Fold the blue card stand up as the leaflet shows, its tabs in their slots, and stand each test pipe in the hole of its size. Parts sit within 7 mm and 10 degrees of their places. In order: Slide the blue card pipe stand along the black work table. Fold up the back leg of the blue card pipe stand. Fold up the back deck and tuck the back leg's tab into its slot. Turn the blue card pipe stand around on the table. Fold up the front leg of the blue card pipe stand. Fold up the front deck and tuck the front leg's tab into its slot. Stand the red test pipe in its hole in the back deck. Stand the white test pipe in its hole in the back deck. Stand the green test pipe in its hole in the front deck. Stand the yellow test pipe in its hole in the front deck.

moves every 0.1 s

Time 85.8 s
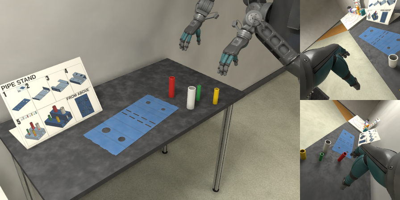C532 R560657638500600500425500434096t515488623i521606624m504606625r487607622e623555711 L589647550500600500575500566096t515512623i521394624m504394625r487393622e676647529

hold
Lt507496501i500497499m500499500
Lt537474501i501491496m500491499r500496499
Lt557443487i503475486m500478495r499487495
Lt548419466i505470479m500462483r497472485
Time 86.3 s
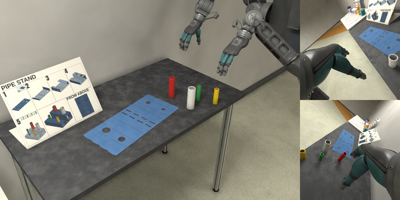C532 R560657638500600500425500434096t515488623i521606624m504606625r487607622e623555711 L589647550500600500575500566088t554486623i522384620m504383624r487388620e676647529

Lt508414454i504473478m500466480r496470480
Lt485441465i503485485m501479484r496480485
Lt480471483m501492492r498491491
Lt488491496m500497497r499496495
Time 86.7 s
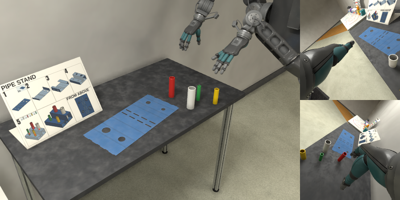C532 R560657638500600500425500434096t515488623i521606624m504606625r487607622e623555711 L589647550500600500575500566031t563400576i526360601m505348603r483358600e675647529

Lt493496498
Rm500498500
Ri498500500m500481499r500489501
Ri496500500m500456485r500458494
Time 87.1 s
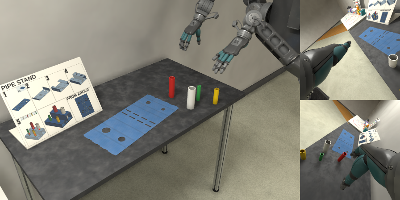C532 R560657638500600500425500434096t515488623i521606624m504600625r487604622e623555711 L589647550500600500575500566028t556396574i527360601m504347602r482355597e675647529

Ri495500500m502446462r502437467
Rm502461457r503451448
Ri498500500m502484471r502480459
Rr501497481
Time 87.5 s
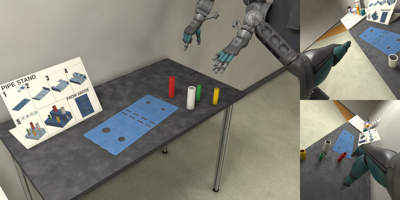C532 R560657638500600500425500434071t515488623i516604624m506544581r490540574e623555711 L589647550500600500575500566028t556396574i527360601m504347602r482355597e676647529

Rm500499494r500499493
Rm500500495r500500495
B504500500
Li500497496 B515500500
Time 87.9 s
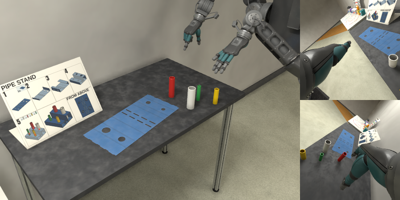C532 R560657638500600500425500434072t515488623i515606624m506544575r490540567e622555711 L589647550500600500575500566028t556396574i527360601m504347602r482355597e675647529

B530500500
B544500500
B556500500
B563500500
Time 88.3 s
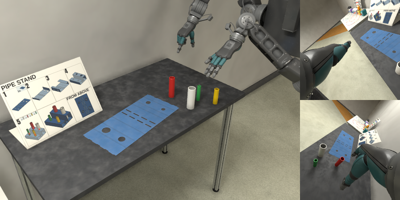C532 R548657627500600500425500434072t515488623i515606624m506544574r490540567e611555700 L577647540500600500575500566028t556396574i526360601m504347602r482355597e664647519

B565500499
B563500499
B557500500
B547500500
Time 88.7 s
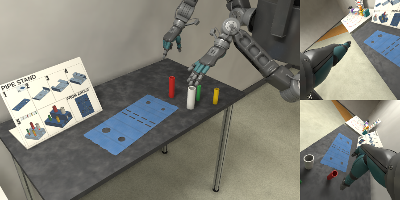C532 R528657610500600500425500434072t515488623i515606624m506544574r490540567e592555683 L558647522500600500575500566028t556396574i526360601m504347602r482355597e644647502

B534500500
B517500500
hold
hold
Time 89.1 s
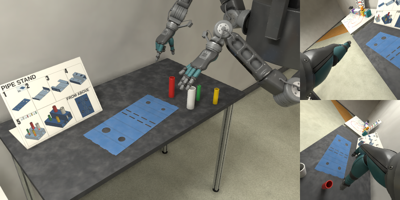C532 R521657604500600500425500434072t515488623i515606624m506544574r490540567e585555677 L550647516500600500575500566028t556396574i526360601m504347602r482355597e637647496

hold
hold
hold
hold
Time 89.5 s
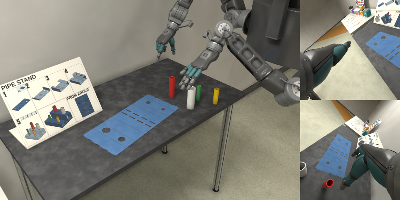C532 R522657604500600500425500434072t515488623i515606624m506544574r490540567e585555678 L551647517500600500575500566028t556396574i526360601m504347602r482355597e638647496

hold
Re497509512
Re494520523
Re492527529
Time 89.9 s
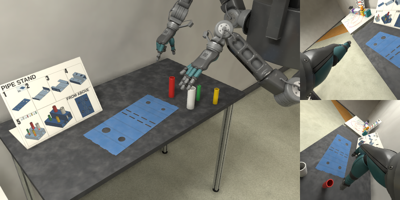C532 R522657604500600500425500434072t515488623i515606624m506544574r490540567e584558682 L551647517500600500575500566028t556396574i526360601m504347602r482355597e638647496

Re492529529
Re491531527
Re492533525
Re492534523
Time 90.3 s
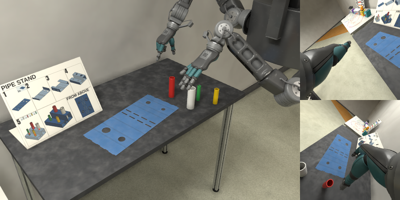C532 R522657604500600500425500434072t515488623i515606624m506544574r490540567e580571693 L551647517500600500575500566028t556396574i526360601m504347602r482355597e638647496

Re492534521
Re492533518
Re493533515
Re494532513
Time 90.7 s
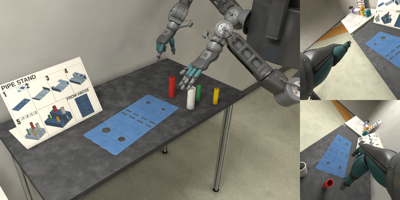C532 R522657604500600500425500434072t515488623i515606624m506544574r490540567e577584700 L551647517500600500575500566028t556396574i526360601m504347602r482355597e638647496

Re494530511
Re494529509
Re495526507
Re495524504
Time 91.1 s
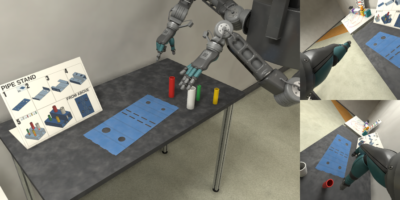C532 R522657605500600500425500434072t515488623i515606624m506544574r490540567e575596704 L551647517500600500575500566028t556396574i526360601m504347602r482355597e638647496

Re496523504
Re496522503
Re497520503
Re497518502
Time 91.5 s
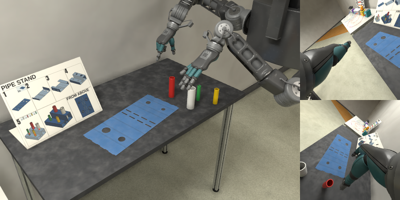C532 R522657604500600500425500434072t515488623i515606624m506544574r490540567e574605706 L551647517500600500575500566028t556396574i526360601m504347602r482355597e638647496

Re497517501
Re498516502
Re498515501
R500501500e497513499 L501501500
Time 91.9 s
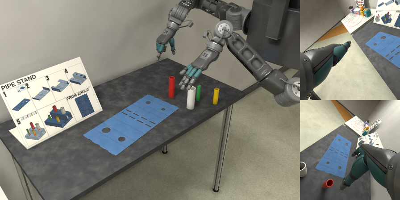C532 R522657605500600500425500434072t515488623i515606624m506544574r490540567e573611706 L551647517500600500575500566028t556396574i526359601m504347602r482355597e638648496

R495505493500507500500e487512493 L506508494500507501500e515503485
R488511484500515500500 L515518486500516503500e533506468
R482518475500522500500 L523528478500522504500e550515460
R480521470500525500500 L527531475500526505500
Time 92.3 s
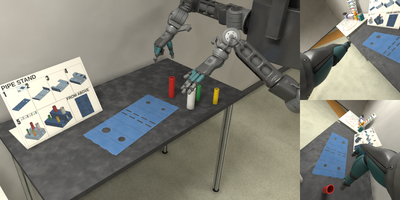C532 R518661599500600500415500448072t515488623i515606624m506544574r490540567e564616700 L556653512497600500585503552028t556396574i526359601m504347602r482355597e649650486

R477521469500527500500 L528533476500528505500
R477521468500527501500 L528533477500528505500
R477521468500527501500 L528533476501527505500
R477521468501527501500 L528532475501527505500
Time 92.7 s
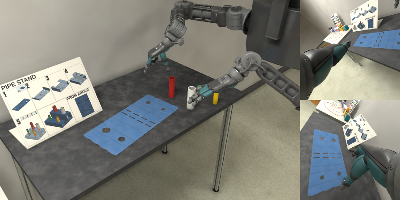C532 R509669586500600500402500483072t515488623i515606624m506544574r490540567e547622682 L567666503490599502598510516028t556396574i526359601m504347602r482355597e673659477

R477521468501528500500 L529533475500527505500
R477521468500528500500 L528535476500527505500
R477525469500527500500 L525541478500527504500
R478529470500527501500 L521547481500526504500
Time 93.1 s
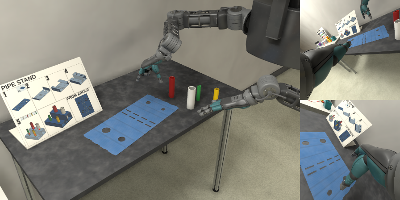C532 R500678573501600500402501521072t515488623i515606624m506544574r490540567e537630659 L578680494485599506596516478028t556396574i526359601m504347602r482355597e694662475

R478535469501526501500e491517442 L515554486500523504500
R479541469500524500500 L509557490501518504500
R481545472500520500500 L504559496500515503500
R484547477500516501500 L501558500500513502500
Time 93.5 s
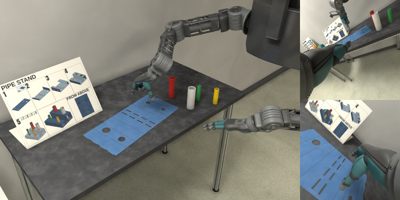C532 R491694561501600500415501553072t515488623i515606624m506544574r490540567e536638636 L582703490482598512586521453028t556396574i526359600m504347602r482355597e699667478

R488544482500512501500 L501553502499511501500
R490537486500509501500 L500544501500509502500
R494523492 L500528501
R497510497 L500512500500502501500
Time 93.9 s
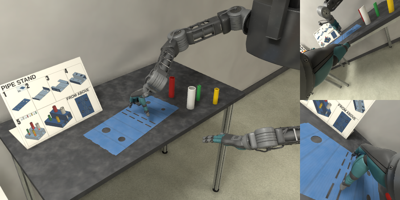C532 R487708555500600500423500563072t515488623i515606624m506544574r490540567e539644623 L583720490482597514579523443028t556396574i526359600m504347602r482355597e696673483

hold
R500499500500500500500
hold
hold
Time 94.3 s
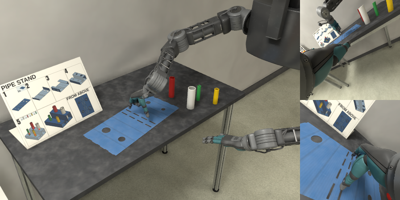C532 R487709555500600500423500564072t515488623i515606624m506544574r490540567e539645623 L583721490481597514578523442028t556396574i526359600m504347602r482355597e696673483

R499513503e501502500
R498526505e502506499
R499530505500501500500
R499522502500500500500
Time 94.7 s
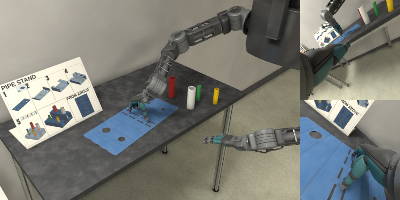C532 R487717556500600500423500564072t515488623i515606624m506544574r490540566e540647622 L583721490481597514578523442028t556396574i526359600m504347602r482355597e696673483

R494512494500493500500
R489505487500486500500
R492504486500482500500
R497504490500482500500t503502501
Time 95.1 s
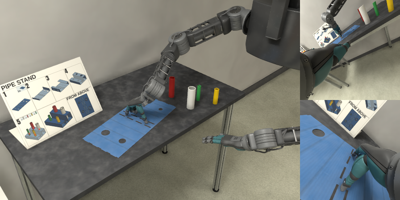C532 R484719553500600500416500555074t513486622i514607623m506544574r490540566e540647621 L582721490481597514578523442028t556396574i526359600m504347602r482355597e696673483

R503504495500481500500t503503501i502498501
R506504498500481500500
R509504499500480500500i502498501
R511505501500480500500
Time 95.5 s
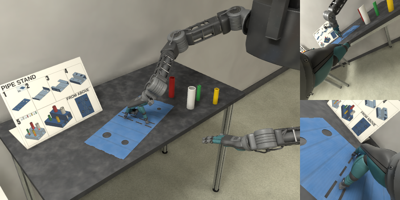C532 R484719551500600500404500529072t518488623i515607623m506544574r490540566e539647627 L582721490481597514578523442029t556396574i526359600m504347602r482355597e696673483

R513505503500480500500t497501500i502497501e497495523
R514505505500481500500t496501500i501497501
R515505506501481500500t495501500
R516505507501481500500 Li500497497
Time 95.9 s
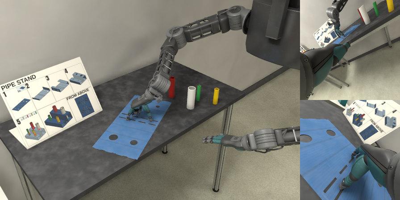C532 R488719552500600500400500503071t517488623i516606623m506544574r490540566e538644636 L582721490481597514578523442029t556396574i526359600m504347602r482355597e696673483

R517506507501480500500t496501500
R518506507500480500500 Li500499498
R519506508500480500500t496500500 Li500500499
R519506510500480500500t496500499
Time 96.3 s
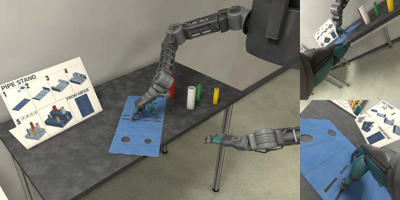C532 R494719554500600499403500477071t516489623i516606624m506544574r490540566e538643646 L582721490481597514578523442029t556396574i526357598m504347602r482355597e696673483

R518506510501480500500
R518506510501481500500i500498501e502494521
R519506510500481500500t496500499e502492520
R519505510500480500500t499501500
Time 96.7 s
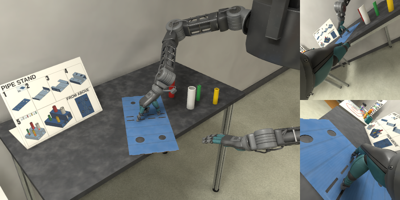C532 R500719557500600500412500453071t513489622i515606624m506544574r490540566e538640654 L582721490481597514578523442030t556396574i526357597m504347602r482355597e696673483

R519505510500481500500t500502501 L501500501
R517505508500483500500t501503501i501497501
R512505506501489500500t499503500
Rt500502500
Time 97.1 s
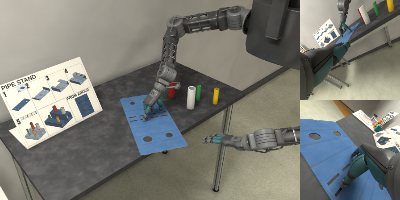C532 R506719559500600500424500435066t514493623i515605624m506544574r490540566e539638660 L582721490481597514578523442030t556396574i526357597m504347602r482355597e696673483

R504501503t498500499i501498500
R503496503500499500500t501499499
R502487502t499499500
R500479500t500497501i500499501
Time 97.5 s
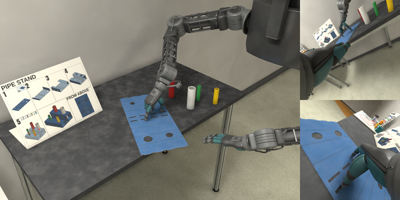C532 R507717560500600500425500434065t514493622i516603624m506544574r490540566e539637661 L583721490481597514578523442030t556396574i526357597m504347602r482355597e696673483

R499483499t501495501i499502500
R500493500t500496500i499502500
Rt502498500
hold
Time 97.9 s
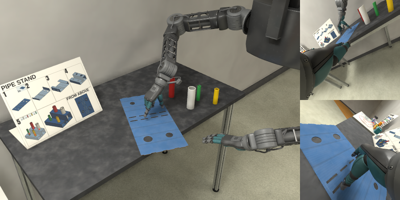C532 R507712560500600500425500434071t514488623i515605624m506544574r490540566e539635662 L582721490481597514578523442030t556396574i526357597m504347602r482355597e696673483

hold
R495503500500507500500
R491505500500513500500
R489507499500517500500
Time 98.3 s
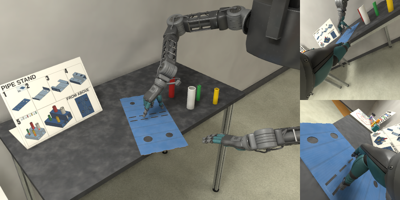C532 R505713560500600500420500441071t515488623i515604624m506544574r490540566e539637661 L583721490481597514578523442030t556396574i526357597m504347602r482355597e696673483

R489506499500517500500
R489508499500516500500e497505486
R491510499500514500500
R495514499500509500500
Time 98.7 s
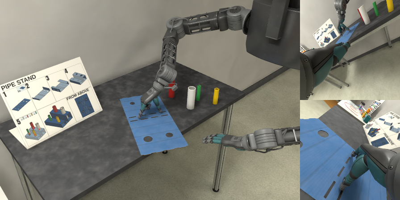C532 R501717560500600500409500460071t515488623i515604624m506544574r490540566e538639656 L582721490481597514578523442030t556396574i526357597m504347602r482355597e696673483

R499515500500503500500
R503511501500494500500
R507509502501488500500i501502499
R511509502501485500500i502503499
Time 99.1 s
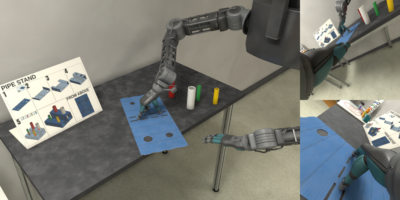C532 R500719559500600499409499458072t517486623i513604624m506544574r490540566e539640656 L582721490481597514578523442030t556396574i526357597m504347602r482355597e696673483

R513509502501483499500t497502500
R513509504500483499500t496501500
R513509505500483500500i502503499
R513509505500482500500t497499500
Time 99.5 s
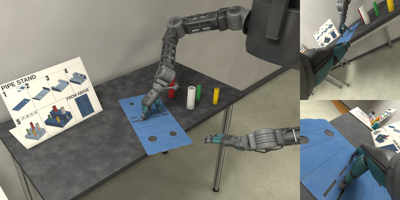C532 R503719559500600499421500438070t518489623i514605624m506544574r490540566e539638659 L582721490481597514578523442030t556396574i526357597m504347602r482355597e696673483

R513509505501482500500t496498499i503503499
R513509505501483500500t495498499e501494507
R512508505500484501500t494498498
R509508504500489501500t494498499
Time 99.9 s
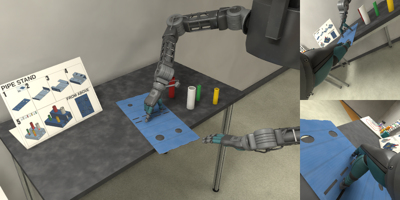C532 R507719560500600500437500423071t516489623i515605624m506544574r490540566e539636661 L582721490481597514578523442030t556396574i526357597m504347602r482355597e696673483

Rt495498499
R504508504500498500500
hold
R503508504
hold
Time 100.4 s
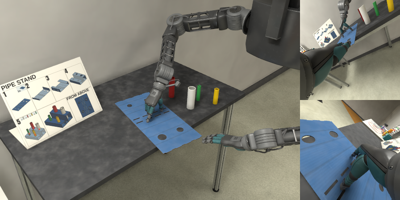C532 R507719560500600500440500420072t515488623i515605624m506544574r490540566e539636662 L582721490481597514578523442030t556396574i526357597m504347602r482355597e696673483

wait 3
R503509504502499499500
R503510504503498498500
R505510503503496498500i501503499
R507510503502494499500t496499499
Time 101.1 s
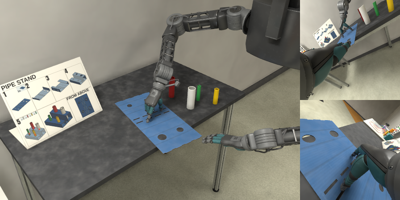C532 R507719560501600501441502419073t513487622i515607623m506544574r490540566e539635661 L582721490481597514578523442030t556396574i526357597m504347602r482355597e696673483

R508510501502492499500
R510510500502489499500t499500500i503500500
R511509500502488498500i505499500
R512509501501489498500t499501500
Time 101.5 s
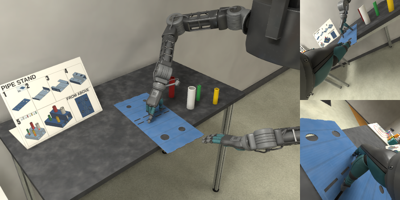C532 R509719559500600502450501413074t513487622i513608622m506544574r490540566e539635661 L582721490481597514578523442030t556396574i526357597m504347602r482355597e696673483

R511510501501491498500i506499501
R510510502502493499500
R508510502502495499500t500501500
R508509502t500501500i506499500
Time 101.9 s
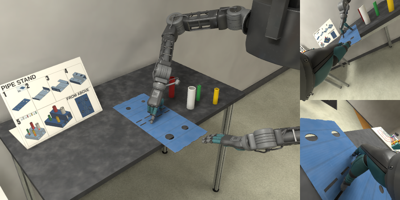C532 R510719559500600501457501410073t513487622i514608623m506544574r490540566e539634662 L582721490481597514578523442030t556396574i526357597m504347602r482355597e696673483

R507503503
R507496503t499501500i506499500
R505488502i504500500
R502482501t501500501
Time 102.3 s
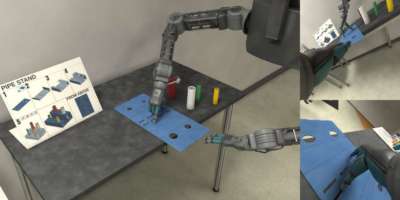C532 R512717560501600502459503409070t512488622i519604625m506544574r490540566e539633663 L583721490482597514578523442030t556396574i526357597m504347602r482355597e696673483

R499485499t503500501i498503499
Ri496503499
Rt501499500i496502499
hold
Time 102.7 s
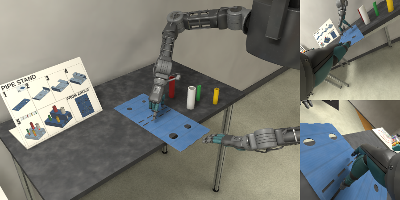C532 R512713560501600503459503409071t515488623i516606624m506544574r490540566e539632663 L583721490481597514578523442030t556396574i526357597m504347602r482355597e696673483

hold
R508501492499504499500t500511502i499488502 L502509506
R518502482498508498500t500513502i500488502e497503490 L504518512
R527504473497511497500t500513501i500488500 L506526517
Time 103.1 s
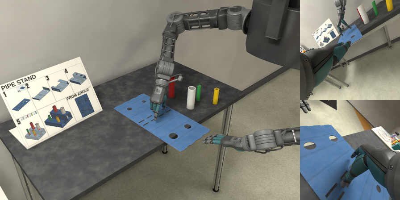C532 R515714556503600501455503411059t515495624i515595626m506544574r490540566e539633661 L583724493481597514578523442030t556396574i526357597m504347602r482355597e697674484

R529503469496513496500i500489492 L505528516
R532503465496514496500i500489486 L501528512
R533503464496514496500t500501497i501489484 L497524507
R533504465495514496500t500506492i501490490 L496514503
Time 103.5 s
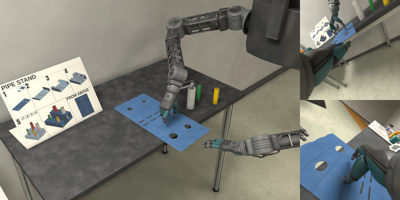C532 R528715543508600496439501421043t515504624i515580612m506544574r490540566e537639652 L584735498482597514578523442030t556396574i526357597m504347602r482355597e696678488

R530506468495514497500t501511484i502490496e500516472
R523512477497510498500t501510484i502490499e501514476
R514517485499505499500t501509490i502488500
R506520494t501509496i501492500
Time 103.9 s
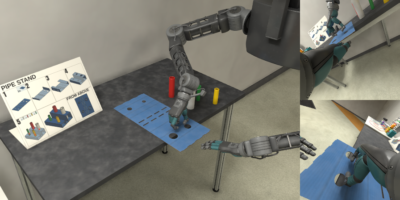C532 R538719533510599490428500430023t516517608i518566608m506544574r490540566e538645642 L583736498482597514578523442030t556396574i526357597m504347602r482355597e696679488

R502517498t501512499i500495500
R500513500t501510499i500497500
R500510501500500500500t501508500
R500511502t500509500
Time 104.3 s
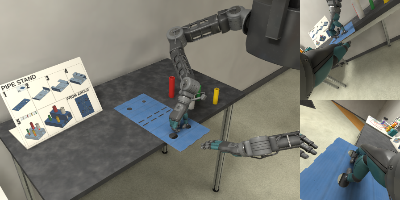C532 R538722532510599489428500430009t518527605i518560607m506544574r490540566e539647641 L583736498481597514578523442030t556396574i526357597m504347602r482355597e696678488

Rt500503499i501493497m500500499r500501498
Rt500510497i502487494m500500497r500500497
Rt501515494i503483491m500500497r500500497
Ri502490495m500500497r500500497
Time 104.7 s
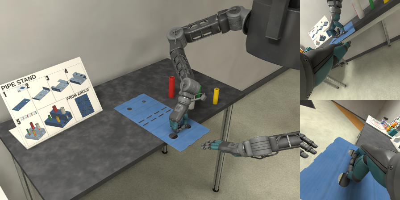C532 R538723532510599489428500430000t518537601i520549602m506543571r490540564e539648641 L583736498481597514578523442030t556396574i526357597m504347602r482355597e696679488

Rt501507499i500498500m500500497r500500497
Rt500503501i499501502m500500497r500500497
Rt500501501i499503502m500500497r500500497 L502500500
Rt500499502i499505503m500500497r500501497
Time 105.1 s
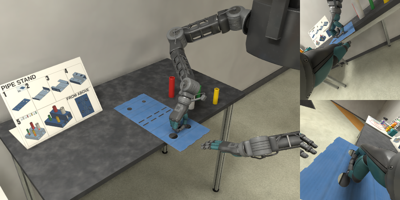C532 R538723532510599489428499430000t518538602i520550603m506544568r490540560e539648641 L583736498481597514578523442030t556396574i526357597m504347602r482355597e696679488

Rt500498503i499506503m500500497r500501497
Rt500497503i499506503
Rt500496503i499506503m500501499r500501500
Ri499506503m500500502r500500502
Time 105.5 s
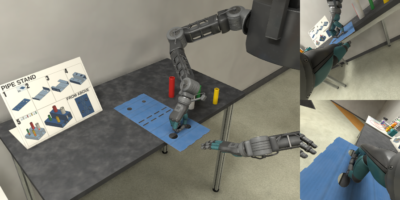C532 R538723532510599489428499430000t518538602i520553604m506544565r490541557e539648641 L583736498481597514578523442030t556396574i526357597m504347602r482355597e696679488

R501508502t500496504 L495500505
R502510502t499495504i498507504m500499503r500499504 L486499515
R502512502i498508504m500498504r500499506 L480494521
Rm500500507r500499506 L483487518
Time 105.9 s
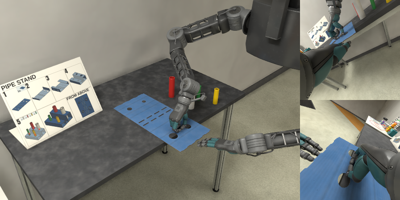C532 R538723532510599489428499430000t518537602i519555604m506543568r490540562e539648641 L578735503481597514578523442030t556396574i526357597m504347602r482355597e692679490

Rt500494505i498509504 L488479512
Ri498510505 L491473511e493492493
Rt500493506i498510506 L489472513
Rt501492506i498510506 L486476517i501499500m501498497
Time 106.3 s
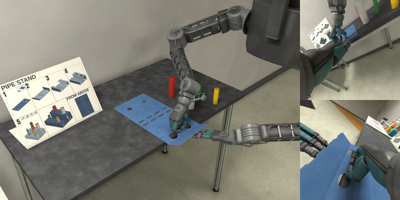C532 R538723531510599488428499430000t517536603i519558605m506543574r490540566e539648641 L574726507482597513579523443028t556396574i526358598m504349605r482355597e689677488

Rt501492506i498510506 L484482519499500499500
Rt501492507i498511507 L484487520498501497500i501499498m501496495
Rt501493506i498507505 L488492515498501497500m501493493
Rt501498503i500501502m500500499 L493497510i500498497m501492492
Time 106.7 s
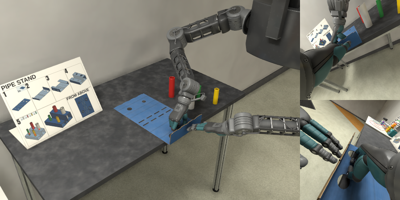C532 R538723531510599488428499430002t517534604i518560606m506543574r490540566e539648641 L568721513484598512579520442027t556396574i527358599m504351607r482355597e683676488

Rt501502501i500497500m500500497r500500497 L503500500i500498497m501493492
Rt501503500i500496499 L513503490m501495494
Ri500497500m500500497r500500497 L519508483501500501500m501495493
Rt501501502i500500501m500500497r500500497 L519516482502500502500m501495494
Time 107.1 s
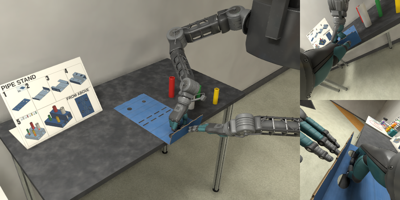C532 R538723531510599488428499430000t518536602i519557604m506543571r490540563e539648641 L571722510484598512579520442030t556396574i527359600m504344600r482355597e686676487

R503506504t500499503m500500497 L513516488502500503500m501500499
R503494504t500498503i499502503m500500497r500501497 L507510494m500500499
R503485503i499502503r500501499 L503503499m500502502
R501478501t500497502m500501500r500501501 Lm499500500
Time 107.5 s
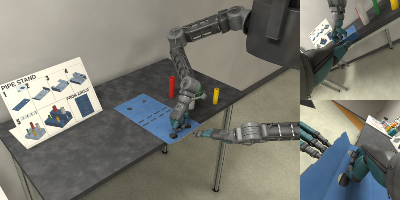C532 R539721532510599490428500430001t518535605i518559607m507543567r490541559e539647642 L575726506481597513578523442028t556396574i527359600m505347603r482355597e689677488

R495482503498500498500t500497502i500503501m500500504r500499506 Lm499501500
R489492511495500495500t500498501r500499506 Lm499500500
R482501519493500493500 Lm500501500
R478504524491500491500t500499500m500500504e502490531 Lm500501500
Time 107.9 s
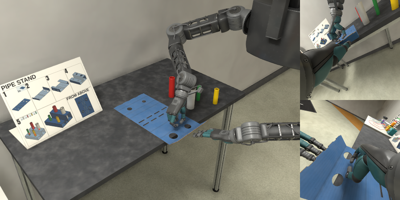C532 R535716536516597484428500430005t518533606i518562608m507543571r490540566e538644648 L575726506481597513578523442027t556396574i527359600m504350607r482355597e690677488

R478503523490500491500
R480502521491500492500 Lm500494493
R486505515494500494500 Lm500493492
R493508507
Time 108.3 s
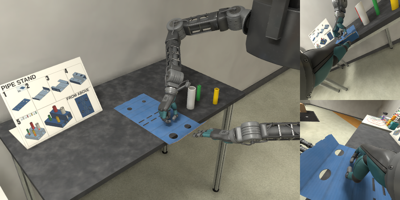C532 R527717544526593473428500430006t518532607i518562608m507543574r490540566e540641658 L575726507481597513578523442027t556396574i527359600m504350606r482355597e690677488

R498511501499500499500
R500512499 Lm500501500
R500514500
R500517500 Lm500496495
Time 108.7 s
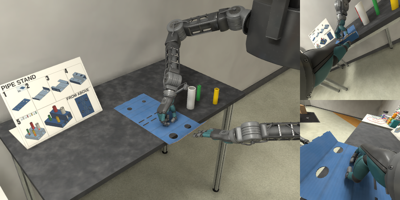C532 R527722544527592472428500430006t518532606i518562608m507543574r490540566e540643658 L575726506482597513578523442026t556396574i527359600m504352609r482355597e690677488

R500515500 Lm500494493
Ri499501501
Rt498499502
Lm500501500
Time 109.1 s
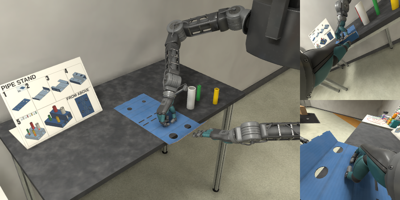C532 R526723543527592471428499430004t519533605i519560606m507543574r490540566e540643657 L574726507481597513578523442027t556396574i527359600m504349606r482355597e689677488

Rt497499503i499503503
L500498501m500496495
R502512502t496498504i498504504 L495492506m500494493
R502511502i498505504 L489485513499500499500
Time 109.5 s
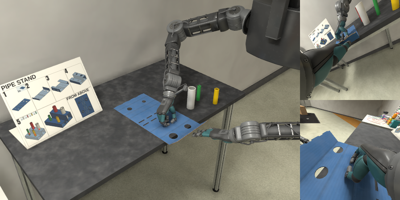C532 R526723543527592471428499430003t519533605i518560606m507543574r490540566e540643657 L574726507481597513578523442027t556396574i527359600m504351607r482355597e689677488

L483483519498500496500
Rt495498504i498506504 L481485522495500493500m500497497
Rt495497504 L481488522492501489500
Ri498506504 L483492520490501486500m501497495
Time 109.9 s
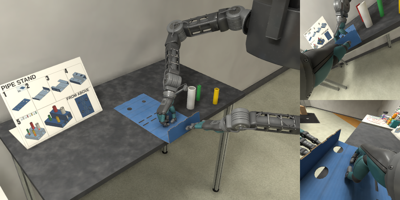C532 R526722543527592471428499430004t518533606i518561608m507543574r490540566e540643657 L567719514490599507580512441027t556396574i527359600m503350606r482355597e678675488

Ri498506503 L485497517488500484500m501497495
L488503515488500485500m502497496
L493508511490500487500m501497495
L497511506493500491500
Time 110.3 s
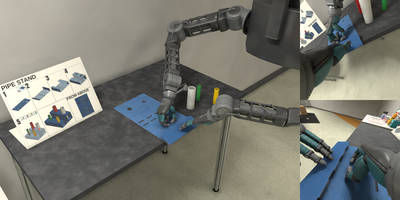C532 R526722543527592471428499430005t517533606i518562608m507543574r490540566e540643657 L562719519509599493580489441028t556396574i527359600m504348602r482355597e664670490

Rt496497503i498506502 L500508503496501495500m502498498
L502506502498501497500m501498498
hold
Rt497497504
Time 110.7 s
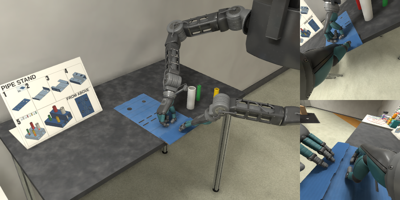C532 R526722542527592471428499430006t517532606i518563608m507543574r490540566e540643657 L562720519511599491580485442029t556396574i527359600m505345599r482355597e662670491

Ri499504502 Li500498497
L502503502m501500501
Ri499503502 L504495499500501499500i500498496
Ri499502502 L508488495502501502500i500497495m501500502
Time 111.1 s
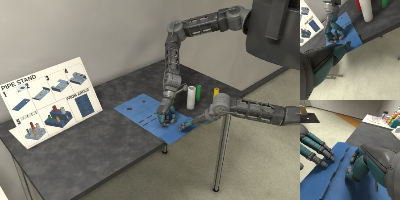C532 R526722543527592472428499430006t517532606i518564608m507543574r490540566e540643657 L562719519511599491580486442030t556396574i526359600m504344598r482355597e662670491

L514487489505500506500i500497496
Ri499501502 L518493484508500508500m501501502
R502513504 L516499486507500508500i500500499m501503504
L511502490505500506500
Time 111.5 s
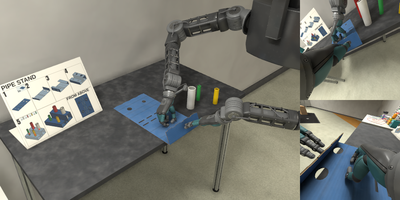C532 R526722542527592472428499430007t517532607i518563609m507543574r490540566e540643657 L567716514499600500581501441029t556396574i526360601m505346602r482355597e673672487

Rt497497503i499501501 L508504494503500504500i500500499
Ri499500501 L508505493503500504500i501496495m500501501
L508506494503500504500m499500499
L507506494503500504500
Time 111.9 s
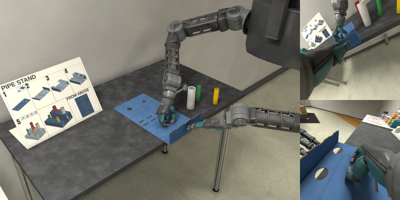C532 R526722542527592472428499430007t517531607i518563609m507543574r490540566e540643657 L570717512493600504580508441028t556396574i526360601m505347603r482355597e680673486

L506506495503500503500
Rt497498503 L507508494502500502500
Ri499500500 L507517494
Rt497498502 L506528497501500501500
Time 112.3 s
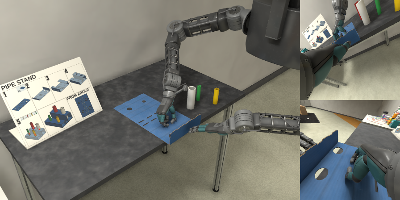C532 R526722542527592472428499430007t517531607i518563608m507543574r490540566e540643657 L572722509491599507580512441028t556396574i526359601m504347602r482355597e683675486

Rt497499502i500499500 L502534502
L497532507
Rt497499502 L497521506
L499509503
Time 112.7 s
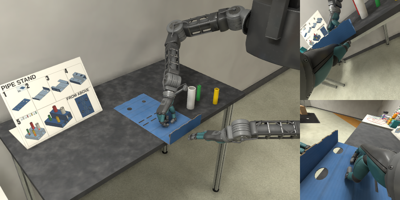C532 R526722542527592472428499430007t518531606i518563608m507543574r490540566e540643657 L571732511490599508580513441028t556396574i526359601m504347602r482355597e682678490

hold
Rt497500501i500499500
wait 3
Ri500498500 L502501501
Rt497501501 L503501501
hold
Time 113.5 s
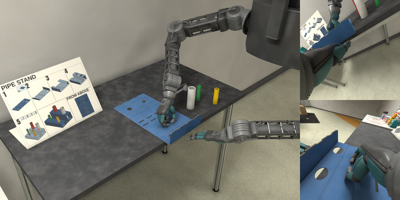C532 R526722542527592472428499430006t518531606i518562608m507543574r490540566e540643657 L571733511490599507580513441028t556396574i526359600m504347602r482355597e682678490

hold
Rt497501501
Ri500499501
Rt497499501i499501501 L497500504
R502511504t497498501i499502501 L491499510e489498501
Rt497498502 L488494513499500499500
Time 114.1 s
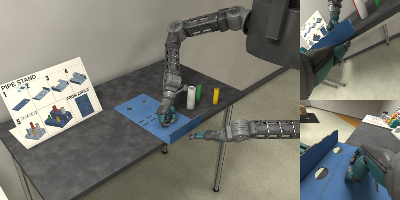C532 R526722542527592471428499430006t518532605i518562607m507543574r490540566e540644657 L569733513490599508580513441028t556396574i527359600m504347602r482355597e681678490

R502510504 L491486509
Rt497497503i499503502 L495478506498500498500
L496474506498500497500m500499499
Ri499503502 L494474508498500496500
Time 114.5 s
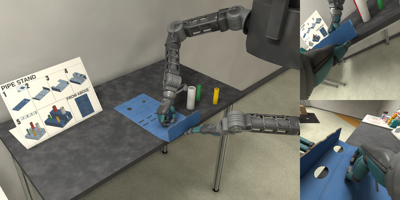C532 R526722543527592472428499430006t518532605i518562607m507543574r490540566e540643657 L567726515493600505581508441026t556396574i526359600m504351607r482355597e677676489

L493476510498501496500m501495495
Rt497496503i499504502 L491478512497501497500
Rt497495503 L489482514497501497500i500496495m501494494
L492488512498500497500i500497496m501494493
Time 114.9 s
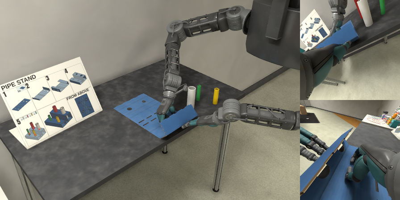C532 R526722543527592472428499430006t517532605i518563607m507543574r490540566e540643657 L564718518498600501581503441027t556396574i527359600m504351606r482355597e671673489

Ri498504503 L495493508
Ri499505503 L502501500i500500499m501494493
Rt497495503 L508509493m501493491
L512517489501501502500i500500499m502493491
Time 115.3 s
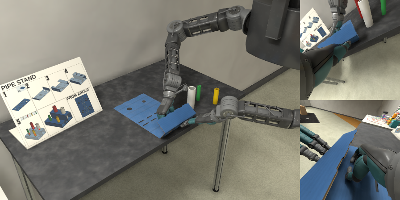C532 R526722542527592472428499430007t517531605i518563607m507543574r490540566e540643657 L563717519500600500581500441027t556396574i526360601m504348604r482355597e670672489

Ri498505503 L512521489502501503500i501496495
R503506505t497495502 L508521492503500504500m501496495
R503498505i498506503 L502517495504499505500m501497496
R502490504 L498511498504499505500m500499499
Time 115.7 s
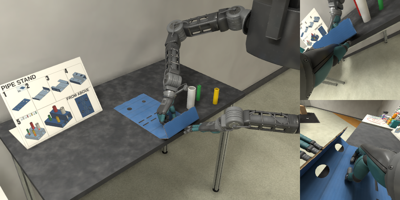C532 R527722543527592472428500430009t516530606i517565608m507543574r490540566e540643658 L567724515496600503581505441030t556396574i527360601m505342596r482355597e676675489

R500483502t501500500i500497499 Li500497496m499503505
R496482507501500501500t503506497i502490495m500500497r500500498 L498501499m499505506
R490490520503500503500t503511496i503487493r500500497 Lm499504505
R484498534505500504500t501501500i500499499m500500501r500500501
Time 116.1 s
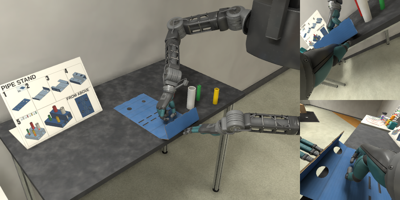C532 R525716547525593474428500430003t517533604i519559605m507543572r490540564e540640662 L566726515493600505581509442029t556396574i526359601m505346601r482355597e676676490

R479501543507500506500i499505503e505483524
R475500547508500507500
R474500549508500507500
R476502547507500507500i500501500
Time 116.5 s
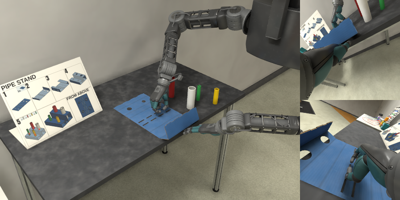C532 R517716563517597482428500431008t517530606i518563608m507543574r490540566e543633672 L566726515493600505581509442029t556396574i526359601m504346602r482355597e676676490

R480502541506500506500
R486505529504500504500
R493509513
R499512503 L500500500
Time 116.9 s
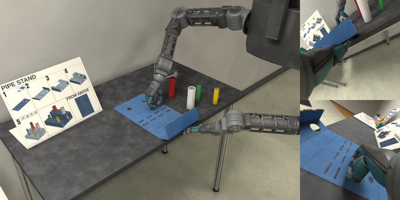C532 R509718578511599489428500431009t517530606i518564608m507543574r490540566e546631678 L566726515493600506581509442029t556396574i526359601m504346602r482355597e676676490

R500512499
R500513499501500500500
R500513500
R500510500
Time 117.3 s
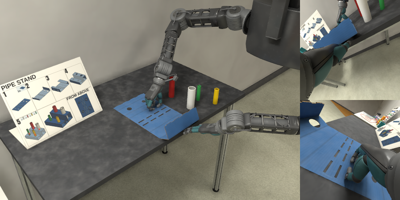C532 R509722578510599489428500430008t517530605i518563607m507543574r490540566e545633677 L566726515493600505581509442029t556396574i526359601m504346602r482355597e676676490

Rt500500501
hold
R502508501
Rt500499503i499502502
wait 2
Ri499503502 L501500499
L500499498
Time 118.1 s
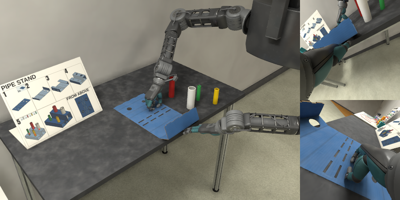C532 R509723578510599489428500430007t518531605i518563607m507543574r490540566e545633677 L566726515493600505581509442029t556396574i526359601m504346602r482355597e676676490

Rt500498503
Ri498503503
Rt499497504i498504503
hold
L501498501
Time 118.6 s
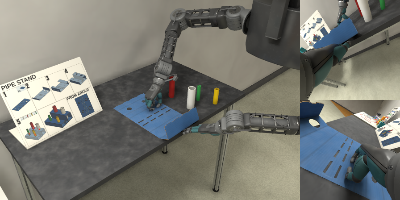C532 R509722577510599489428500430007t518531606i518563607m507543574r490540566e545633677 L565726515493600505581509442029t556396574i526359600m504346602r482355597e676676490

L498486504499500499500
Ri498505502 L494471507499500498500
Rt499497503 L488461512498500498500
Rt499496503 L485460516498500497500
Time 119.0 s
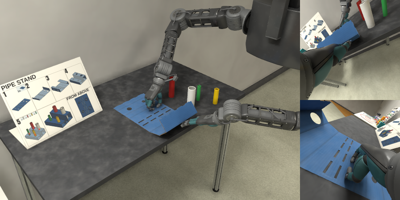C532 R509722577510599489428500431008t517531606i518564608m507543574r490540566e545633677 L563716517495600504581507441028t556396574i526359600m504347603r482355597e672673488

L480462521498500497500
Rt500496504 L477464525498500497500
L473470529498500497500
R502509502 L471477531498500497500
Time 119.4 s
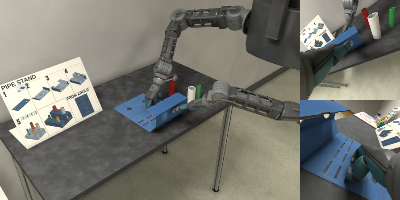C532 R508722577510599489428500430009t517530606i517565608m507543574r490540566e545633676 L552701528499600501581501441028t556396574i526359600m504348603r482355597e659668491

Ri499503502 L470486532498500498500m500498498
L472495531
L475503528499500499500m500499498
L479508523m500498497
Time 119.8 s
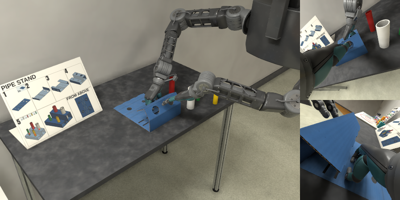C532 R508722577510599489428500430010t518530607i517565608m507543574r490540566e545633676 L541699540502600499581498441029t556396574i526359600m504346601r482355597e645663500

L488506514500500500500m500499498
Rt499498503i499502502 L498503504m500500499
L511498489502500503500
L521497479503500505500e527510477
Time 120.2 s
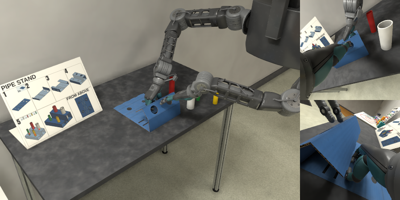C532 R508722577510599489428500430010t518529607i517565608m507543574r490540566e545633676 L541700540499600500581501441029t556396574i526359600m504346600r482355597e643663502

L530500469504500506500m500501501e538513471
L533504468504500505500e543514473
Ri499501501 L534510467505500506500m500501502e546516478
L531513470506500506500e544515483
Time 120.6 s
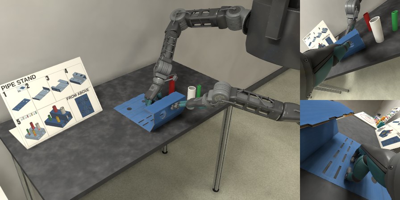C532 R508722577510599489428500431010t518529607i517565608m507543574r490540566e545633677 L553702528490599506580512442028t556396574i526359600m504347602r482355597e660669492

L523510477506500506500m500500501
L513502487505500506500
Rt499499502 L501489499503500505500
L494483507502500503500
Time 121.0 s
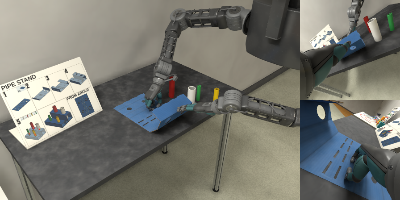C532 R508722577510599489428500431010t518530607i517565608m507543574r490540566e545633677 L556701524482598512579521443029t556396574i526359600m504347602r482355597e670673489

L493484508
Ri500500501
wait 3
Ri499500500
Rt498500501
L501501501
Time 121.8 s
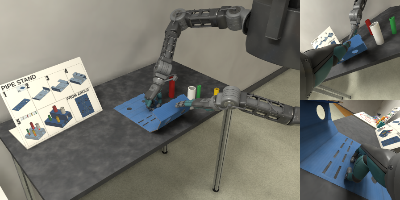C532 R508722577510599489428500431010t518529607i517565608m507543574r490540566e545633677 L555698525482597513579522443029t556396574i526359600m504347602r482355597e668672489

hold
Ri500499500
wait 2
Rt499501501i500499501 L503509498
L503518497500501500500
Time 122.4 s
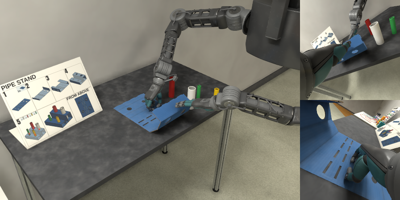C532 R508722577510599489428500431009t517529606i518564607m507543574r490540566e545633676 L555699525482597513579522443029t556396574i526359600m504347602r482355597e669672489

L501519499
L496511504
L493504508
L492500509
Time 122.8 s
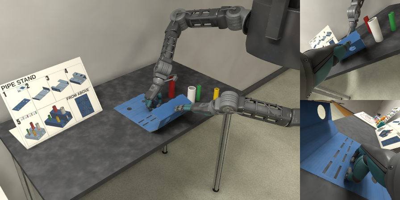C532 R508722577510599489428500431009t517529606i518564608m507543574r490540566e545633676 L554704526482597513578523442029t556396574i526359600m504346601r482355597e668674491

Rt499502501 L492498510
Ri500499501 L492498510i500498497
L492499511i500498497
Rt499502500 L492500511i500498496
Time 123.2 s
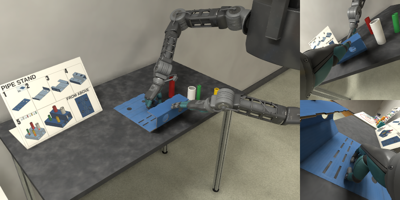C532 R508722577510599489428500431009t517529606i518564608m507543574r490540566e545633677 L550703530481597513578523442029t556396574i526358599m504346601r482355597e664673493

L490500512i501498496
L490501512i501498496m500502502
L489501512i501498496
Ri499499502 L490503512i501499496
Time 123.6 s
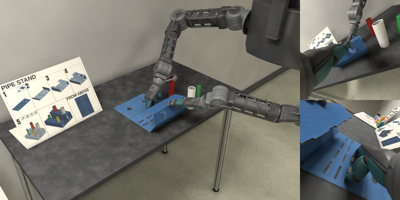C532 R508722577510599489428500431008t517530605i518564607m507543574r490540566e545633676 L546702534481597514578523442030t556396574i527357598m504346601r482355597e659673496

L489505513
L489507513m500501502r500501501
Ri499500502 L489508513i500500498r500501502
Ri499501502 L490509513i499500500r500501502
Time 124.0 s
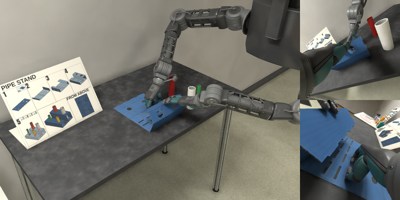C532 R508722577510599489428499431007t517531605i518563607m507543574r490540566e545633676 L540704540481597514578523442031t556396574i527356593m504345601r482353595e654672500

Rt499500501 L490511512i499500501m500501501
Rt500499501 L491512511i500501503r500503504
Rt500499502 L492513510i500501503m500501501
Ri499502502 L494513508i500502503m500502502
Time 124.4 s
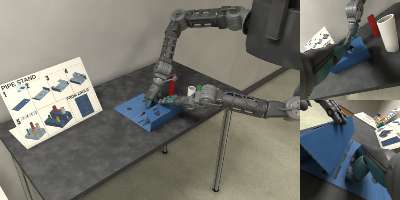C532 R508722577510599489428499430007t517531605i518563607m507543574r490540566e545633676 L535707545481597514578524442031t556396574i527355594m505345600r483352594e650672504

Rt500498502 L495513508i500502504m500503502r499503504
L497513506i500502502m500503503
Ri499502502 L499509504i499503503m500503503r499504504
Rt500497502 L501506501i499505505r500505505
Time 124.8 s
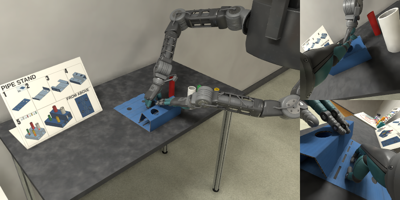C532 R508722577510599489428499430007t517532606i518563608m507543574r490540566e545633676 L533710548481597514578523442029t556396574i527356597m505348603r482354597e648672507

Ri499503502 Li500502501r500503503
Lm500499499r500503503
Rt501496503 Li500499498m500498498
L502503499i500499498r501502502
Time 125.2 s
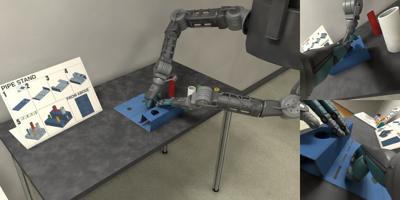C532 R508722577510599489428499430007t517531605i518563607m507543574r490540566e545633676 L533711548481597513578523442028t556396574i526358600m505348603r482357599e647672507

L502506499500500499500i500499497r501501501
Ri499504503 L501508499i500499497
Rt501495504 L501509500i500499496
L502507500
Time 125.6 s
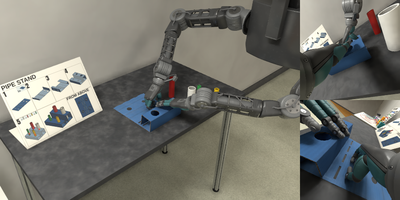C532 R508722577510599489428500430007t517532606i518563608m507543574r490540566e545633676 L532712548481597514578523442029t556396574i527357598m505347602r483356598e647673508

Rt501494503 L502505500r500501501
Li500498497
Li500496495
Li500500501
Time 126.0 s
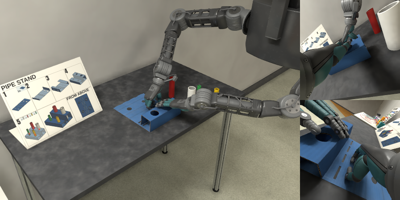C532 R508722577510599489428499430007t518531606i518563608m507543574r490540566e545633676 L532713548481597514578523442030t556396574i527356594m505347602r483355596e647673509

Ri498505503 Li500500502r500503504
Rt500494503 L503504499m500500501
Rt500494502 L502507499i500502503
L502508500
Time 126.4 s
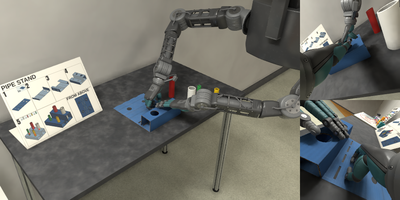C532 R508722577510599489428499430008t518530606i518563608m507543574r490540566e545633676 L533714548481597514578523442031t556396574i527355595m505346601r483354597e647673509

Rt500495501 L502508500
Rt500496501 Lm499502502r499504504
Rt500497500i498506502 Lr499504504
Ri498506503 Li500502503m499502501r499504505
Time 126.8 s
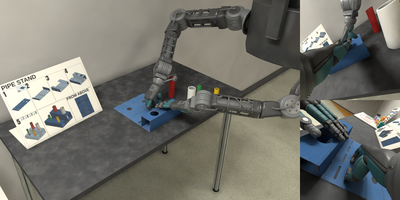C532 R508722577510599489428499430010t518528605i518563607m507543574r490540566e545633676 L532715548481597514578524442031t556396574i527355595m505346601r483354596e647673509

Rt500499500 Lm499500500r499504505
Lm499501501r499505505
Rt499498500 L502506500i500502502r499505505
L501509501m500502502
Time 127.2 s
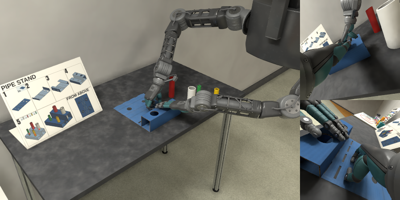C532 R508723577510599489428499430011t517527604i518564607m507543574r490540566e545633677 L532715548480597514578524442031t556396574i527355595m504346601r482354596e647673509

L501511501i500502502r499505506
Li500504504
Ri498505504 Lr499506507
R504508502501500499500 Li500504505
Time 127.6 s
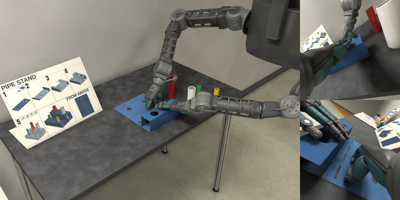C532 R508723577509599489428499430012t517527604i518564607m507543574r490540566e545633677 L532716548478596515578526443031t556396574i527355595m504346601r482353596e648674510

Lm500502503
Ri498506505 Lr499507507
R502501500500500500500 Li499505506
Rt500499501 Lr499508508
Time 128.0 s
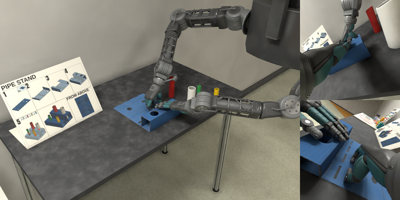C532 R508722577509599488428498430013t517526604i517565609m507543574r490540566e545633677 L532716549478596515578527443031t556396574i527355596m504346602r482354596e648674510

Rt500502501 Li499505506m500502502
Rt500503501
R501500500500500500500t500503500i498504502 Li500505505
Rt501502501 Li500504505r500508509
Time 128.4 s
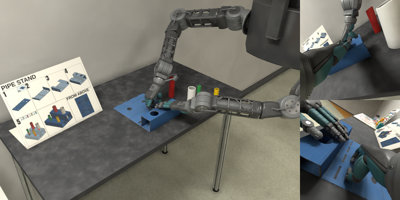C532 R508722577509599488428498430011t517529605i517567610m507543574r490540566e546633677 L532716549478596515578527443030t556396574i527356596m504347602r482355596e648674510

R501501500i499503502 Li500505505
Ri499501501 Li500505505m501502502
R501500500i499500500 Li500506506
Li500505505
Ri500499499
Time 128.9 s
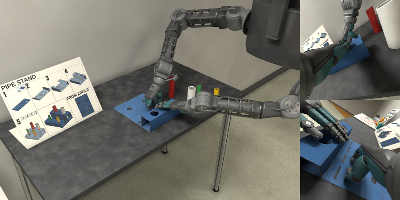C532 R508722577509599488428498430010t518530606i517566609m507543574r490540566e546633677 L532716549478596515578527443030t556396574i527356596m504347602r482355597e648674510

R501501500i501498498 Lm500501501
Ri501497498 Li500505506r500509509
Rt499498500i500500499 L503504499
Ri500501499 L503496500
R501500500501500499500 L503488500
R502499501502500498500t500499500 L502482499m500499499
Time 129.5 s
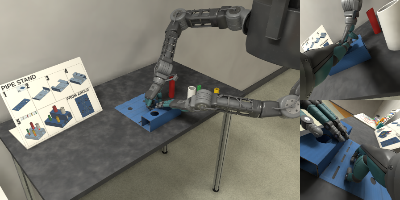C532 R508722577509599488428498430011t517528606i518566608m507543574r490540566e545633677 L532713549480597514578524442027t556396574i527360601m504348603r482360602e647673509

R502492502 L505482494i500499498
R501482502 L514486484i500496496r500496496
R500473499501503501500 L527493472i500496495r500493493
R501469494504508503500 L538496461r500493493
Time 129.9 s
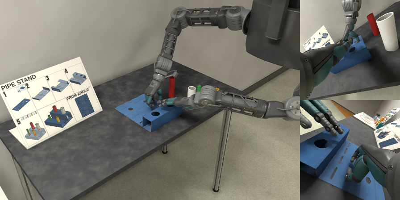C532 R509715578510599490427500431012t517528606i518566608m507543574r490540566e546631679 L538708543482597513578523442029t556396574i527357598m504347602r482359601e652673503

R500467491506513504500 L544497454
R499466489507517505500 L545500452
R499470489507519505500 L544504451500500499500
R501476487505520503500 L543509450
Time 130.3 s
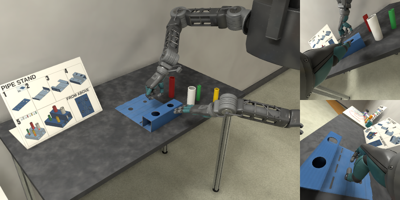C532 R508702574502600497414500449012t517528606i518566608m507543574r490540566e544630676 L556708524482597513579522442029t556396574i527357597m504347602r482355598e670675491

R502483486503520502500 L543512449499500498500
R504488485502520501500 L542513450
R504491485501520500500e488503472 L542512450e540492483
R504493485501520500500 L542512449500500499500
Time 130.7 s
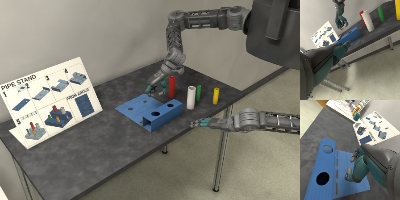C532 R510697569500600500403500475012t517528606i518566608m507543574r490540566e540632666 L573712504483598512579521442029t556396574i527357597m504347602r482355598e688674484

R504493485501520500500 L539510452499500499500
R504495486501519500500 L531509461
R503495489500515500500 L521506474
R501497494500508500500 L509503487500500499500
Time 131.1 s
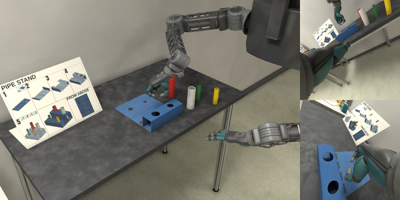C532 R511694563500600500400500500012t517528606i518566608m507543574r490540566e537634654 L586716488484598511579520442029t556396574i527357597m504347602r482355598e699671481

L502501497
hold
hold
hold
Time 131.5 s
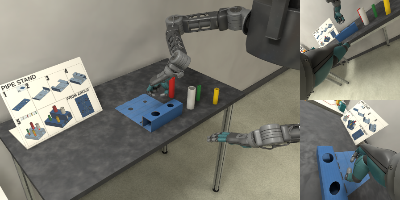C532 R511694563500600500400500502012t517528606i518566608m507543574r490540566e537634653 L587716487484598512579519442029t556396574i527357597m504347602r482355598e699671481

hold
hold
L499500500
hold
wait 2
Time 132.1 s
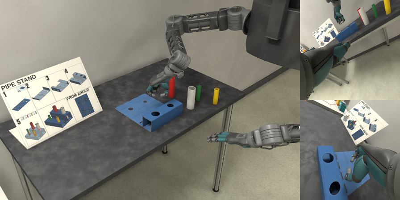C532 R511694563500600500400500502012t517528606i518566608m507543574r490540566e537634653 L587716487484598511579519442029t556396574i527357597m504347602r482355598e699671481

R503501496500509500500t499491501i498511500
R506502491500519500500t498484508i497520512
R508503486500525500500t499479516i498529518
R508502485500527500500t498474515i500522513e498508462
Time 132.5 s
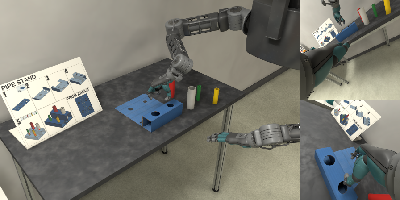C532 R513695559501600500404501528046t516508620i514594624m507543574r490540566e536637645 L587716487484598511579519442029t556396574i527357597m504347602r482355598e699671481

R509502486500527500500t500480508
R509502486501528501500t500489502i500505500
R509504486501528500500e502503462
R508506486500526500500t500499500e502496464
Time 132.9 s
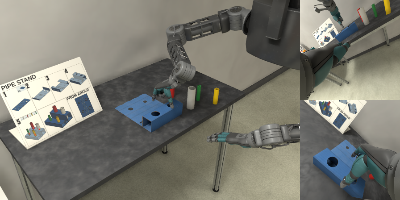C532 R517696554500600500419500558066t516492624i515602625m507543574r490540566e536640630 L587716487485598511579519442029t556396574i527357597m504347602r482355598e699671481

R504515491500519500500e502495474
R503526495500510500500e503503484
R501532499500504500500e504510492
R500529500e504512496
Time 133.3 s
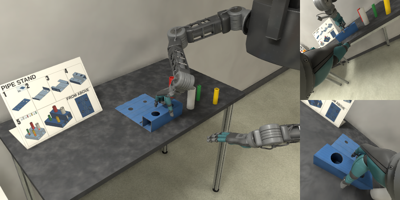C532 R518704551500600500431500572066t515492624i515602625m507543574r490540566e538640622 L587716487485598511579519442029t556396574i527357597m504347602r482355598e699671481

R499518500e502506498
R499507500e501503499
hold
hold
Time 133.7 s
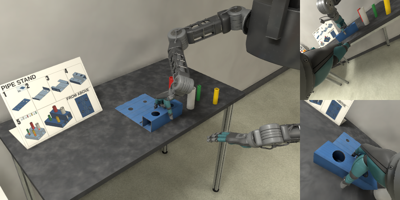C532 R518709551500600500431500572066t515492624i515602625m507543574r490540566e538642621 L587716487484598511579519442029t556396574i527357597m504347602r482355598e699670481

hold
Rt499511500i500488501
Rt500512500
Rt500510498i500490496
Rt500507493i500492489
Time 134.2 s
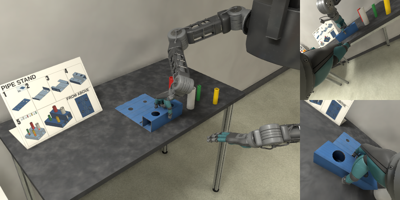C532 R518709551500600500431500572047t515504624i515589625m507543574r490540566e538642622 L587716487484598511579519442029t556396574i527357597m504347602r482355598e699671481

Rt500510486i501489483
Rt500510485i500494490
Rt500509495i500497503
Rt500512505i502486505m500500497r500500497
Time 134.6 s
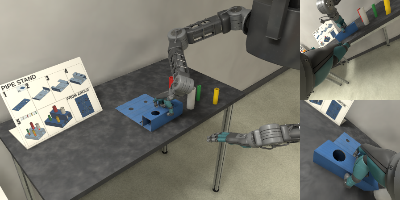C532 R518709551500600500431500572038t516511612i515585612m507544574r490540566e538642621 L587716487484598511579519442029t556396574i527357597m504347602r482355598e699671481

Rt501520505i503474499
Rt502525500i504470493m500500497r500500497
Rt502528495i504472490m500500497r500500497
Rt502529492m500500497r500500497
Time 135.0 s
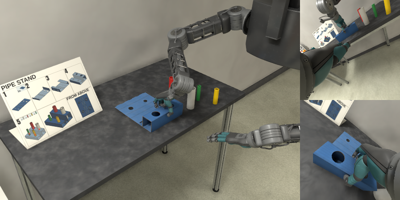C532 R518708551500600500431500573037t515510618i515582618m507544571r490540563e538642622 L587716487484598511579519442029t556396574i527357597m504347602r482355598e699671481

R501494500500499500500m500500497r500500497
R500479500501497500500i503474491m500500497r500501497
R499470499500490500500
R499475500500478500500m500500497r500501497
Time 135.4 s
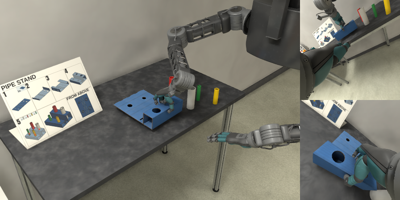C532 R518702551500600500427500568037t515511617i515582616m507544567r490541559e537639623 L587716487484598511579519442029t556396574i527357597m504347602r482355598e699671481

R500485501500469500500e493483524
R501492502501466500500
R499495502500467500500t503528494m500501498r500501499
R498498502500467500500
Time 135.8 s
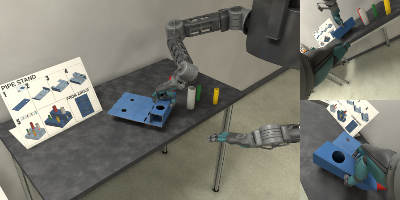C532 R518698551500600500407500536037t515511617i515582616m507544564r490542556e535634634 L587716487484598512579519442029t556396574i527357597m504347602r482355598e699671481

R497499502500467500500
R497500503500467500500e500490532
R497500503499467500500
R497500503499467500500
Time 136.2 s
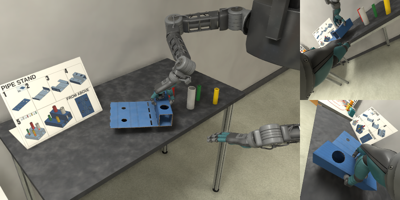C532 R517697553500600500401500484038t515510617i515582616m507545563r490542556e535630646 L587716487484598511579519442029t556396574i527357597m504347602r482355598e699671481

R497501504500467500500
R496501504500468500500
R494501505500468500500e506493527
R493500506499467500500e506490524
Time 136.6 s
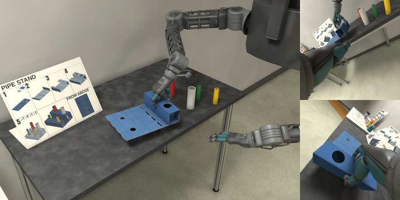C532 R515698554500600501418500442038t515510617i515582616m507545563r490542556e537628658 L587716487484598511579519442029t556396574i527357597m504347602r482355598e699671481

R492500507499467500500
R492500508500467499500
R492500507500467499500
R492499507500468500500
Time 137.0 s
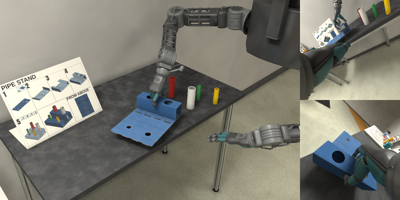C532 R512698557500600501453501412038t515510617i515582616m507545563r490542556e539625664 L587716487484598511579519442029t556396574i527357597m504347602r482355598e699671481

R492500507500469500500
R492500507500468500500
R492500507499468500500
R493500507499467500500
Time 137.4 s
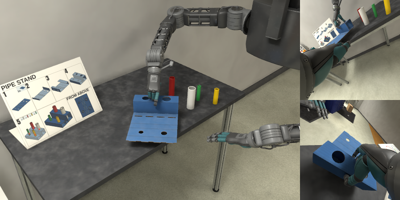C532 R509698560500600501495501400038t515510617i515582616m507545563r490542556e539626665 L587716487484598511579519442029t556396574i527357597m504347602r482355598e699671481

R493501506500467500500
R493501506500466500500
R493503506500467500500
R493507506500468500500e494508474
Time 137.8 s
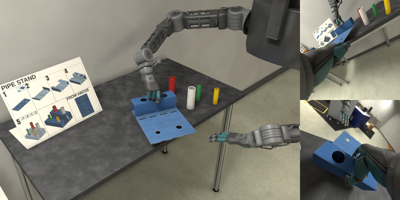C532 R506698563500600500540500408038t515510617i515582616m507545563r490542556e537630658 L587716487484598511579519442029t556396574i527357597m504347602r482355598e699671481

R494513504500472500500e495507473
R496519503500480500500e497508478
R499522502500488500500
R500520501
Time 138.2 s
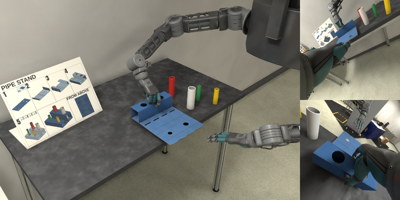C532 R504704564500600500564500423038t515510617i515582616m507545563r490542556e536633649 L587716487484598511579519442029t556396574i527357597m504347602r482355598e699671481

R500514500
hold
R500502500
hold
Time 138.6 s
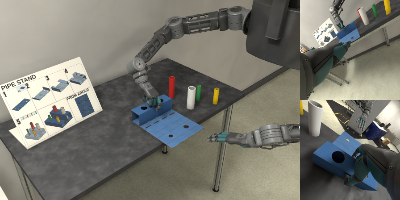C532 R504709564500600500566500425038t515510616i515582616m507545563r490542556e536635648 L587716487484598511579519442029t556396574i527357597m504347602r482355598e699671481

hold
Rt502517498i502484496 L498504503
R500498500t500503500i500497500 L495508507
R499487500t500498503i500502503 L492512511
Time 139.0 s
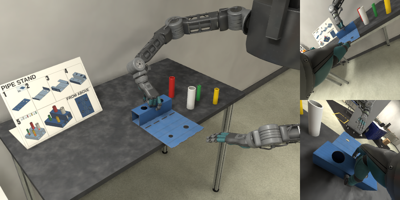C532 R504709564500600500566500425039t515510617i515582616m507545563r490542556e536635648 L586717488484598511579519442029t556396574i527357597m504347602r482355598e698671481

R499474500t500497506i500502507 L491514512501500501500
R503470496500505500500t500494508i501503509m500500502r500499502 L490515512
R508477491500512500500t497488505i500511506m500499506r500499505 L489516512
R514488485500520500500t501491502r500498506e502489516 L490515512500500501500
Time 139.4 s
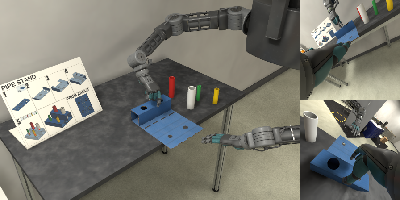C532 R505699562499600500560500420051t514501625i515590626m507544565r490542558e536631652 L582723493484598512579520442029t556396574i527357597m504347602r482355598e695674484

R519496480500526500500t501494500i500508500m500500506r500499506 L490515513
R523500476500530500500m500500506r500499505 L491515512501500501500
R523502475500532500500 L491516511
R522501477499531500500r500500502 L493516509
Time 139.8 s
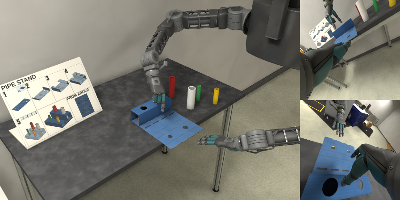C532 R514698553499600501525501403061t515495625i515598626m507544573r490540565e536628656 L578729498483598514579522442029t556396574i527357597m504347602r482355598e691677488

R522502479499529500500 L494515508500500501500
R521501481499526499500e498490496 L495514506
R519501482499524499500 L495512505
R511500487499517500500 L496509502
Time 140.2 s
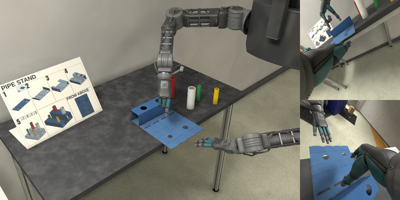C532 R521699546500600500492500400061t515495625i515598626m507544574r490540566e536624655 L576735500482597514579523442029t556396574i527357597m504347602r482355598e688680490

R505500494500509500500 L498504502
hold
hold
hold
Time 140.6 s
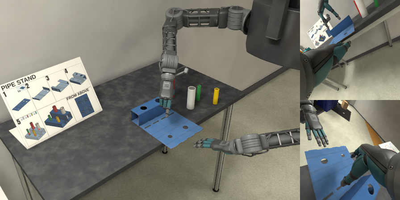C532 R523699544500600500480500402061t515495625i515598626m507544574r490540566e535624654 L575736501482597514578523442029t556396574i527357597m504347602r482355598e688680491

R504505495499506499500t500505499i500494499 L498499501
R507511491498513497500t500509498i500490496 L496499502
R510516488498516496500t500510495i500491493
R510517488498517497500t500510490i501487483
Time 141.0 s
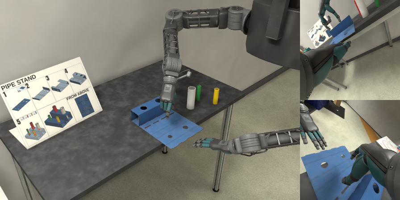C532 R526702541503600498467499406046t515504623i515587622m507544574r490540566e535627652 L574736501482597514579523442029t556396574i527357597m504347602r482355598e687680491

R511518487498518497500t501511484i501489486
R511517487498518497500t501511487i501490491
R511517488497518496500t501512492i501490498
R511517488497518496500t500510497i501487499e501515485
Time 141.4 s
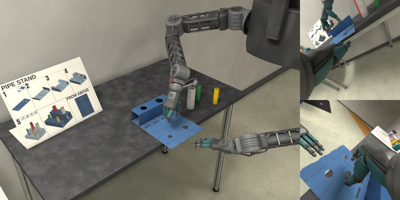C532 R530708536506600495447499415027t517517608i517574608m507544574r490540566e535633646 L574736501482597513579523442029t556396574i527357597m504347602r482355598e687680491

R511518489498518497500t501511499i502488500e501514483
R511518488498517497500i501495500
R511521489499513498500i500496500
R509523491499508498500t500505500
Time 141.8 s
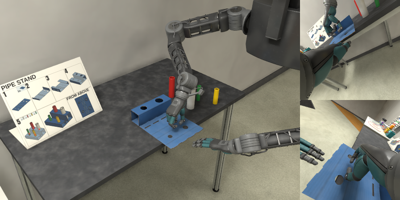C532 R535717531510599490427500432008t518530606i518562608m507544574r490540566e536640639 L574736501482597513579523442029t556396574i527357597m504347602r482355598e687680491

R505521495t499497500i500496499
R502516498t500504497i502491496m500500498r500500498
R500511500t500502500i500499500m499500500r500500501
R500508500t501506498i501496498m500500499r500500499
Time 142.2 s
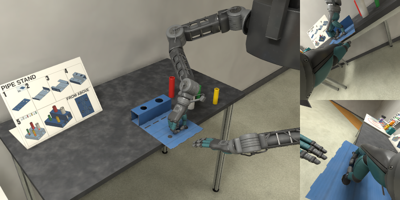C532 R536723530510599489425500434002t517532604i519555606m507544573r490540565e537644637 L574736501482597513579523442029t556396574i527357597m504347602r482355598e687680491

Rt500502501i499505502m500500502r500500501
Rt500501502i499506503
Ri498508504
R500506502t500498504i498508504
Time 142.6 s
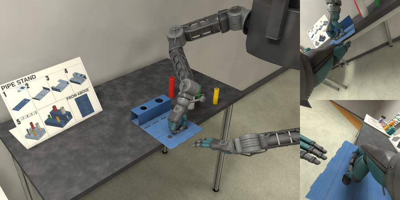C532 R536723529510599488425500434000t517536604i519557605m506544575r490540566e537644637 L574736501482597513579523442029t556396574i527357597m504347602r482355598e687680491

Rt500498504i498507504
Rt500497505
R500507502501501500500t500494504i498508504 L499500502
R501511502t500494504i498508504 L491500509
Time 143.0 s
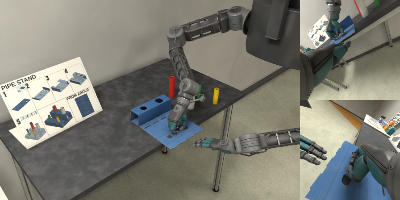C532 R536722529510599488425499434002t518535605i518560607m506544575r490540566e537644637 L574736502482597514579523442029t556396574i527357597m504347602r482355598e687680491

R501514502t500493504i498508503 L484498516
L486492516
Rt500494505i498508504 L494486508
Rt500494505 L499483502
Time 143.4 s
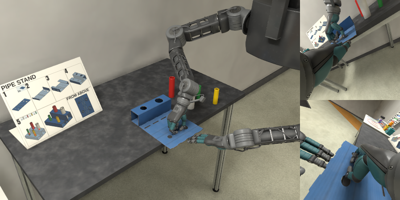C532 R535723529509599488425499434005t518533605i518562607m506544575r490540566e537644636 L569734506482597513579522442029t556396574i527357597m504348603r482355598e683680492

R503514504 L499481503i500500501m500498498
Rt500494505 L497481505
Rt500499502i499501501m500500499 L494481507i500497497
Rt500502500i500497499m500500497r500500498 L492485510i500497497e493495497
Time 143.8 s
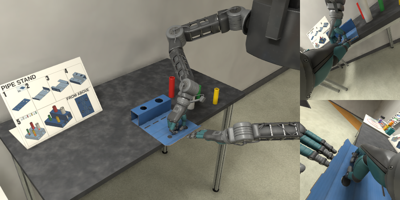C532 R536723529509599488425499434005t517533605i518562607m506544574r490540566e537644636 L568727508483598513579521442026t556396574i527360601m504351607r482355598e682679491

Rt501505499i501494498r500500497 L491488513500500501500i500495494m501494494
Rt501506499i501493498m500500497r500500497 L490492514500500499500
R502513504m500500497r500500497 L489495514499501499500i500494493m501493492
Ri500499501m500500497r500500497 L491498511499501499500m501491490
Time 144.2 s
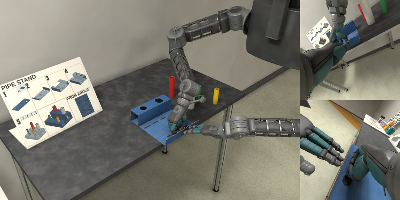C532 R536723529509599488425499434000t518538602i519557604m507544570r490540562e537644636 L564724511484598512579520442027t556396574i527355595m504353610r482355598e679677490

Rt500499503i499501503m500500497r500500497 Li500501500m501490488
Rt500497503i499502503m500500497r500501497 Li500501501m500489486
Rt500496503i499503503m500500497 L501501502i500502502m501491488
Ri499504503m500500499 L506505496m501491488
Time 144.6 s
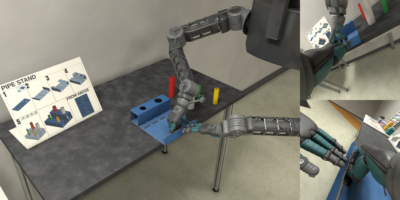C532 R535723529509599488425499434000t518539602i519556604m507544566r490541559e538644636 L563724512484598511579519442030t556396574i527355595m504348604r482355598e678677490

Rt500495504m500500501r500500501 L512509489m501492488
Rm500500503r500500503 L515514486501500501500m501493490
R503509504i499505504m500500503r500500503 L513517488502500502500m501496492
R503500504t500494504m500500503r500500503 L509513494m500497493
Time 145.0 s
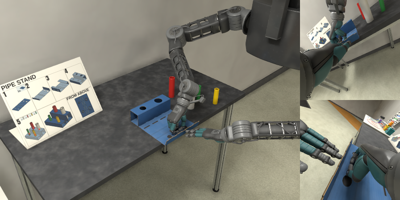C532 R535723529509599488425499434000t518539602i519556604m507544569r490541561e538644636 L567728508482598513579522442033t556396574i527356596m505341594r482355598e682678490

R503489504m500500503 Lm500499496
R502482503r500499502e496487503 L501501500500500500500m500502502
R498479502499499499500t500498501i500502501m500500502r500499504e496486506 Lm500503504
R490488509495500495500m499500502
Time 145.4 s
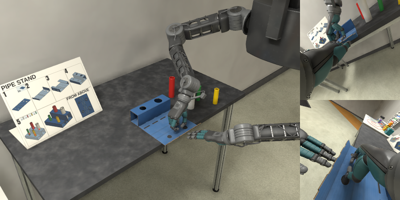C532 R536718530510599488425500434005t518533606i518561608m507544572r490540564e536641638 L568729507482597513579523442031t556396574i527356596m505345600r482355598e683679490

R482498519490500491500m499500503r500500502
R477504526487500489500m500500502 Lm500498498
R478504525487500489500
R486506515491500493500
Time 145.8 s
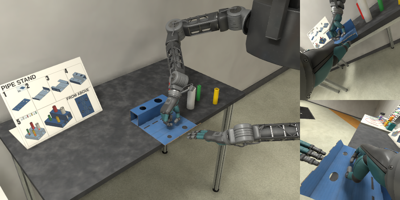C532 R529717538523594474425500434006t518532606i518562608m506544574r490540566e538639652 L568729508482597513579522442031t556396574i527356596m505345600r482355598e683679490

R495510505 Lm499500500
R500512499 Lm500501501
R500513499 Lm500501501
R499513500 L500500500m500501501
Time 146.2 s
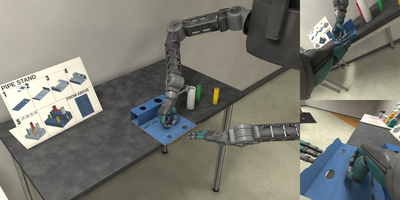C532 R527721539526592471425500434006t518532606i518562608m506544574r490540566e538641653 L568729507482597513579522442031t556396574i527356596m505345601r482355598e683679490

R500513500 Lm500501501
Rt499500501
R501510501i499501501
hold
Rt498499502i499502502
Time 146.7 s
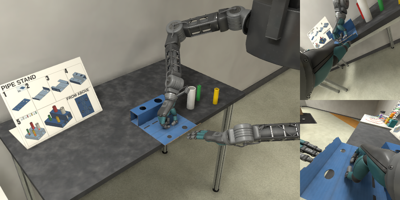C532 R527722538525592470425499434004t519533605i518560606m506544574r490540566e538642652 L568729507482597513579522442030t556396574i527356596m505346602r482355598e683679490

hold
Rt497499503i498503503
hold
Rt497498503 L502500500
Rt496498503i498504503
hold
Ri498505503
Rt496498504
Ri498505503
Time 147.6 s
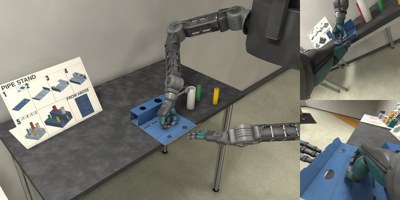C532 R527722538525592470425499434005t518533606i518561608m506544574r490540566e538642652 L568729507482597513579522442030t556396574i527356596m505346602r482355598e683679490

Ri498505503 L502498501
Ri498505502 L505494502
Rt495497503 L504491504
L500490506
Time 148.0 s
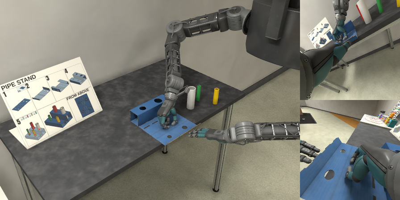C532 R527722538526592470425499434005t518533606i518563608m506544574r490540566e538642652 L569727508482597513579522442030t556396574i527356596m505346602r482355598e684678490

L495491508
R501511503 L492492510
L490494512499501499500
L489495514498501497500
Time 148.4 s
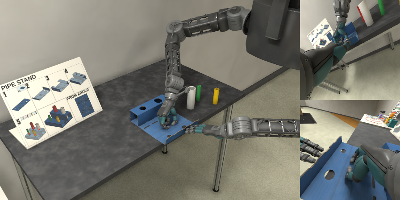C532 R527722538526592470425499434006t517532606i518563608m506544574r490540566e538642652 L567724511482598513579522442029t556396574i527356596m504348604r482355598e682678490

Ri499502501 L490494515496500494500
L492492513492500490500m500498497
L493492511490500486500
L493493510489501485500m501497496
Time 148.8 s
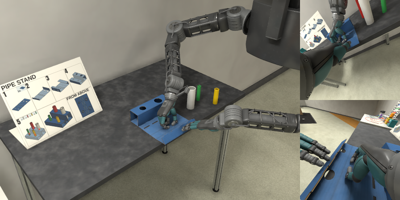C532 R527722538526592470425499434006t517532606i518563608m506544574r490540566e538642652 L564721515494600505580508441029t556396574i527356596m504349604r482355598e674675490

Ri499501501 L494497509489501485500
L496503508489500485500
L497506506491500488500m501498498
R502511504501500500500 Lm501498499
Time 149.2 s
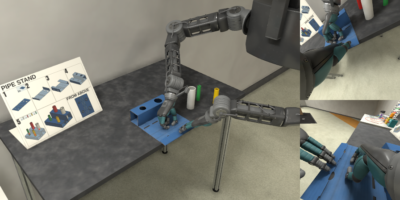C532 R527722538526592470425499434007t517532607i518563608m506544574r490540566e538642652 L562720517512599491580485442031t556396574i527356596m504344598r482355598e663670491

Rt497498503i500500501
Lm501502503
Lm501503504
Ri499500500 Lm501504504
L502501500
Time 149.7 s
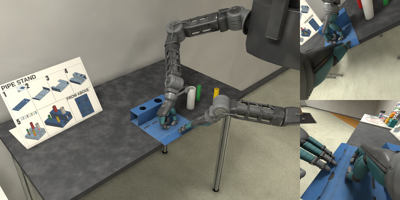C532 R527722538526592470425499434007t517531607i518563608m506544574r490540566e538642652 L562720517512599491580485442031t556396574i527356596m505344599r482355598e662670491

L503497495501500500500m500504504
Ri500499500 L504495490503500503500m500503504
Rt497498502 L508498487505500506500
L509502488505500507500m499503504
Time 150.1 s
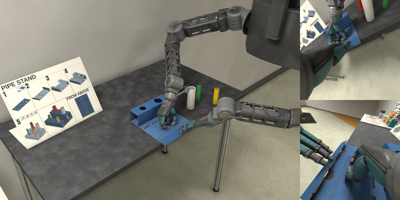C532 R527722538526592470425500434006t518532607i518562608m506544574r490540566e538642652 L563718513505600496580494441030t556396574i527356596m505346601r482355598e666671489

L509504491505500506500
Rt497499502 L507505493505500505500m499502502
Ri500499500 L505505495504500504500
Rt497499501 L505505496503500504500
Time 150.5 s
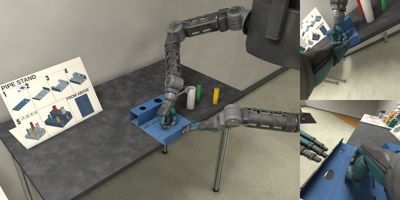C532 R527722538526592470425499434006t518532606i518562608m506544574r490540566e538642652 L565720511498600502581502441029t556396574i527356596m504349604r482355598e673673488

L504504497502500503500m500499499
Rt496499501 L504504498502500503500m500498498
Rt496500501 L503504499502500502500
L504505498502500503500
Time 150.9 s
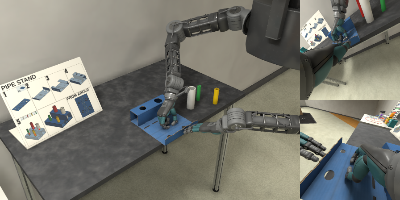C532 R527722538526592470425499434006t518532606i518562608m506544574r490540566e538642652 L566721510493600505580508441030t556396574i527356596m504347602r482355598e676674488

L503506497502500503500
L505509496502500502500
L507513494
L506521496501500501500
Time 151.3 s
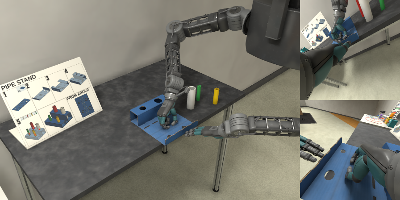C532 R527722538525592470425499434006t517532606i518562608m506544574r490540566e538642652 L567725508491599507580512441030t556396574i527356596m504347602r482355598e679676489

Rt497501501 L501528502
L497525506
L497514504
L500504501
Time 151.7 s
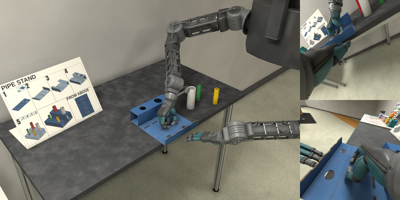C532 R527722538525592470425499434006t518532606i518562608m506544574r490540566e538642652 L566733509490599508580512441030t556396574i527356596m504347602r482355598e678678491

hold
hold
Ri500499500
Rt497501500
hold
L501501501
Ri499499501
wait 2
R502501504t497497502i499502502
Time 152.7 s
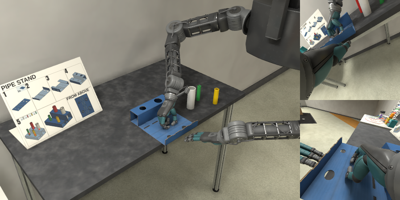C532 R527722538525592470425499434005t517533605i518562607m506544574r490540566e538642652 L567733509490599507580512441030t556396574i527356596m504347602r482355598e678678492

R502492504 L500500502
R502485502t498496502i499502501e498490504 L499500503500501500500
R499479501501500500500t501499500i500501499e497486503
R494477504504500503500t503500500e497484504 L497500500
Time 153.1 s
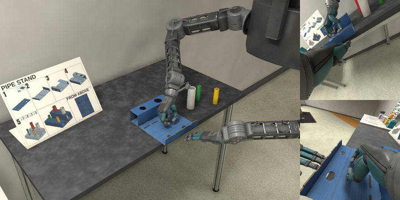C532 R527716539525593472425500434009t515530607i518564608m506544574r490540566e538639654 L566733510490599507579512441030t556396574i527356596m504347602r482355598e677678492

R488474510507500506500e497481506 L498501501
R484470515510499509500e498481508 L497501502
R480466519512499510500e498478507
R476468522512499510500e500480511 L497500501500501501500
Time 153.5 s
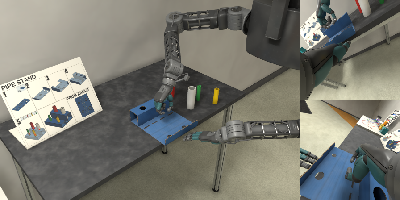C532 R520704546513598485425500433009t517530607i518564608m506544574r490540566e537631657 L565733510490599508579512440030t556396574i527356596m504347602r482355598e676678492

R473474525510499509500 L497500501
R469488531507500505500 L497500502
R467500534 L498501502
R470506531 L498501502
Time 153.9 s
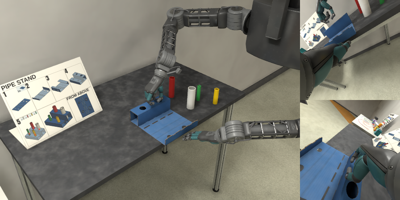C532 R507700558507599493425501433009t517530607i518564608m506544574r490540566e538627664 L564733511489599508579513440030t556396574i527356596m504347602r482355598e675678493

R477506525 L498501501501501500500
R487508515 L498500501
R495511506
R501512500 L499500501
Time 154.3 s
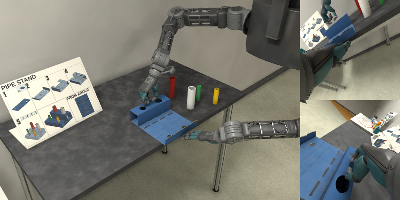C532 R502703564507599493425501433009t517530607i518564608m506544574r490540566e540627668 L563733511489599509578514439030t556396574i527356596m504347602r482355598e674678493

R502512499 L499501500
R501513500 L498500501
R501514501
R501511501 L499500501
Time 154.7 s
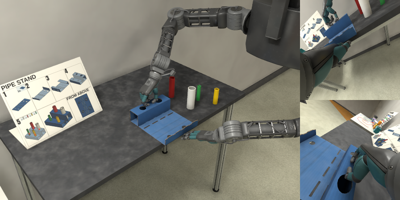C532 R502706563507599492425500433008t518530605i518563607m506544574r490540566e540628667 L563733512489599509578514439030t556396574i527356596m504347602r482355598e674678493

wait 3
Ri499502502
Rt499499502
Rt499499503 L502500499
Rt499498503i499502503 L502500498
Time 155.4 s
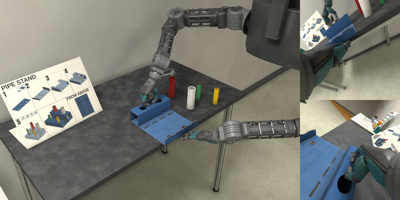C532 R502706563507599492425500433008t518531605i518563607m506544574r490540566e540629667 L563733512489599509578514439030t556396574i527356596m504347602r482355598e674678493

hold
Rt499498503i499503503 L501500499
hold
Rt499498503i499504503
L500498500500500501500
R502511501i499505503 L498492503502500503500
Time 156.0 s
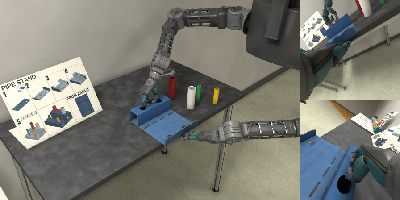C532 R502706563507599492425500433008t518530606i518562607m506544574r490540566e540628667 L563733511489599509578514439030t556396574i527356596m504347602r482355598e674678493

L494486506503500504500
Rt499498504 L491487510503500503500
Ri499505503 L488491513m501498498
Ri499505503 L488495515m501497497
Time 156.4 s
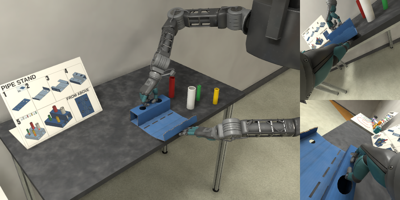C532 R502706563507599492425500433008t517530606i518563608m506544574r490540566e540628667 L559729515485598512578519440029t556396574i526357598m504348604r482355598e672678494

Ri499505503 L489496514m501498497
L492493510m500500499
R502512502i499506503 L494489507i501498498m500499498
L495486506i500499499e495495496
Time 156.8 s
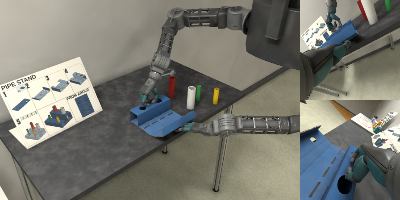C532 R502706563507599492425500433008t517530606i518563608m506544574r490540566e540628667 L555726519485598512578519440029t556396574i527356597m505348603r482355598e669678496

Re499499498 L495486506
L494487507
Rt501497504 L494489508
R502512502501500500500 L496492507
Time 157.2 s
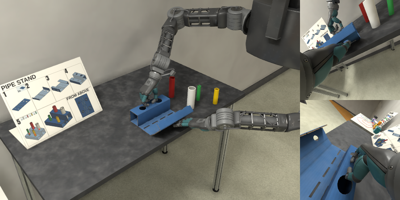C532 R502706563507599492426500433008t517530606i518564608m506544574r490540566e539628666 L553722521485598512578519440028t556396574i527357597m504349604r482355598e666676495

Lm500496495
Rt501497503
Ri499505502 Li501500500m501495495
hold
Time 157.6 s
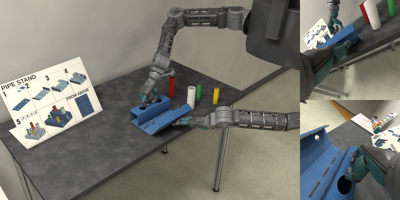C532 R502706563506599492426499433009t517530606i518564608m506544574r490540566e539628666 L552721522485598512578519440028t556396574i526357597m504349605r482355598e666676495

L502503498m501494494
L506509494m501493492
Ri499504502 L510514490
L511516489m501497496
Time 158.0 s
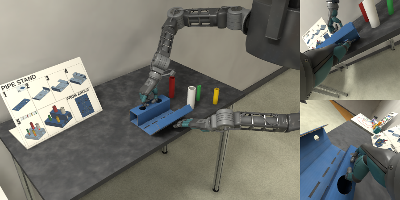C532 R502706563506599492426499433010t517530606i518565608m506544574r490540566e539628666 L554723520485598512578519440031t556396574i527357597m505343598r482355598e668677495

L512516489m500502502
L512513489m500503504
Ri499503503 L510509490
Lm499502502
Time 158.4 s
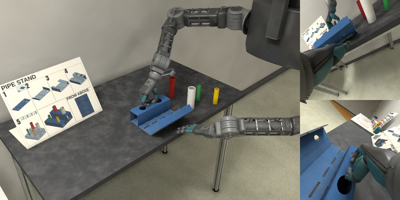C532 R502706563506599492426500433010t517530606i518565608m506544574r490540566e539628666 L558728516485598512578519440030t556396574i527357597m505345601r482355598e671678494

hold
Ri499503502 Lm500500499
Rt502498503 Lm500500499
hold
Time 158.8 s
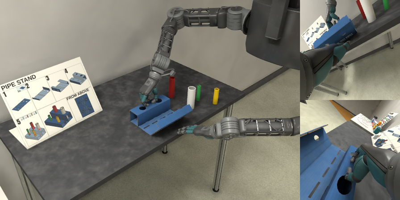C532 R502706563506599492426499433010t517529606i517565608m506544574r490540566e539628666 L558729516485598512578519440029t556396574i527357597m504347602r482355598e672678494

Ri499502502
L502501500
Rt502499503
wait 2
L509489494498500498500
L514475488496500496500
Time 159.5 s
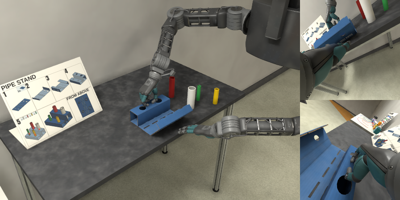C532 R502706563506599492426499433010t518529607i517565608m506544574r490540566e539628666 L559728516486598511578518440029t556396574i527357597m504347602r482355598e672678493

L512460490494500493500
L504452499494500491500
Rt501500502 L495449507493500490500
Ri499501502 L490452511492500489500
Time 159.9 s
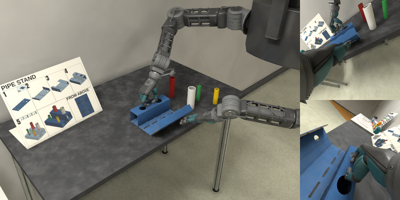C532 R502706563506599492426499433010t518529606i517565608m506544574r490540566e539628666 L561707514498600501579502439029t556396574i527357597m504347602r482355598e669670487

L486455516491500488500
L483459520490500488500
Ri499501501 L481472523491500488500
Rt501501501 L481488523492500490500
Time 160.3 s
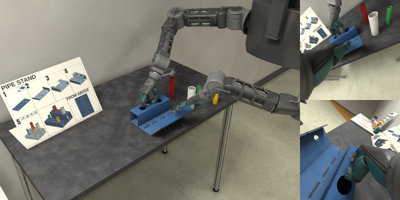C532 R502706563506599492426499433010t518529606i518564608m506544574r490540566e539628666 L554693522515598489578481440029t556396574i527357597m504347602r482355598e652659489

L487505517495500493500
L495515508
L503518498502500502500
L508517493505500506500
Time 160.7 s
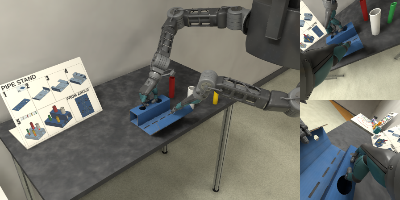C532 R502706563506599492426499433010t518529606i518565608m506544574r490540566e539628666 L551697525518597486577478440029t556396574i527357597m504347602r483355597e646658494

Rt501501501 L510516490506500509500
Rt501502501 L510517490507500509500
L509517491508500509500e527516491
L508517491508499509500r499501501
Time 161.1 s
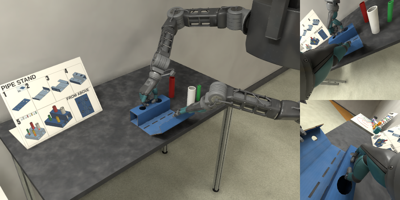C532 R502706563506599492426499433010t518530606i518565608m506544574r490540566e539628666 L554704521503600497579496439029t556396574i527357597m504347602r483354597e656665490

Ri499500502 L508517492507499509500
L507517493507500509500
L507518494508500510500r498502502
L507519494508500510500
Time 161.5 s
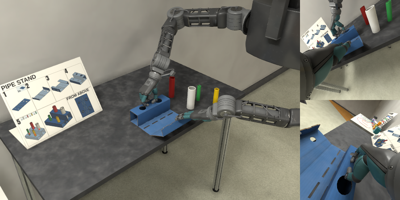C532 R501706563506599492426499433009t518530606i518564608m506544574r490540566e539628666 L556711519489599508578513439030t556396574i527357597m504347602r483355597e666671490

L507520495508499509500
L505521495508499509500r498501501
Rt500502500 L504521496508500509500
L504521497507500509500
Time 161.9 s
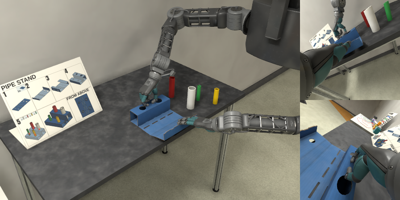C532 R502706563506599492426499433009t518530606i518564608m506544574r490540566e539628666 L557718518478596517576528441030t556396574i527357597m504347602r482355597e674678492

Rt500502500 L503518498507500508500
L503516499506500507500
L502515499505500506500i499500500r499501502
Rt500501501 L502515500505500506500
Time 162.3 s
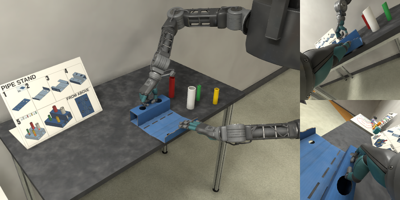C532 R501706563506599492426499433008t518531605i518564607m506544574r490540566e539628666 L557724517467591525572541444030t556396574i527356596m504347602r482355597e677682497

L502515500505500506500
Ri499501503 L502514499505499505500i500501501r500501501
L501509500503499503500r500501501
hold
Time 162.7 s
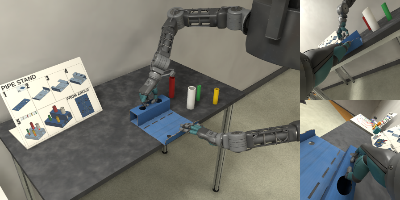C532 R501706563506599492426499433007t518531605i518564607m506544574r490540566e539628666 L556728517460586531568551448030t556396574i526357597m504347602r482356599e678686501

Rt500500502 L501501500
Ri499502503
Lr500500499
R502501500500500500500t500499502 Lr500500498
Lr499500498
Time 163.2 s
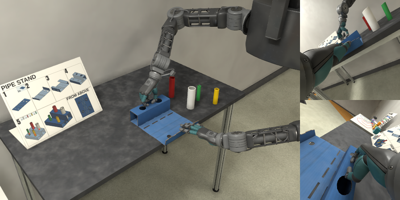C532 R502706563506599491425499433008t518531607i517564609m506544574r490540566e539628666 L557728517460586531569550447029t556396574i526357597m504347602r482357600e678686501

Lr499499497
Rt499499500 Lr500498496
R500500500500500500500i499502501 Lr500497495
Ri499502500 L501501500r500496493
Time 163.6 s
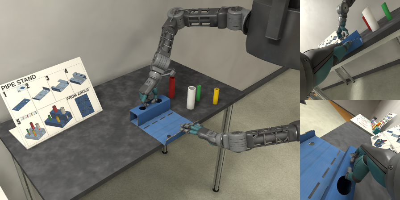C532 R502705563506599491425498433008t517530607i517564609m506544574r490540566e540628667 L557728517460586531569550447029t556396574i526357597m504347602r482356599e677686501

Rt500500499 Lr500496493
Lr500496492
Lr500495492
Rt500498500i499502499 L501496499i501500500r500500499
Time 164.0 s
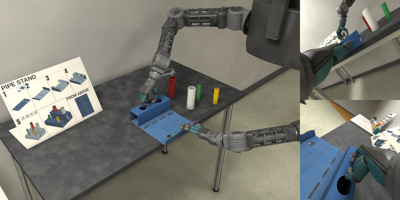C532 R501705563505599491425498433009t517530606i517566609m506544574r490540566e540628667 L557729517460587531569550447030t556396574i526356596m504347602r482351591e678686501

L502489497499501499500r500503505
R501498500501500499500i500501499 L507485491498501498500r500503505
R503494502i500499499 L514486483496500495500r500503504
R504489502501500499500 L520494479494500492500
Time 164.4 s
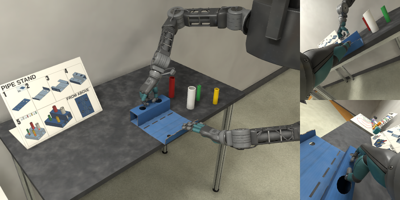C532 R502704563506599492425499433012t517528606i517567608m506544574r490540566e540627667 L561723512465590527571545445030t556396574i527356596m504347602r482355597e680684497

R503485502i500499500 L520500481492500490500
R505486495499500499500 L516509487491500489500
R511493487497500497500 L510517493491500488500
R521500478495500495500 L504521500491500488500
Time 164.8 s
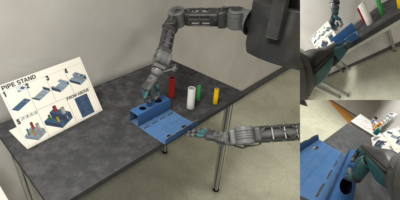C532 R505700561508599491425500433012t517528606i517566608m506544574r490540566e540626667 L567727507477596517576529441030t556396574i527356596m504347602r482355598e683680491

R528502470493499493500 L497520506491500489500
R531506467491499493500 L494513508493500492500
R530515468491500493500e495510482 L496507505
R528525473492500493500
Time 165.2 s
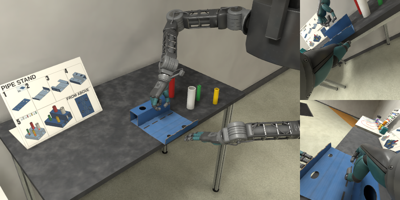C532 R518704547519596479426500433012t517528606i517566608m506544574r490540566e538630661 L566733509489599508578514440030t556396574i527356596m504347602r482355598e677678492

R525532476493500494500
R520534481494500495500
R515530485495500496500
R509523490497500497500
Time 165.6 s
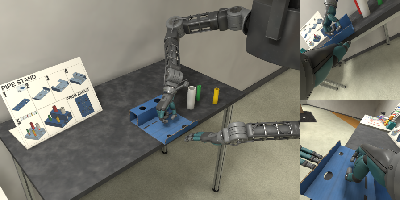C532 R526716540526593472426500433012t517528606i517566608m506544574r490540566e538637655 L566733509489599508578514440030t556396574i527356596m504347602r482355598e677679492

R504517495
R501514498
R500513500
R500513500
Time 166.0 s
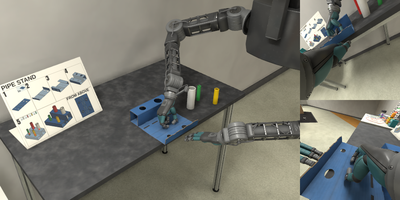C532 R527722539526592472426500433012t517528606i517566608m506544574r490540566e538641652 L566733509489599508578514440030t556396574i527356596m504347602r482355598e677679492

R500513500
R500511500
R501511501
hold
Ri499502502
R502510502t498499502
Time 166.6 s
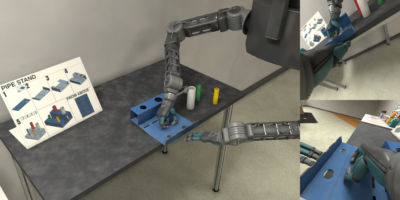C532 R526722538526592471426500433011t519528605i518564606m506544574r490540566e538642652 L566733509489599509578514440030t556396574i527356596m504347602r482355598e677679492

Ri499503502
Rt497499503
Ri499504503
L500500499
hold
Rt497498503i499504503
hold
Rt496498503i499505503
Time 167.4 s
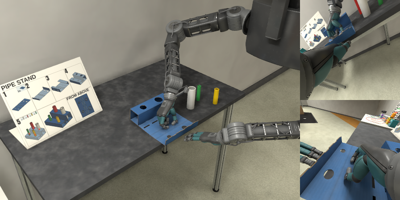C532 R526722538526592471426500433011t518528606i518565607m506544574r490540566e538642652 L566733509489599509578514440030t556396574i527356596m504347602r482355598e677678492

L503498500
Rt496498503 L507489501501499501500
L511480502502498503500
Rt496498503i499505502 L507477503503498503500
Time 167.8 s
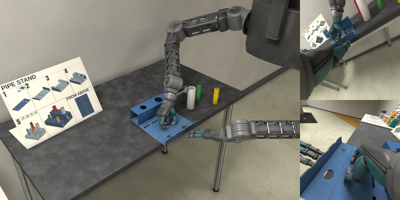C532 R526722538526592471426500433011t518528606i517565608m506544574r490540566e538642652 L568728510486598510579517441030t556396574i527356596m504347602r482355598e681678490

L501480505
L494486509
L491492511499500498500
R502511503t496498503i499504502 L491495512496500495500m500499500
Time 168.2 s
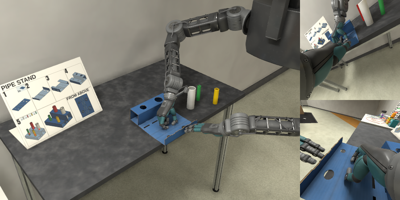C532 R526722538526592471426500433012t517528606i517567608m506544574r490540566e538642652 L566723513487599510579517442029t556396574i527356596m504348602r482355598e680678490

L492495510494500493500
L498496503495500494500
L505497497
Ri499503502 L508499493
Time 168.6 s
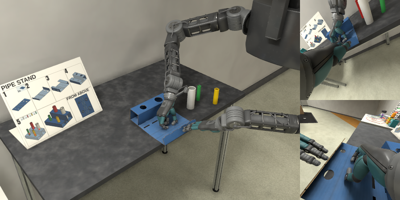C532 R526722538526592471426500433012t517528607i517567608m506544574r490540566e538642652 L565721513493600505580509441030t556396574i527356596m504346602r482355598e676676489

L507500493m500499499
Ri499502502 L505502495501500500500
L505503496501500501500m500501500
L505504496501500502500m500501500
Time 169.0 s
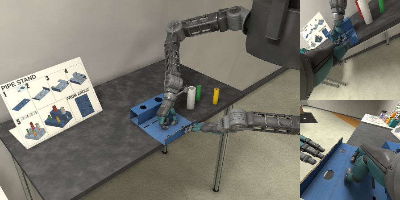C532 R526722538526592471426500433012t517528607i517567608m506544574r490540566e538642652 L567722512492600506580510441030t556396574i527356596m504346602r482355598e678676489

L505504496501500502500
L505509494
Ri500501501 L504516491501500500500
L499524494501500500500m500500501
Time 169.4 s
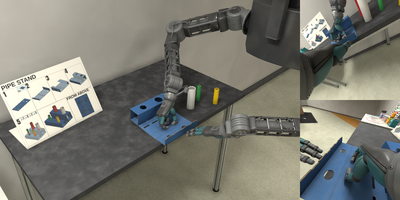C532 R526722538526592471426500433012t517528607i517567608m506544574r490540566e538642652 L568726509491599507580512441030t556396574i527356596m504347601r482355598e680677489

L495528500
L495520504
L499509502
Rt496498502
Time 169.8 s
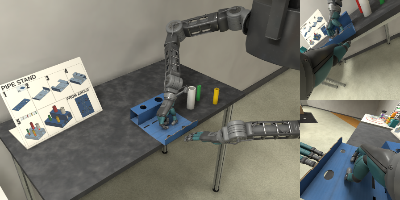C532 R526722538526592471426500433012t517528607i517567608m506544574r490540566e538642652 L566733509490599507580512441030t556396574i527356596m504347602r482355598e677678492

hold
Ri499500501
R501501500500500500500
hold
R501501501
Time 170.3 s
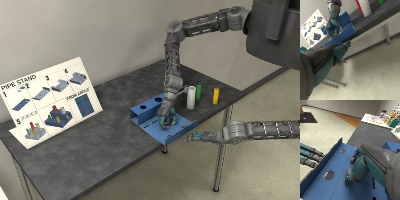C532 R526722538527592471426500433013t515527608i517567609m506544574r490540566e538642652 L567733509490599507580512441030t556396574i527356596m504347602r482355598e678679492

Rt499499501i500499499
hold
R500500500t500499500
hold
Rt501499499
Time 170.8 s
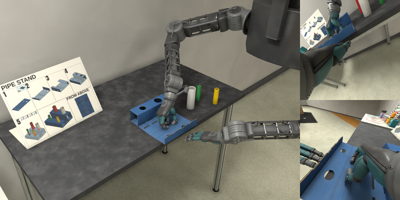C532 R526721538526592471426500433013t515527607i517566608m506544574r490540566e538641652 L567733509490599507580512441030t556396574i527356596m504347602r482355598e678678492

hold
R500501501t501497500i500502500 L499500501
R500506502t501497500i500502499 L494500507
R500511503 L489498513
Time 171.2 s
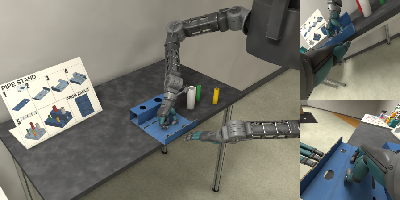C532 R526722538526592471426500433016t517525606i517568608m506544574r490540566e538642652 L565733511490599507580512441030t556396574i527356596m504347602r482355598e677679492

R501511504 L489490513499500499500
Rt500499501 L494481508498500498500
Rt499500501i500499500 L496474504498500497500m500499499
Rt499504500i500496499m500500498r500500498 L494473507498500497500i499499499m500499498
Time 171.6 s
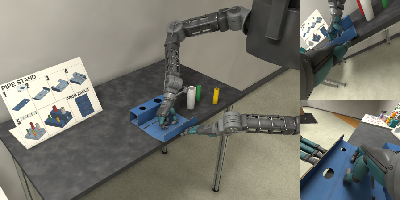C532 R526722538526592470426500433015t519525605i518568606m506544574r490540566e538642652 L563725514494600505580508441028t556396574i527358599m504348604r482355598e673677492

Rt499507499i501493498m500500497r500500497 L491474510497500497500
Rt499508499i501493498m500500497r500500497 L489476513497500497500i499497497m500498497
Rt499506501i500497500m500500497r500500497 L488479515498500496500m500496496
Rt499502502i500501502m500500497r500500497 L489483516498501496500i501497497m501497496
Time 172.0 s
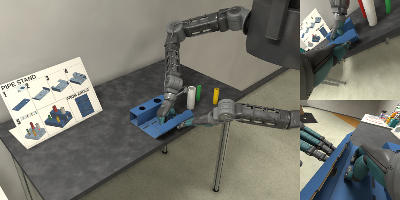C532 R526723538526592471426500433006t519531603i518561604m507544570r490540562e538642652 L559717518499600501581502441029t556396574i526357598m503349604r482355598e667673491

Rt498499502i499503502m500500497r500500497 L492490511i501498497m501496495
R501508501t498498502i499504502m500500497r500500497 L497496505i501497497
Rt498497503r500501498 L505504496i501498497m502497497
Ri499505503r500501500 L512511488i501497496m502497496
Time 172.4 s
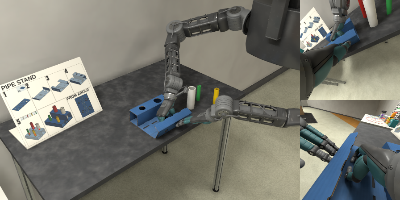C532 R526723538526592471426500433008t519530603i518563605m507544567r490541559e538642652 L558716518500600500581500441029t556396574i526356596m504348603r482355598e664672492

Rt499496503m500500502r500501502 L514519485501500502500i502497496m502496496
R502507502i499504502m500500503r500500503 L512523487502500503500i501498497m502497497
R502500502m500500503 L504522491504502505500i501500499m500499500
R502491503i499504502m500500503r500499502 L497516493504503505500m499502502
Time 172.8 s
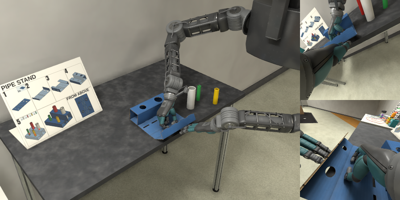C532 R527722539526592471426500433011t518528605i518566607m507544570r490541562e538642652 L562725513495600504580506440032t556396574i528355594m505345600r482355598e670675491

R501484502r500500502 L495509496503502504500i500502502
R499479500t499498501i500502501m500500504r500499504 L496503499501501502500
R494477505503500503500 Li499501502
R490475511507500506500r500500502
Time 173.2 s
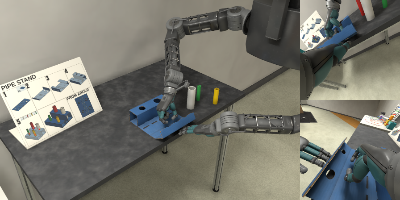C532 R525714540524593473426500433015t517526607i517568608m507543574r490540566e538639655 L560726513493600505578509439030t556396574i527356596m504347602r482355598e670676492

R484470517511500509500
R481466520512500510500
R478466522512500510500e499478510
R475472525511501509500e501481513
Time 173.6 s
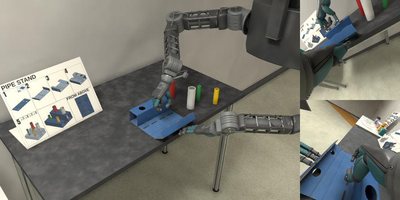C532 R517701549511599488426500433015t517526607i517568608m507544574r490540566e537631659 L560726513493600505578509439030t556396574i527356597m504347602r482355598e670676492

R471485530507500506500e504487518
R469499533e507494522
R471507532e507497520
R476507525e506497516
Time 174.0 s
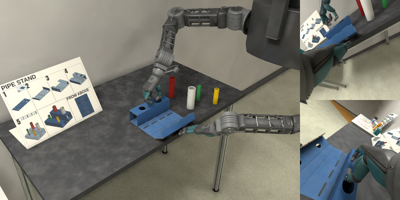C532 R505700562507599493426500433015t517526607i517568608m507544574r490540566e539627666 L560726513493600505578509439030t556396574i527356597m504347602r482355598e670676492

R486508514
R495510505
R500513500
R500513499
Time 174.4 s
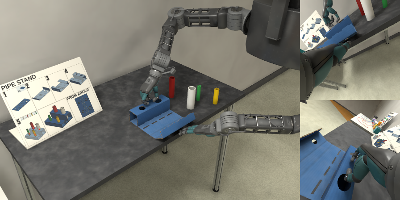C532 R502704564507599493426500433015t517526607i517568608m507544574r490540566e540628668 L560726513493600505578509439030t556396574i527356597m504347602r482355598e670676492

R500514499
R501514499 L500500500
R501511500
hold
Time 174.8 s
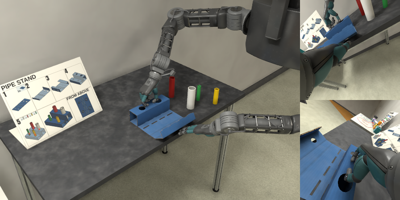C532 R502706563507599492426500433014t517526605i518567607m507543574r490540566e540629667 L560726513493600505578509439030t556396574i527356597m504347602r482355598e670676492

R502511501i499501501
hold
Ri499502502
Rt500499503 L499501502501500501500
L494505508503500504500
R502511501t500498503i499503502 L490507513505500505500
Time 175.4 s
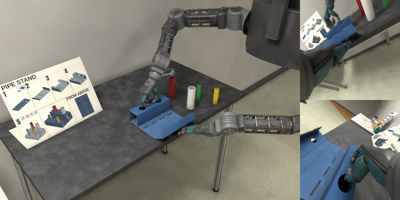C532 R502706563507599492426500433013t517527605i517567607m507543574r490540566e540629667 L559727514491599507578512439030t556396574i527356597m504347602r482355598e670677493

Rt500498503i499503502 L489507514504500505500
Rt500498504 L490503512503500504500
Ri499504503 L492500510m500500501
Rt500497504 L493496509501500501500
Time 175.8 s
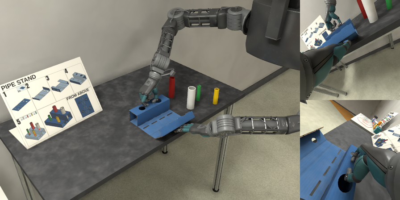C532 R502706563507599492426500433014t517527605i517567607m507543574r490540566e540629667 L554728519485598511577518440029t556396574i527356597m504348603r482355598e667679497

L494493508m500498498
Ri499504503 L495490508m500496496
L495488508
Ri499505503 L495489507m501494493
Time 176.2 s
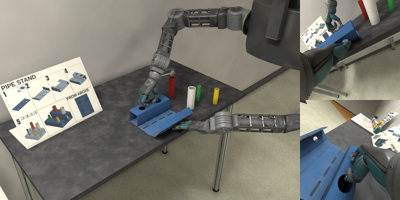C532 R502706563507599492426500433014t517526606i517567608m507543574r490540566e540629667 L552726521485598512578519440027t556396574i526358598m504350607r482355598e666678497

Rt500497504 Li501498498m501494492
Ri499505502
Li500499498m501494491
Ri499505502 Li500499499m501493490
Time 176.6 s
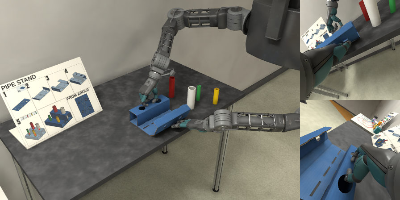C532 R502706563507599492426500433015t516526606i517568608m507543574r490540566e540629667 L551724522485598512578519440028t556396574i527356597m504351607r482355598e665678498

Rt501497504 L500498503i500499498m501493489
L498496505m502492489
L495494508i500501500m502493489
Rt502498503 L493494510i500501500m502494491
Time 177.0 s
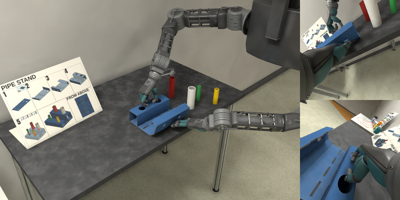C532 R502706563507599492426500433016t516526607i517569608m507544574r490540566e540629667 L551723522485598512578519440027t556396574i527358598m504351605r482355598e664678498

L493494510i500501500m501494491
L493495510i500501500m501492490
L494496510i500496495m501492492
Ri499503502 L496498507m501491491
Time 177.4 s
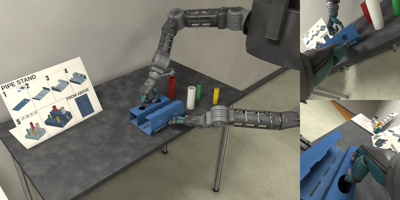C532 R502706563507599492426500433016t516525606i517569608m507544574r490540566e540629667 L548721526485598512578519440027t556396574i526361603m504348601r482355598e662677499

Rt503498503 L498499504i501495494
Lm501495495
Lm501496496
Li500501500
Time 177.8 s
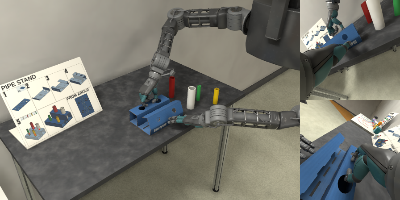C532 R501706563507599492426500433016t516525606i517569608m507543574r490540566e540629667 L547721526485598512578519440030t556396574i527359600m505343597r482355598e661677499

Rt503499503i499502501 Li500497496m501497496
Lm500498497
L500499503m500499498
L499499504m500499499
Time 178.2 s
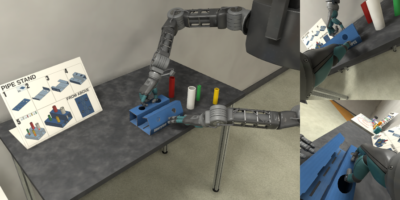C532 R501706563507599492426500433016t517525606i517569608m507543574r490540566e540629667 L547721526485598512578520440031t556396574i526359600m505343596r482355598e661677499

Rt503499503 Lm500499500
L500499502i500501500m500500501
Ri499501502 L504495498m500502503
Rt503499503 L507490495i500497496m501501502
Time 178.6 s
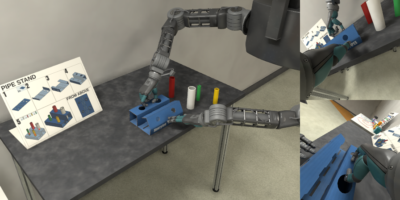C532 R501706563507599492426500433016t517525606i517569608m507543574r490540566e540629667 L547720527485598512577520440029t556396574i526362603m504344599r482355598e661677499

L504483498m500502503
L497478505m500501501
Rt503500502i500501501 L492476512i501496495
L491480512e487490499
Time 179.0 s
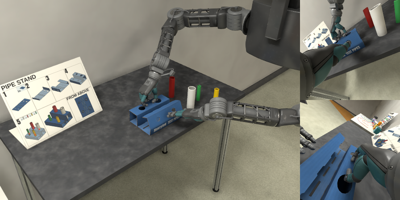C532 R501706563507599492426500433016t517525607i517569608m507544574r490540566e540629667 L546712528485598512577519440028t556396574i526360601m505347603r482355598e659675498

Rt502500502 L492489512
Ri499500501 L492498511i500501500m500498498
L493506512i500497496
Rt502501501 L493509513m500499498
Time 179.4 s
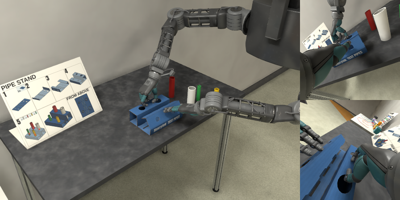C532 R501706563507599492426500433016t517525606i517569608m507543574r490540566e540629667 L542710533485598512577519440028t556396574i526361602m504347602r482355598e655673499

L493512512m500499498
L493514511
L495515508i500501500m501499499
L497513506i500497496
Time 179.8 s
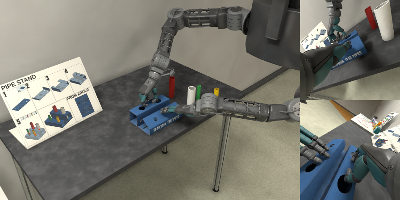C532 R501706563506599492426499433016t517525606i517569608m507543574r490540566e540629667 L538714537485598512577520440029t556396574i526360601m504345600r482355598e652673503

Rt501502501 L500509503m501501501
Lm501502502
Li501497495m501503503
L502502500i501497495
Li501497494
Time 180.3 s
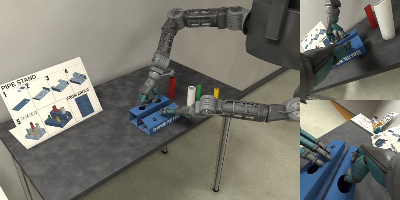C532 R501706563506599492426499433016t517525606i517569608m507544574r490540566e540629667 L537716538484598512577520440030t556396574i526359600m504345599r482355598e651674504

Rt501503501i499499502 L503499499i501497494
L503493499498500497500i501500498
L504487497497500496500i500501500m501503504
L506484495496500495500
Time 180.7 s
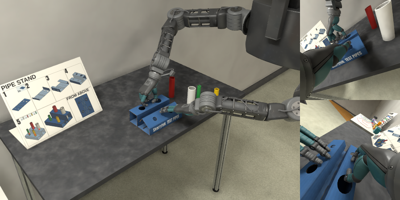C532 R501706563506599492426499433015t517525606i517568608m507543574r490540566e540629667 L538713537486598511578517440029t556396574i527360601m504346601r482355598e651672503

L508484493496500495500i500497496m501504504
L508485491496500495500
Rt500503500 L506484494496500495500m501502503
L503482499496500494500m500499500
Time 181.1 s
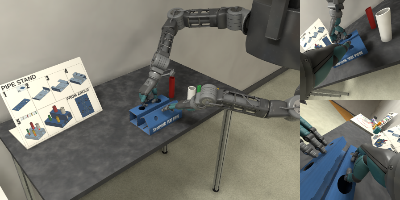C532 R501706563506599491426499433014t518526606i517568608m507543574r490540566e540629667 L541707534493600505579509439027t556396574i527360601m505349604r482355598e650669500

L498483506496501494500i500497496m499498498
Rt500501501 L494487509495500494500
L492495511495500494500
L492504511496500495500m500499499
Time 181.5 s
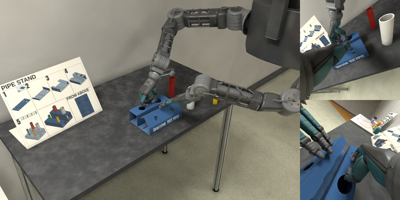C532 R501706563506599491426499433013t518528605i517568607m507543574r490540566e540629667 L538701537502600498579497439028t556396574i526360601m504347603r482355598e643663502

Rt499500501i499501502 L496510507498500497500
L502511501
Rt499499502 L507509496
L509505493500500500500i500498496
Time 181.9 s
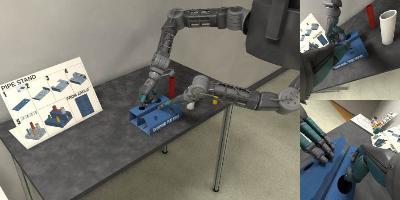C532 R501706563506599491426499433013t518528605i517568607m507543574r490540566e540629667 L537704538503600498579496439030t556396574i526357598m504346601r482354596e641663504

Rt499498502 L510503492501500501500
L511502491502500501500i501499498r501502502
Rt499497502 L511502491502500501500i501499498r501502503
L511502491501500502500i501499497m500502502
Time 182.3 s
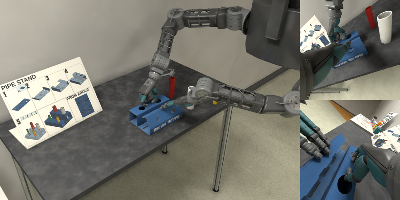C532 R501706563506599491426499433013t518527605i517567607m507543574r490540566e540629667 L540703535500600500579500438030t556396574i526357597m505345600r482354596e645665501

Rt499497503i499502502 L509502492501500501500i501499497r501503503
L507503495i501499497
Li501499497m499503503
Rt498496503 Li501499496r500502502
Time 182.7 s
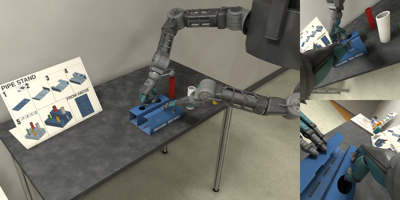C532 R501706563506599492426499433013t518527606i517568607m507543574r490540566e540629667 L541703533498600502579503438030t556396574i527357597m505346600r483355597e647666499

Li501498495m499503504r500502503
Li500499497
Rt498495503 L502505501i499501501
Ri499503502 L499507505500499500500i499501502
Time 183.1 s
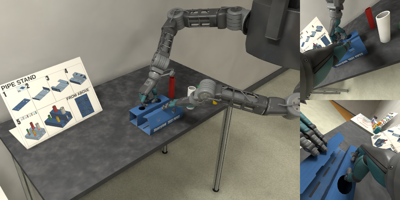C532 R501706563506599492426499433013t518527606i517567607m507543574r490540566e540629667 L541703534497600502579503438031t556396574i527356595m505345601r483355597e647666500

L497510507501499500500i499501503m499504504r500502502
Rt498495503 L496512507501500500500m499504504
Rt498494503 L496513507500500500500
Ri499503503 L497514508r500503503
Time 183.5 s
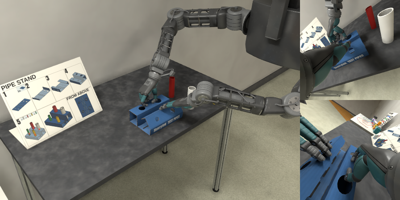C532 R501706563506599492426499433013t517527605i517568607m507543574r490540566e540629667 L538707537495600503579506439030t556396574i526356597m504347602r483354596e646667502

L497515508499499497500
Rt497494502 L497515507498500495500
L498515507496500494500r500504505
Ri499504503 L499515505495500493500e486489507
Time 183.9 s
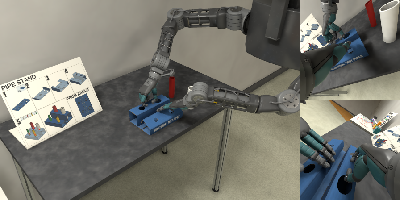C532 R501706563506599492426499433014t517526605i517567608m507543574r490540566e540629667 L535711540499600500579501438029t556396574i526356597m504348603r482353595e642666506

Rt498495501 L501513503495499494500r500505506e488488504
Ri499505503 Lm500501502
L504505499r500506506
Rt498497500 Lm500500501r500506507
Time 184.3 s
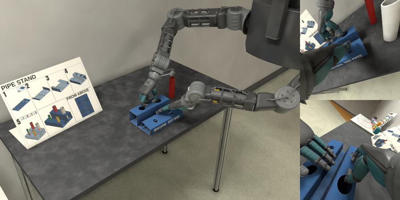C532 R501706563506599491426499433016t516525605i517567607m507543574r490540566e540629667 L535713540502600497579496439030t556396574i526356597m504347603r482354596e639663507

L504504499500500498500m501502502
Rt499498500 Lm501503503r500506507
Ri499505503
L504505499m501500500r500506506
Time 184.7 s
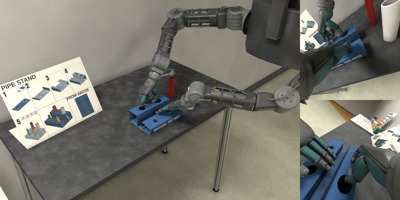C532 R501706563506599491426498433016t516524604i517568607m507544574r490540566e540629667 L535713541503600497579496438029t556396574i526356597m504349605r482354597e639663507

Rt500497500 L504507499501499500500
L504509499503499502500m500500499r500506506e505504495
L503510499504500504500m500499498e507504493
Rt501496500i498505504 L503510498503500504500m500498498r500506507e507503493
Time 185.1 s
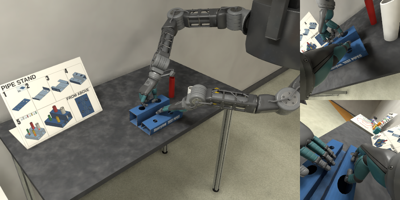C532 R501706563506599491426498433016t515524604i517568607m507543574r490540566e540629667 L535715541499600501579502439029t556396574i526356597m505348604r482355597e641664506

L503511500504500504500e507506497
Rt502496501 L503511500504499504500r500506507
Rt502497501i498506505 L502511501504500504500r500506506
Rt503497501 L502511501505500505500r500505505
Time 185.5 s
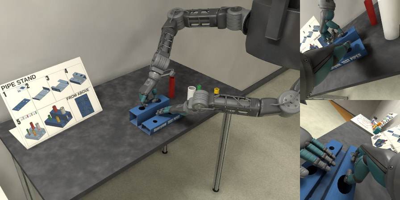C532 R501706563506599491426499433019t517522604i517568607m507543574r490540566e540629667 L534718542490599507578512439030t556396574i526356597m505346602r482356599e644667505

Rt503497501 L502510501505500505500
L502510500504499504500
L502507500r501504504
Rt502498500 L503505500501500501500
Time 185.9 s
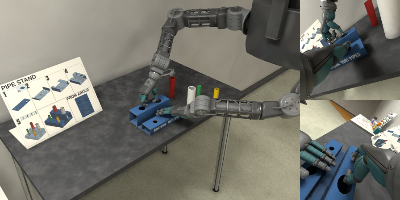C532 R501706563506599491426498433019t518521605i517568607m507543574r490540566e540629667 L533720542485598511578519440030t556396574i526356597m505346602r482357599e646670506

R505512503502501499500 L503503499r501503503
hold
Rt503497501 Lr501502502
hold
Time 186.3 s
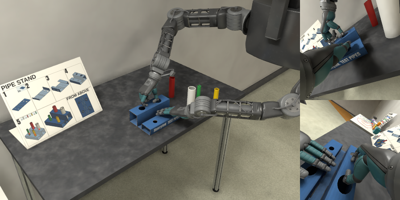C532 R501706563506599491426498433020t519521605i517568607m507543574r490540566e540629667 L533720542484598512577520440030t556396574i526356597m505346602r483356598e646671506

L502503500501500500500
Ri498507504 L501505501502500502500
R505512503t501498500 L501506501503500503500r500502502
L501507502503500503500
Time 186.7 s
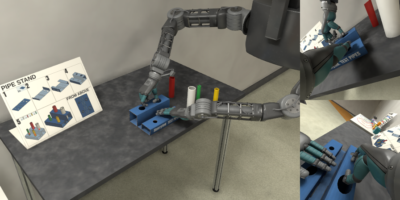C532 R501706563506599492426499433020t519521605i517568608m507544574r490540566e540629667 L533721542481597515576524440030t556396574i526356597m505346602r483356598e647672507

L501507502503500503500
L500506503502500503500
L500506503502500502500
Rt502497500 L500506503502500502500r500502503
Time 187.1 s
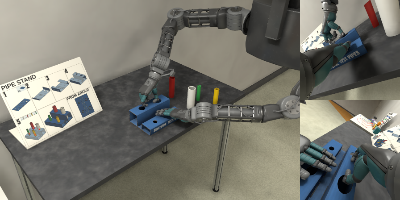C532 R501706563506599492426499433020t519521605i517568608m507543574r490540566e540629667 L532723543476595518575530441030t556396574i526356597m505346602r483356598e648674508

L501505502
Lr500502502
L502502500
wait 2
L503501499497500496500r499502503
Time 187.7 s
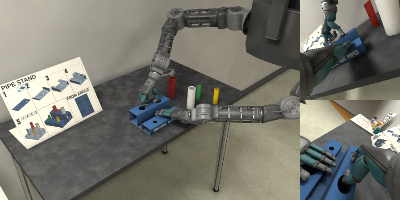C532 R501706563506599492426499433021t520520605i517568608m507544574r490540566e540629667 L531724543475595519575531441030t556396574i526356597m505346602r483355597e648674509

L503500499495499492500
L503500499495499493500
Lm500499498r499503503
Ri498507505 Li501500500
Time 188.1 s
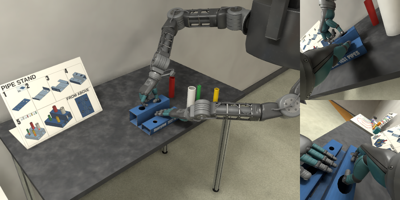C532 R501706563506599492426499433021t520520605i517568608m507543574r490540566e540629667 L532723543481597514577524441030t556396574i526356597m505346602r482353596e646672508

Lm500501500r499503504
Lr500505506
L503498499499500498500r500505506
L504488499498500496500i500501500r499504504
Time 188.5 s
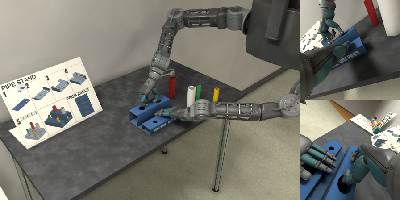C532 R501706563506599491426498433021t520520605i517568608m507543574r490540566e540629667 L532723543481597514577523440030t556396574i527356596m505347602r482354596e646672508

L507480495495500493500i500501500r500504504
L512476490493500490500r500504503
L514478487491500488500r500499499
L515482486489500486500r500497497
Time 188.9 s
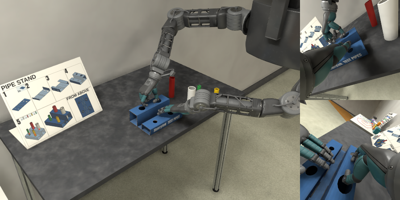C532 R501706563506599491426498433021t520520605i517568608m507543574r490540566e540629667 L536715539493600505579508439029t556396574i527357596m505347602r482358600e645666503

L513490489490500488500
L509499493494500491500
L506507497497500495500
L503511499
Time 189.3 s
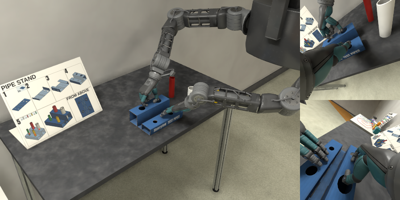C532 R501706563506599491426498433021t520520605i517568608m507543574r490540566e540629667 L540713535506600495579492439029t556396574i527357596m505347601r482355598e642662502

L502510500m500499500
L502508500m499499500
Lm499501502
Lm499504505
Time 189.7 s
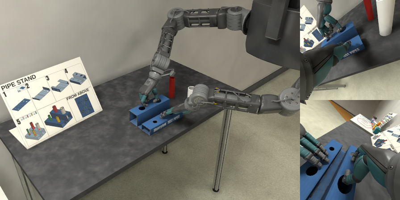C532 R501706563506599491426498433021t520520605i517568608m507543574r490540566e540629667 L539715535505600496579493439031t556396574i527357596m505343598r482355597e642663502

hold
R502501500500500500500 Lm498505506
Lm498505506
Rt499502500 Lm498506507
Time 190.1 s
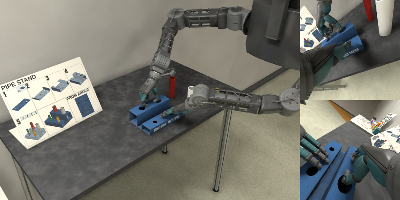C532 R501705563505599491426498433023t521519606i516570610m507543574r490540566e540629667 L540715536505600496579494439031t556396574i527357596m504344598r482355597e642663502

Rt497506500i499505502
R500500500500500500500t496506500i499504501 Lm500507508
Lm500507509
Ri500502500 Lm500508509
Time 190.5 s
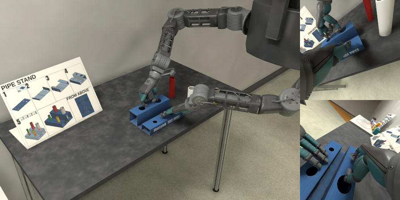C532 R501705563505599491426497433019t517525606i516573611m507544574r490540566e540629667 L540715536505600496579494439031t556396574i527357596m504344599r482355597e642663502

Rt500501501i500499499
Rt500499501i500500499 Lm500509509
Ri501499498 L502500499
Ri501498498 L502492499
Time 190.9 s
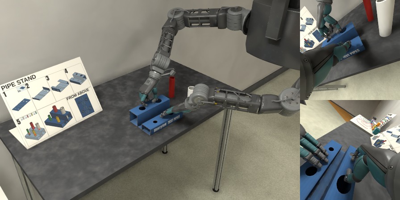C532 R501705563505599491426498433018t517524607i517572609m507544574r490540566e540629667 L540714536505600496579494439029t556396574i527357596m504347602r482355597e642663502

R503500500501500499500t500499500 L502484498m500508508
R504499502502500498500 L501479499m500506506
R504491502 L506480493m500497498
R501479502 L516484482m500494494
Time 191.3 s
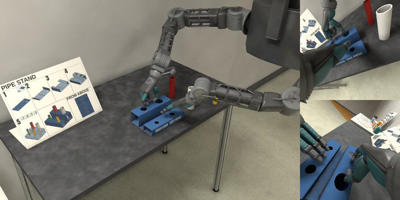C532 R503703564507599493426500433018t517524607i517571608m507544574r490540566e540628668 L542706534506600495579492439028t556396574i527357596m504351607r482355597e642660500

R501471503501500501500 L528488468m500494494
R501471507502500502500 L534489459
R502468512503500503500 L537492453501499500500
R502463517504501503500 L537497449502497501500
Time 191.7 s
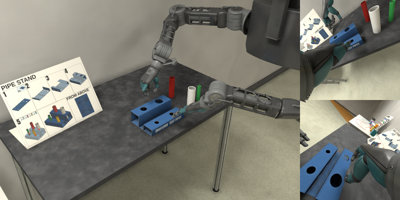C532 R503690567503600495425499433018t517524607i517571608m507544574r490540566e542625672 L555702517506600495579493440030t556396574i527357596m504346602r482355597e655662488

R502461517504501503500 L537502445502496502500e547501471
R502467515504500503500 L537502444502496502500
R501479509 L537501443502496502500
R500491503502500500500 L536500444502496502500
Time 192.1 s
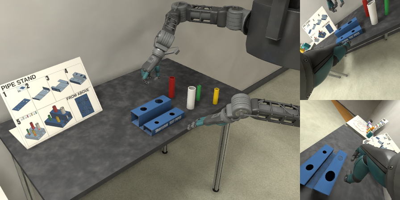C532 R503679573500600499425500434018t517524607i517571608m507544574r490540566e544622677 L570702495502600498583497444030t556396574i527357596m504347602r482355597e674662478

R500499501 L532500450501497502500
L527500458501497502500
L517500473
L508501488
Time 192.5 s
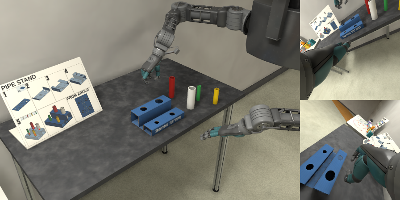C532 R504678572501600500425501434018t517524607i517571608m507544574r490540566e544622677 L580702480500600500585500447030t556396574i527357596m504347602r482355597e687661474

R499500500
hold
L500500500
hold
hold
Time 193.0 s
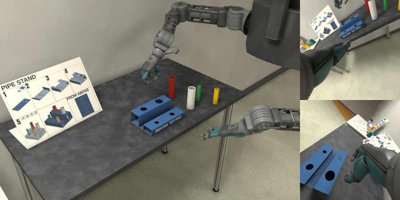C532 R503678572500600500425501434018t517524607i517571608m507544574r490540566e544622677 L580702480500600500585500447030t556396574i527357596m504347602r482355597e687661474

L499500500
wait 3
Rt500499501i500501502m500500501
Rt501493509i500509511m499501513
Rt501481517i501522517m498514535
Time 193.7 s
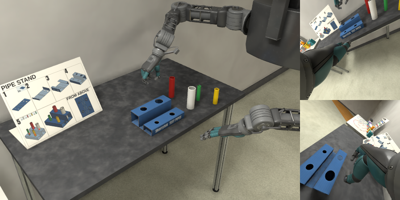C532 R503678572500600500425501434022t517522610i517574613m506543578r490540566e544622677 L580702480500600500585500447030t556396574i527357596m504347602r482355597e687661474

Rt501472515i503529512m499545546
Rt498473506i505520505m501553534
Ri505508500m502545513
Rt497493498i504504499m501524501
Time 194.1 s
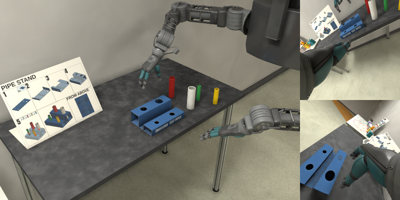C532 R503678572500600500425501434096t516490623i522601626m506600626r490540566e544622677 L580702480500600500585500447030t556396574i527357596m504347602r482355597e687661474

hold
hold
Rt500499500m500501500
hold
hold
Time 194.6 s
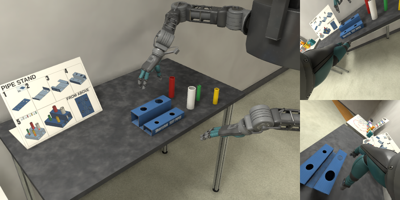C532 R503678572500600500425501434096t515488623i524604625m506607625r490540566e544622677 L580702480500600500585500447030t556396574i527357596m504347602r482355597e687661474

hold
B494500500
B482500500
L501501502 B466500500
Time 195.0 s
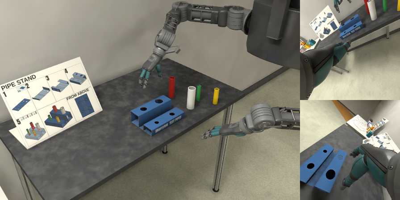C532 R506678575500600500425500434096t515488623i524604625m506607625r490540566e546622679 L582702482500600500585500447030t556396574i527357596m504347602r482355597e689661476

R504502503500500500500 B452500501
B442500501
B440500501
B444500500
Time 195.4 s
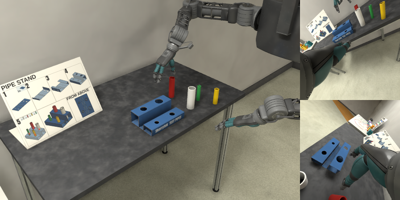C532 R524679590500600500425500434096t515488623i524604625m506607625r490540566e562622693 L600702498500600500585500447030t556396574i527357596m504347602r482355597e705661490

B453500500
B467500500
B484500501
hold
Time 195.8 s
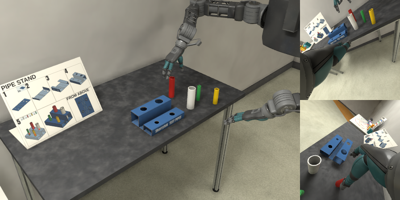C532 R533679598500600500425500434096t515488623i524604625m506607625r490540566e573622703 L610703506500600500585500447030t556396574i527357596m504347602r482355597e716661500

hold
R498499499
hold
hold
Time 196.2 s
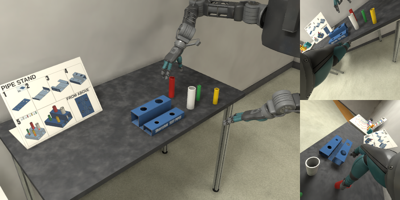C532 R532678597500600500425500434096t515488623i524604625m506607625r490540566e572622702 L609702505500600500585500447030t556396574i527357596m504347602r482355597e716661500

hold
hold
hold
hold
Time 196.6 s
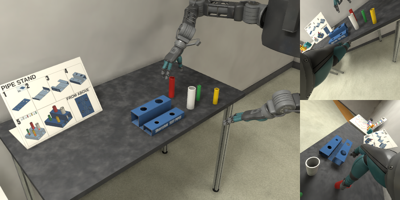C532 R532678597500600500425500434096t515488623i524604625m506607625r490540566e572622702 L609702505500600500585500447030t556396574i527357596m504347602r482355597e716661500

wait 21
R500501502t500502500i500499500m500498500
R500505511t500517501i500488500m500487500
R500511522i500489500
R499514528t500514500i500492499m500488500
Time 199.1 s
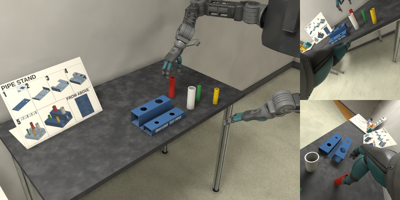C532 R532681603500600500425500434075t515503624i524592625m506595625r490540566e574622705 L609702505500600500585500447030t556396574i527357596m504347602r482355597e716661500

R499513527i500492499m500489500
R499508517t500504500i500495500m500495500
Ri500495500m500495500
hold
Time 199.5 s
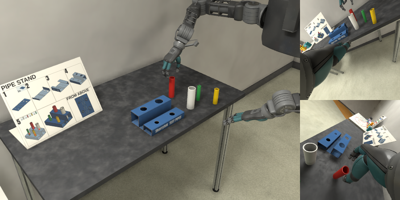C532 R532684609500600500425500434063t515508624i523586625m506586625r490540566e578622711 L609702505500600500585500447030t556396574i527357596m504347602r482355597e716661500

hold
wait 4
R499500499
hold
R500500500
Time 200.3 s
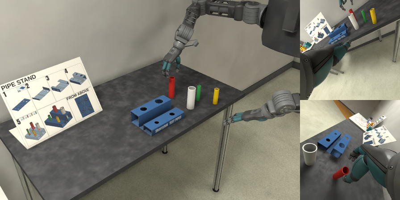C532 R531684608500600500425500434061t515508624i523585625m506585625r490540566e578622710 L609702505500600500585500447030t556396574i527357596m504347602r482355597e716661500

hold
hold
R500511500
R500521501
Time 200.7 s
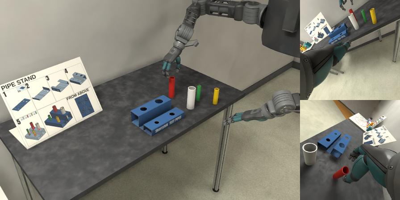C532 R531685609500600500425500434061t515508624i523585625m506585625r490540566e578622710 L609702505500600500585500447030t556396574i527357596m504347602r482355597e716661500

R501528501
R501525500
R501516499
R500506500
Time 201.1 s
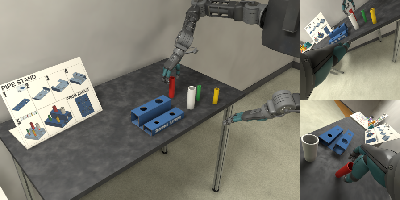C532 R532695609500600500425500434061t515508624i523585625m506585625r490540566e577624709 L609702505500600500585500447030t556396574i527357596m504347602r482355597e716661500

hold
hold
hold
Rt500513500i500488500m500488500
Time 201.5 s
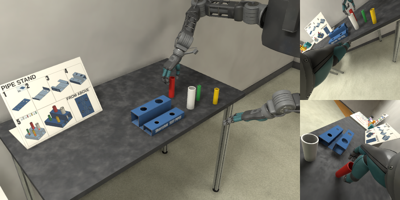C532 R531695609500600500425500434060t515509624i523584625m506584625r490540566e577624709 L609702505500600500585500447030t556396574i527357596m504347602r482355597e716661500

hold
Rt500512500i500488500m500488500
Rt500509500i500488500m500488500
Rt500509500i500490500m500490500
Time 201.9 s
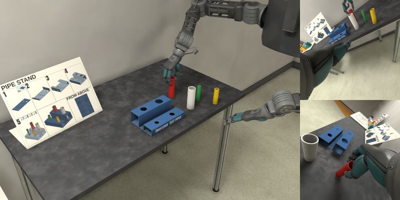C532 R531695609500600500425500434028t515524624i524567626m506567625r490540566e577624709 L609702505500600500585500447030t556396574i527357596m504347602r482355597e716661500

Rt500508500i500495500m500495500
Rt500502499m500499499
Rt501509497i499496498m500495497r500500498
Rt501517495i499492497m500491496r500500497
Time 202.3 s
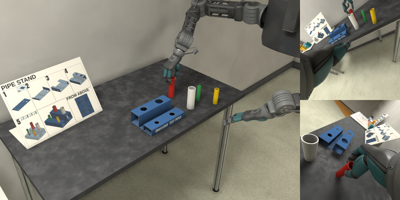C532 R532695609500600500425500434025t516525624i523565625m506566625r490540565e577624709 L609702505500600500585500447030t556396574i527357596m504347602r482355597e716661500

Rt501518495r500500497
Rt501519495i499491498m500490497r500500497
Rr500500497
R500492499r500500497
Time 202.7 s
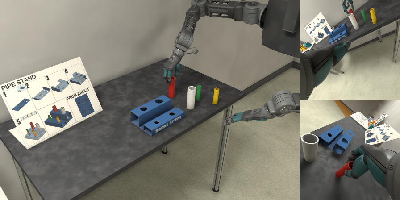C532 R532695609500600500425500434024t515526624i524564625m507566625r490540561e577624709 L609702505500600500585500447030t556396574i527357596m504347602r482355597e716661500

R500478499t501515496i499493498m499491497r500500497
R500463498t501513497i499494498m499493497r500501497
R500453498
R494455490499501502500r500501498
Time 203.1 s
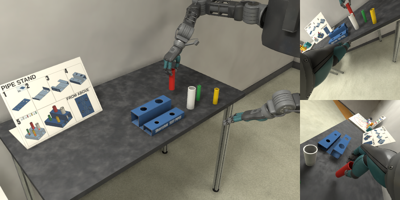C532 R532682608500600500425500434024t515526624i524564625m506566625r490541558e578622711 L609702505500600500585500447030t556396574i527357596m504347602r482355597e716661500

R484467476497502505500i499495499r500501498
R477482462495503507500e481500473
R473493456494504507500e479501466
R473498455494504508500t501514496i499494498r500501500e480503463
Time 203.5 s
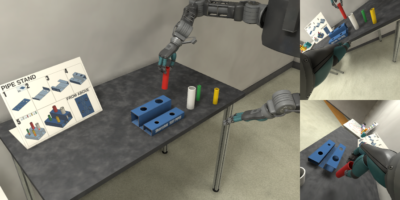C532 R522673593491599493423489438024t516526624i524564625m506566625r490542556e572621701 L609702505500600500585500447030t556396574i527357596m504347602r482355597e716660500

R474502455494504508500t501516496i499493498m500491497e482506462
R474502454494503509500t501518495i499492498e484507461
R473501453493504509500t501519495m500490497e486508459
R472499453493504509500i498492497m500490496e488509457
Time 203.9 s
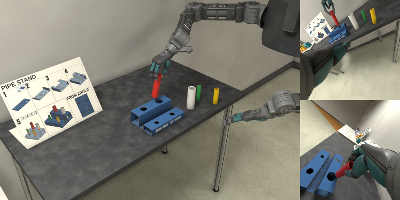C532 R511673574479597486422475443023t516526624i524564625m506566625r490543556e565624685 L609702505500600500585500447030t556396574i527357596m504347602r482355597e716661500

R473499453493504509500e490508455
R476503458494503508500
R482508468496502506500
R488510481498502504500
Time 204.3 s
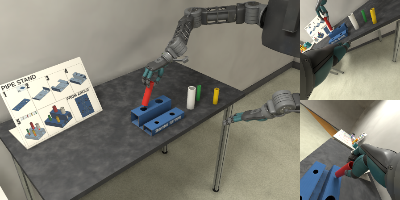C532 R502674558470593480422464448023t516526624i523563625m506566625r490543556e563627669 L609702505500600500585500447030t556396574i527357596m504347602r482355597e716661500

hold
R499502498499500501500t500515496i499493499m500491497
Rt500512497i499495499m500493498
hold
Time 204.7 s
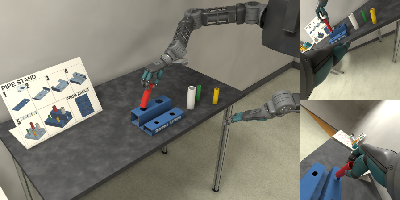C532 R501675557469593480423463449024t516526624i524564625m506566626r490543556e563629666 L609702505500600500585500447030t556396574i527357596m504347602r482355597e716661500

Rm500492497
hold
hold
R500502501500500501500
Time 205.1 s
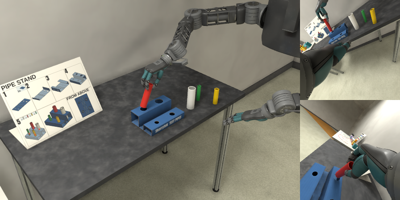C532 R501675557469593479423463449024t516526624i523564625m506566625r490543556e563629667 L609702505500600500585500447030t556396574i527357596m504347602r482355597e716661500

R501504501500501502500
R502506502500501502500
R503506501499500502500
R502506501499500502500
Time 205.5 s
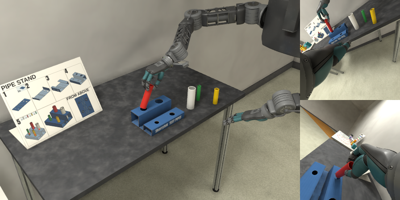C532 R502678558466592479423460450024t516526624i523564625m506566625r490543556e563630667 L609702505500600500585500447030t556396574i527357596m504347602r482355597e716661500

R501506500
R500505500
R500504500
R501503501501500499500
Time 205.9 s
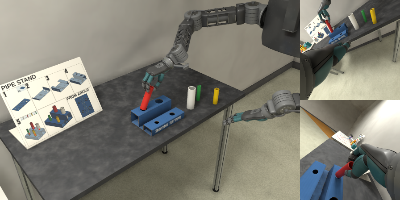C532 R502680558465591479424460450024t516526624i523564625m506566625r490543556e563631667 L609702505500600500585500447030t556396574i527357596m504347602r482355597e716661500

R499501499503500496500
R496500497505500493500
R494498495505500493500
R494498496504500493500
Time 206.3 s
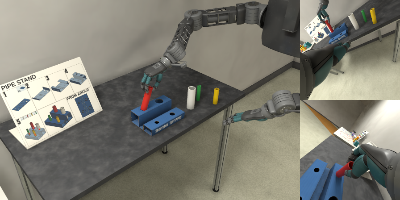C532 R501680557472595484421468448024t515526624i523564625m506566625r490543556e563630664 L609702505500600500585500447030t556396574i527357596m504347602r482355597e716661500

R494499496504500494500
R493499497504500494500
R494499496504500494500e499491485
R494499496504500494500e500491486
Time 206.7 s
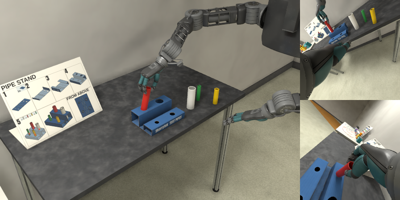C532 R499680556482598490418479446024t515526624i523564625m506566625r490543556e562627659 L609702505500600500585500447030t556396574i527357596m504347602r482355597e716661500

R494500496504500495500e501495486
R494501497504500495500t499512497
R494501496503500495500
R494501496503500495500
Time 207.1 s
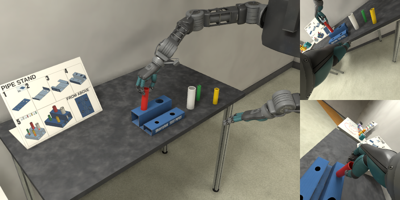C532 R497680554489599495417488445024t515526624i523564625m506566625r490543556e563626652 L609702505500600500585500447030t556396574i527357596m504347602r482355597e716660500

R494503497503500496500
R495504497503500496500
R496503498502500497500
hold
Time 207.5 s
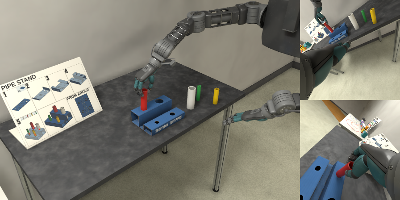C532 R495681553494600498417494445024t515526624i523564625m506566625r490543556e564626647 L609702505500600500585500447030t556396574i527357596m504347602r482355597e716661500

hold
hold
R500510500500500499500
R499520499
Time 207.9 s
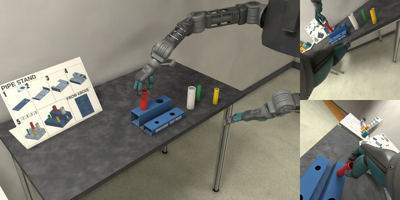C532 R495684553495600499417495445024t515526624i523564625m506566625r490543556e564627646 L609702505500600500585500447030t556396574i527357596m504347602r482355597e716660500

R500527499501500499500
R500526498
R499522499
R500517499500500499500
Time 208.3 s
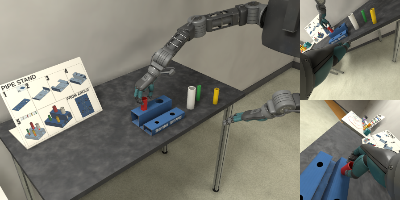C532 R495693553495600499417496445024t515526624i523564625m506566625r490543556e565631643 L609702505500600500585500447030t556396574i527357596m504347602r482355597e716661500

R500508500
R500503500500500500500
Rt501515496i499494498m500491496
R501503501t502517495i499493498m500490496
Rt502519495i499492498m500489496
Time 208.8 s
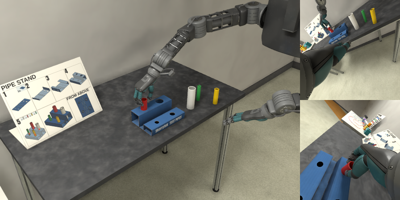C532 R495694553496600499417496445023t515526624i524563625m506566625r490543556e565632643 L609702505500600500585500447030t556396574i527357596m504347602r482355597e716661500

R500500500
hold
hold
hold
Rt501516495i499493497m500490496
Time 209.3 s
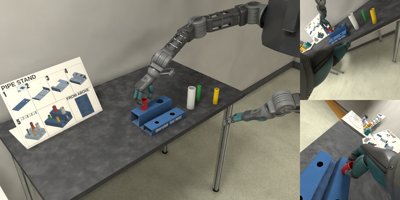C532 R495694553496600499417496445023t515526624i524563625m506566625r490543556e565632642 L609702505500600500585500447030t556396574i527357596m504347602r482355597e716661500

Rt501507498i499497499m500495498
Rt500499500i500501500m500501500
Rt500498500i500503500m500503500
Rt500496500i500505500m500505500
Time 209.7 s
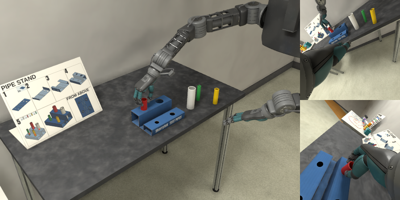C532 R495694553496600499417496445028t515524624i524565625m506568625r490543556e565632642 L609702505500600500585500447030t556396574i527357596m504347602r482355597e716661500

Rt500488500i500516500m500513500r500499503
Rt500485500i500519500m500517500r500498506
R500500500i500514500m500512500r500497507
Rr500499505
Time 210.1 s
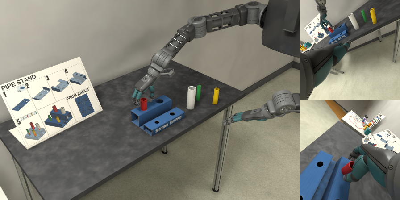C532 R495694553496600499417496445060t515509624i524584625m506585625r490540562e565632642 L609702505500600500585500447030t556396574i527357596m504347602r482355597e716661500

Rr500500504
Rr500500503
hold
hold
R500491500
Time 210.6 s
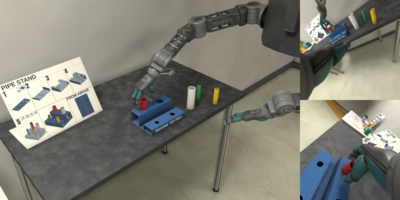C532 R495694553496600499417496445062t515508624i524585625m506585625r490540566e565632643 L609702505500600500585500447030t556396574i527357596m504347602r482355597e716661500

R500478501
R510472508500497500500
R525477517500493499500
R538488525501489499500
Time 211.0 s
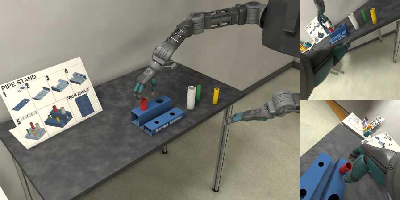C532 R497686554495600499418496443062t515508624i524585625m506585625r490540566e563629651 L609702505500600500585500447030t556396574i527357596m504347602r482355597e716661500

R544495527501487499500e497494552
R545499527500487499500e500493550
R545500528500487498500
R546501528501486498500
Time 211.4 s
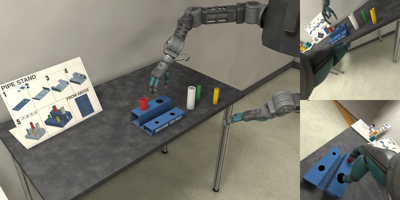C532 R516684567496600499431497428062t515508624i524585625m506585625r490540566e563627671 L609702505500600500585500447030t556396574i527357596m504347602r482355597e716661500

R547500528501486498500
R547499527500486498500
R546499528500486498500
R545500529501486499500
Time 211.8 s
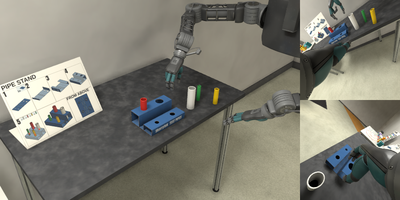C532 R532684577497600499444498417062t515508624i524585625m506585625r490540566e566626688 L609702505500600500585500447030t556396574i527357596m504347602r482355597e716661500

R545501529501487499500
R546501528501487498500
R547500527501486498500
R547501526500486499500
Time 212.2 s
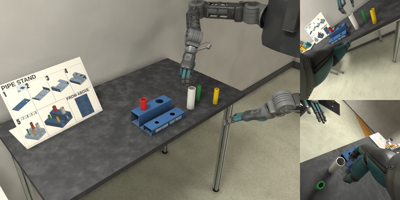C532 R553684590499600500462499407062t515508624i524585625m506585625r490540566e573624702 L609702505500600500585500447030t556396574i527357596m504347602r482355597e716661500

R546504526500487499500
R534514520501490498500
R518524510
R506523503500498499500
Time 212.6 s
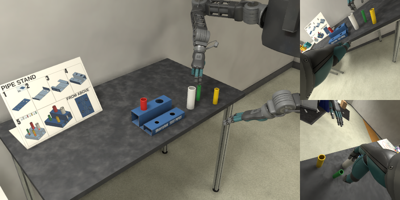C532 R567689598500600500475500403062t515508624i524585625m506585625r490540566e578624710 L609702505500600500585500447030t556396574i527357596m504347602r482355597e716661500

R501512500
R500503500
hold
R500500500
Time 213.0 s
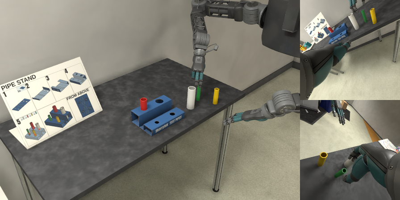C532 R567692598500600500475500403062t515508624i524585625m506585625r490540566e578624710 L609702505500600500585500447030t556396574i527357596m504347602r482355597e716661500

R500496500t500496500i500504500m500504500
R500486500
R499477499500503500500
R496479494500509500500
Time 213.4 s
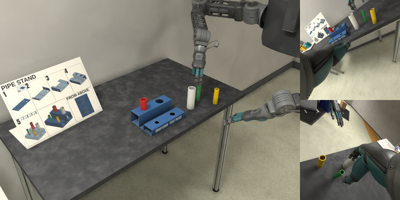C532 R567686598500600500473500404069t515505624i524589625m506589625r490540566e578624711 L609702505500600500585500447030t556396574i527357596m504347602r482355597e716661500

R492487489500515500500e491497488
R489494483500519500500
R487498480500521500500
R486501480500523500500
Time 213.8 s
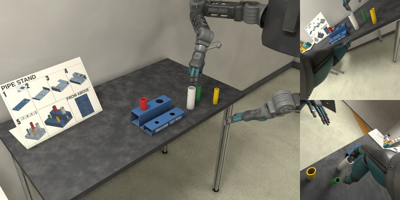C532 R562684591500600500448500414069t515504624i524589625m506589625r490540566e574623704 L609702505500600500585500447030t556396574i527357596m504347602r482355597e716661500

R486501480500524500500
R486502480500525501500
R487502480500524501500
R488501482500521500500
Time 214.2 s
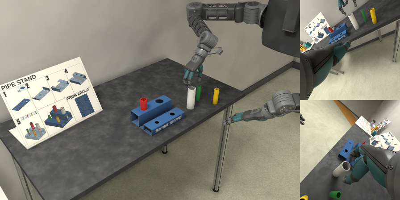C532 R557684583500600500423500436069t515504624i524589625m506589625r490540566e568626692 L609702505500600500585500447030t556396574i527357596m504347602r482355597e716661500

R490500486500517500500
R495500492
R499500497500503501500
hold
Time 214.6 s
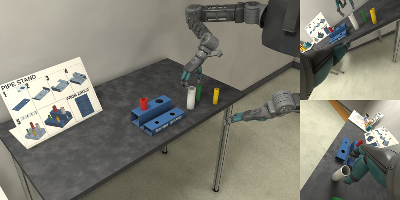C532 R555684580500600500416500446069t515504624i524589625m506589625r490540566e566628685 L609702505500600500585500447030t556396574i527357596m504347602r482355597e716661500

hold
R500501500
hold
hold
R500501501
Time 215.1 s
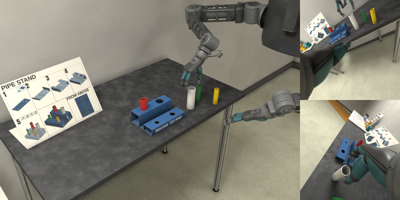C532 R555684580499600500416499446069t515504624i524589625m506589625r490540566e566628685 L609702505500600500585500447030t556396574i527357596m504347602r482355597e716661500

hold
hold
hold
R500510500
R500521500
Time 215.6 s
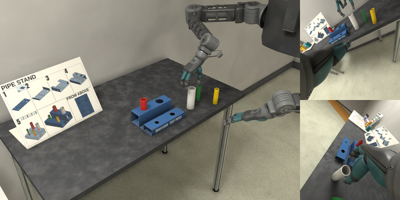C532 R555686580499600500416499446069t515504624i524589625m506589625r490540566e566628685 L609702505500600500585500447030t556396574i527357596m504347602r482355597e716661500

R501527500
R501524500e500505496
R501515500
R500506500500500500500
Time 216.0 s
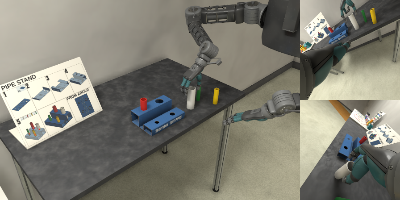C532 R555695580500600500416500446069t515504624i524589625m506589625r490540566e566630684 L609702505500600500585500447030t556396574i527357596m504347602r482355597e716660500

R500501500
hold
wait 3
R500499500
hold
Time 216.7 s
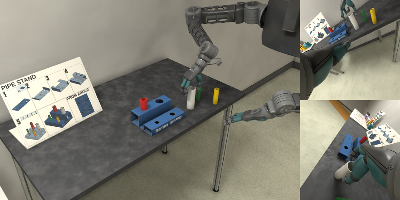C532 R555695580500600500416500446069t515504624i524589625m506589625r490540566e566631684 L609702505500600500585500447030t556396574i527357596m504347602r482355597e716660500

hold
hold
Rt500514500i500488500m500488500
hold
Rt500513500i500488500m500488500
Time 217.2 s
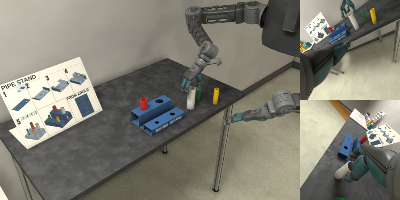C532 R555695580500600500416500446050t515515624i524579625m506580626r490540566e566631684 L609702505500600500585500447030t556396574i527357596m504347602r482355597e716660500

Rt500510500i500488500m500488500
Rt500509500i500495500m500495500
Rt500503500i500495500m500494500
Ri499499500m500497499
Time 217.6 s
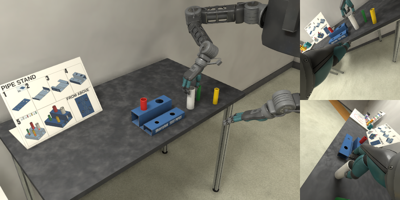C532 R555695580500600500416500446034t515522625i524570625m506572626r490540566e566631684 L609702505500600500585500447030t556396574i527357596m504347602r482355597e716660500

Rt501508498i499495499m500493498r500500497
Rt502518496i499492498m500491497
Rm500491497r500500497
Rt501520495i499490498m500488496r500500497
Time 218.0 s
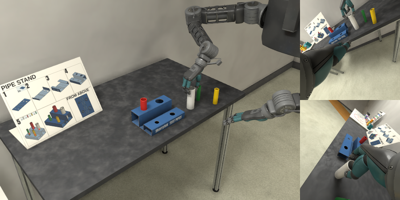C532 R555695580500600500416500446032t515522624i524568625m506571626r490540563e566631684 L609702505500600500585500447030t556396574i527357596m504347602r482355597e716660500

hold
R500492500t500513497i499493498m500491497r500500497
R500479500t500514497r500501497
R499464500
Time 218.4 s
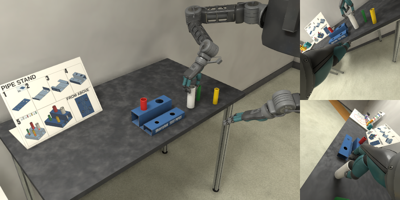C532 R555691580500600500416500446032t515522624i524567625m506570625r490541559e566630684 L609702505500600500585500447030t556396574i527357596m504347602r482355597e716660500

R498454499i499494499r500501497
R490455498499500502500
R476465496496500506500t501516497r500501498
R462480495493500510500t501518496i499493498m499490497
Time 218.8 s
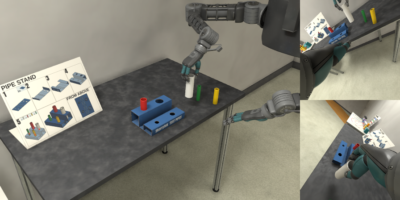C532 R551675579496600498416496446032t515522624i523567625m506570625r490542556e566625686 L609702505500600500585500447030t556396574i527357596m504347602r482355597e716660500

R453491494492500513500t501520495i499492498m499489497r500501499e502499507
R451499495491501514500t501521495i499491498e502502506
R451501495491501515500e501503503
R458506497492500513500
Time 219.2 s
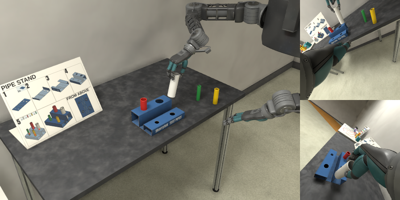C532 R533673577481597487418477448031t515522624i524567625m506570626r490543555e566626688 L609702505500600500585500447030t556396574i527357596m504347602r482355597e716661500

R468508496494500510500
R481509497496500506500
R492505498t501517496i499492498
Rt500514497i499494498m500491497
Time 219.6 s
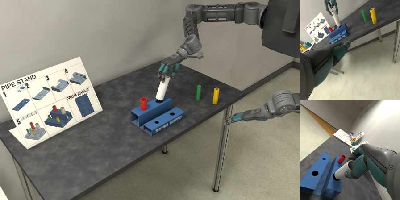C532 R521675575469593480422463450031t515522624i524567625m506570626r490543555e566628687 L609702505500600500585500447030t556396574i527357596m504347602r482355597e716661500

R500500500
hold
hold
hold
hold
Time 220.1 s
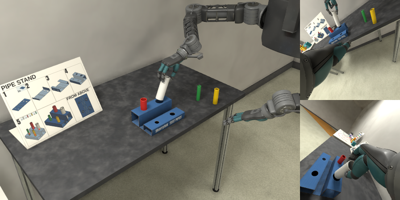C532 R521676575469593480422463450032t515522624i523567625m506570626r490543555e566628687 L609702505500600500585500447030t556396574i527357596m504347602r482355597e716661500

R501502500500500502500
R503504501500500503500
R504505501500501503500
R502505500500501502500
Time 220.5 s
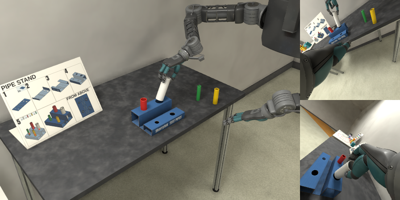C532 R522677575466592480422460451032t515522624i523567625m506570626r490543555e567629688 L609702505500600500585500447030t556396574i527357596m504347602r482355597e716661500

R500506499
R500505500
hold
R499500499502500497500
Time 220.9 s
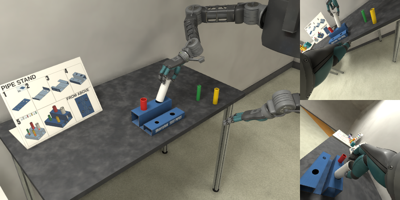C532 R522679575465592481423460451032t515522624i523567625m506570626r490543555e566629687 L609702505500600500585500447030t556396574i527357596m504347602r482355597e716661500

R496499497504500494500
R493498496505500493500
R493499496504500493500
R494499496504500494500
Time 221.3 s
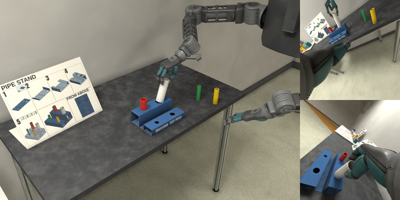C532 R520679574475596486419471449032t515522624i523567625m506570626r490543555e565628684 L609702505500600500585500447030t556396574i527357596m504347602r482355597e716661500

R494499496504500494500
R494499496504500494500
R494499496503500494500
R494500497503500495500
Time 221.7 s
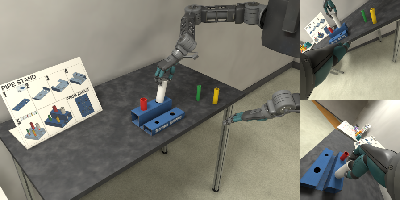C532 R518678572482598491417481447032t515522624i523567625m506570626r490543555e564627680 L609702505500600500585500447030t556396574i527357596m504347602r482355597e716661500

R495501497503500495500
R495502496503500495500
R494501496503500495500
R494502497503500495500
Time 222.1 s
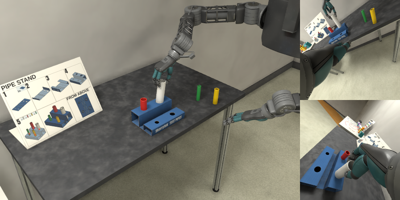C532 R516679571489599496416489446032t515522624i523567625m506570626r490543555e563627676 L609702505500600500585500447030t556396574i527357596m504347602r482355597e716661500

R495503497503500496500
R495504497503500496500
R496503497502500497500e499495493
Re499495495
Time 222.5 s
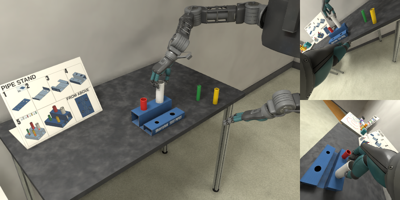C532 R515680570494600499416495446032t515522624i523567625m506570626r490543555e563626672 L609702505500600500585500447030t556396574i527357596m504347602r482355597e716661500

hold
hold
hold
R500509500
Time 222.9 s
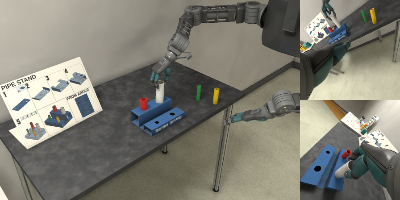C532 R515681570494600499416495446032t515522624i523567625m506570626r490543555e563625672 L609702505500600500585500447030t556396574i527357596m504347602r482355597e716661500

R500519500500500499500
R500526500501499498500
R499524499
R499521499
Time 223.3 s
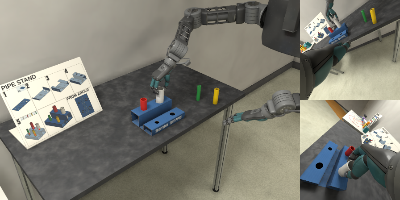C532 R514690570496600500416497445032t515522624i523567625m506570626r490543555e563629671 L609702505500600500585500447030t556396574i527357596m504347602r482355597e716660500

R499516499
R500509500
Rt499515497i500495499
R500499500
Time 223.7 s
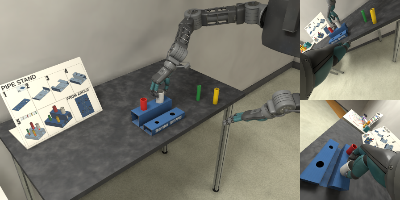C532 R514693570496600500416496445032t514522624i524567625m506570626r490543555e563630670 L609702505500600500585500447030t556396574i527357596m504347602r482355597e716660500

hold
hold
R500501500t500507499i499498500m500495499
R500499500t501500500i499500500m500499500
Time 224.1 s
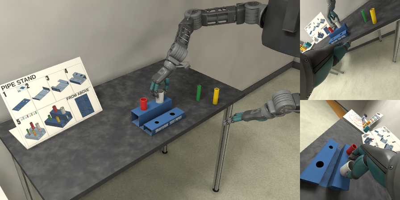C532 R514694570496600500416496445033t514521625i524568625m506570626r490543555e563630670 L609702505500600500585500447030t556396574i527357596m504347602r482355597e716660500

R500487500t500498500i500502500m500502500
R502474502500502500500t500496500i501504500m500504500
R514472508500507499500t500491500i501512500m500511499r500499503
R529481516500512499500t501484500i500519500m500518499r500498506
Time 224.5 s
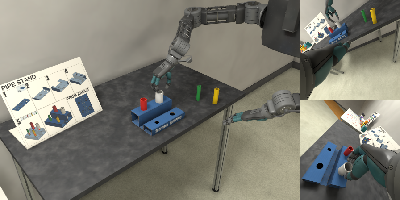C532 R518685572496600500413497451049t514514625i524577626m506579626r490542557e563628672 L608702505500600500585500447030t556396574i527357596m504347602r482355597e716660500

R541492521500515499500t501487500m500514500r500498508e502493518
R545499524500517499500t501493500m500507500
R545501525500518499500r500500504
R545501525500519499500i500501500
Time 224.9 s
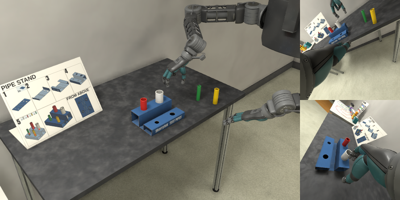C532 R535684582497600500404497472070t515504625i524588625m506589626r490541565e564627680 L609702505500600500585500447030t556396574i527357596m504347602r482355597e716661500

R545502524500519499500r500500502
R546502524500518498500
R546500524500518498500e501500503
R546499523501518498500e500501497
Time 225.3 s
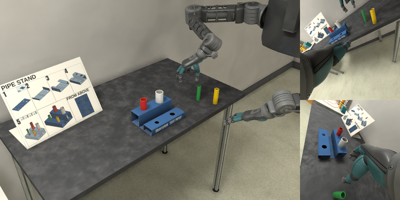C532 R554684591499600499400499498070t515504625i524589625m506589626r490541566e565628683 L609702505500600500585500447030t556396574i527357596m504347602r482355597e716661500

R544502523501518499500e499502497
R541508522501517499500
R528518515500512499500
R514525507
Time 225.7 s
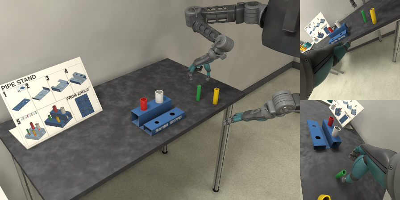C532 R567688599499600499401499517070t515504625i524589625m506589626r490541566e565630681 L609702505500600500585500447030t556396574i527357596m504347602r482355597e716660500

R504520502
hold
hold
hold
R501511499t500510500i500490500m500489500
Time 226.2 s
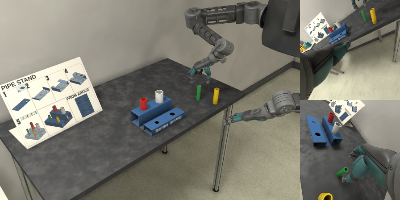C532 R568691599500600500401500517070t515504625i524589625m506589626r490541566e565632681 L609702505500600500585500447030t556396574i527357596m504347602r482355597e716660500

R501522499
R501528500t500509500i500496500m500495500
R500525500t500502500i500498500m500498500
R499516500t500499500m500498500
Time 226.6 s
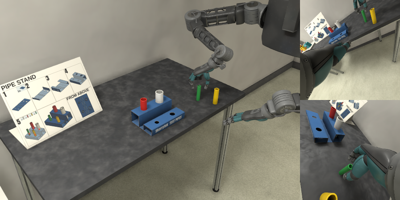C532 R568700599500600500401500517052t515514625i524581626m506580626r490541566e566636680 L609702505500600500585500447030t556396574i527357596m504347602r482355597e716660500

R499507500t500505499i499494500m500495499r500500499
R500501500t500503499i500498500m500498499r500499500
Rt500501500i500501500m500501500
Ri500502500r500500501
Rt500511500i500488500m500488500
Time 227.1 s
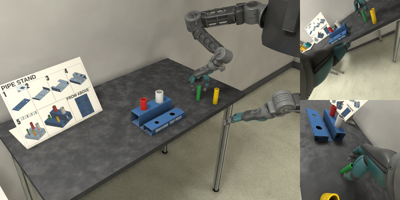C532 R568703599500600500401500517048t515516624i524578626m506578625r490540566e566636680 L609702505500600500585500447030t556396574i527357596m504347602r482355597e716660500

Rm500488500
Rt500512500i500487500m500487500
Rt500510500i500488500m500488500
Rt500510500i500494500m500495500
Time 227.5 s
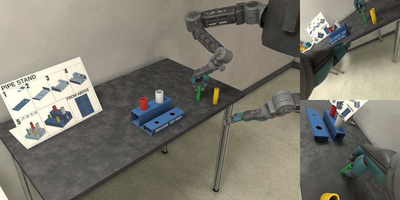C532 R568702599500600500401500517017t515530625i524562626m506562626r490540567e566636680 L609702505500600500585500447030t556396574i527357596m504347602r482355597e716660500

Rt500504500i500494500m500494500
Rt500505498i499497499m500496498r500500499
Rt501511495i499494497m500491495r500500497
Rt501518493i498492496m500489494
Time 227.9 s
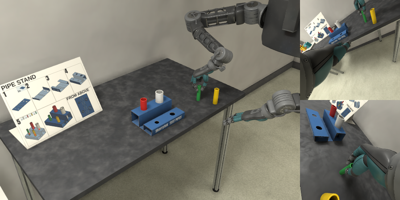C532 R568702599500600500401500517011t516532624i523556625m506560626r490540565e566636680 L609702505500600500585500447030t556396574i527357596m504347602r482355597e716660500

Rr500500497
Rt500515495i499495499r500500497
Rt500512497i500497500m499491497r500500497
R500491500i500497499r500500497e499494499
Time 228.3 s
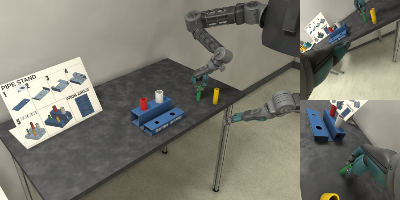C532 R568703599500600500401500517010t516533624i523555625m506560626r490540561e566636680 L609702505500600500585500447030t556396574i527357596m504347602r482355597e716660500

R500476500r500500497e498488501
R495465494500499501500e497486498
R487463484500495503500t499512496m500490495r500501498e496487494
R478473473499490505500e496489489
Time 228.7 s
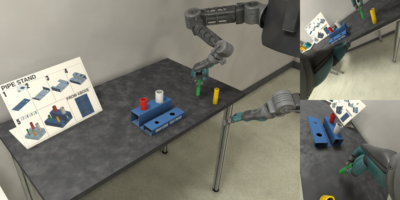C532 R566691596498600500401498515010t516533624i524555624m506560626r490541558e565632679 L609702505500600500585500447030t556396574i527357596m504347602r482355597e716661500

R469487464499487506500
R465497460499486507500t499513496r500501499
R464500457498485508500t500515495i499497499m500489495
R464500457498485508500t500517494i499496499m500488495r500501499e497498481
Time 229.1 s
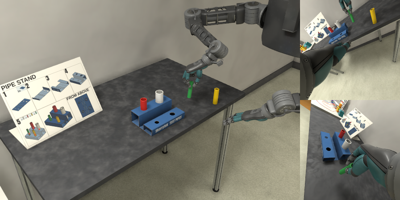C532 R553688581489599497401489496010t516533624i524554624m506560626r490542557e563630672 L609702505500600500585500447030t556396574i527357596m504347602r482355597e716661500

R463501457498485508500t500518493i499495498m500488494r500501499
R463501457498485508500
R464502458498485508500t500517494m499487494
R464501459498485508500e500501480
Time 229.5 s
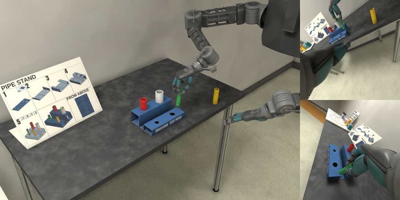C532 R539688565481598493404480479009t516533624i524554624m507561626r490543556e563631663 L609702505500600500585500447030t556396574i527357596m504347602r482355597e716661500

R463501459497485508500e500499479
R462501459497484508500e501501479
R462501459498484509500i499497499e502503476
R467503464498487508500e503504476
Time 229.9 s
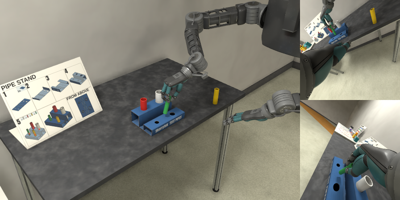C532 R522688546472595485415468457009t516533624i524554624m506561626r490543556e563631654 L609702505500600500585500447030t556396574i527357596m504347602r482355597e716660500

R475509472498490506500e503505478
R485511483498493503500e503507487
hold
hold
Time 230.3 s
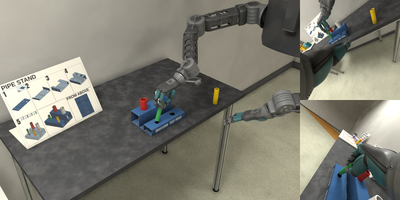C532 R515691538469593480422463450009t516533624i524554624m506561626r490543556e564633648 L609702505500600500585500447030t556396574i527357596m504347602r482355597e716660500

Rt498511497i500499500m499489495
hold
hold
R500501500500500501500m500489495
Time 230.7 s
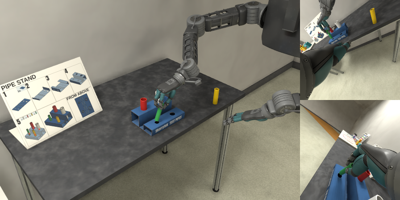C532 R515691538469593480422463450010t515533624i524555625m505561626r490543556e564633648 L609702505500600500585500447030t556396574i527357596m504347602r482355597e716660500

R501503501501501502500
R502504502501501503500
R502505501
R500505501
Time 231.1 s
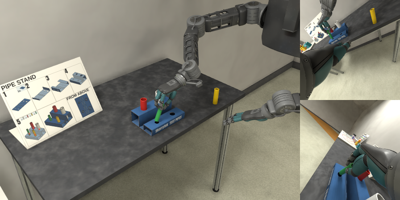C532 R516692539466592481423461450010t515533624i524554625m506561626r490543556e564634648 L609702505500600500585500447030t556396574i527357596m504347602r482355597e716660500

R499505500
R499504500
R501502500
R501501500502500498500
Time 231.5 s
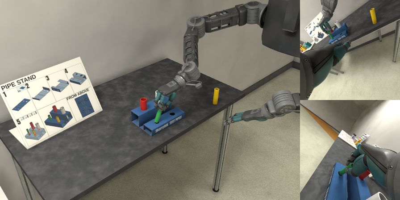C532 R515694539466592481423461450010t515533624i524554625m506561626r490543556e565635648 L609702505500600500585500447030t556396574i527357596m504347602r482355597e716660500

R499500499504500494500
R495499498505500491500
R494498496505500491500
R493499496506500491500
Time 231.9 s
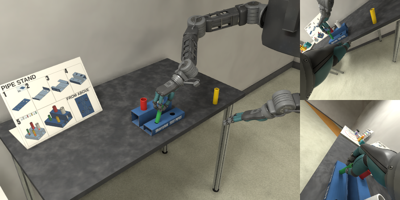C532 R515694538474595486420470448010t515533624i524554625m506561626r490543556e565633645 L609702505500600500585500447030t556396574i527357596m504347602r482355597e716660500

R494499496506500491500
R493499496505500492500
R494501496505500493500
R494502496505500493500
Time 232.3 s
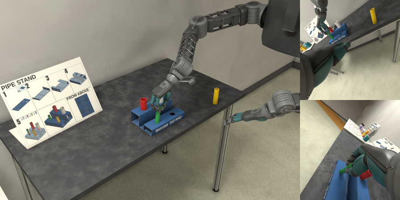C532 R512694537486599494417485446010t515533624i524554625m506560626r490543556e566631639 L609702505500600500585500447030t556396574i527357596m504347602r482355597e716660500

R495502496504500494500
R495503497503500495500
R496504498503500495500t499512496i499500500e505498488
R497503499
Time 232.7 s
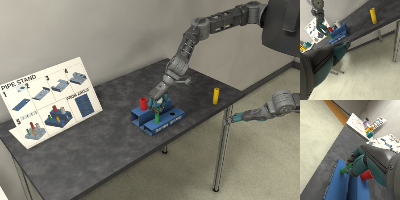C532 R511695536495600499416495446010t515533624i524555625m506561626r490543556e568631632 L609702505500600500585500447030t556396574i527357596m504347602r482355597e716660500

R498501499
hold
hold
hold
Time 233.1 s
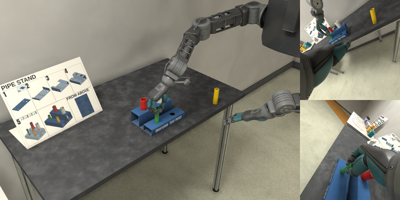C532 R510696535495600500416496446010t515533624i523555625m506561626r490543556e569631631 L609702505500600500585500447030t556396574i527357596m504347602r482355597e716661500

R499507500501500499500
R499515500501500498500
R500516499
R500512499
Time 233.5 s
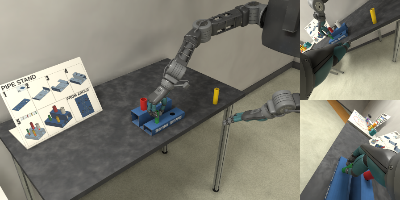C532 R510701535497600501416498446010t515533624i523555625m506561626r490543556e570633629 L609702505500600500585500447030t556396574i527357596m504347602r482355597e716661500

R499505500
hold
hold
hold
Rt499509498m500491496
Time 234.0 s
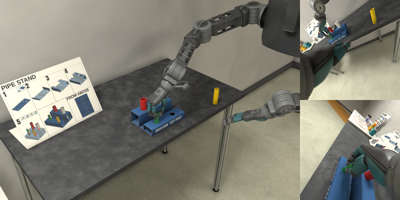C532 R510701535497600501416498446010t515533624i523555625m506561626r490543556e570634629 L609702505500600500585500447030t556396574i527357596m504347602r482355597e716661500

R500501500t500503499m500497499
Rt500499500i500501500m500501500
Rt500497500i500504500m500503500
Rt500495500i500506500m500505500
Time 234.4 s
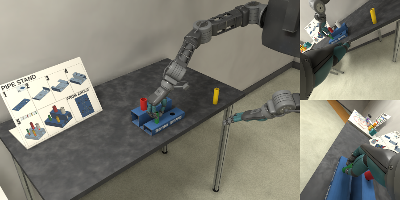C532 R510702535497600501416498446014t515531624i523556625m506563626r490543556e570634629 L609702505500600500585500447030t556396574i527357596m504347602r482355597e716661500

Rt500483500i501519500m500516499r500498504
Rt500483500i500520500m500518499r500497506
Ri500517501r500498507
Ri500509500r500499506
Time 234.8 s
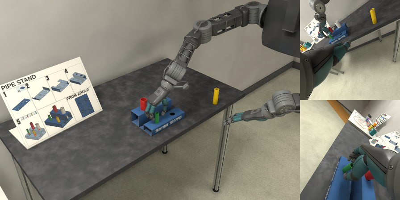C532 R510702535497600501416498446050t515514624i523578625m506580625r490540562e570634629 L609702505500600500585500447030t556396574i527357596m504347602r482355597e716661500

Rr500500504
hold
hold
R500497500
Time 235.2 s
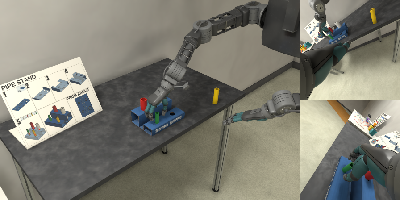C532 R510702535497600501416498446054t515512624i524582625m506582625r490540566e570634629 L609702505500600500585500447030t556396574i527357596m504347602r482355597e716661500

R500485500
R502472501500498500500
R516472510500493500500e486483527
R532482521500488499500e483485547
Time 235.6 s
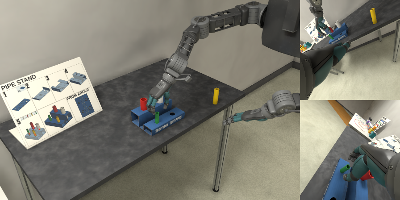C532 R514692537497600500419498441054t515512624i524582625m506582625r490540566e568630634 L609702505500600500585500447030t556396574i527357596m504347602r482355597e716660500

R543494531501485499500e484489555
R547499533501483499500
R547500532500482499500
R547500532500482498500
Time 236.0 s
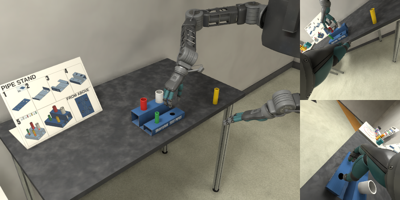C532 R530691549497600500433498426054t515512624i524582625m506582625r490540566e562627656 L609702505500600500585500447030t556396574i527357596m504347602r482355597e716661500

R547501532501482498500
R548501531501482499500e502496540
R548500531500482499500e504494539
R548499531500483499500
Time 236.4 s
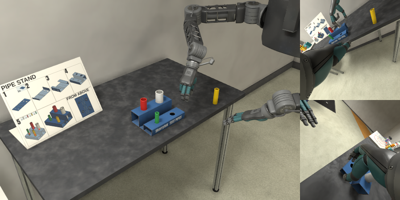C532 R551691563497600500456499410054t515512624i524582625m506582625r490540566e563625673 L609702505500600500585500447030t556396574i527357596m504347602r482355597e716661500

R547500532500483498500
R547502532501482498500
R547502532501482499500
R548502533500482499500
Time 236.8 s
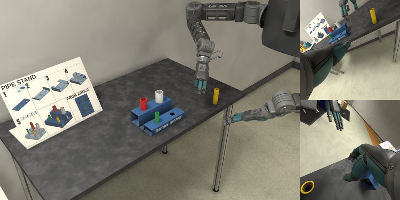C532 R570691576498600500478499402054t515512624i524582625m506582625r490540566e566625687 L609702505500600500585500447030t556396574i527357596m504347602r482355597e716660500

R547503533500482499500
R545504531501483499500
R539502526501485499500e510497521
R531500521500488499500e509495517
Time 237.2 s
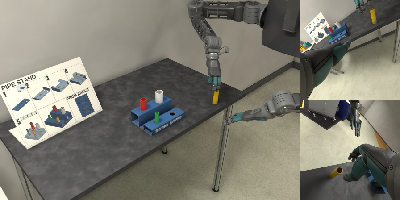C532 R587692588499600500501500400054t515512624i524582625m506582625r490540566e571625699 L609702505500600500585500447030t556396574i527357596m504347602r482355597e716660500

R517499513500492499500
R507500505
hold
hold
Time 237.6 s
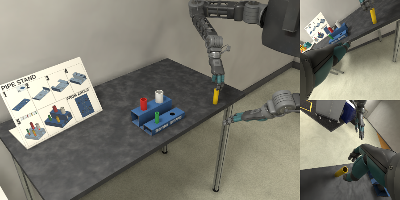C532 R590692590500600500506500400054t515512624i524582625m506582625r490540566e572624702 L609702505500600500585500447030t556396574i527357596m504347602r482355597e716660500

hold
R500510499
R501520498
R501527499
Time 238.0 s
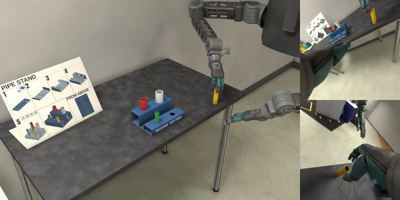C532 R590697590500600500506500400054t515512624i524582625m506582625r490540566e572625700 L609702505500600500585500447030t556396574i527357596m504347602r482355597e716660500

R500525500
R499516500
hold
hold
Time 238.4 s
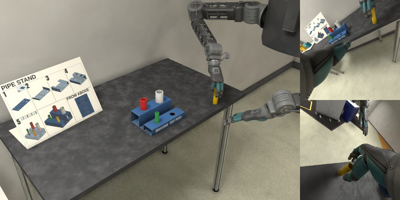C532 R590703590500600500506500400054t515512624i524582625m506582625r490540566e571627699 L609702505500600500585500447030t556396574i527357596m504347602r482355597e716660500

hold
Rt500507500i500494500m501494500
Rt500513500i500488500m501488500
Rt500512500i500488500m500488500
Rt500510500i500489500m500488500
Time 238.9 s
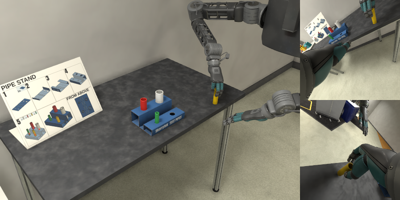C532 R590703590500600500506500400033t515523624i524571625m507571625r490540566e571627699 L609702505500600500585500447030t556396574i527357596m504347602r482355597e716660500

Rt500510500i500489500m500488500
Rt500507500i500493500m500496500
Rt500504498i500498499m500499499
R500501500t501511496i499497498m499497498r500500498
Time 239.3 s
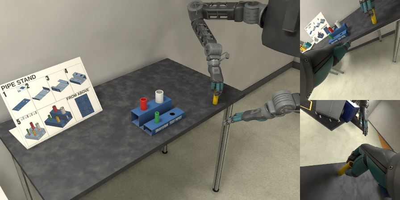C532 R590703590500600500506500400020t515529625i524563625m506564625r490540566e571627699 L609702505500600500585500447030t556396574i527357596m504347602r482355597e716660500

Rt502515495i499494498m499493497r500500497
Rt501510497i499494498m500495498r500500497
Rt501510497i499493498m500494498r500500497
Rt501511497r500500497
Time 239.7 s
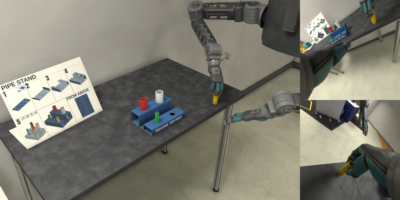C532 R590703590500600500506500400018t515531623i524564625m506563624r490540563e571627699 L609702505500600500585500447030t556396574i527357596m504347602r482355597e716660500

R500497500r500500497
R500484499t501512497i499493498m500494498r500501497
R498469498500501500500t501513496r500501497
R489463494498503500500
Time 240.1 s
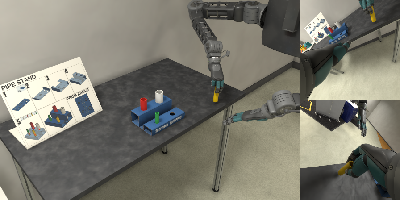C532 R590697590500600500505500400017t515530624i524563625m506562625r490541558e571626700 L609702505500600500585500447030t556396574i527357596m504347602r482355597e716660500

R478467489496505501500t502514496i498492498m500493498r500501498
R465480483494507501500
R458491478492509501500t502515496m500493497r500501499
R454499475491510501500t502516496i499491498m500493497r500501499e494501489
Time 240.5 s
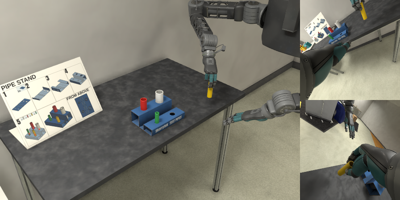C532 R577688583498600492496492400017t515530624i523563625m506562625r490542556e571624699 L609702505500600500585500447030t556396574i527357596m504347602r482355597e716660500

R453500475491511502500t502517495m500492497e493501486
R452500475491511502500t502518494i499491497e493503485
R452500476491511502500e494506486
R452499476490511502500i498491497e493505482
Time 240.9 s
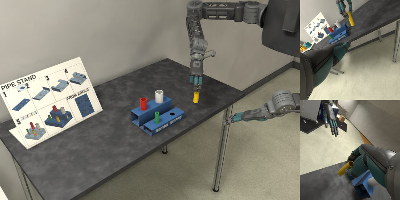C532 R558688572495598481481480404017t515531624i524563625m507562625r490543555e568625693 L609702505500600500585500447030t556396574i527357596m504347602r482355597e716660500

R452499475490511503500e493507480
R452499474491510503500
R454500475491510502500
R463506480493508502500
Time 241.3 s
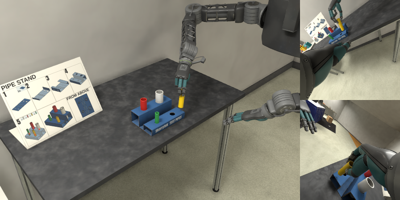C532 R541687563489595471470469410017t515531624i524563625m507562625r490543555e566628685 L609702505500600500585500447030t556396574i527357596m504347602r482355597e716660500

R475510487495506501500
R487508494497504501500
hold
hold
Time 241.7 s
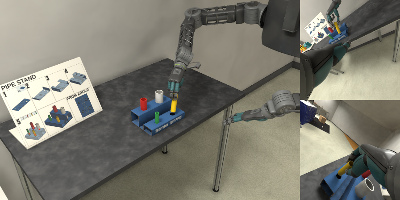C532 R532690558485593466464463415017t515531624i524563625m507562625r490543555e565632681 L609702505500600500585500447030t556396574i527357596m504347602r482355597e716660500

R500500500
hold
hold
R500501501499500500500
R500503503498500500500
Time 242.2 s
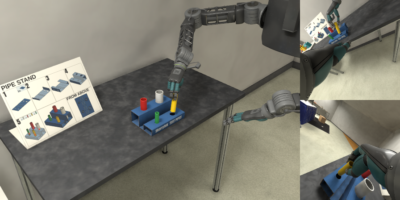C532 R532690558485593465464462415017t515531624i524563625m507562625r490543555e565632681 L609702505500600500585500447030t556396574i527357596m504347602r482355597e716660500

R499505505497499500500
R499505505497499500500
R499506504
R500506501
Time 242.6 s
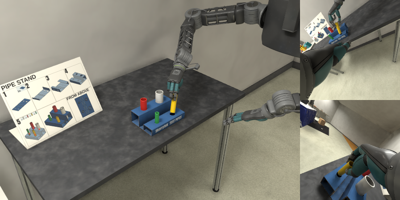C532 R531692559486591462465460416017t515531624i524563625m507562625r490543555e566634683 L609702505500600500585500447030t556396574i527357596m504347602r482355597e716660500

R500505500
R500505499
R500504500
R500503501
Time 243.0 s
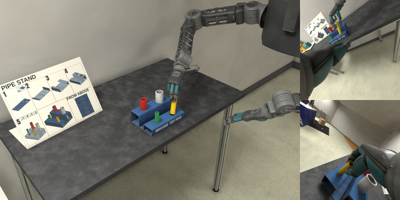C532 R532694559486591462465459416017t515531624i524563625m507562625r490543555e566635683 L609702505500600500585500447030t556396574i527357596m504347602r482355597e716660500

R500501500503500499500
R499500498507500497500
R497499495509500496500
R496499494510500496500e493482481
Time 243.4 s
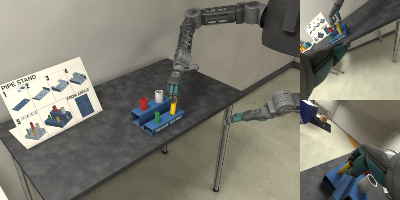C532 R531694559489594469463467413017t515531624i524563625m507562625r490543555e565631679 L609702505500600500585500447030t556396574i527357596m504347602r482355597e716660500

R497499493510500496500e494484480
R497499493510501496500e495485480
R498500493509501496500
R498501493508500496500
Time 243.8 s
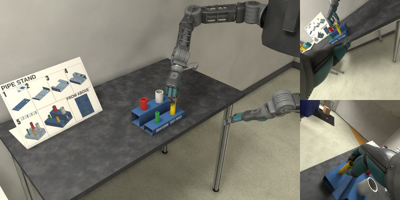C532 R530694556494598482461481410017t515531624i524563625m507562625r490543555e563626671 L609702505500600500585500447030t556396574i527357596m504347602r482355597e716660500

R498501494508500497500
R497502494507500497500
R498503494506500498500
R498504496505500498500
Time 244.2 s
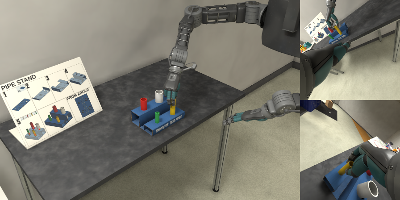C532 R529695554498600491461491408017t515531624i524563625m507562625r490543555e562625665 L609702505500600500585500447030t556396574i527357596m504347602r482355597e716660500

R499502498
hold
R500500500
hold
hold
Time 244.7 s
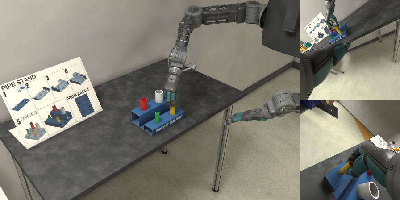C532 R529696554499600494461494408017t515531624i524563625m507562625r490543555e562625663 L609702505500600500585500447030t556396574i527357596m504347602r482355597e716660500

hold
R500508500501500499500
R500515499502500499500t502517495m499491496
R500516499
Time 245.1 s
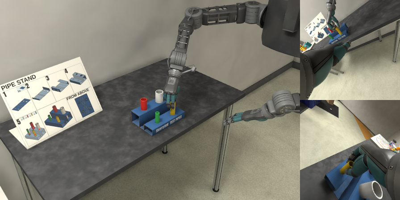C532 R529700554500600495461496408017t515531624i524563625m506562625r490543555e562626662 L609702505500600500585500447030t556396574i527357596m504347602r482355597e716660500

R500511499
R500506500
hold
hold
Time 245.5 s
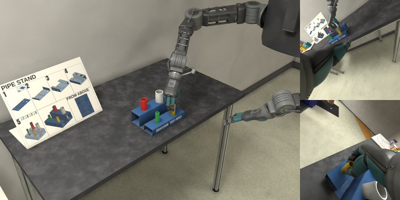C532 R529702554500600496461496408017t515531624i524563625m506562625r490543555e562627661 L609702505500600500585500447030t556396574i527357596m504347602r482355597e716660500

R500500500t501513496i499493497m500494497
R500499500t500504499i500498499m500498499
R500487500t500499500i500501500m500501500
R499473500t500497500i500503500m500503500e499486505
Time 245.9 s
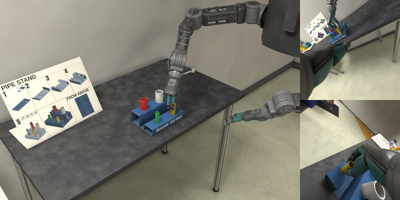C532 R529699554499600495461496408020t515529624i524564625m506563625r490543555e562627661 L609702505500600500585500447030t556396574i527357596m504347602r482355597e716660500

R498461499t500496500i500505500m500505500e499483506
R500459500t500483500i500517500m500518500r500498505e499481506
R504459506501505499500t500483500i500517500m500518500r500499505
R508464515501510499500t500488500i500512500m500512500r500499505
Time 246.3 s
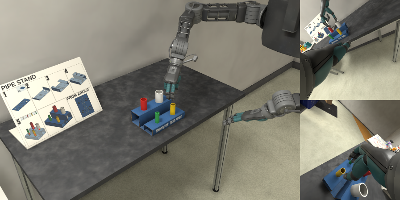C532 R530683555500600496457496410053t515513624i524581625m506581625r490541560e562619664 L609702505500600500585500447030t556396574i527357596m504347602r482355597e716661500

R512472522501514500500r500499506
R514481525502516500500
R514486526502518499500
R512487527502518499500r500500502
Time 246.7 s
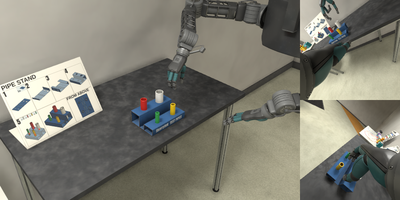C532 R535675565499600498437498422057t515511624i524583625m506582625r490540565e563615674 L609702505500600500585500447030t556396574i527357596m504347602r482355597e716661500

R511487525502517499500r500500501
R510489521502515500500
R506493512501509500500
hold
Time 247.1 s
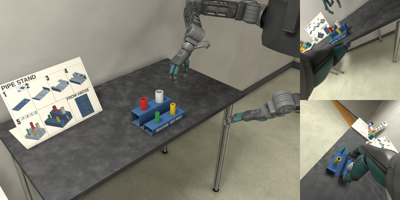C532 R538671573499600499425499434057t515511624i524583625m506582625r490540566e564613680 L609702505500600500585500447030t556396574i527357596m504347602r482355597e716661500

hold
hold
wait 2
R501501500
hold
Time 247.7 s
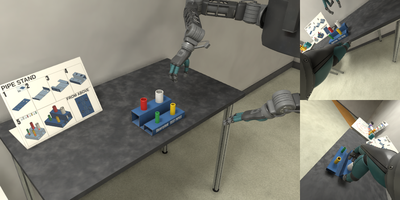C532 R538671572499600500425499434057t515511624i524583625m506582625r490540566e564613680 L609702505500600500585500447030t556396574i527357596m504347602r482355597e716661500

hold
hold
hold
hold
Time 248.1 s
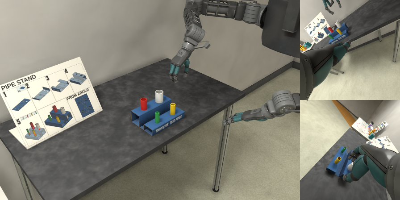C532 R538671572499600500425499434057t515511624i524583625m506582625r490540566e564613680 L609702505500600500585500447030t556396574i527357596m504347602r482355597e716661500

hold
hold
hold
hold
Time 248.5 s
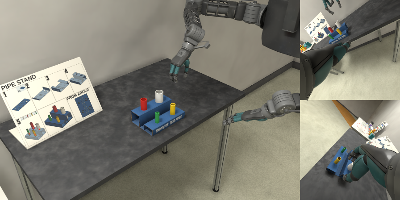C532 R538671572499600500425499434057t515511624i524583625m506582625r490540566e564613680 L609702505500600500585500447030t556396574i527357596m504347602r482355597e716661500

done
